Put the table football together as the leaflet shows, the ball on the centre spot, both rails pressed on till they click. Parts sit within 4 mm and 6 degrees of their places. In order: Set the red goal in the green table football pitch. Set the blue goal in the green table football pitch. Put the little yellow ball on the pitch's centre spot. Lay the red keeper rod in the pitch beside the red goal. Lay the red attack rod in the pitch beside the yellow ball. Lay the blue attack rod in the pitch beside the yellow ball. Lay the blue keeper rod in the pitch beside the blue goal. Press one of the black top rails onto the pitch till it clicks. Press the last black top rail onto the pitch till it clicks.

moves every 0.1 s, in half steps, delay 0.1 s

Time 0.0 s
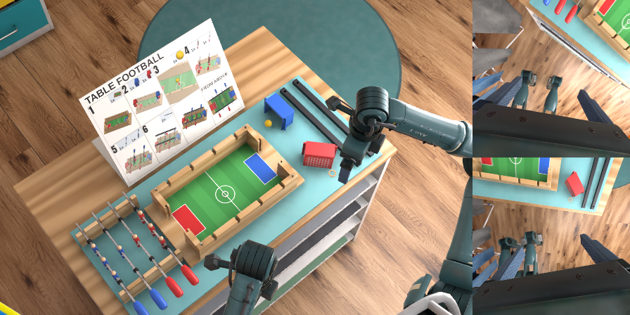C561 R565813420501600500550500587110e631791408 L507821345501600500550499587110e488800280

hold
B502498498
B509493493
B518487487
B526481481
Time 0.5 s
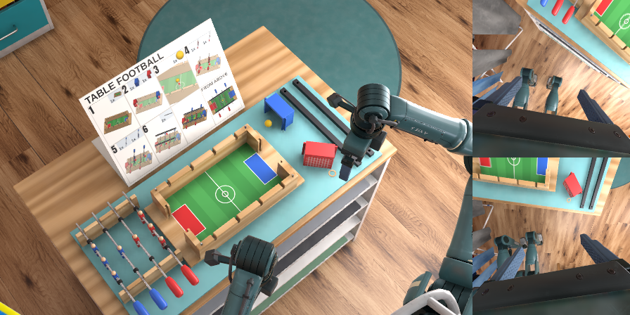C561 R566812425501600500551499586110e632791412 L507821351501600500552499586110e486800286

B532475475
B538470471
B542467468
B544465466
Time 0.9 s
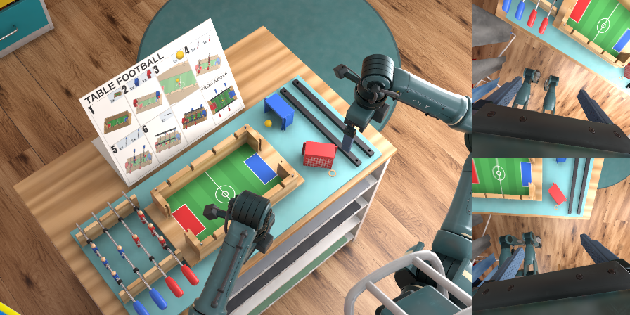C561 R571813446501600500559500581110e635791427 L505821378501600500559499581110e480800315

B544465465
B544466466
B541468468
B536471471
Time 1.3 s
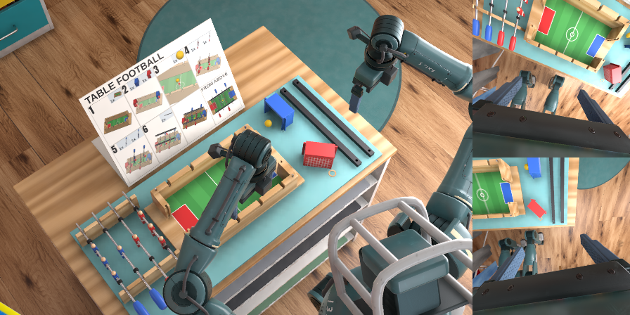C561 R579813470501600500567500574110e641791445 L507821409501600500567499574110e475800349

B530476476
B524482482
B516488488
B508494494
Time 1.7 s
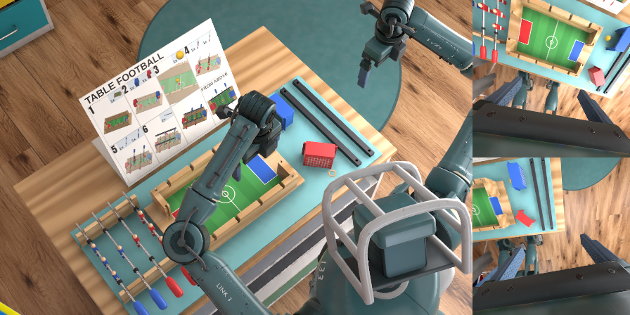C561 R585813484501600499571500570110e646791455 L509821427501600500571500570110e474800369

hold
hold
hold
hold
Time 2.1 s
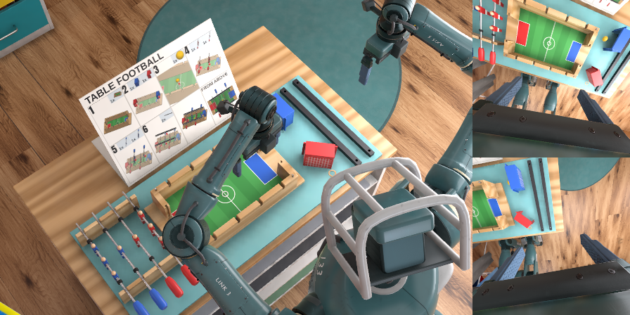C561 R586813484501600500571500570110e646791455 L509821427501600500571499570110e474800370

R496510496499504498494 L496502487e487498487
R488524490496512497500 L489504465500502500500e474486471
R477544480494522496500e492518511 L480508438e453476441
R466562472493530495500 L470512414498504501500e444466414
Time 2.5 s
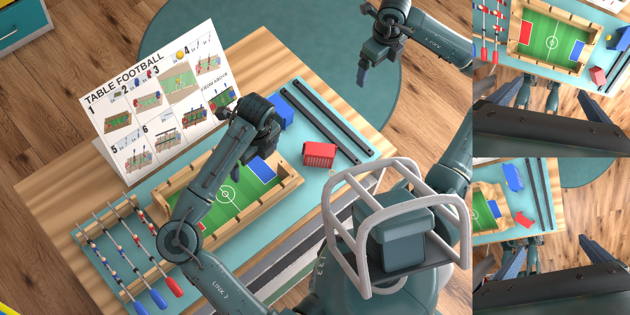C561 R583818482502600497577500563104e645792456 L507822420500600501572499569110e468797363

R458578465490538494500 L465514394497504499500e441460391
R453586461488542495500 L462514385499504498500e448458374
R451590460488544495500 L462514380499504498500e453480376
R448590459487546496500 L463514382497504499500e459510386
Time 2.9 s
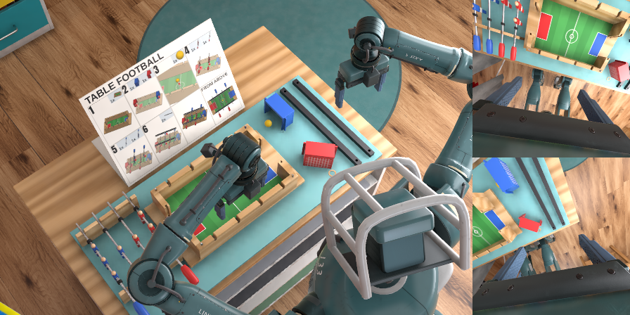C561 R573837474505599488593499536104e641794459 L499825396500600501574499567110e456790337

R448590459486546498500e475524521 L461516383497506499500e466524387
R449592461487544500500e474538524 L463518386497506499500
R452590462487542500500e474530520 L471526407
R455586464489538501500 L478532430498502501500
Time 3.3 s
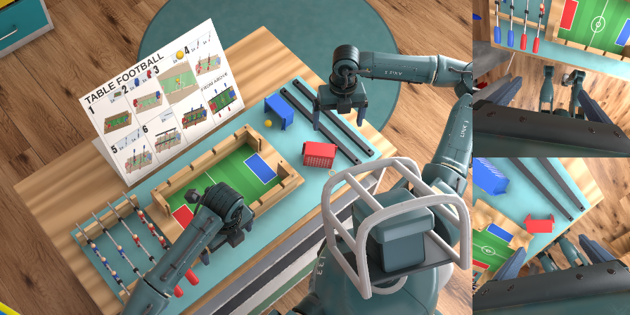C561 R562857464501597477600499503104e635799464 L491830373500600501577499564110e450796313

R465574475492528502500e480526514 L487530462
R478560487495518503500e486528512 L496522487500502500500
R488542495496510502500 L499512498
R496524497
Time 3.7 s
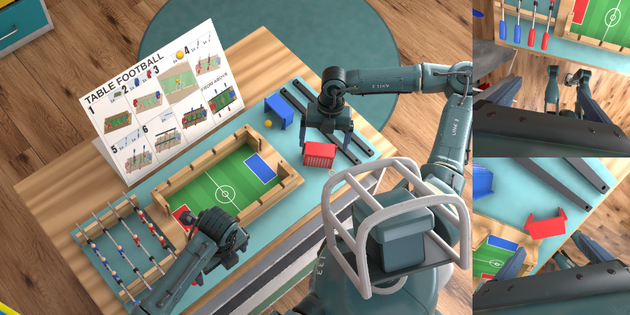C561 R557871460497596472599499488104e631804466 L489835368500600501577500563110e449800307

R500510500
L500500500
hold
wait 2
R496512502
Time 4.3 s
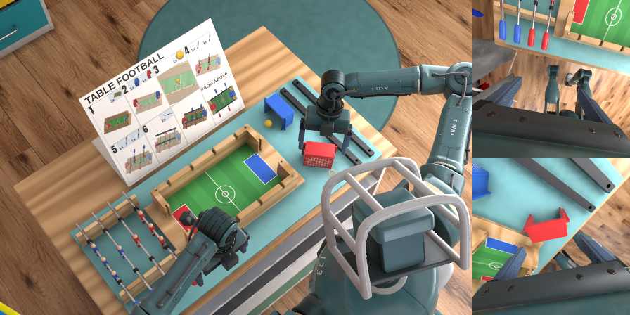C561 R557872460497596472599500487104e631804466 L489835367500600500577500563110e449800307

R495526503500500500490
R498542501
R500550500
R501542502
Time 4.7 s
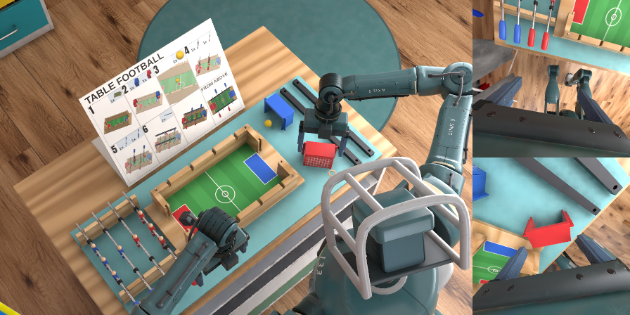C561 R556879461497596472599500488094e629807467 L489835367500600501577500563110e449800307

R500528500
R500514500
hold
hold
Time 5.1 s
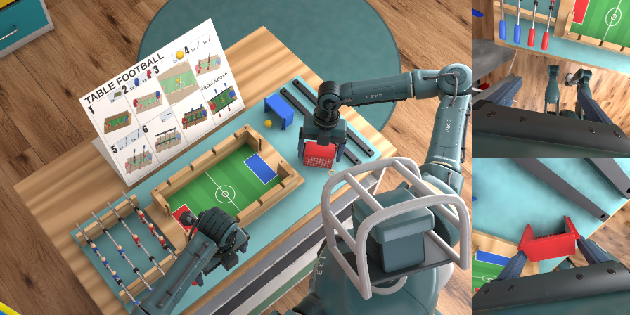C561 R556884461497596472599500488094e629808468 L489835367500600501577500563110e449800307

R500500500500500500474
hold
hold
hold
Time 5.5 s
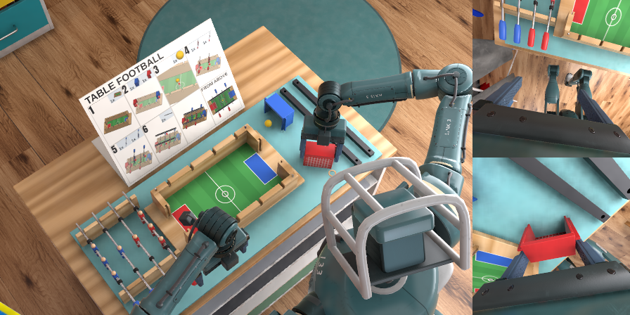C561 R556884461497596472599500488080e629808468 L489835367500600501577500563110e449800307

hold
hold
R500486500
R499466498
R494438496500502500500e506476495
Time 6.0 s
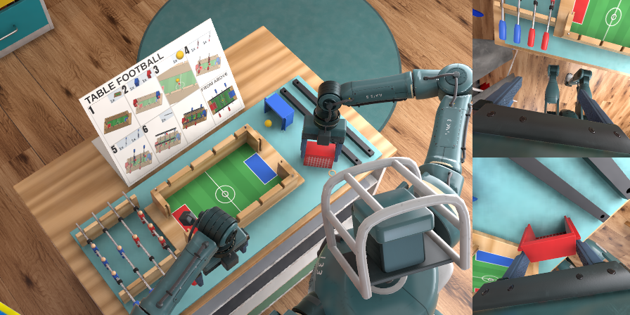C561 R556882461497596472599500488080e630807467 L489835368500600500577500563110e449800307

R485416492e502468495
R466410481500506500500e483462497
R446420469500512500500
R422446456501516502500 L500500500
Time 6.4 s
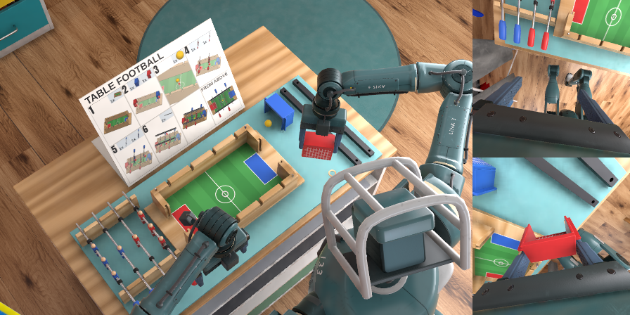C561 R550864458495596473599500483080e626799467 L489835367500600500577500563110e449800307

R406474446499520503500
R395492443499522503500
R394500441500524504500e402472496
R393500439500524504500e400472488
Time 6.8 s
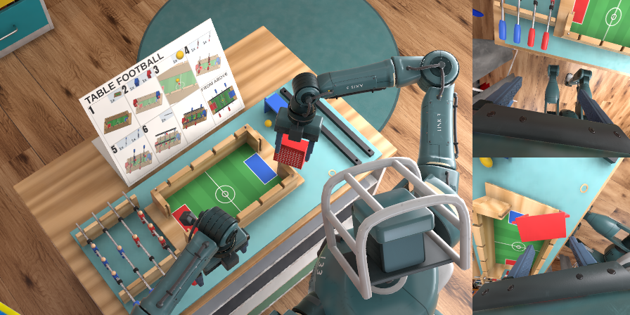C561 R529859446490596474595501468068e605793467 L489835368500600500577500563110e449800307

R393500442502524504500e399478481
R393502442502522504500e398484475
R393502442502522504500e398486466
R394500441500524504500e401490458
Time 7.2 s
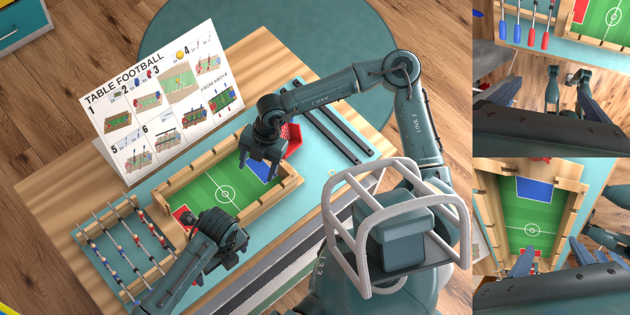C561 R506859433485596478588503452068e582788462 L489835368500600500577500563110e449800307

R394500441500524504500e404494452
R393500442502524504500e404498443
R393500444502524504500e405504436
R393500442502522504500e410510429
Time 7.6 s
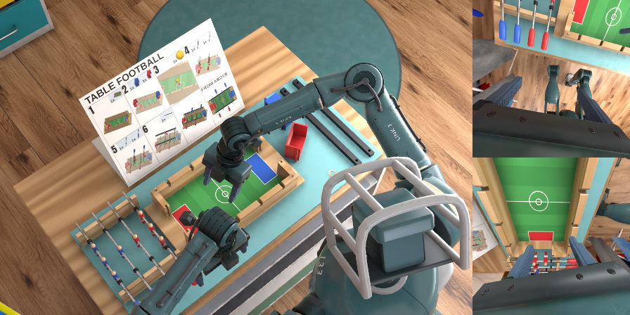C561 R482859420480596482578505437068e561788449 L489835368500600500577500563110e449800307

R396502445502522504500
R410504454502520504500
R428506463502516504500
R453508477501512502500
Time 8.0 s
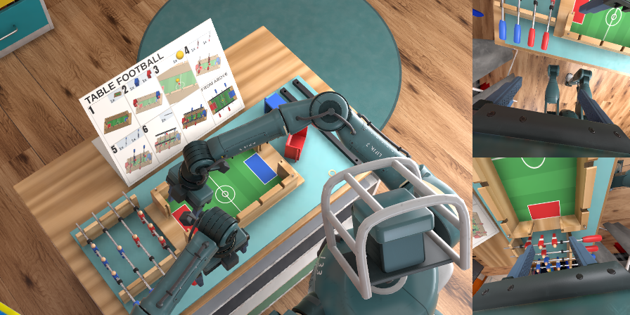C561 R461859408476596487567506426068e544793433 L489835367500600500577500563110e449800307

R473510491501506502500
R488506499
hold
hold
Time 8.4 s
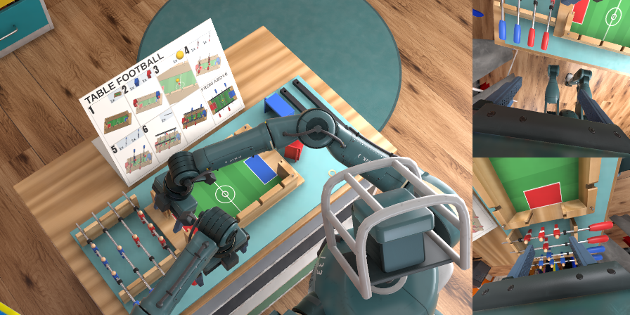C561 R456861406475596488564507423068e542795430 L489835368500600500577500563110e449800307

hold
hold
R511502513503504496530
R526504525504510494500
R549506545506518490500
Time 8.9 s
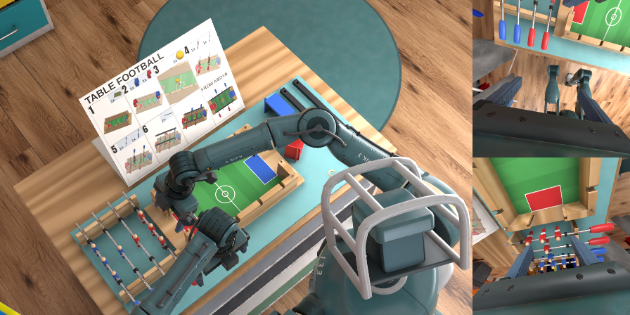C561 R459861409476597490561507421083e543793432 L489835367500600501577500563110e449800307

R571506565508524485500
R586508578509530482500e545460536
R593510583509532478500e547462532
R597510586508534476500
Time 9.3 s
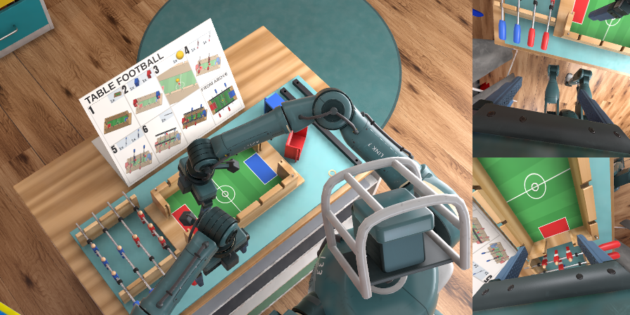C561 R477863425488599501544506410098e553785440 L489835367500600501577500563110e449800307

R596510584506534477500
R598508585505534475500
R600508584503534474500e551500544
R599508582501534475500e552514550
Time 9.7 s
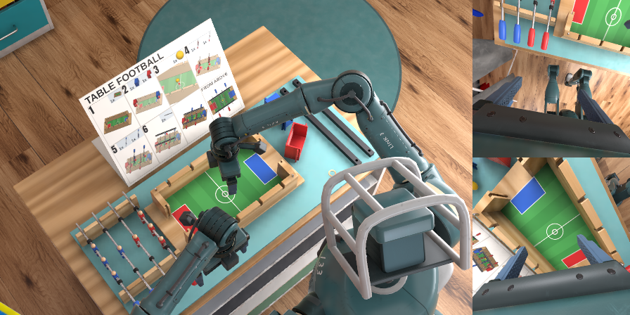C561 R499865443507600505519503402098e564782449 L489835367500600501577500563110e449800307

R597510581501534475500e556528553
R596508579499534476500e558538554
R596508579496534475500e556534546
R596510579495534476500e554536540
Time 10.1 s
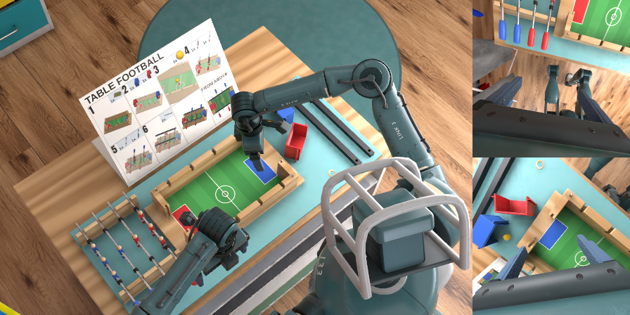C561 R520867461526597499493501400098e577789460 L489835368500600501577500563110e449800307

R592512577495534476500
R579522563495528480500
R556528546496520487500e527530518
R530528525498512492500e513532513
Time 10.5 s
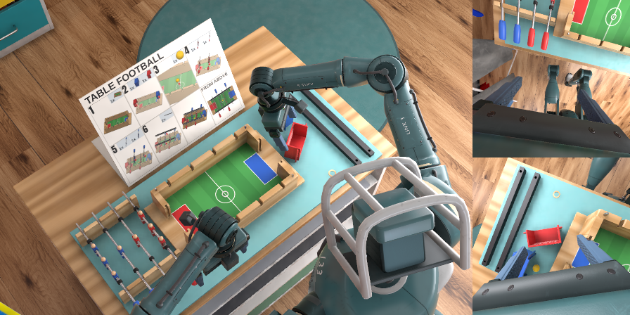C561 R538871475538592488472499404098e586796466 L489835367500600501577500563110e449800307

R512524510e504526509
R503512501
R500504500
hold
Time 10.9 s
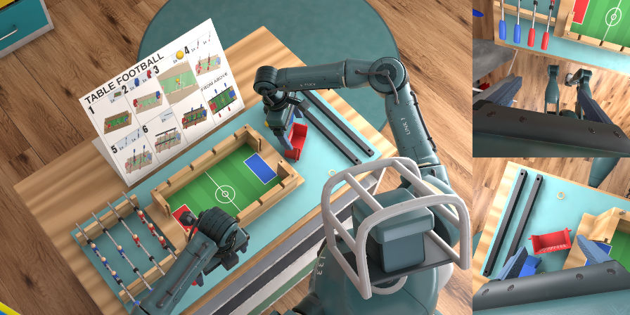C561 R539874476539591487470499405098e587799467 L489835367500600501577500563110e449800307

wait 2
R502508499
R502520499500502500496
R503532501
R500538500
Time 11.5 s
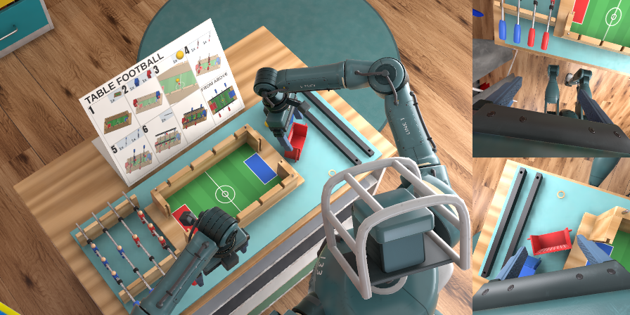C561 R540877476539591487469500405094e587801467 L489835367500600501577500563110e449800307

R500532500
R500520500
R500508500
hold
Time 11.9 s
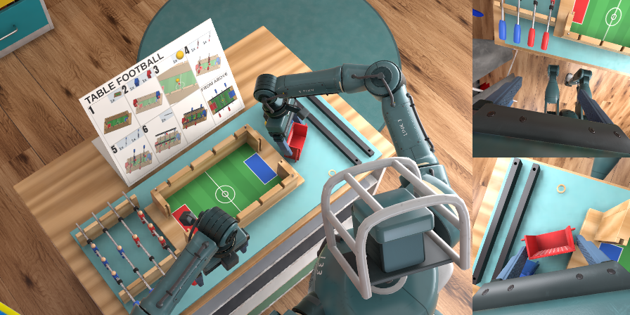C561 R540883476539591487469499405094e586804468 L489835368500600501577500563110e449800307

hold
R500500500499500498474
hold
hold
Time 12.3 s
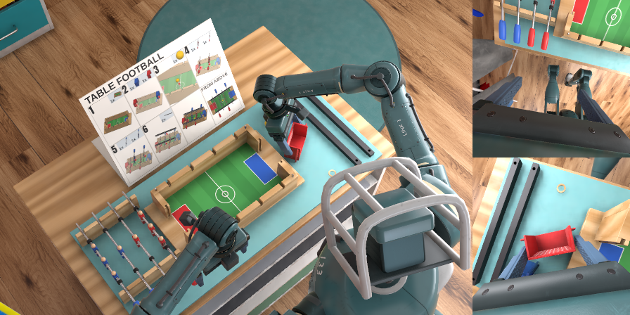C561 R540883476539591487469499405080e585804468 L489835367500600500577500563110e449800307

hold
hold
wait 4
R500486500 L500502513504508503494
R500468500501500502500 L502502530510518506500
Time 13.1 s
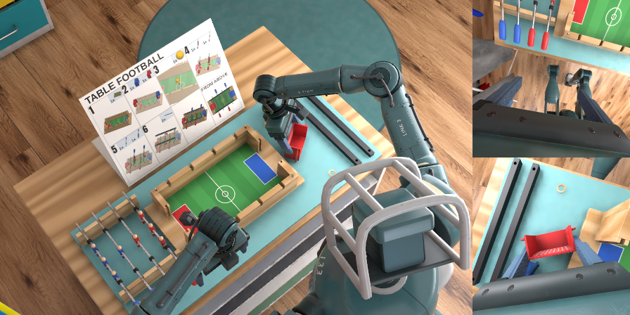C561 R540882476539591487469499405080e586804468 L489835369499600502579500562109e449800308

R500440500502498504500 L506504557520532512500
R496414497504494507500 L511504584531548518500
R490406494504486518500 L515504606542562517500
R486410489506480530500e557450494 L521504622549568513500e494524532
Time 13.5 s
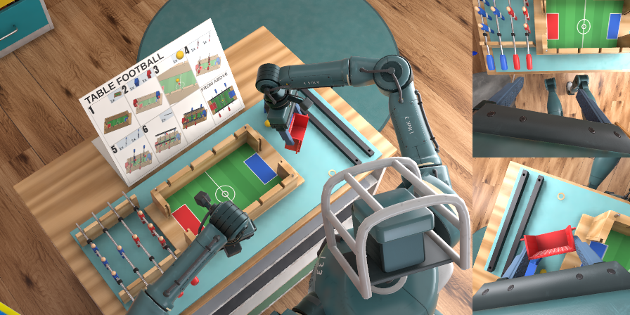C561 R538866475533594491475500403080e592795467 L492836386492597525595500531104e449801317

R480428483507470546500 L526504628555572506500e493542521
R474450479506464557500 L530500626555574499500e491558513
R472472476502462562500 L532498622555572493500e493566513
R471484474497460562500 L533498620554570487500
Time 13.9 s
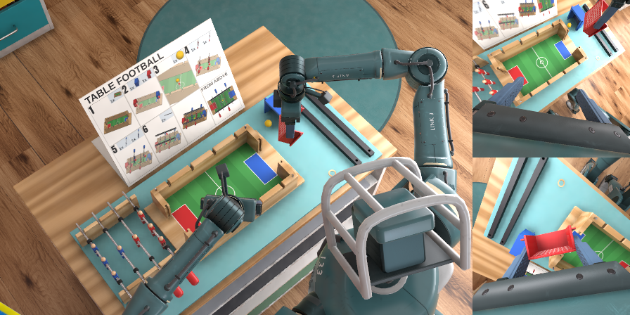C561 R533854470494600499501499400080e611792467 L498836414515579559597499477104e447812322

R472490471495460561500 L534498613550568479500
R474494471491462558500 L530496604544564476500
R476494470484462557500 L523506587538554477500e526600565
R477494467478462558500 L518520567529540478500e534600559
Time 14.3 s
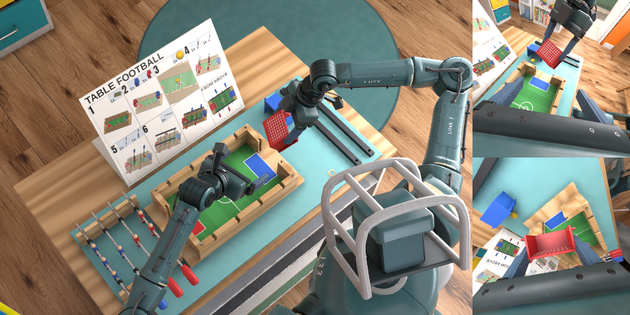C561 R527852464452587484531500405080e628803467 L504837436557553563575500433104e450832333

R477494462473460558500 L511526539517524485500e526566534
R481492462471460557500 L504522516506510495500
R484492468471464548500 L501512502502502499500
R489496474472470538500
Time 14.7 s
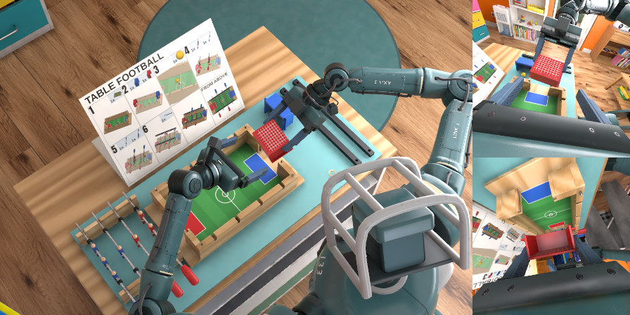C561 R523850456432555452557500418080e634815467 L506842441567544560566500425104e454841338

R493500481479478529500
R495504489487488518500
R497504495493494508500 L500500500
hold
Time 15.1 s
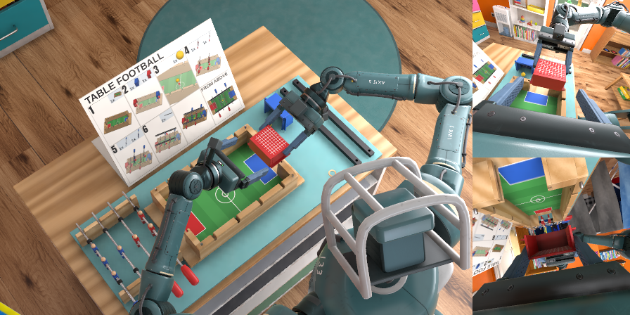C561 R522851453431538439566500425080e632820468 L506842441567544560566500425104e454841338

hold
hold
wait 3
R501500497
hold
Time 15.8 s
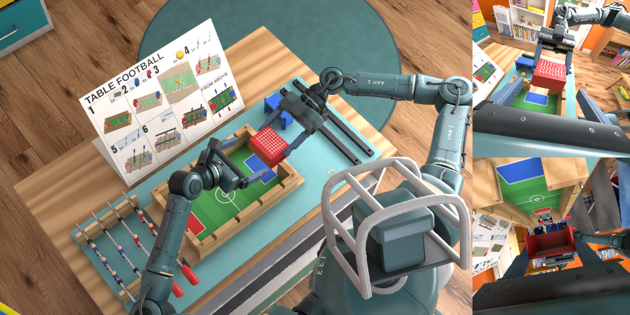C561 R522851453431538438567500425080e632820468 L506842441567544560567500425104e454841338

hold
R500500500
hold
L501500502
L506504508
L514508515
L523514524
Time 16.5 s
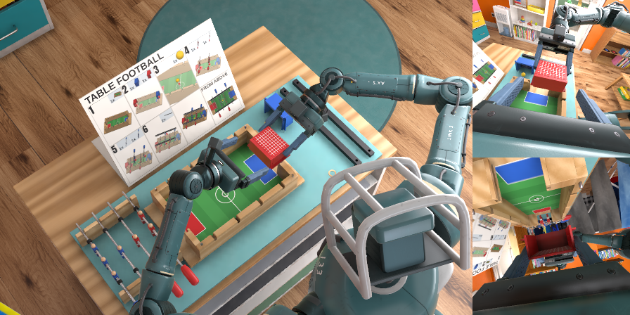C561 R522851452431538438566500425080e632820468 L507842442567544560566500425104e455841340

L530518529502500499490
L533520530
L530518528
L521514521
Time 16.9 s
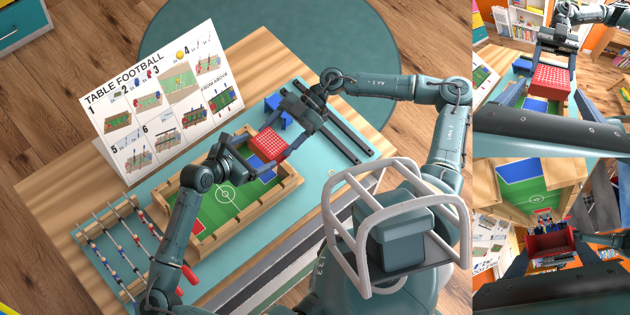C561 R522851452431538438566500425080e632820468 L513846449567543560566501425094e458843346

L515510513
L508506507
hold
hold
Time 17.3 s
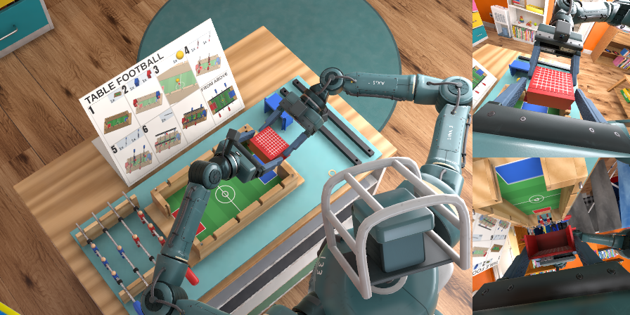C561 R522851452431538438566500425080e632820468 L516848451567544560566501425094e459844348

L500500500500500500474
hold
hold
hold
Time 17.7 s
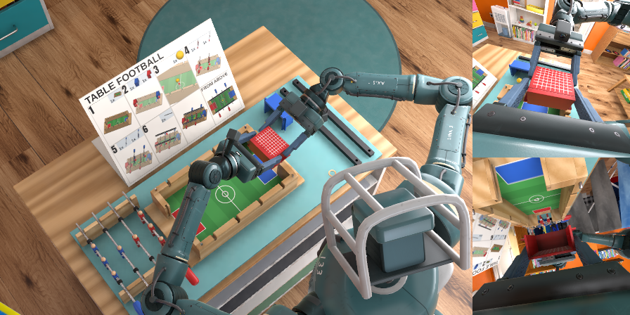C561 R522851453431538439566500425080e632820468 L516849451567544560566501425080e459844348

hold
hold
R499500498500500500524
hold
L501500502500498500500
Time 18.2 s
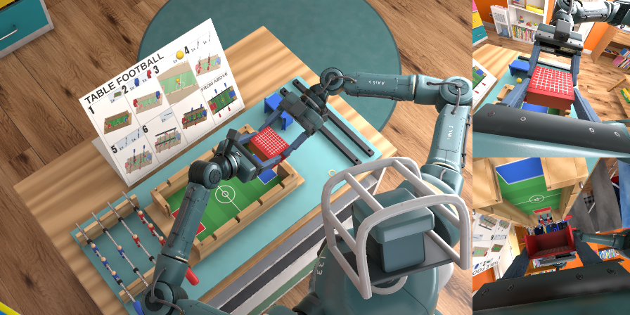C561 R522851452431538439566500425089e632820468 L516849451567543560566501425079e459844348

hold
hold
hold
R504498504 L496496496
R513494512 L487492488
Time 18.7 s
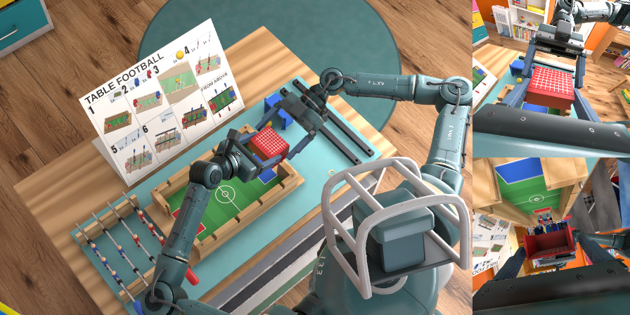C561 R522851452431538439566500425104e632820467 L516848451567544560567501426079e459844348

R521490525504500496500 L477488480498496501500e483486475
R532492546512500487500 L462486472494484505500
R531506563521500479500 L453490468487472509500
R520526575531500464500e471468510 L452500471479458513500e483474475
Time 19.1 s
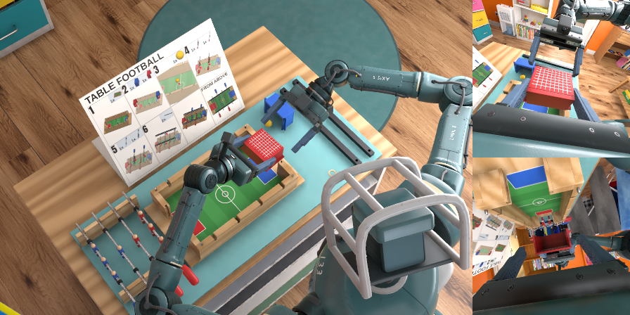C561 R527849460433546441566500425104e634818467 L510846446560548564573500432079e454838340

R507544586542502450500e445456516 L450508476476446514500e476436470
R504552601553502440500 L447510475471436514500e479422479
R506556606556502434500 L445508471467434510500e490438498
R507556608556504434500 L447512471465434506500
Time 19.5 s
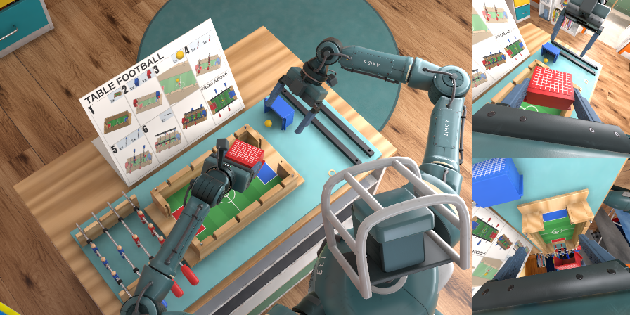C561 R530859481459584464566500425104e618808470 L498847440524566572595499469079e450826336

R508552601553504440500 L447510471465434502500
R505548578542502454500e416478497 L450508467465434497500
R504546552529502468500 L452510466465434493500
R502538526514500484500 L453508465468434489500
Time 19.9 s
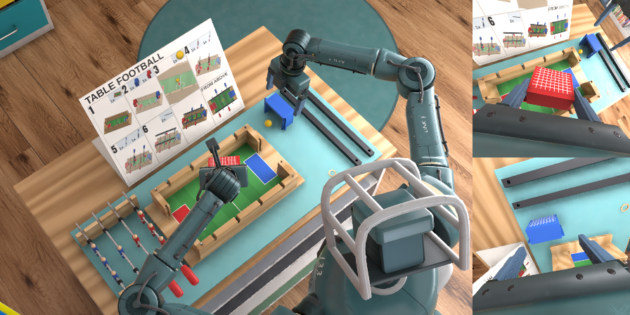C561 R532870500496600496564499423104e599804470 L487849433492583556598497520079e452817341

R501524506 L455508464470432484500
R500510500502500499500 L460506464472432480500
L462504465476434479500
L462504465479434475500
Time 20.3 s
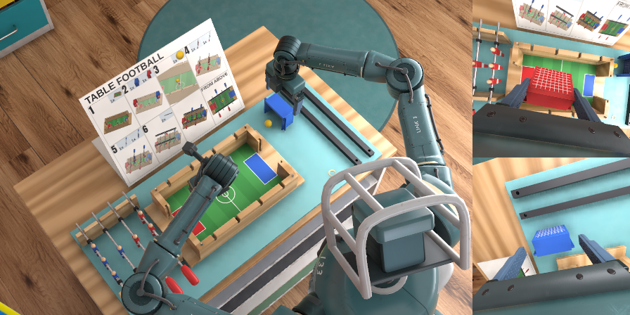C561 R532874502501600500564499423104e598805470 L478850425482594528575494566079e453815345

L463504467481434471500
L466504468485434470500
Re500500500 L467504470488434468500e491506478
L468504471495434467500
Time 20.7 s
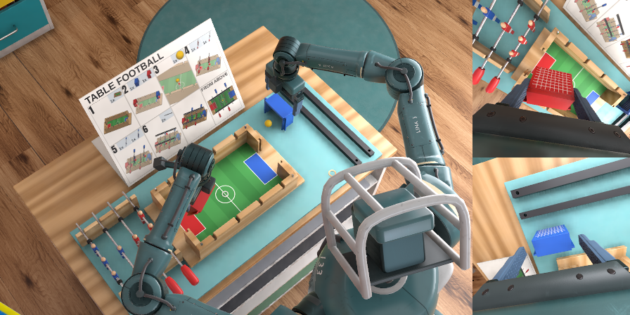C561 R532874502501600500564499423104e598805470 L470851418496599509531493595079e452817342

L469502473499434467500
L470502475504434467500
L469502478506434468500
L468504480511434468500
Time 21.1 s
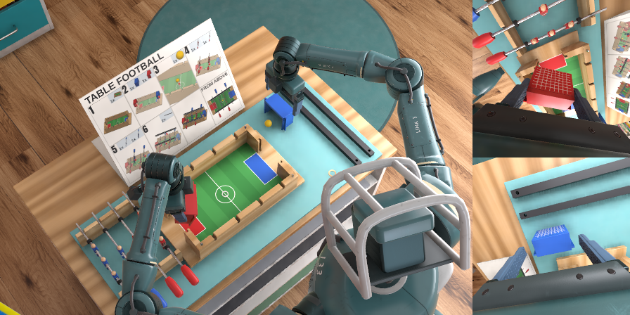C561 R532874502501600500564499423104e598805470 L463852412517598512478491597079e449821331

L471508483513440473500
L476518488512454480500
L483524493509470487500
L492524497504484494500
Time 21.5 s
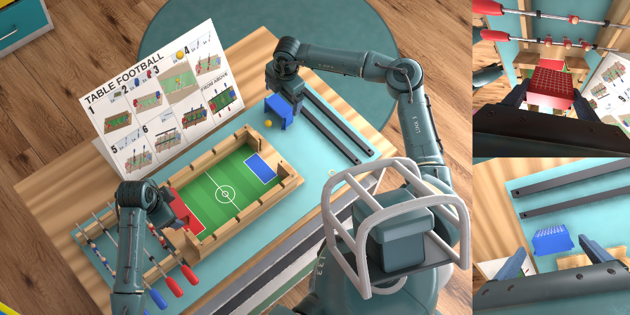C561 R532874502501600500564499423104e598805470 L456855408526592530440491579079e447827319

L499518498
hold
L500502500
hold
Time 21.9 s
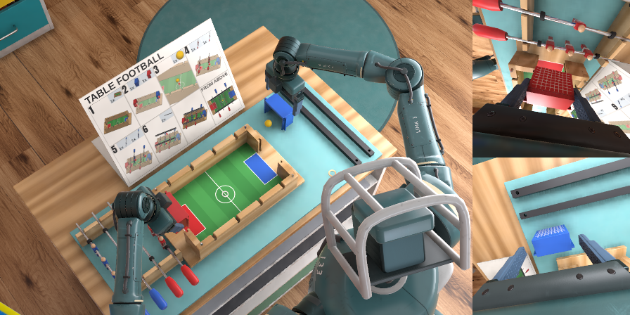C561 R532874502501600500564499423104e598805470 L456858408526591532436491576079e447828318

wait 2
L497508499
L495514498
L494518496
L495516498e500500496
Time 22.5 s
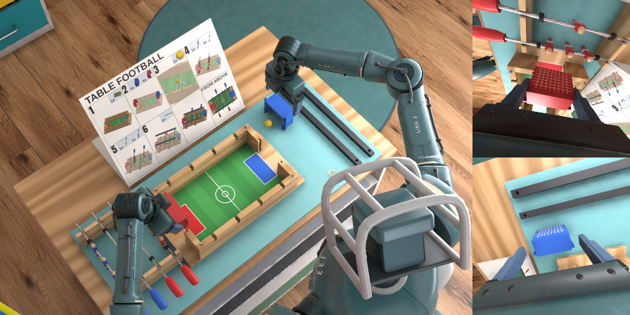C561 R532874502501600500564499423104e598805470 L455860408526591532436491577079e447829317

L499512498499500498500e499496498
L501508497497500499500
L500510500494500496500
L499514503492500493500
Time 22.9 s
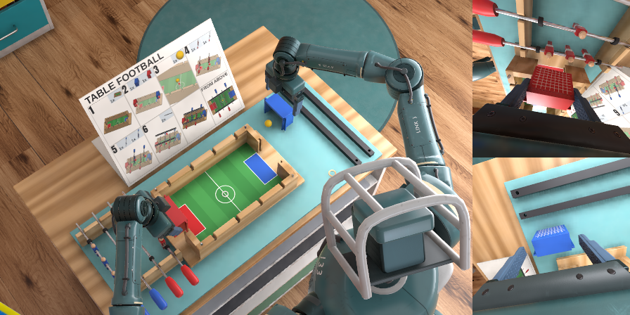C561 R532874502501600500564499423104e598805470 L455863407527592530436493577079e447829318

L497520504493500495500
L497526504496500496500
L498536501
L500544500
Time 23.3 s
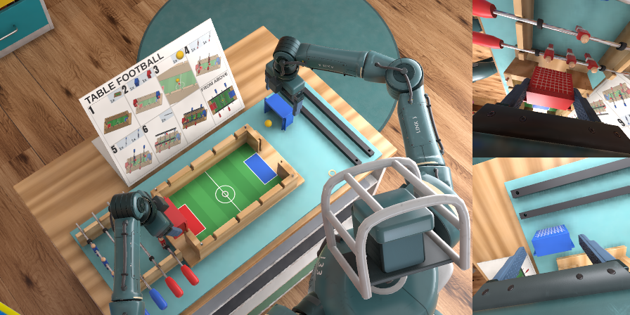C561 R532874502501600500564499423104e598805470 L454868408531592526436500577079e448831320

L500544500
L500538500
L500528500
L500518500
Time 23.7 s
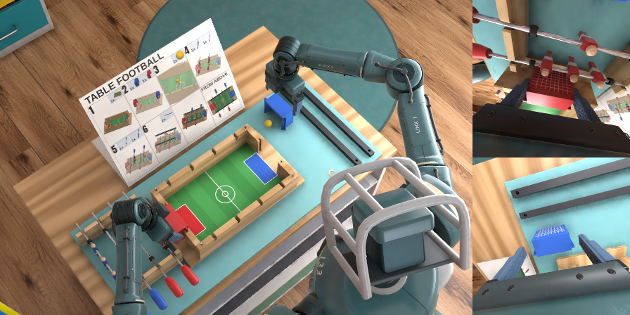C561 R532874502501600500564499423104e598805470 L454877408531592526436500577079e449835319

hold
L500502500
hold
hold
R501514502500498500500 L500500500500500500514
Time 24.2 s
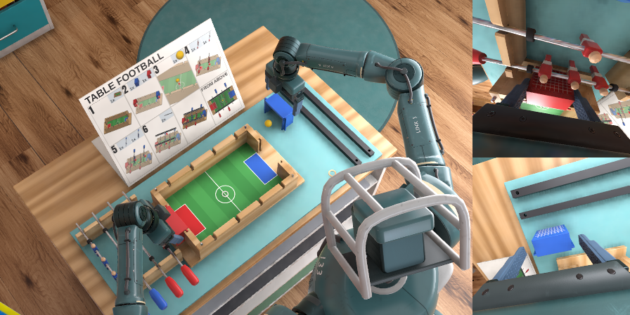C561 R532874502501600500564499423104e598805470 L454879408531592526436500577079e449835319

R504530503500498500490 L500500500500500500507
R503544501
R500550500 L500496500500500500509
R500544500 L500484500
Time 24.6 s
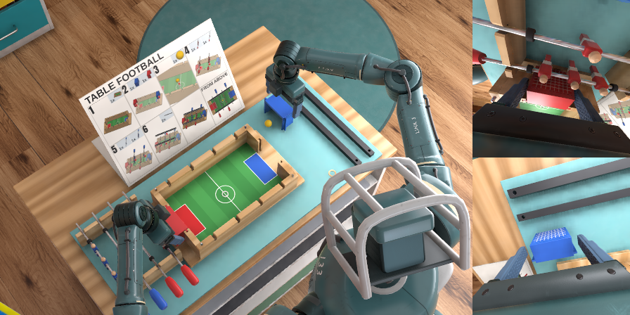C561 R532881502501600500564499423094e597809471 L454879408531592526436500577086e449835319

R500530500500500500474 L500472500500502500500
R500514500 L497462499498506501500
L494458496497516504500
L485466492496534509500
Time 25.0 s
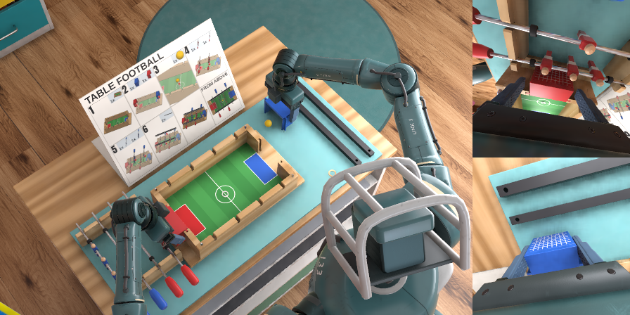C561 R532887502501600500564499423080e597811471 L454872408531592524439500579098e448832321

L476478488493554513460
L468488485491572518460e503470541
L461492484494582523460
L458496483499586525460
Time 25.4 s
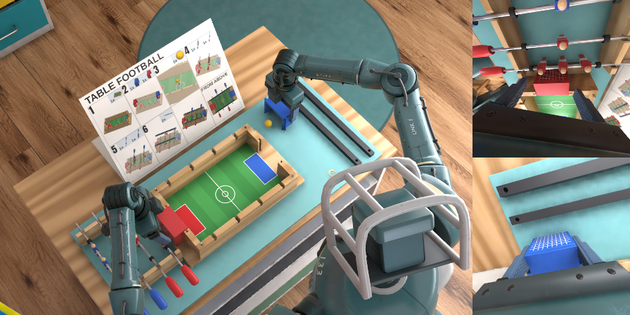C561 R532887502501600500564499423080e597811471 L448868405527596506480499598082e449826329

L456500484501588524460
L457502486504588522467
L460502491508584521500
L465504493509572518500e496490482
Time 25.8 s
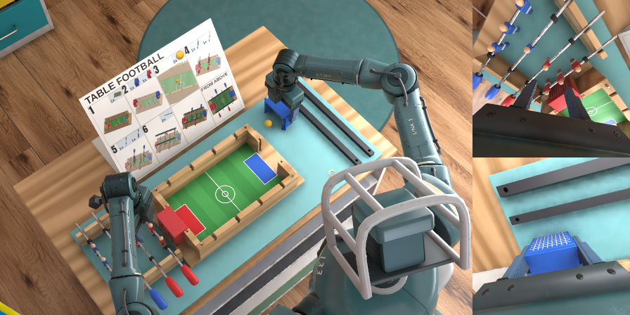C561 R532887502501600500564499423080e597811471 L439867401510599496545499589046e449824330

L474506493509558513500
L483506497508538507500
L491508500504520503500
L496506500501510502500
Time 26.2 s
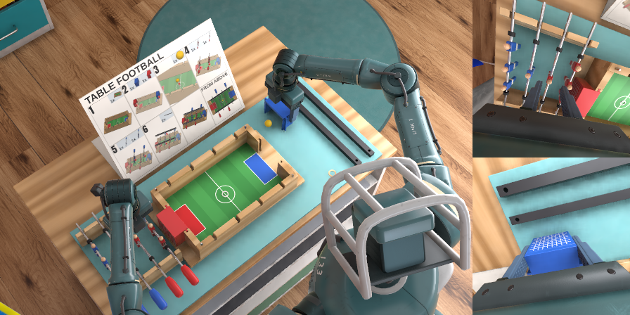C561 R532887502501600500564499423080e597811471 L433869400500600501575500566036e448824327

hold
hold
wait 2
R500490500
R500474500
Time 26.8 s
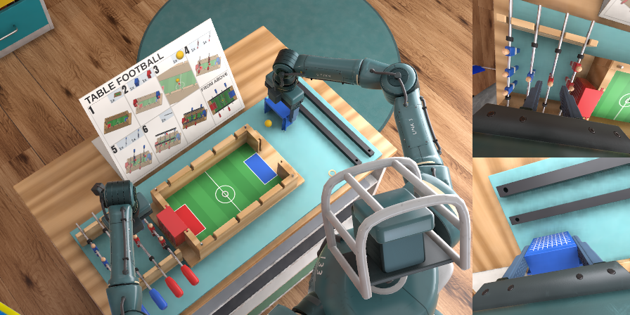C561 R532887502501600500564499423080e597811471 L433869400500600501577500564036e448824327

R498448496
R499428489
R495416473501500502500e517454494
R493418454504500503500
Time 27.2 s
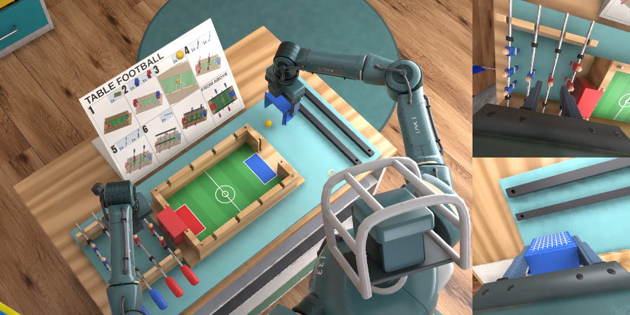C561 R532874500501600500564500423080e600804470 L433869400500600501577500564036e448824327

R492436430
R490460413504500503500
R487482403504500504500
R486496402
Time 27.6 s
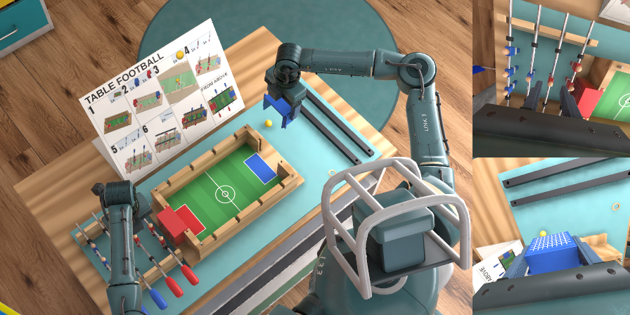C561 R530862484498600504564504424080e604797469 L433869400500600501577500564036e448824327

R489504416502500504500
R492506435502500504500
R495508458
R496508478
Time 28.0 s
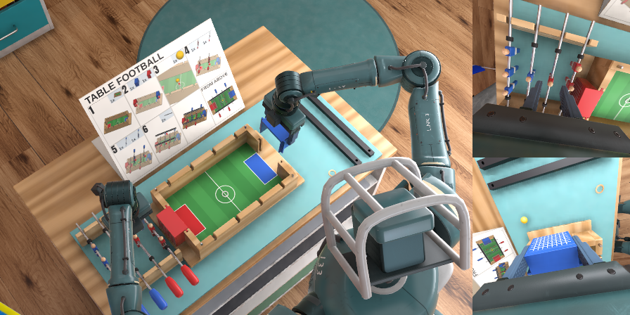C561 R528863467496600506564507424080e604796468 L433869400500600501577500564036e448824327

R497506490500500500500
hold
hold
hold
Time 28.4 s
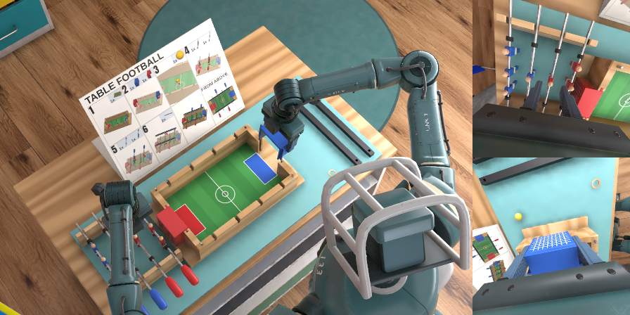C561 R527864465496600506564507424080e603796468 L433869400500600501577500564036e448824327

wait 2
R501508502502502499500e499494498
R501516502
R500514500
R502512499
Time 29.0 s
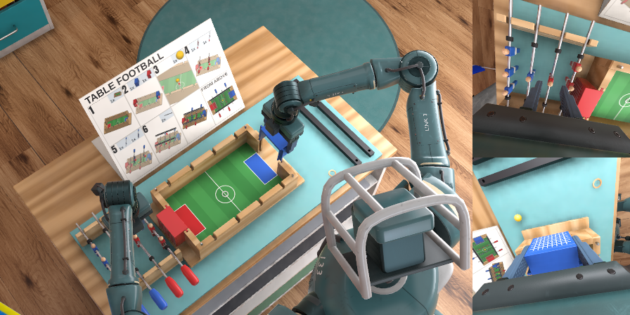C561 R527866465496600507563508423080e602796468 L433869400500600501577500564036e448824327

R502510499496500497500
R500512500493500495500
R498518501492500493500
R497524504493500495500
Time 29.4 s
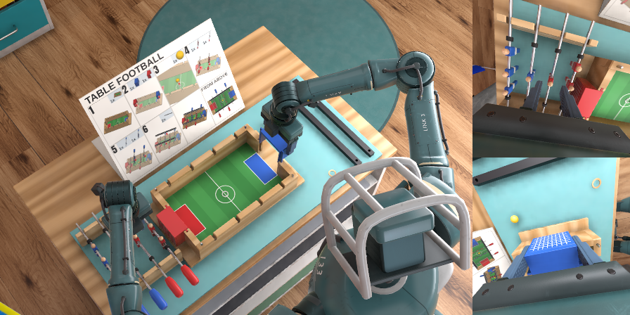C561 R527869465500600503564502423080e600798469 L433869400500600501577500564036e448824327

R499536503496500497500
R498546501
R500548500
R501542502
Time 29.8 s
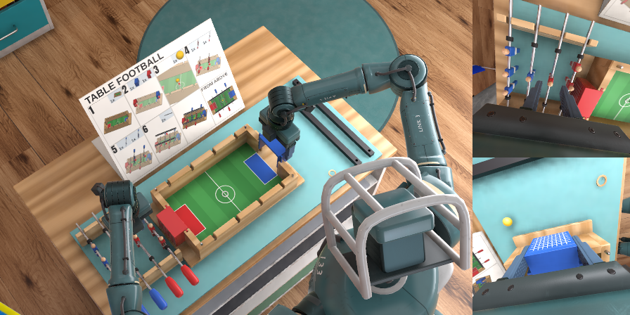C561 R527878466501600501564500423080e598802470 L433869400500600501577500564036e448824327

R501530502
R500520500
R500510500
hold
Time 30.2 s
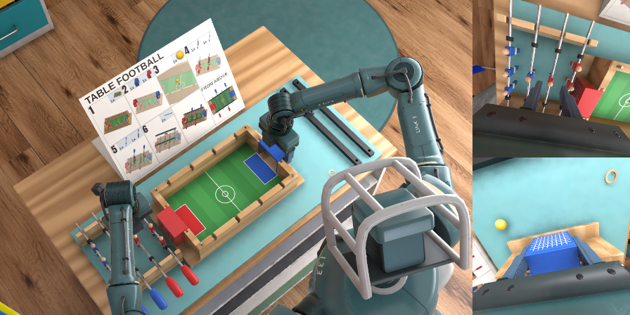C561 R527883466501600501564500423080e598804470 L433869400500600501577500564036e448824327

hold
R500502500500500500514
R500502500500500500507
hold
hold
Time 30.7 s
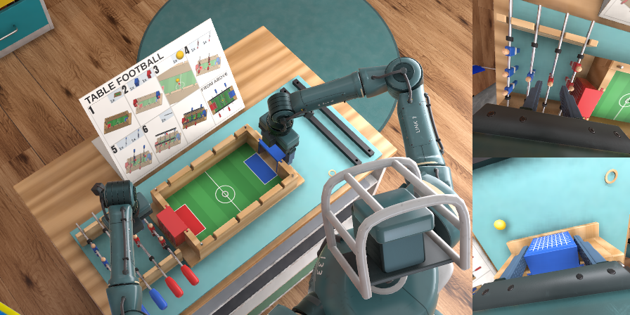C561 R527883466501600500564500423087e598804470 L433869400500600501577500564036e448824327

R500492500500500500511
R500478500
R500464500
R500454500e506472495
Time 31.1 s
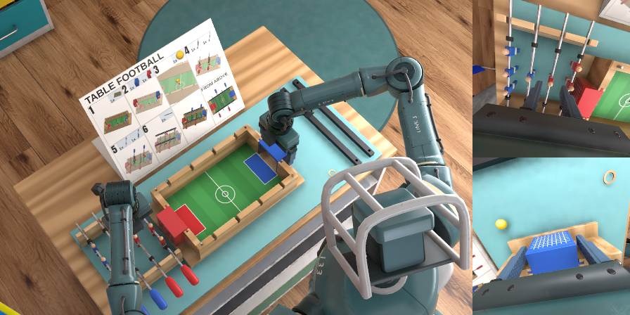C561 R527880466501600501564500423098e598803470 L433869400500600501577500564036e448824327

R499456507e502476495
R497470517
R494484541500500500460
R488490571500500500460
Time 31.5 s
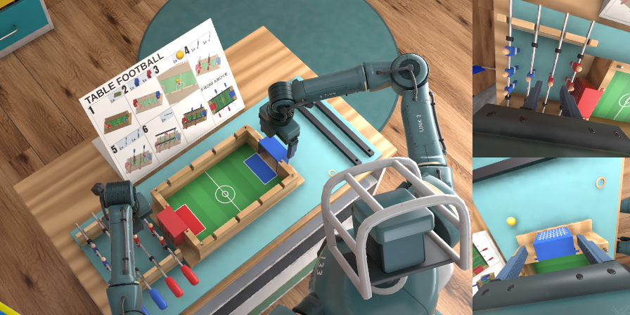C561 R527872469501600501564500423097e599799469 L433869400500600501577500564036e448824327

R484502589500500500460
R481516597500500500460
R484532584500500500465
R490548556
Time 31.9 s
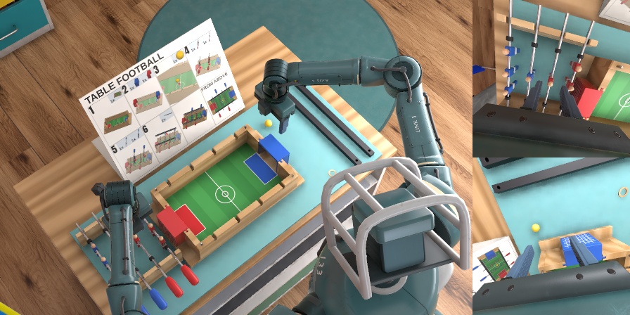C561 R523874488501600500563499423062e593805469 L433869400499600501577500564036e448824327

R495548530
R499534512
R499520503
hold
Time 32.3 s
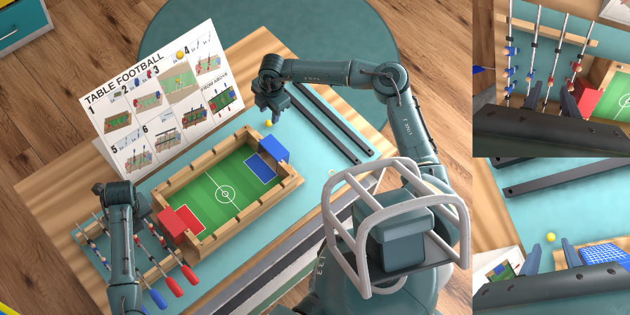C561 R522882494501600500564499423041e590809470 L433869400500600501577500564036e448824327

hold
hold
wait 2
R503510501
R505524502500500500495
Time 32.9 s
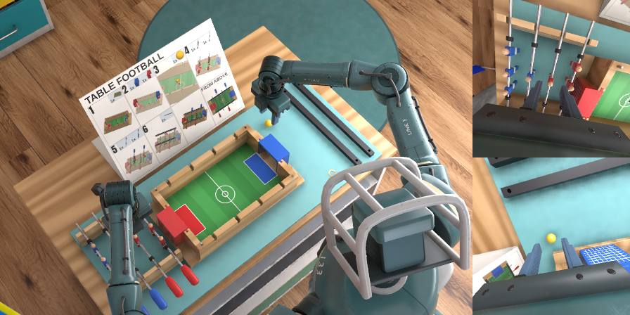C561 R522883494501600500564500423041e590809470 L433869400500600501577500564036e448824327

R503538501
R500544500
R500536500
R501524502
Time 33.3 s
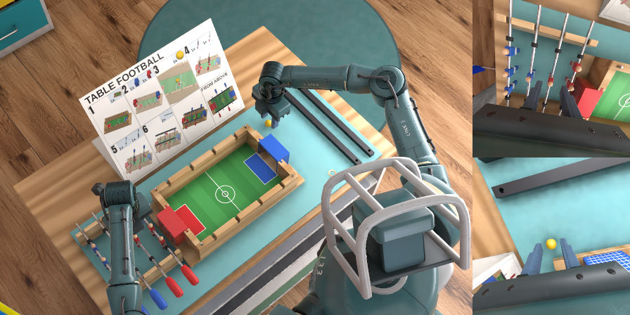C561 R523891494501600500564499423036e590814470 L433869400500600501577500564036e448824327

R500512500e499498498
hold
hold
R500500500500500500477
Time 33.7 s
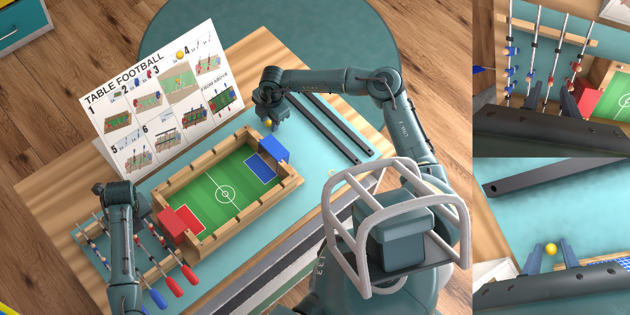C561 R523894494501600500564500423036e589814470 L433869400500600501577500564036e448824327

hold
hold
hold
hold
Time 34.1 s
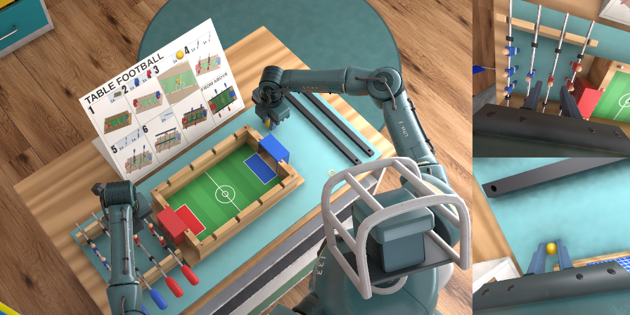C561 R523894494501600500564500423021e589814470 L433869400500600501577500564036e448824327

hold
hold
R500500500500500500490
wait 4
R500484500
R499464498
R496434491
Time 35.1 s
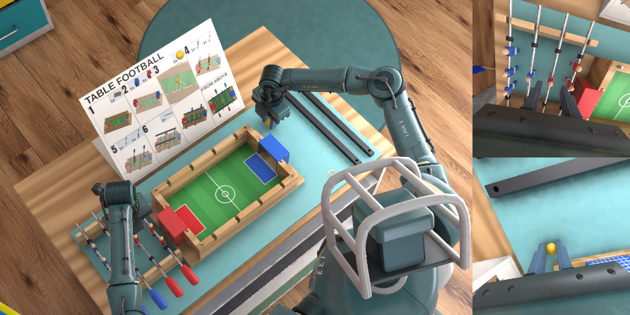C561 R523890494501600501564500423020e590812470 L433869400500600501577500564036e448824327

R490412480
R476406456
R463416431
R452438412 L500500500
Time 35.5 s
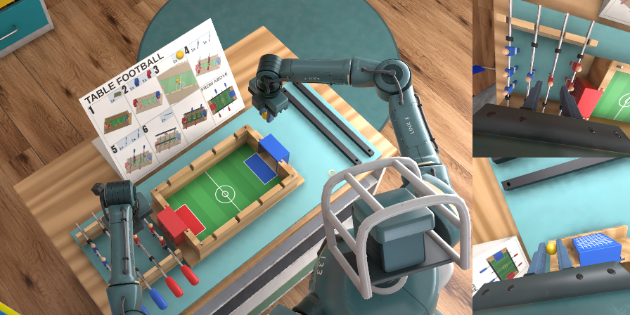C561 R518871485501600501564500423020e590802468 L433869400500600501577500564036e448824327

R445460400e459468480
R444480392498500501500e451474478
R443494390e445484476
R441508391e437496473
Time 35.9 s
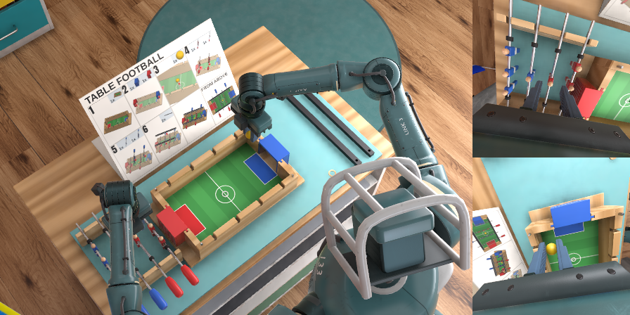C561 R505865461501600500563500423020e579797463 L433869400500600501577500564036e448824327

R444520396e433502469
R452536408
R460548424
R472558449
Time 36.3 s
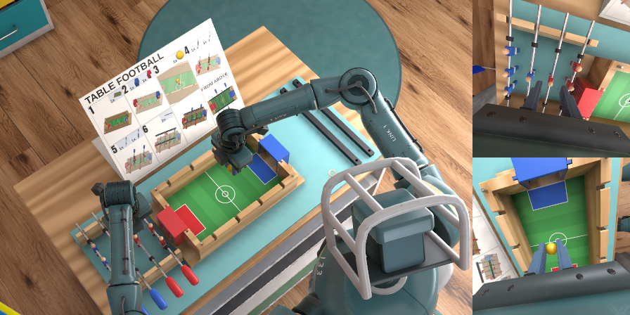C561 R494872441501600500564500423020e565799457 L433869400500600501577500564036e448824327

R483562471
R492548484
R497530495
R500514500
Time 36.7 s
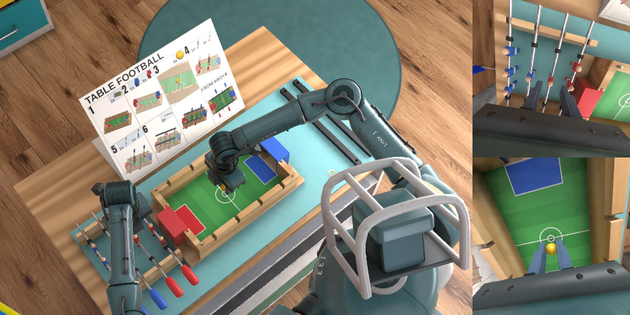C561 R492883437500600500564500423020e561805455 L433869400500600501577500564036e448824327

hold
hold
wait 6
R499510503
R499520503500498500500
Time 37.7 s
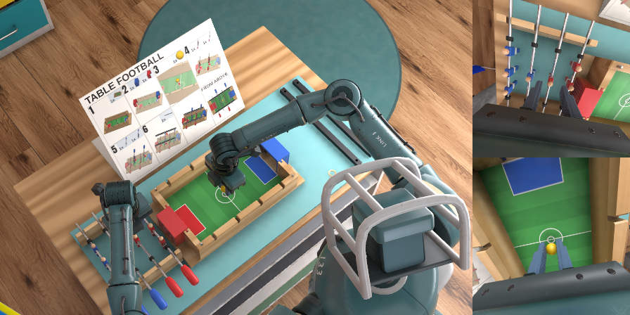C561 R492883437500600500564500423020e560805455 L433869400500600501577500564036e448824327

R501526502
R501524502
R500520500
R500514500
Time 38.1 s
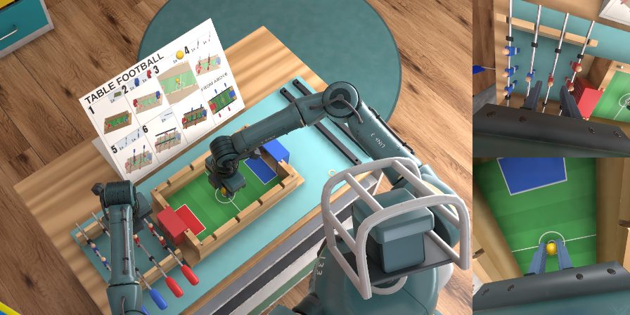C561 R492889437500600500564500423020e560808456 L433869400500600501577500564036e448824327

R500508500
hold
hold
R500500500500500500514 L500514500500500500490
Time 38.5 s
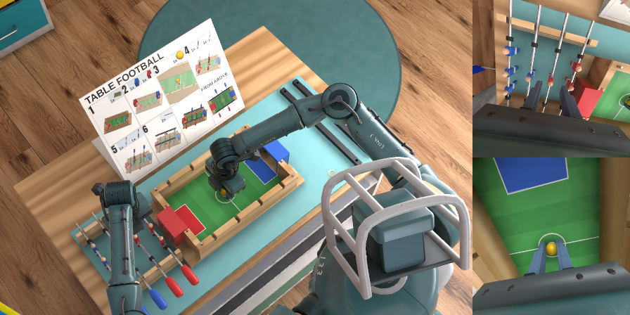C561 R492890437500600500564500423020e560809456 L433869400500600501577500564036e448824327

R500500500500500500509 L500528500
L499542498
R500498500500500500507 L501548497
R500486500 L499538498
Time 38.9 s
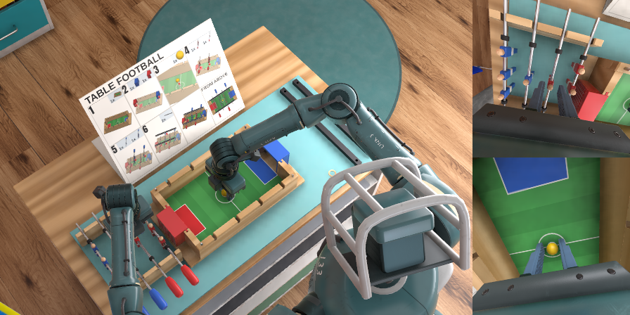C561 R492890437500600500564500423030e560809456 L433876400500600500577500564026e448828326

R501470502 L500524500500500500474
R511448508500494500500 L500512500
R525432519500486500504
R547436541500472500500e554462527
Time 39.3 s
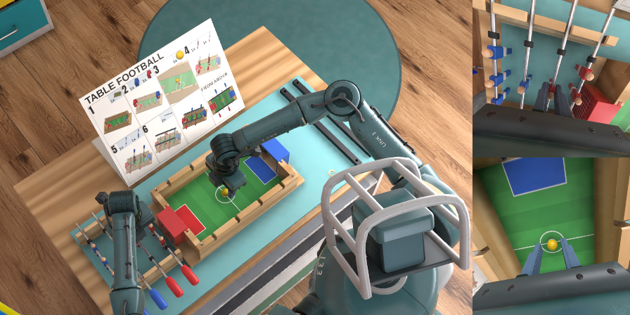C561 R493881439500600500567500426040e564803458 L433881400500600500577500564011e448829326

R570450559499458498500e576468536
R584468570499450498500
R589484574500448500500
R590494576500448500500
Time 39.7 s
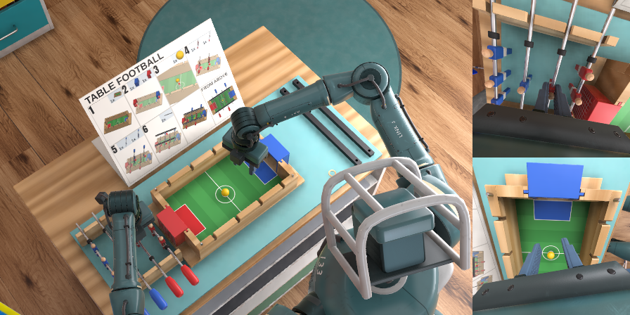C561 R509872452500600500587500451040e584799466 L433881400500600500577500564011e448829326

R590498578500446500500
R590500576500446500500e595506515
R592500577501446497500
R591500575501446497500
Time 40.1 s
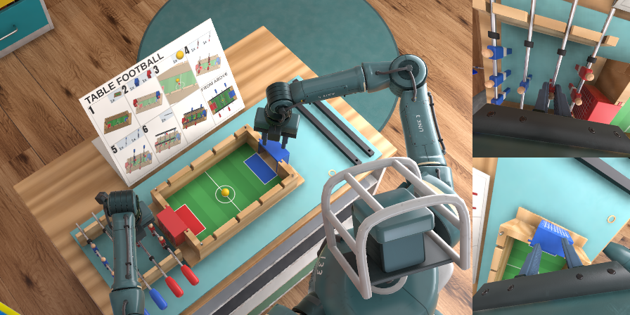C561 R530871469500600500600500490040e606801470 L433881400499600500577500564011e448829326

R590500576500446500500
R590502576500446500500
R591506575501446497500
R588514572501448497500e561512487
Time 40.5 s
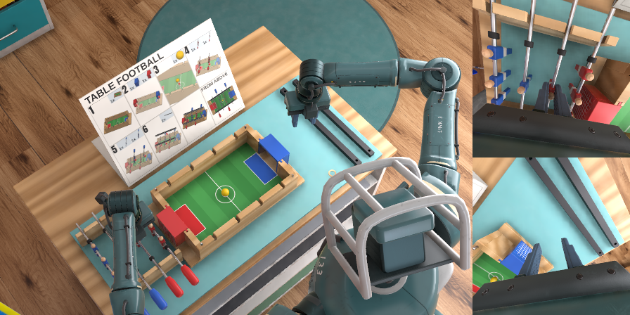C561 R550872485500600499595500531040e624806469 L433881400500600500577500564011e448829326

R580520565500452500500
R563530554500462500500
R547538539501472497500
R525532523501484497500
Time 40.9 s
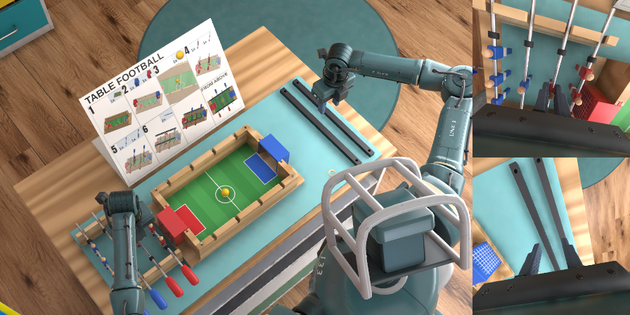C561 R566877498500600499580500560040e633810467 L433881400499600500577500564011e448829326

R509522509500494500500
R501512502
hold
R500500500
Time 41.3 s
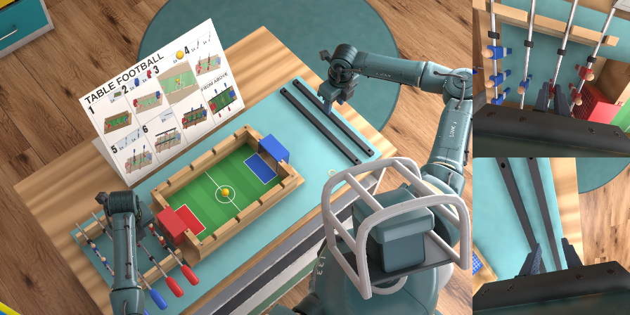C561 R568881500501600499577500564040e633811467 L433881400500600500577500564011e448829326

hold
L500498500
L500486500
L501468502
L506440504e497468504
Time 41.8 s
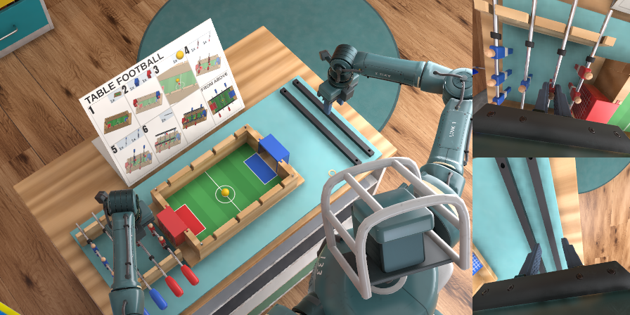C561 R568881500501600499577500564040e633811467 L433878400499600501577500564011e448828326

L515416508
L537416520
L563432536
L585458549
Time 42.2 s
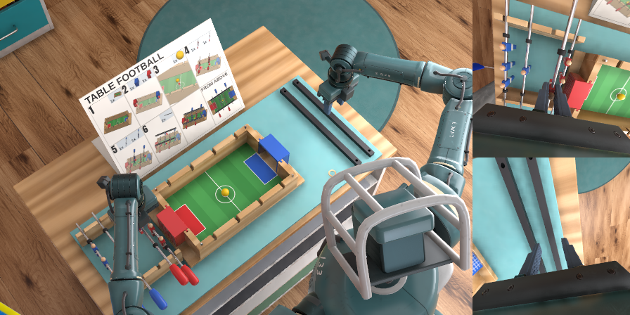C561 R568881500501600499577500564040e633811467 L441861405499600501577500564011e448820331

L598482554500500500500
L598508554
L587530548e518512549
L563548536e513516531
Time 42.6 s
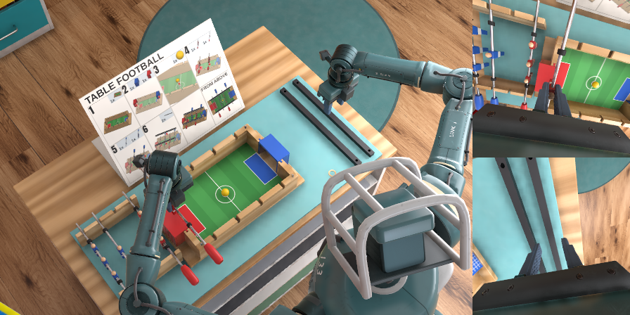C561 R568881500501600499577500564040e633811467 L462861416499600501577500564011e452821343

L539554521
L518546509
L505528502
L500512500
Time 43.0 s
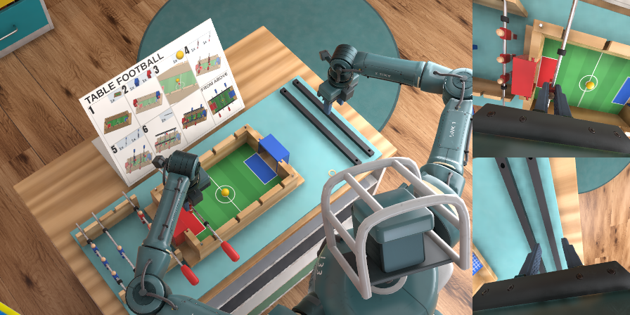C561 R568881500501600499577500564040e633811467 L467871419499600501577500564011e454826345

L500502500
L500500500
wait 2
L500510500499500498500
L499520498
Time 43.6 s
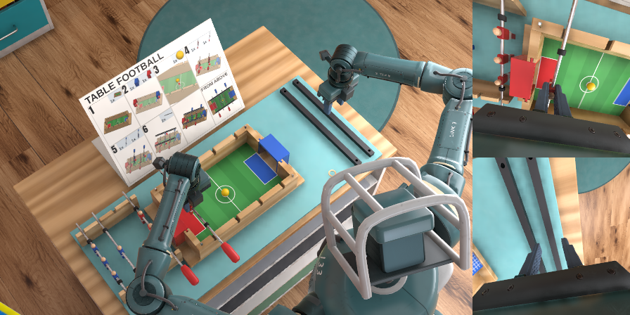C561 R569881500501600499577500564040e633811467 L467872419500600501577500564011e454826345

L499524498
L500524500
L500520500496498502500
L500516500494496505500
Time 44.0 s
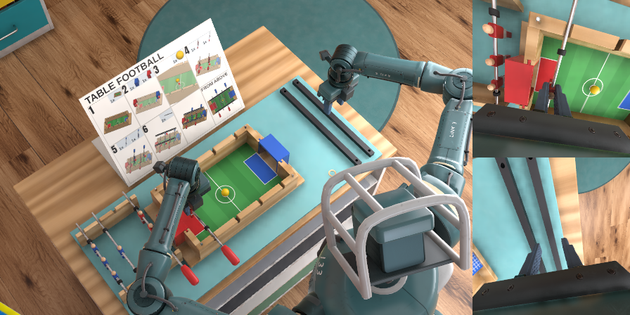C561 R568881500501600499577500564040e633811467 L467877419499600500577501564011e454829346

L500508500
L500502500500496500500
hold
hold
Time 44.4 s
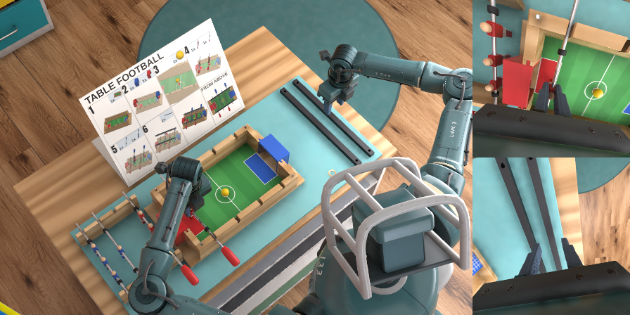C561 R568881500501600499577500564040e633811467 L467879419498600498576503565011e454829346

L500500500500498500515
L500500500500498500508
hold
hold
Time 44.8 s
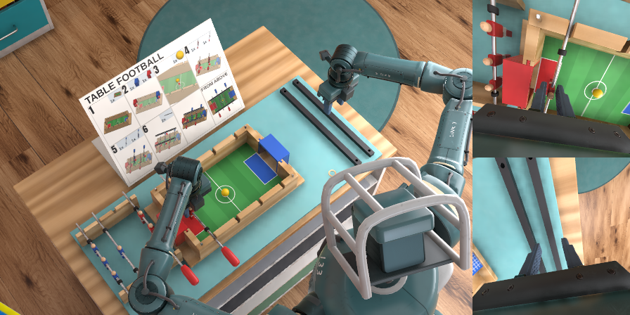C561 R568881500501600499577500564040e633811467 L467879419498600498575503566019e454829346

L500494500500500500511
L500482500
L497458499
L492434497
L483424493500500500491
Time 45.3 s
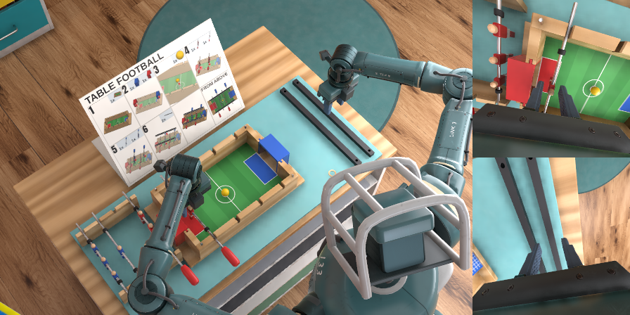C561 R568881500501600499577500564040e633811467 L467872419498600498575503566030e454825346

L469430487
L452450479502500499500e488470477
L436476471502502499500
L428498467502502499500
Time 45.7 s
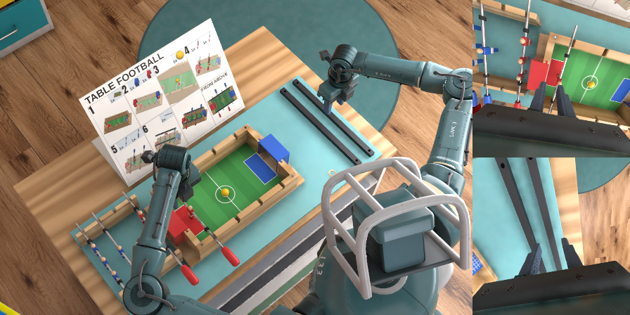C561 R569881500501600499577500564040e633811467 L458859415498600499576502565021e451819341

L426510468501502497500
L437524473502502499500
L460540482502502499500
L479542490
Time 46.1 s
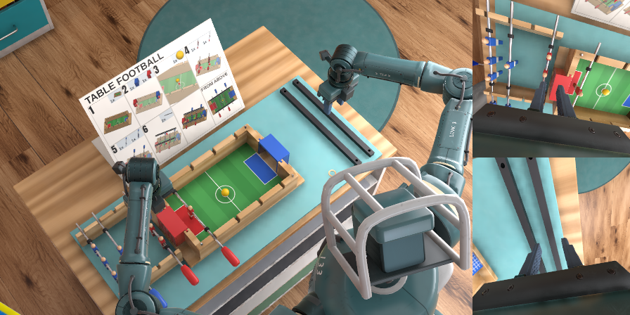C561 R568881500501600499577500564040e633811467 L444862409499600501577500564021e449822334

L494532496
L500518500
hold
hold
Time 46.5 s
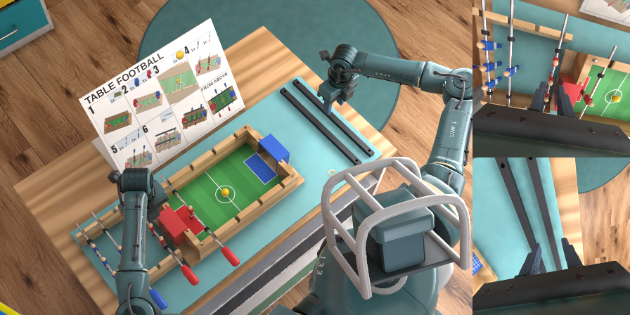C561 R568881500501600499577500564040e633811467 L442868408500600501577500564021e449824333

L500500500
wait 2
L500512500
L500528500
L500542500
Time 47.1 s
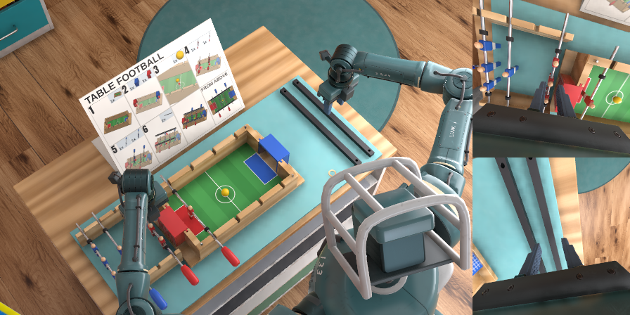C561 R568881500501600499577500564040e633811467 L442871408500600501577500564021e449826333

L499548498e500512496
L499538498e500510496
L500524500
hold
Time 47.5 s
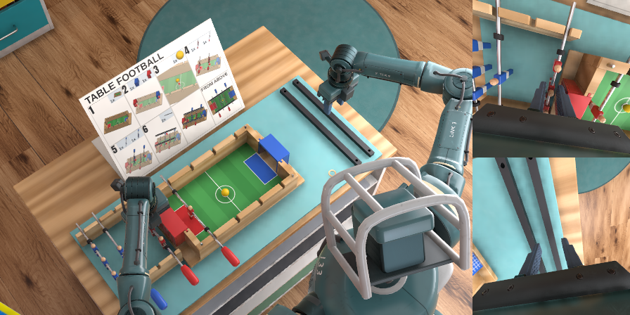C561 R568881500501600499577500564040e633811467 L442880408500600501577500564021e450829333

L500502500
L500500500500500500479
hold
hold
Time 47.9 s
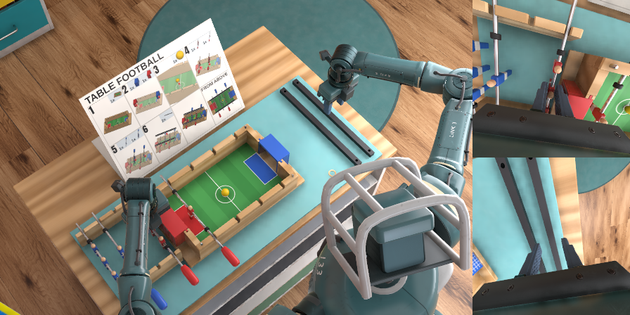C561 R568881500501600499577500564040e633811467 L442880408500600500577500564012e450829333

hold
hold
hold
L500486500
L500466500
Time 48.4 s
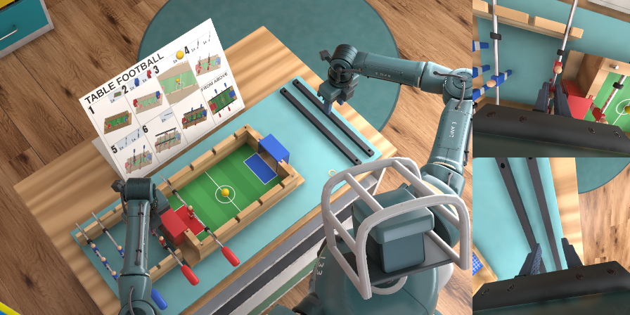C561 R568881500501600499577500564040e633811467 L442879408500600500577500564011e449828333

L503436501
L507416505
L521414514
L534428523
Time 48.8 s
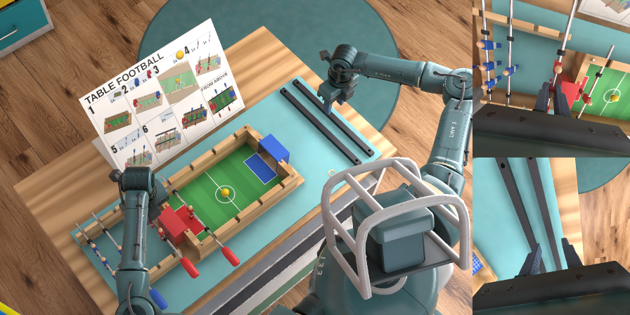C561 R568881500501600499577500564040e633811467 L444863409500600501577500564011e450822335

L554458536e510474538
L572484545
L586496555
L597498563
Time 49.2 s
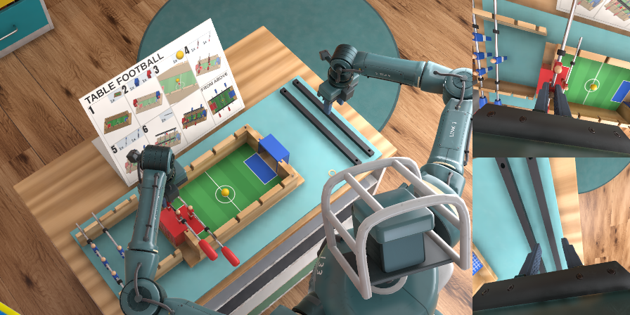C561 R568881500501600499577500564040e633811467 L460857419500600500577500564011e453818346

L600500566
L599500564
L597498563e550492569
L592500563503500501500e552490568
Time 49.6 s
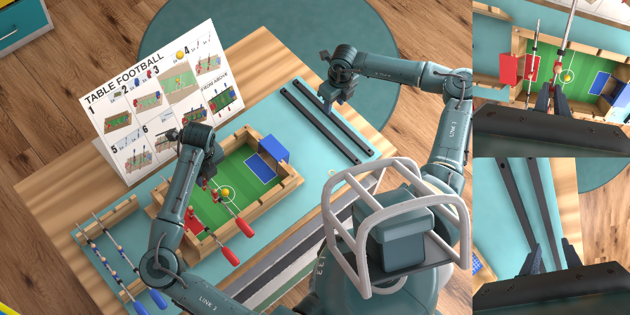C561 R568881500501600499577500564040e633811467 L482857434500600500577500564011e463818362

L578512553e549500558
L560530539e539510541
L538550526
L521556514
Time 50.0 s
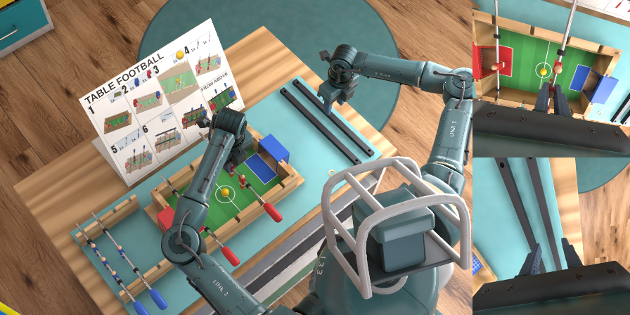C561 R569881500501600499577500564040e633811467 L496863443499600501577500564011e472820372

L509546504
L503528501
L499514498
hold
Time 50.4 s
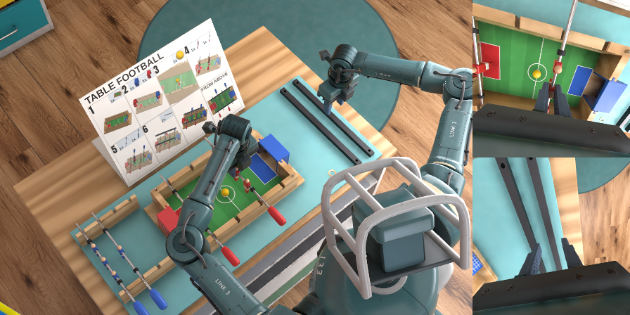C561 R568881500501600499577500564040e633811467 L497870444499600501577500564011e473824372

hold
L500498500
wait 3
L502510499499500498500
L502520499497500499500
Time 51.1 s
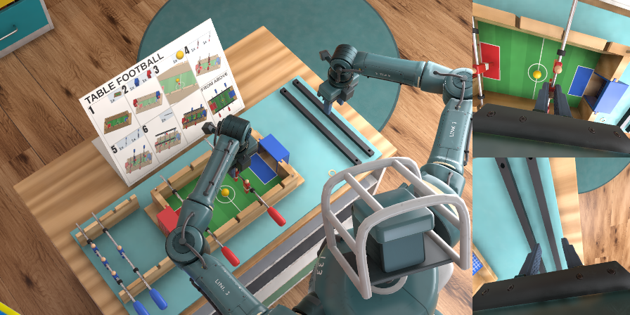C561 R569881500501600499577500564040e633811467 L497871443500600501577500564011e473824372

L502526499
L502526499
L500520500
L500516500
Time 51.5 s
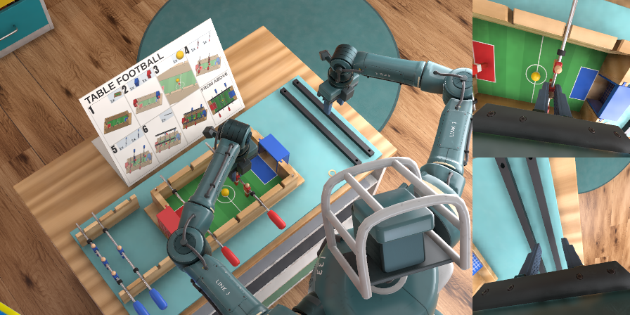C561 R568881500501600499577500564040e633811467 L497877443500600500577500564011e473827372

hold
L500502500
hold
hold
L500500500500500500515
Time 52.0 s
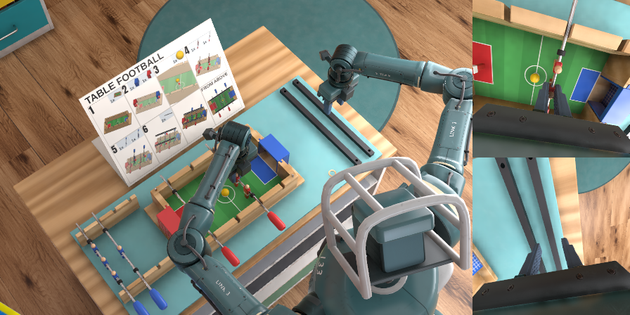C561 R568881500501600499577500564040e633811467 L497878443500600500577500564011e473828372

L500500500500500500508
hold
hold
L500498500500500500511
L500486500
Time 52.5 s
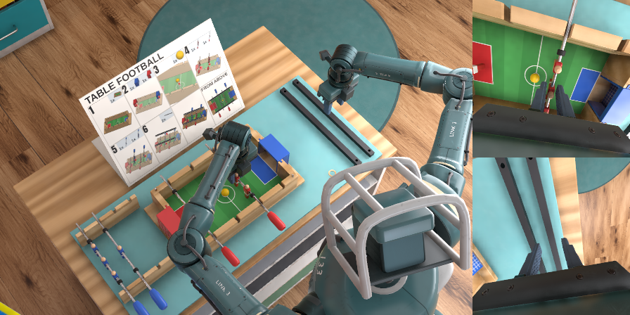C561 R568881500501600499577500564040e633811467 L497878443499600500577500564019e473828372

L499468498
L493442495
L484424490500500500506e487454493
L470432479
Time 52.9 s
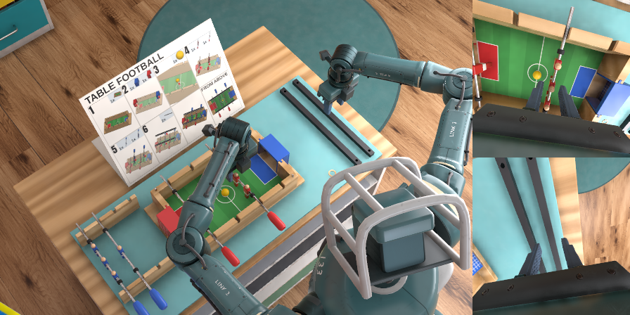C561 R568881500501600499577500564040e633811467 L496868443500600500577500564034e472821371

L455452469
L436476454
L419494442
L410502436
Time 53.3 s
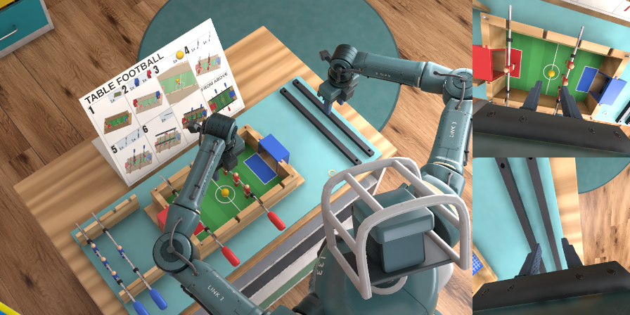C561 R569881500501600499577500564040e633811467 L484859434499600501577500564036e462819361

L406502433
L405500431e458500425
L402500430e463496422
L403500432e470498428
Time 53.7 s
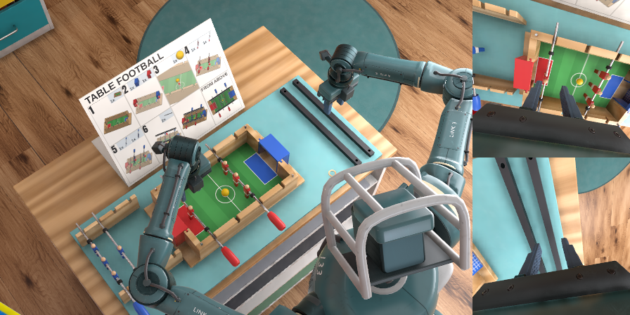C561 R568881500501600499577500564040e633811467 L463859419499600501577500564036e452820343

L403502432e477502431
L403500432e481496436
L403498432
L402498433
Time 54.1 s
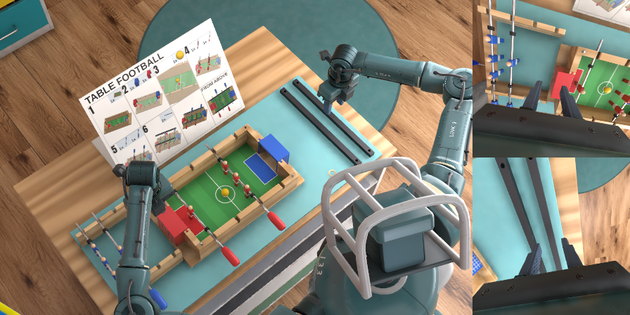C561 R568881500501600499577500564040e633811467 L441859404500600501577500564036e448819328

L404502434
L410506437498500501500
L424512446
L446530464
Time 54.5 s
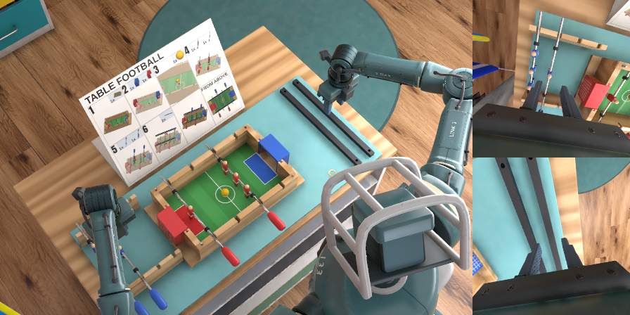C561 R568881500501600499577500564040e633811467 L421860390500600500577500564036e447820319

L468546480
L486542489
L496526496
L500510500
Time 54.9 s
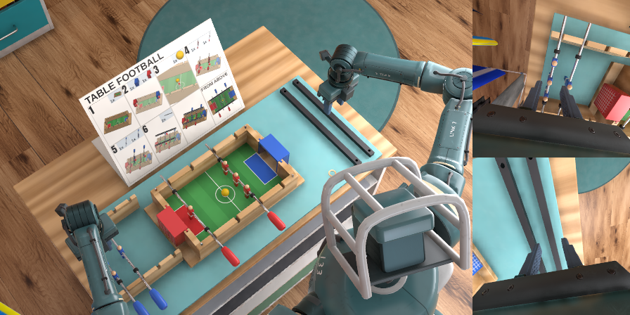C561 R568881500501600499577500564040e633811467 L414869385500600500577500564036e447823318

hold
hold
hold
hold
L501512497
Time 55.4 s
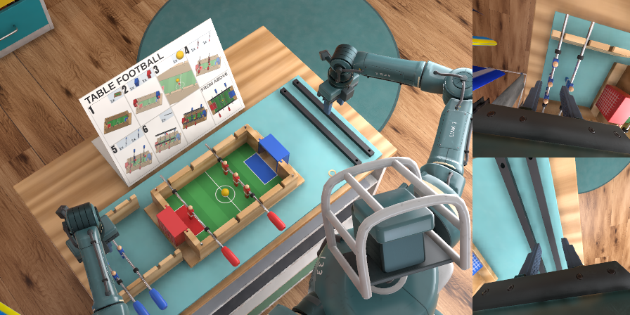C561 R568881500501600499577500564040e633811467 L414869385499600500577500564036e447824318

L503526496502500499490
L501542497e501512493
L500548500e501512497
L500540500
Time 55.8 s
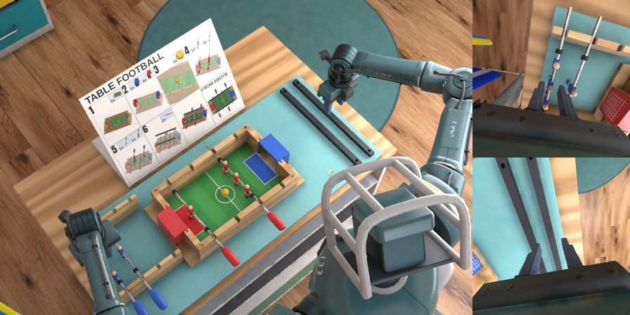C561 R568881500501600499577500564040e633811467 L415877385500600501577500564026e447826316

L501528497
L500512500
L500504500
hold
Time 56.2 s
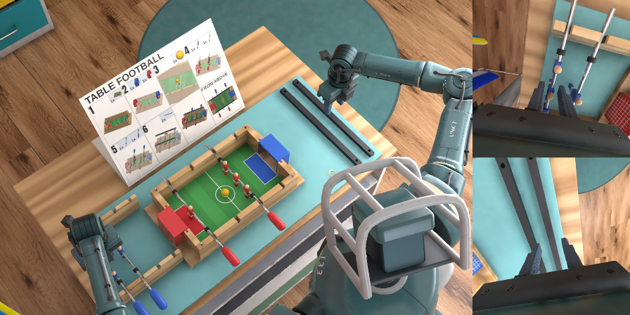C561 R568881500501600499577500564040e633811467 L415881385500600501577500564026e447828316

L500500500500500500474
hold
hold
hold
hold
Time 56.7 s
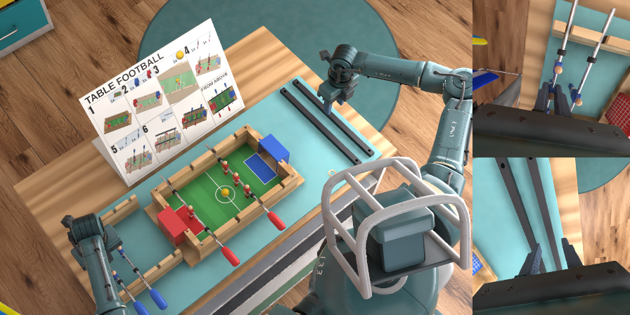C561 R568881500501600499577500564040e633811467 L415881385500600501577500564011e447828316

hold
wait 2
L500486500
L503466501500502500500
L506436504500508500500
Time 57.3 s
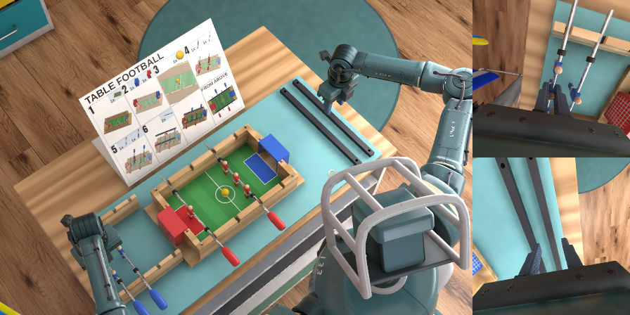C561 R568881500501600499577500564040e633811467 L415878385500600501577500564011e447826316

L513416509500518500500
L530420519498538501500
L544438529497558499500
L552460537497570499500e501478524
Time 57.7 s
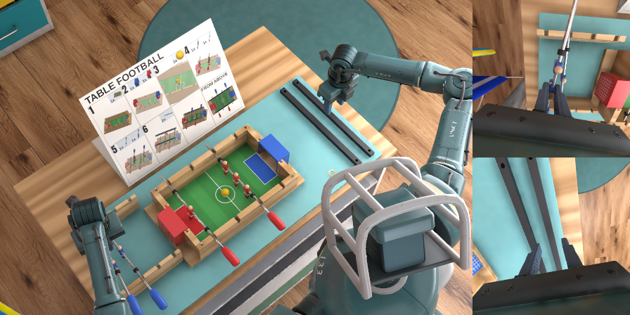C561 R569881500501600499577500564040e633811467 L421861389500600500592500539011e447821319

L556476537500574500500
L560488539500576500500
L558496540499576498500
L558500540499576498500
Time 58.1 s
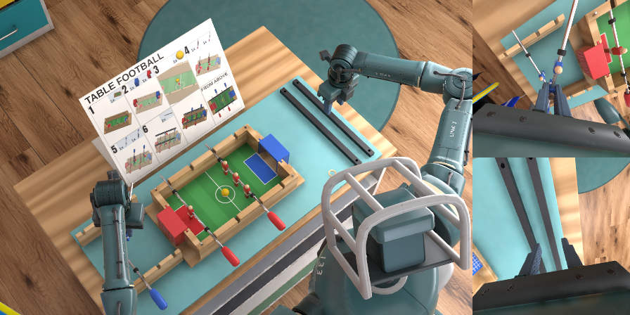C561 R568881500501600499577500564040e633811467 L434858398500600500598500482011e447819325

L559500537500576500500
L559500537500576500500e505494531
L557500538500578500500
L557498538500578500500
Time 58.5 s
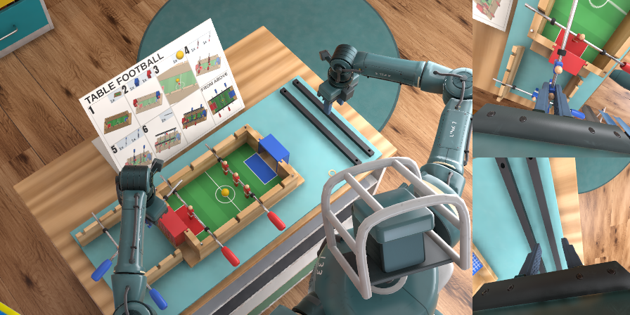C561 R568881500501600499577500564040e633811467 L447858406500600501571501429011e449818332

L557500538500576500500
L558500540498576501500
L558500540500576500500
L557498538500576500500e515494544
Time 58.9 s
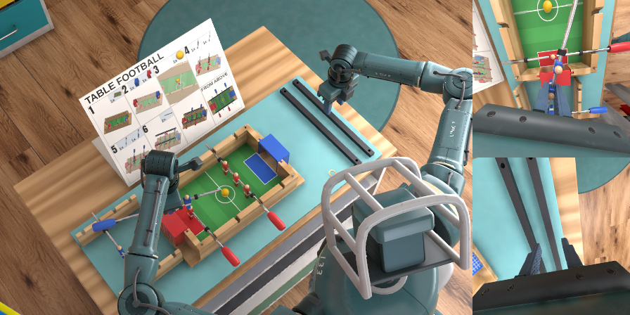C561 R568881500501600499577500564040e633811467 L460858415500600500519500402011e452819342

L557500538500578500500e517494543
L558502540500578500500e520496544
L557506538500576500500e522500543
L557516538502576499500e522504543
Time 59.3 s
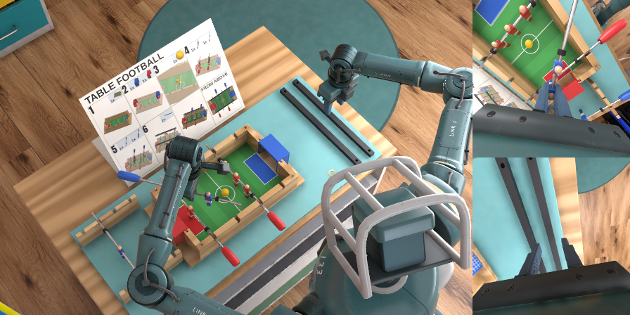C561 R568881500501600499577500564040e633810467 L473859424500600500460500408011e456818352

L552530537502570499500
L541544529500556500500
L530550519501538502500
L516542510501520502500
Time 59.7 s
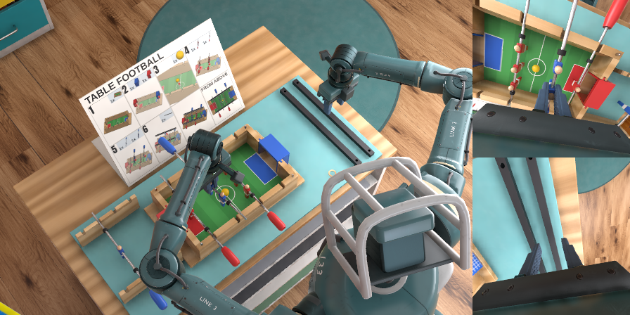C561 R568881500501600499577500564040e633811467 L482868430500600500425500434011e461822359

L506528504502508499500
L500514500
hold
hold
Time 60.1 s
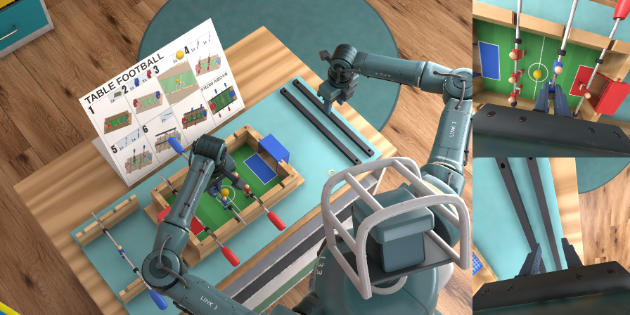C561 R568881500501600499577500564040e633811467 L483872431501600500423501436011e461824359

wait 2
L499508498
L499520498498500501500
L499526498
L500524500
L500520500
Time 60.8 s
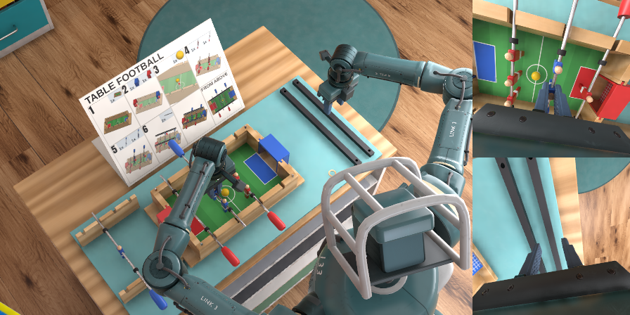C561 R568881500501600499577500564040e633811467 L483876431500600499423500436011e461827359

L500516500
hold
hold
hold
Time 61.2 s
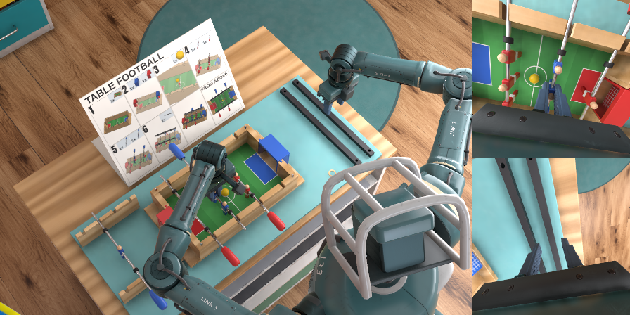C561 R568881500501600499577500564040e633811467 L483879431500600499423500436011e461828359

L500500500500500500514
L500500500500500500508
hold
hold
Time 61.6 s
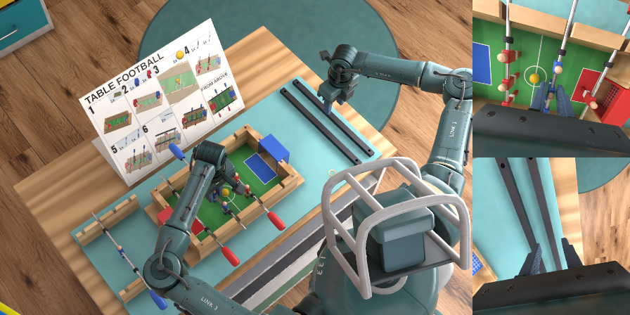C561 R568881500501600499577500564040e633811467 L483879431500600499423500436019e461828359

L500492500500500500511
L500478500
L494452496
L487422491e491458491
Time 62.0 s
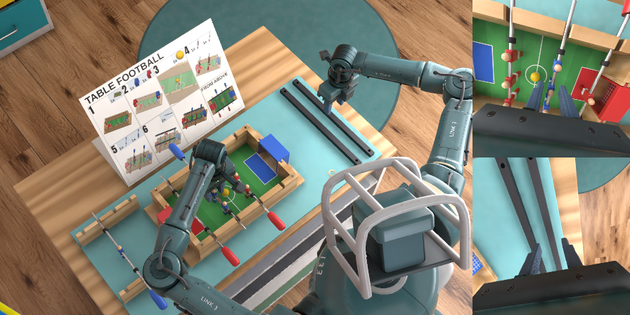C561 R568881500501600499577500564040e633811467 L482873430500600500423500436030e461825358

L468412480500500500506e484450481
L447422466
L424446451
L410472440
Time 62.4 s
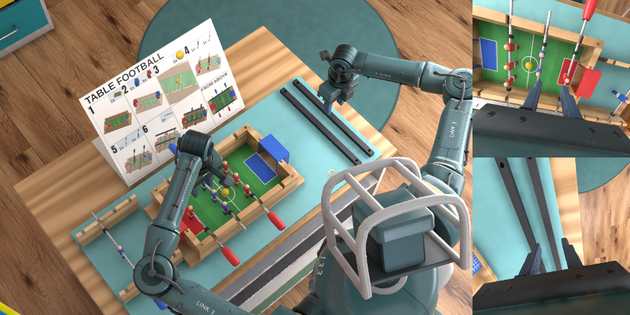C561 R568881500501600499577500564040e633811467 L471857423501600500423500436036e456817351

L400492434
L396498431
L397500433e478498428
L398502435e484494432
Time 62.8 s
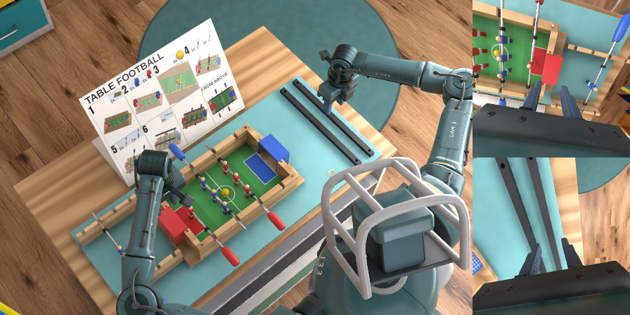C561 R568881500501600499577500564040e633811467 L448855408501600500423501436036e449817334

L400508434
L406520437499500503500
L423536449
L450556467
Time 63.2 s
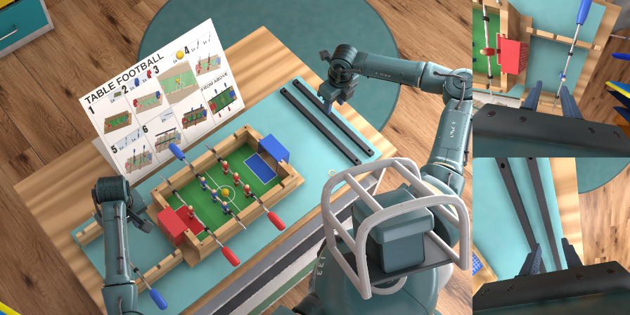C561 R568881500501600499577500564040e633811467 L428860394500600500423500436036e447819323

L473554482
L490538494
L497520499
L500508500
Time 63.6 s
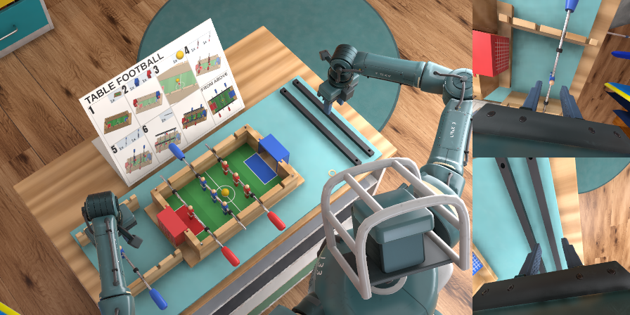C561 R568881500501600499577500564040e633811467 L424869392500600500423499436036e447823321

hold
hold
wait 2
L500512500502498499500
L499526498503498496490
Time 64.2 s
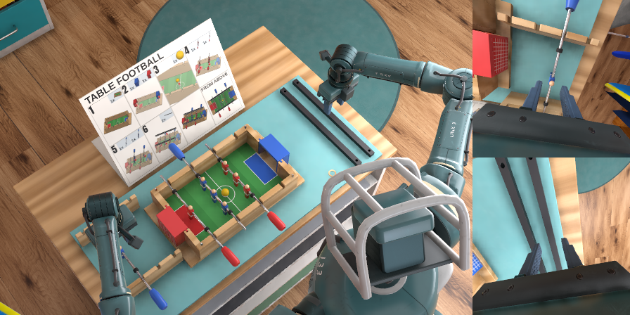C561 R568881500501600499577500564040e633811467 L425869392500600500423500436036e447823320

L499542498
L502548499e501512497
L502542499
L500526500
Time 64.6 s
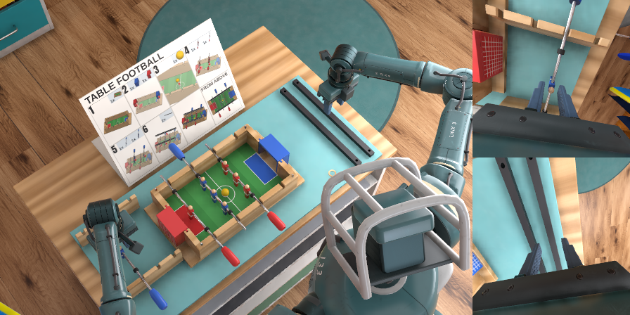C561 R568881500501600499577500564040e633811467 L425878392501600500423501436026e447826320

L500514500
hold
hold
L500500500500500500474
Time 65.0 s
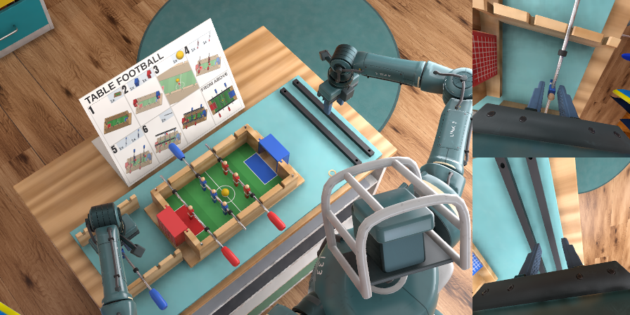C561 R568881500501600499577500564040e633811467 L424881392501600501424501436026e447827320

hold
hold
hold
hold
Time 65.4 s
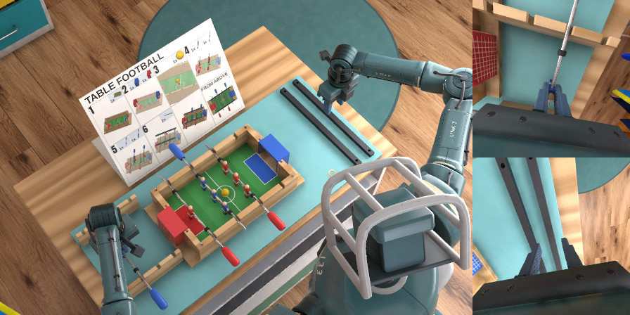C561 R568881500501600499577500564040e633811467 L424881392501600501423501436011e447827320

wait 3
L500484500
L501466502
L507438505500494500500
L515420513498484501500
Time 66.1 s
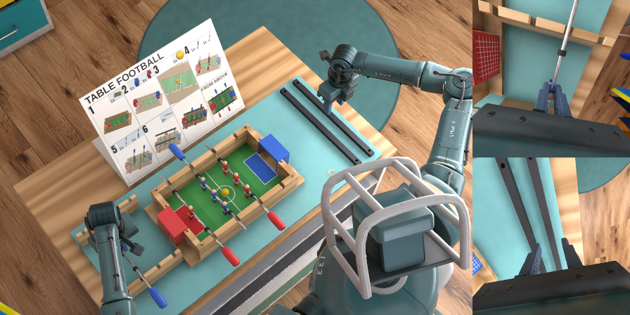C561 R568881500501600499577500564040e633811467 L425876392501600501424501435011e447824320

L536420527498462501500
L556436541500442500500
L567458549500430500500e505482540
L573476553499424498500e506488548
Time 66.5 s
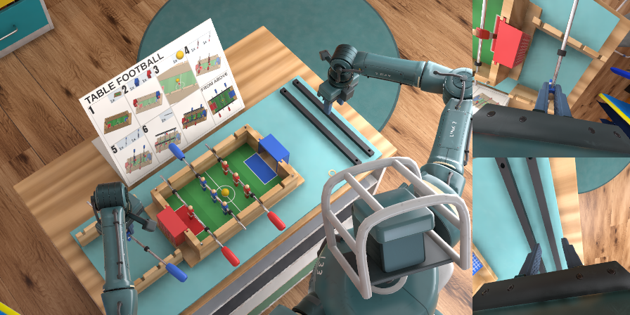C561 R569881500501600499577500564040e633811467 L434860399500600501450501413011e448819327

L574490554499422498500e510496551
L574496554500422500500e513496554
L574498554500422500500e515498553
L574500554500422500500e519500555
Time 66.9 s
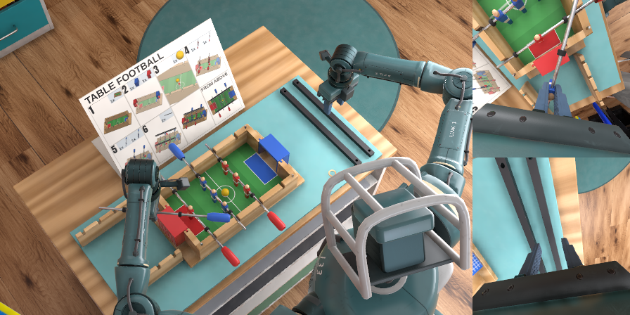C561 R568881500501600499577500564040e633811467 L451858411500600500507500400011e451818338

L574500554501422497500e522500556
L574500554501422497500
L573500553500422500500
L574500554500422500500
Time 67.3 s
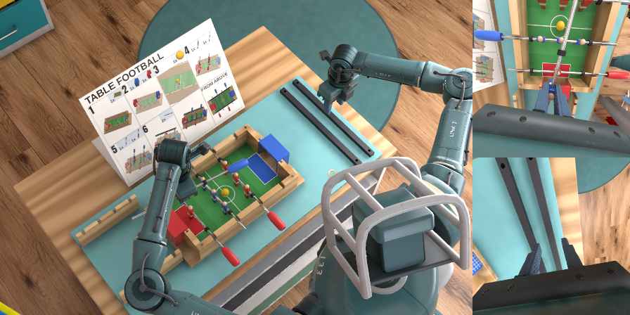C561 R568881500501600499577500564040e633811467 L467858423500600500562500422011e456818352

L574498554502422499500
L574498554502422499500
L573500555502424499500e547492557
L574500554502422499500
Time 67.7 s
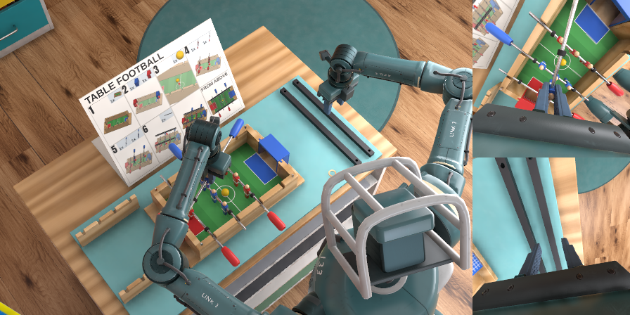C561 R568881500501600499577500564040e633811467 L484858435500600500596500471011e466817366

L574502554503422501500
L574508554503424501500
L572518554502426499500
L569528553502428499500
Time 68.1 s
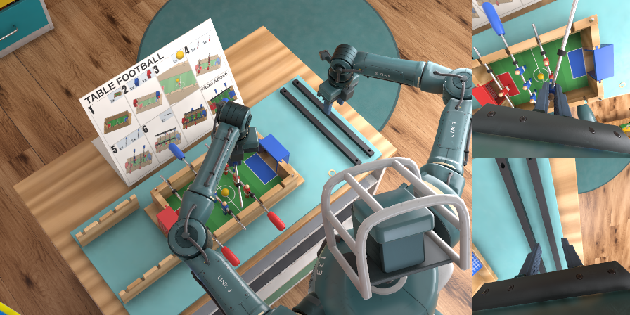C561 R568881500501600499577500564040e633811467 L501859447500600500596500529011e480818378

L554542540503444501500
L537552529503462501500e537518520
L519544515502478499500
L505526506
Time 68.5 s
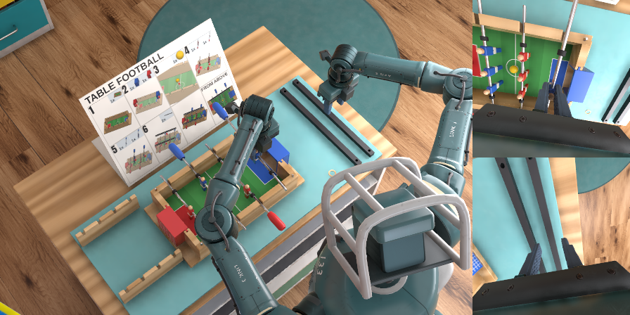C561 R568881500501600499577500564040e633811467 L511869455499600500578501563011e490822384

L500512500
hold
L500500500
hold
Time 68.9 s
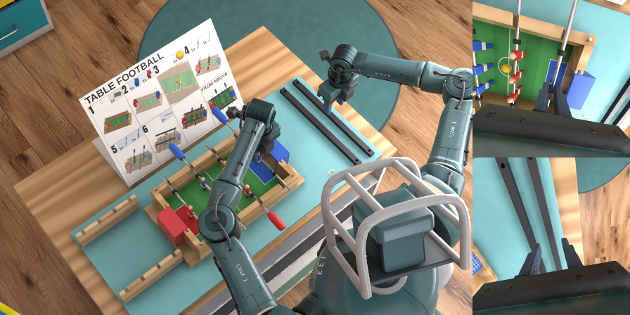C561 R568881500501600499577500564040e633811467 L512872456500600500577500564011e490823384

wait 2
L502510499
L501520497500498500500
L501524497
L499524498
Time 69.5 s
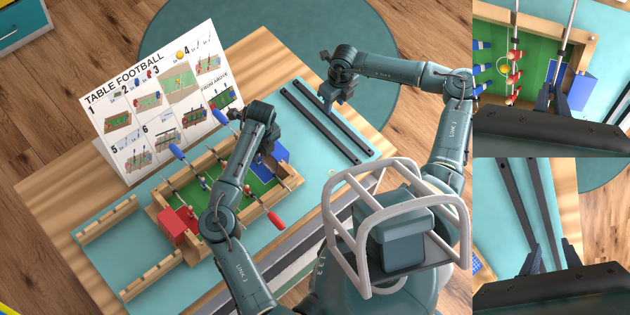C561 R568881500501600499577500564040e633811467 L512875455500600500576500565011e489825383

L500522500503498496500
L501516502506496495500
L501506502504496496500
hold
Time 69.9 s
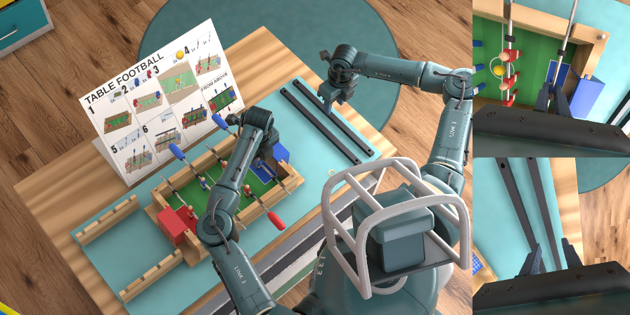C561 R568881500501600499577500564040e633811467 L512879455503600502576496565011e488827382

hold
R500516500500498500490 L502500499500498500514
R502532499 L502500499500498500508
R502544499
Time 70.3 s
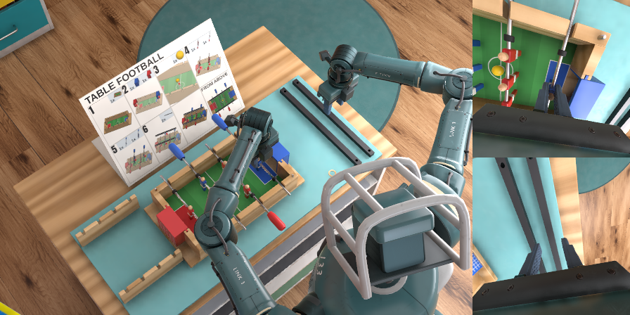C561 R569884500501600499577500564035e633812467 L512879455503600503576496565017e488827382

R500550500 L498498501500498500511
R500542500 L498486501
R502526499501500502470 L498468501
R500512500 L496436497
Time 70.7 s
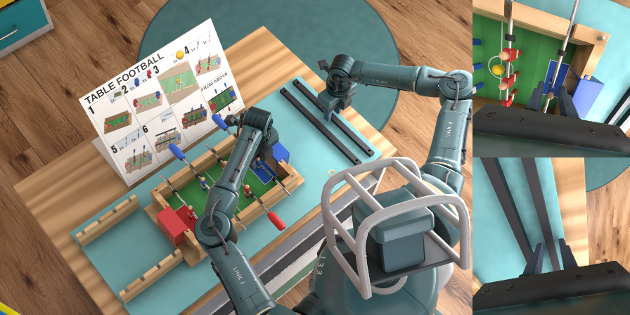C561 R569893500501600499577500564026e632814468 L512877455503600502575496566030e487826382

L493408495
Re499500498 L485394487498500501500e488440495
L474388479e482434487
L461392466
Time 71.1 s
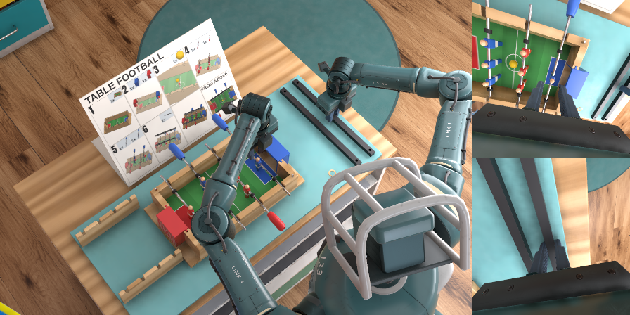C561 R569894500500600499577500564015e631814468 L509856453503600502575497566030e485813381

L446404455499500503500
L431426443e444446447
L421448432e433440429
L410470422497500499500e428454415
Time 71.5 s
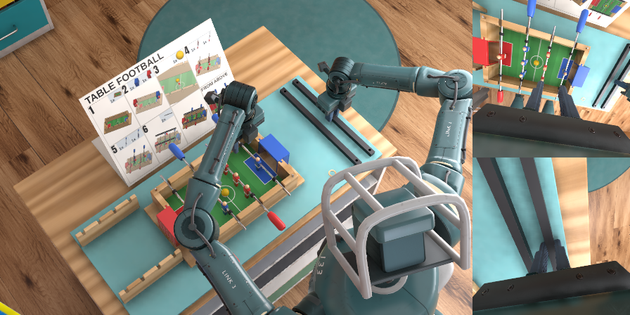C561 R569894500500600499577500564015e631814468 L496836442501600503575497566030e472802369

L406488420e432476413
L406498420498502501500
L406502420
L406504420496500502500e455496415
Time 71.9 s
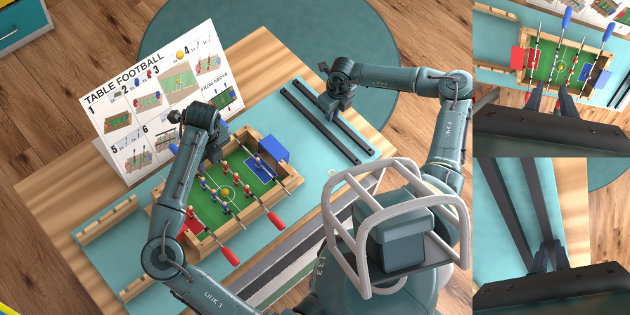C561 R569894500500600499577500564015e631814468 L476833425501600503576498565030e458800350

L410502422e466488414
L424502433e474498430
L437506446e481506445
L458508465498500501500
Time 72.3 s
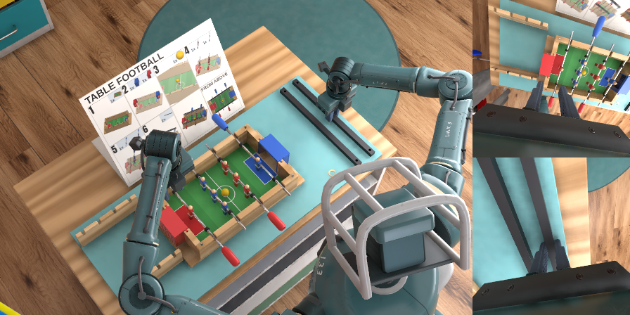C561 R569894500500600499577500564015e631814468 L457834409500600502576499565030e452799334

L477508480
L489506492
hold
hold
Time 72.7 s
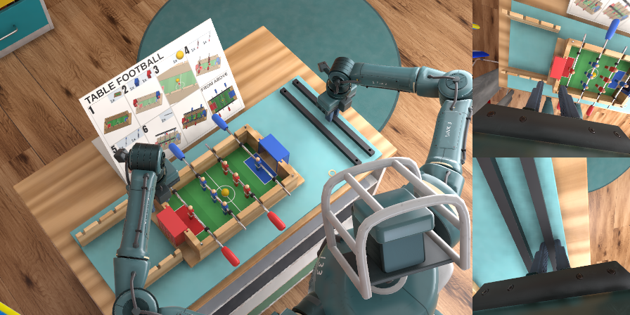C561 R569894500500600499577500564015e631814468 L452835405500600501576500565030e451800331

hold
R500486500
R499468498
R491438496500504500500
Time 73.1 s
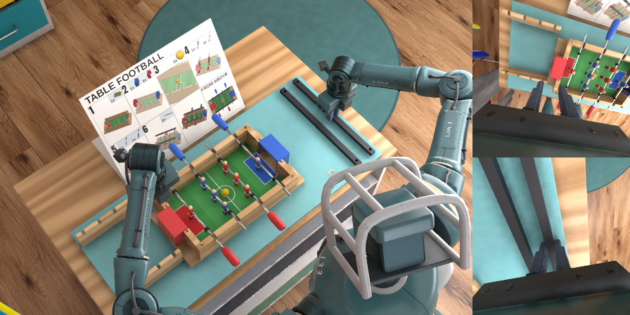C561 R569890500500600499577500564015e632813467 L452835405500600501576500565030e451800331

R479414490500510500500
R455408478500522500500
R431420465500534500500
R411440457499542498500e435464513
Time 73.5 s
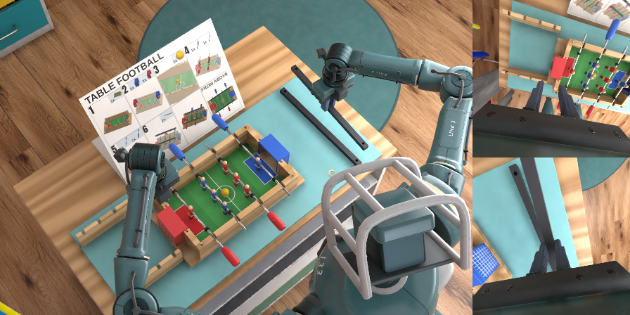C561 R559872496500600500586500551015e628808468 L452835405499600501576500565030e451800331

R400462452500548500500e419464512
R394482450500552500500
R391492447500554500500
R390498446500552500500
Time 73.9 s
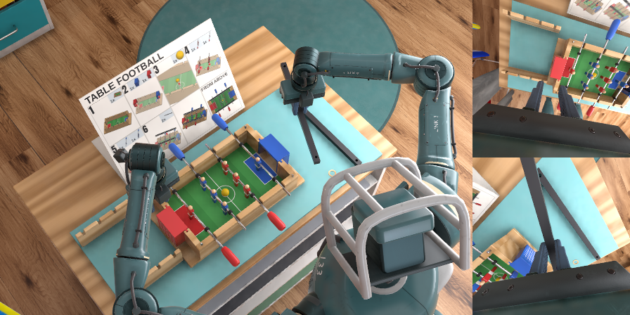C561 R536866485501600500599499514015e608801470 L452835405499600501576500565030e451800331

R393500446501552502500
R393500446501554502500e400488483
R392500449501554502500e394490475
R391500447501554502500e394498468
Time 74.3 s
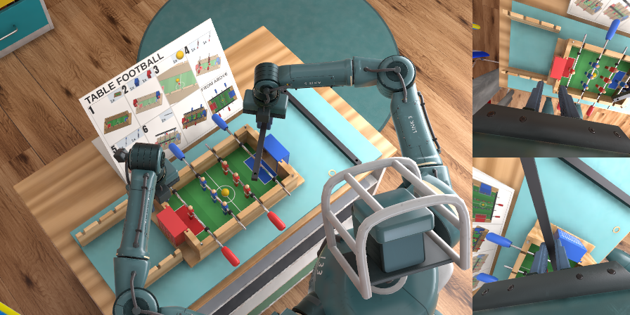C561 R512866473501600500596499473015e585799466 L452835405499600501576500565030e451800331

R393502446501552502500e394504459
R394502448500552500500e398508448
R396502449500552500500e398514439
R411504455501544502500
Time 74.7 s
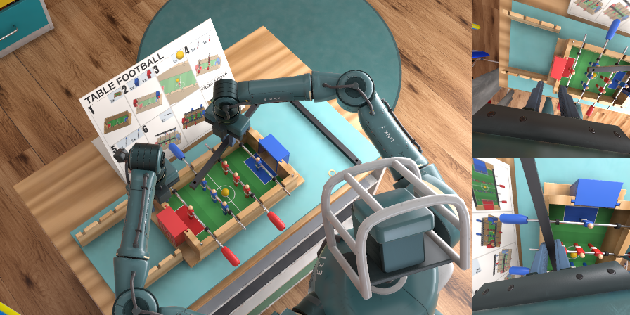C561 R488867461502600500578499437015e561801455 L452835405499600501576500565030e451800331

R429508466501536502500
R452508479501524502500
R472508489500514500500
R489504496
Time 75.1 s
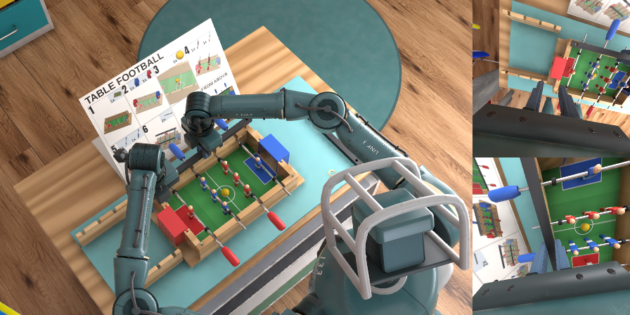C561 R476868456501600501564500423015e550806446 L452835405499600501576500565030e451800331

hold
hold
hold
hold
R501506502501500502500
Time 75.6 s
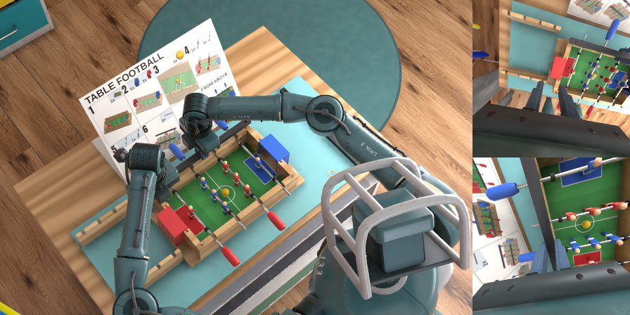C561 R476869456501600501564500423015e549806445 L452835405500600501576500565030e451800331

R502512504
R501516502501500502500
R501516502
R501516502
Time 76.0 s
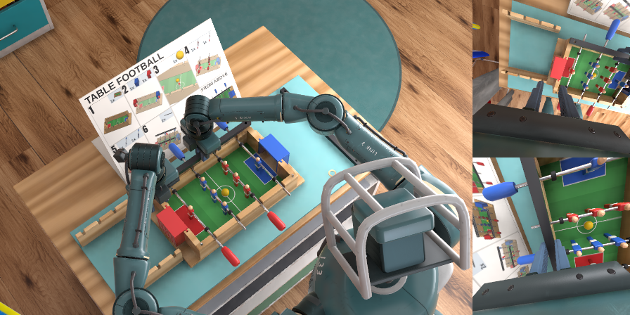C561 R476872456500600501564501423015e550807447 L452835405500600501576500565030e451800331

R500516500
R500516500
R500514500
R501514502
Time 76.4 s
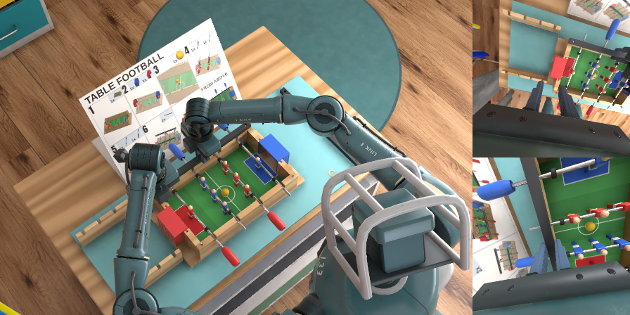C561 R476874456500600501564501423015e550808447 L452835405499600501576500565030e451800331

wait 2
R501508502
R501500502
R501498502
R501496502
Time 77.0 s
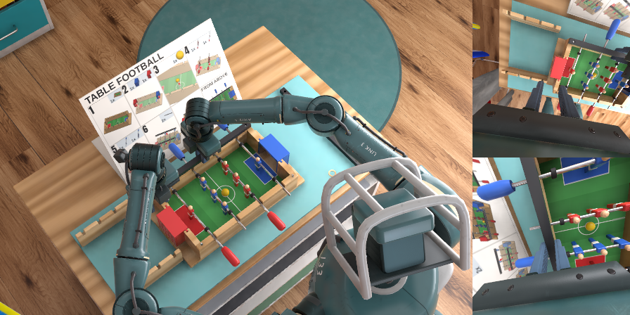C561 R476874456500600501564501423015e550808447 L452835405500600501576500565030e451800331

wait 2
R501500502
R501504502500500500514
R501504502500500500508
hold
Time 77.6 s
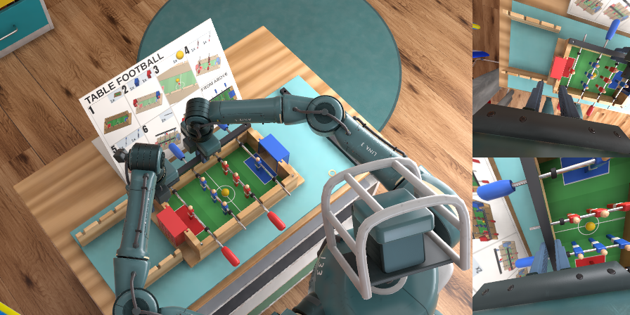C561 R476874456500600501564501423023e550808447 L452835405499600501576500565030e451800331

hold
R499498498500500500509
R500488500
R500478500
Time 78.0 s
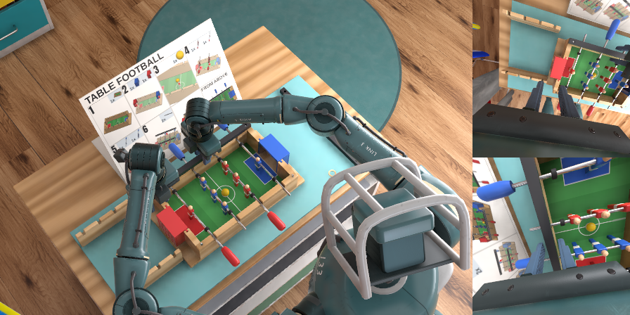C561 R476873456500600501564501423032e550808447 L452835405500600501576500565030e451800331

R505478502500496500500
R516482505500490500500
R540486518500478500500
R564490529500466500508
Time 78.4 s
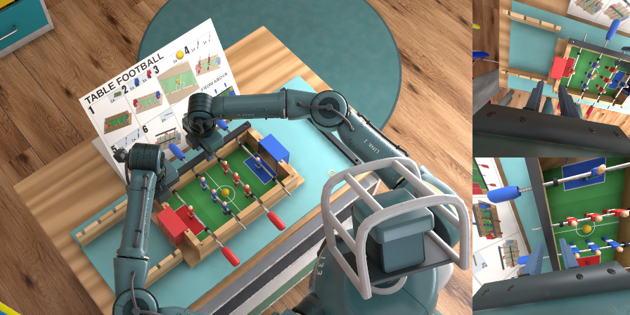C561 R481869458500600501570501429032e555804451 L452835405500600501576500565030e451800331

R584494538500454500500
R598496545500446500500e597480559
R606498547500442500500e602482552
R609500548499442498500
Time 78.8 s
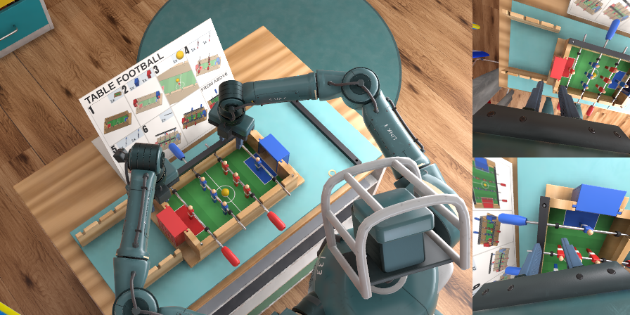C561 R501868467499600501592502461040e576800463 L452835405500600501576500565030e451800331

R607500549499442498500
R605500548499442498500
R606500547501440497500
R607500549501440497500
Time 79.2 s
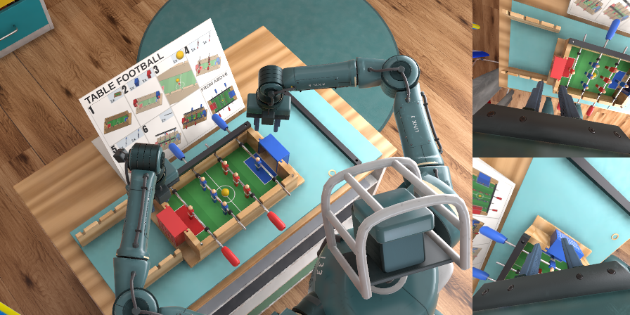C561 R525868478499600501600501506040e599801470 L452835405500600501576500565030e451800331

R607504549499442498500e600510503
R606512545499444498500e590512497
R598520543501448497500
R584530538501452497500
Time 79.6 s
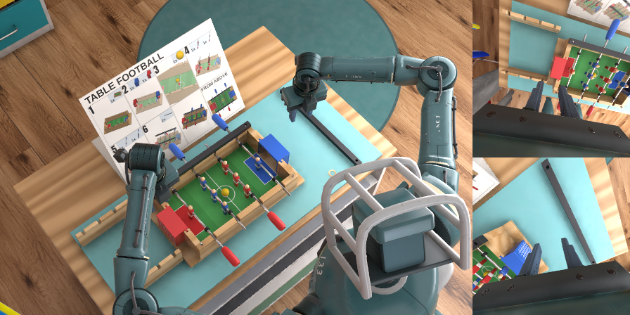C561 R548871488500600500589500547040e620805469 L452835405500600501576500565030e451800331

R564542529499464498500
R544548521499476498500
R523538511502488499500
R509526504502496499500
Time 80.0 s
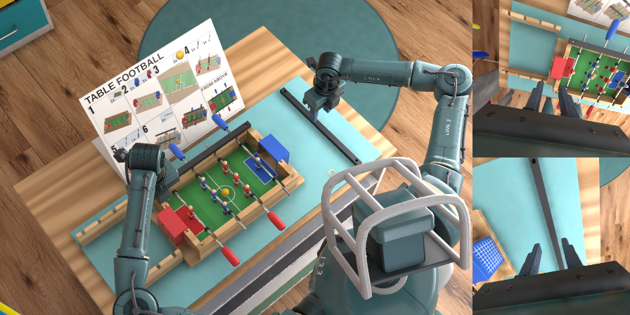C561 R559880492500600500577500563040e628809468 L452835405500600501576500565030e451800331

R501512502
R498504501500500500500
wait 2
R500498500
hold
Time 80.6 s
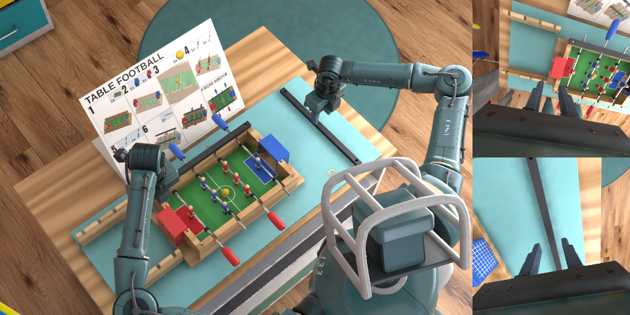C561 R559881492501600500577499564040e628810468 L452835405500600501576500565030e451800331

hold
hold
R500514500498500501500
R500530500498500501490
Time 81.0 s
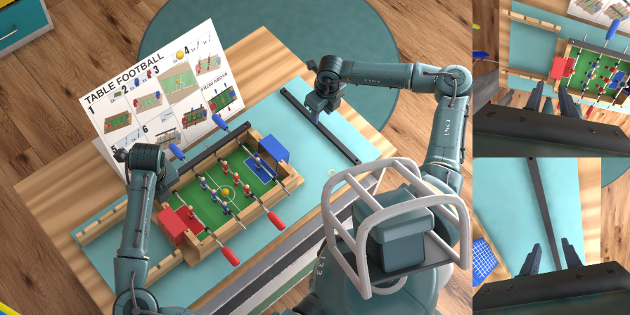C561 R559882492500600500577500564040e628810468 L452835405500600501576500565030e451800331

R500546500
R500552500
R500542500
R500526500
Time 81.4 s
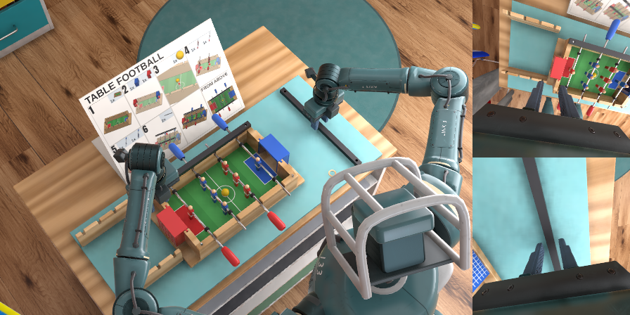C561 R559892492500600499577500564030e626814469 L452835405500600501576500565030e451800331

R502512499
hold
R500500500
R500500500498500501470
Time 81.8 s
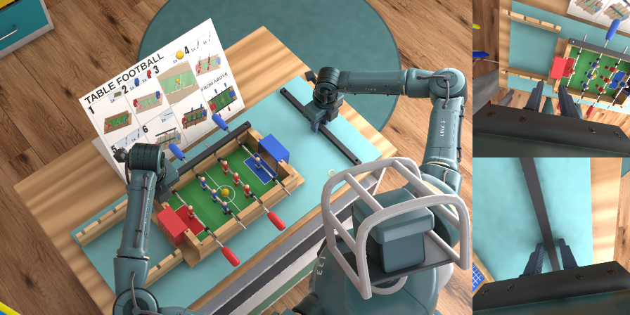C561 R559894492500600499577500564030e626814469 L452835405500600501576500565030e451800331

Re494490501
R500500500
hold
hold
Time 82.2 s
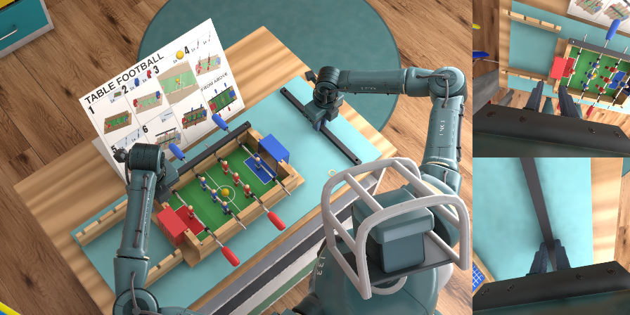C561 R559894492500600498577501564015e625813469 L452835405500600501576500565030e451800331

hold
R500484500
R499466498
R494436492500506500500
R487414482502512499500
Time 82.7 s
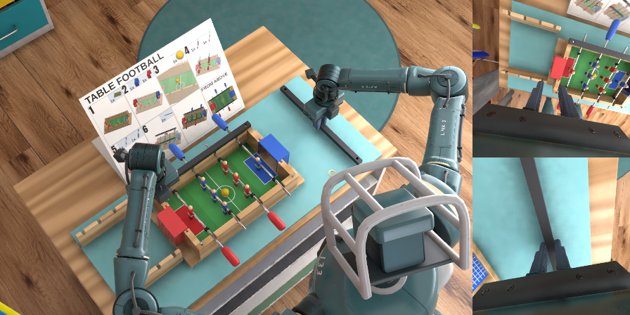C561 R559889492500600498577501563015e627811469 L452835405500600501576500565030e451800331

R470408459499524498500
R454420436499538498500
R444442419500550500500
R437464406500556500500
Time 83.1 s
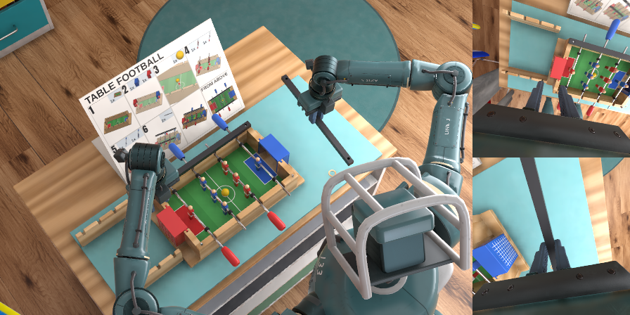C561 R551870481500600499590500544015e623804469 L452835405500600501576500565030e451800331

R432482400500558500500e437468505
R429494399498560501500e425468502
R430500401498562501500e419474498
R431502398500562500500e409476492 L500500500
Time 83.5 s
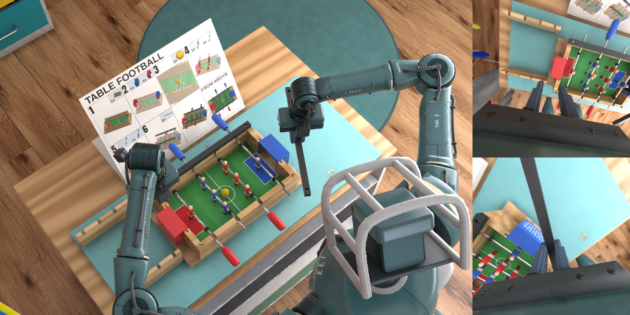C561 R536866459500600500600500500015e606798469 L452835405499600501576500565030e451800331

R431500398500560500500e405476485
R429500399498560501500e401476476
R430502401498562501500
R434502403500560500500
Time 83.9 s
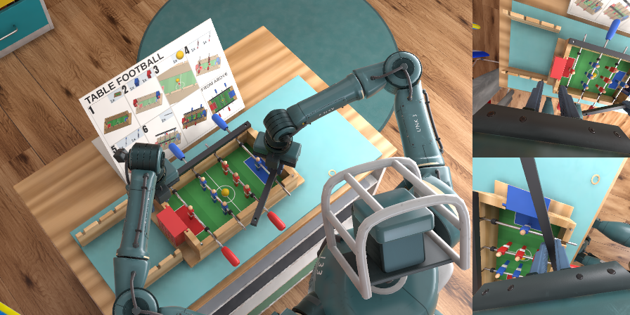C561 R520867437501600500589499455015e584792464 L452835405499600501576500565030e451800331

R444504414500552500500
R452506430501542502500
R469508455499528503500
R483508475498516501500
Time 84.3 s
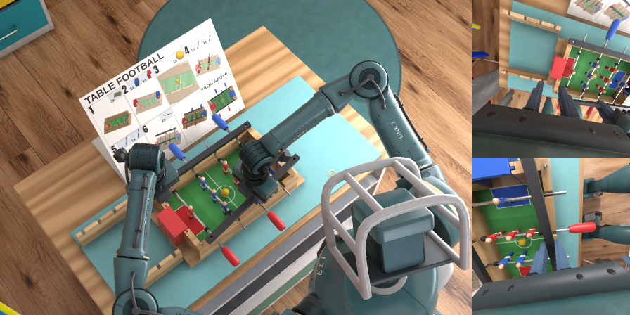C561 R508868420501600501568500426015e569791456 L452835405499600501576500565030e451800331

R493504490500508500500
hold
hold
hold
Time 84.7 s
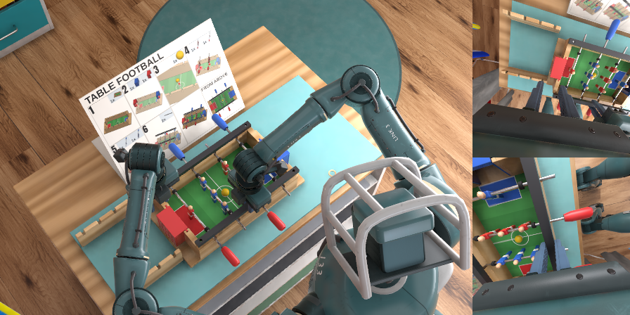C561 R507869418501600501564500423015e567791456 L452835405499600501576500565030e451800331

hold
R499506503498500501500
R499514503497500504500
R501516502
R501516502
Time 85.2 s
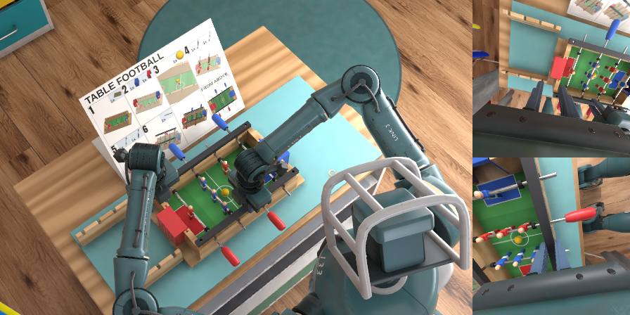C561 R507871418499600500564500423015e568793456 L452835405500600501576500565030e451800331

R500516500
R500516500
R500516500
R500514500
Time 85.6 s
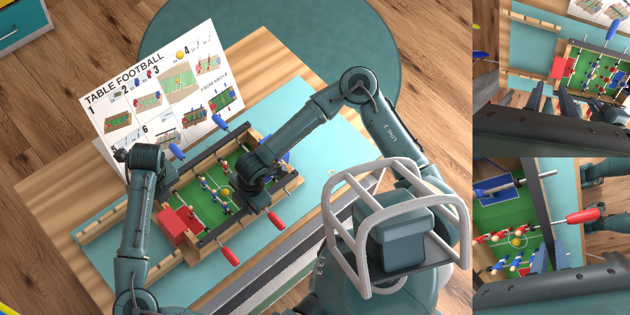C561 R507874418499600500564500423015e567794457 L452835405499600501576500565030e451800331

R501514502
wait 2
R501506502
R501500502
R501498502
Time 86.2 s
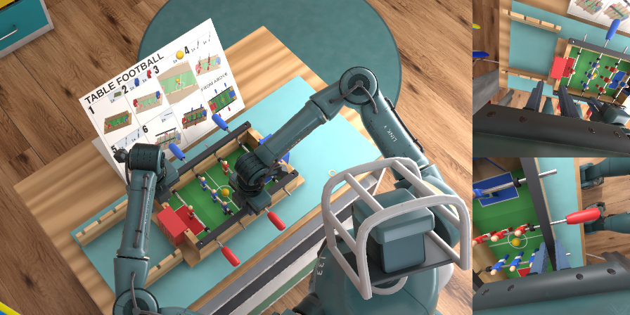C561 R507874418499600500564500423015e567794457 L452835405500600501576500565030e451800331

R501496502
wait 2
R501500502
R501504502500500500514
R501504502500500500508
hold
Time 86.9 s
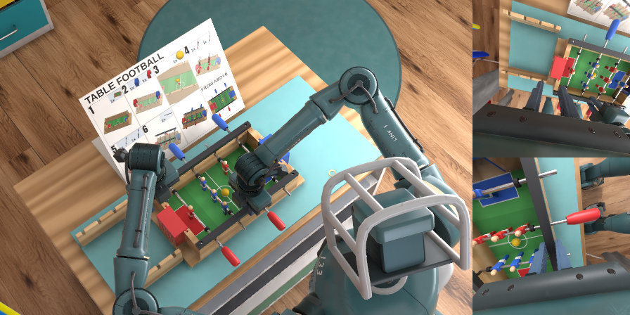C561 R507874418499600500564500423023e567794457 L452835405499600501576500565030e451800331

hold
R500498500500500500509
R500488500e503488496
R500474500e504480496
R502450499
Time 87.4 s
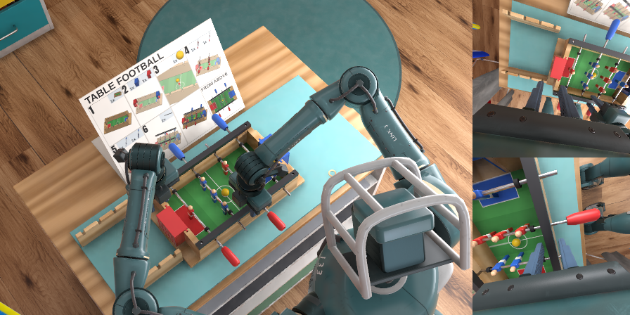C561 R507872418499600500564500423032e568792456 L452835405500600501576500565030e451800331

R504428500
R517418498
R530418498500498500528
R548442498
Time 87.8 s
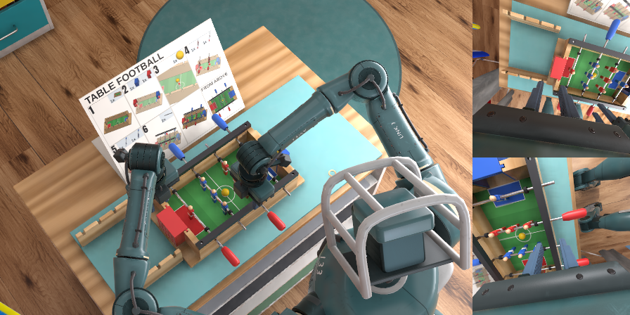C561 R510857418499600500564501423032e574785456 L452835405500600501576500565030e451800331

R559468497501500497500
R562490498
R557502498e543492510
R539508498
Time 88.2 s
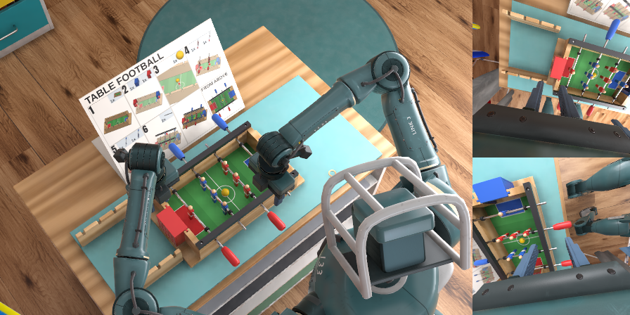C561 R522850417500600500564501423060e585781459 L452835405500600501576500565030e451800331

R520510499499500498500
R507508501
hold
hold
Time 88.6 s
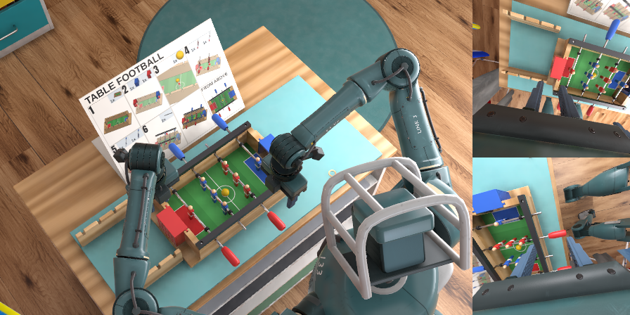C561 R526852417500600500564500423060e587782460 L452835405500600501576500565030e451800331

hold
hold
hold
hold
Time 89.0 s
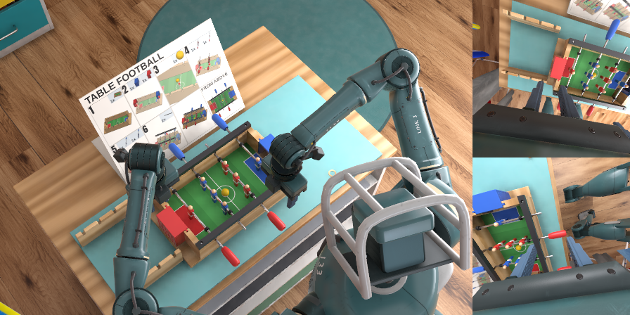C561 R526852417500600500564500423060e586782460 L452835405500600501576500565030e451800331

hold
hold
hold
hold
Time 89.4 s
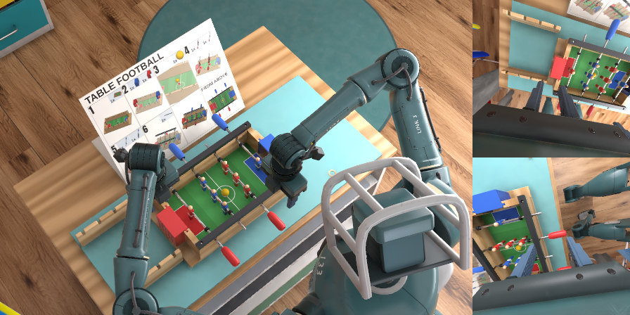C561 R526852417500600500564500423060e586782460 L452835405500600501576500565030e451800331

done
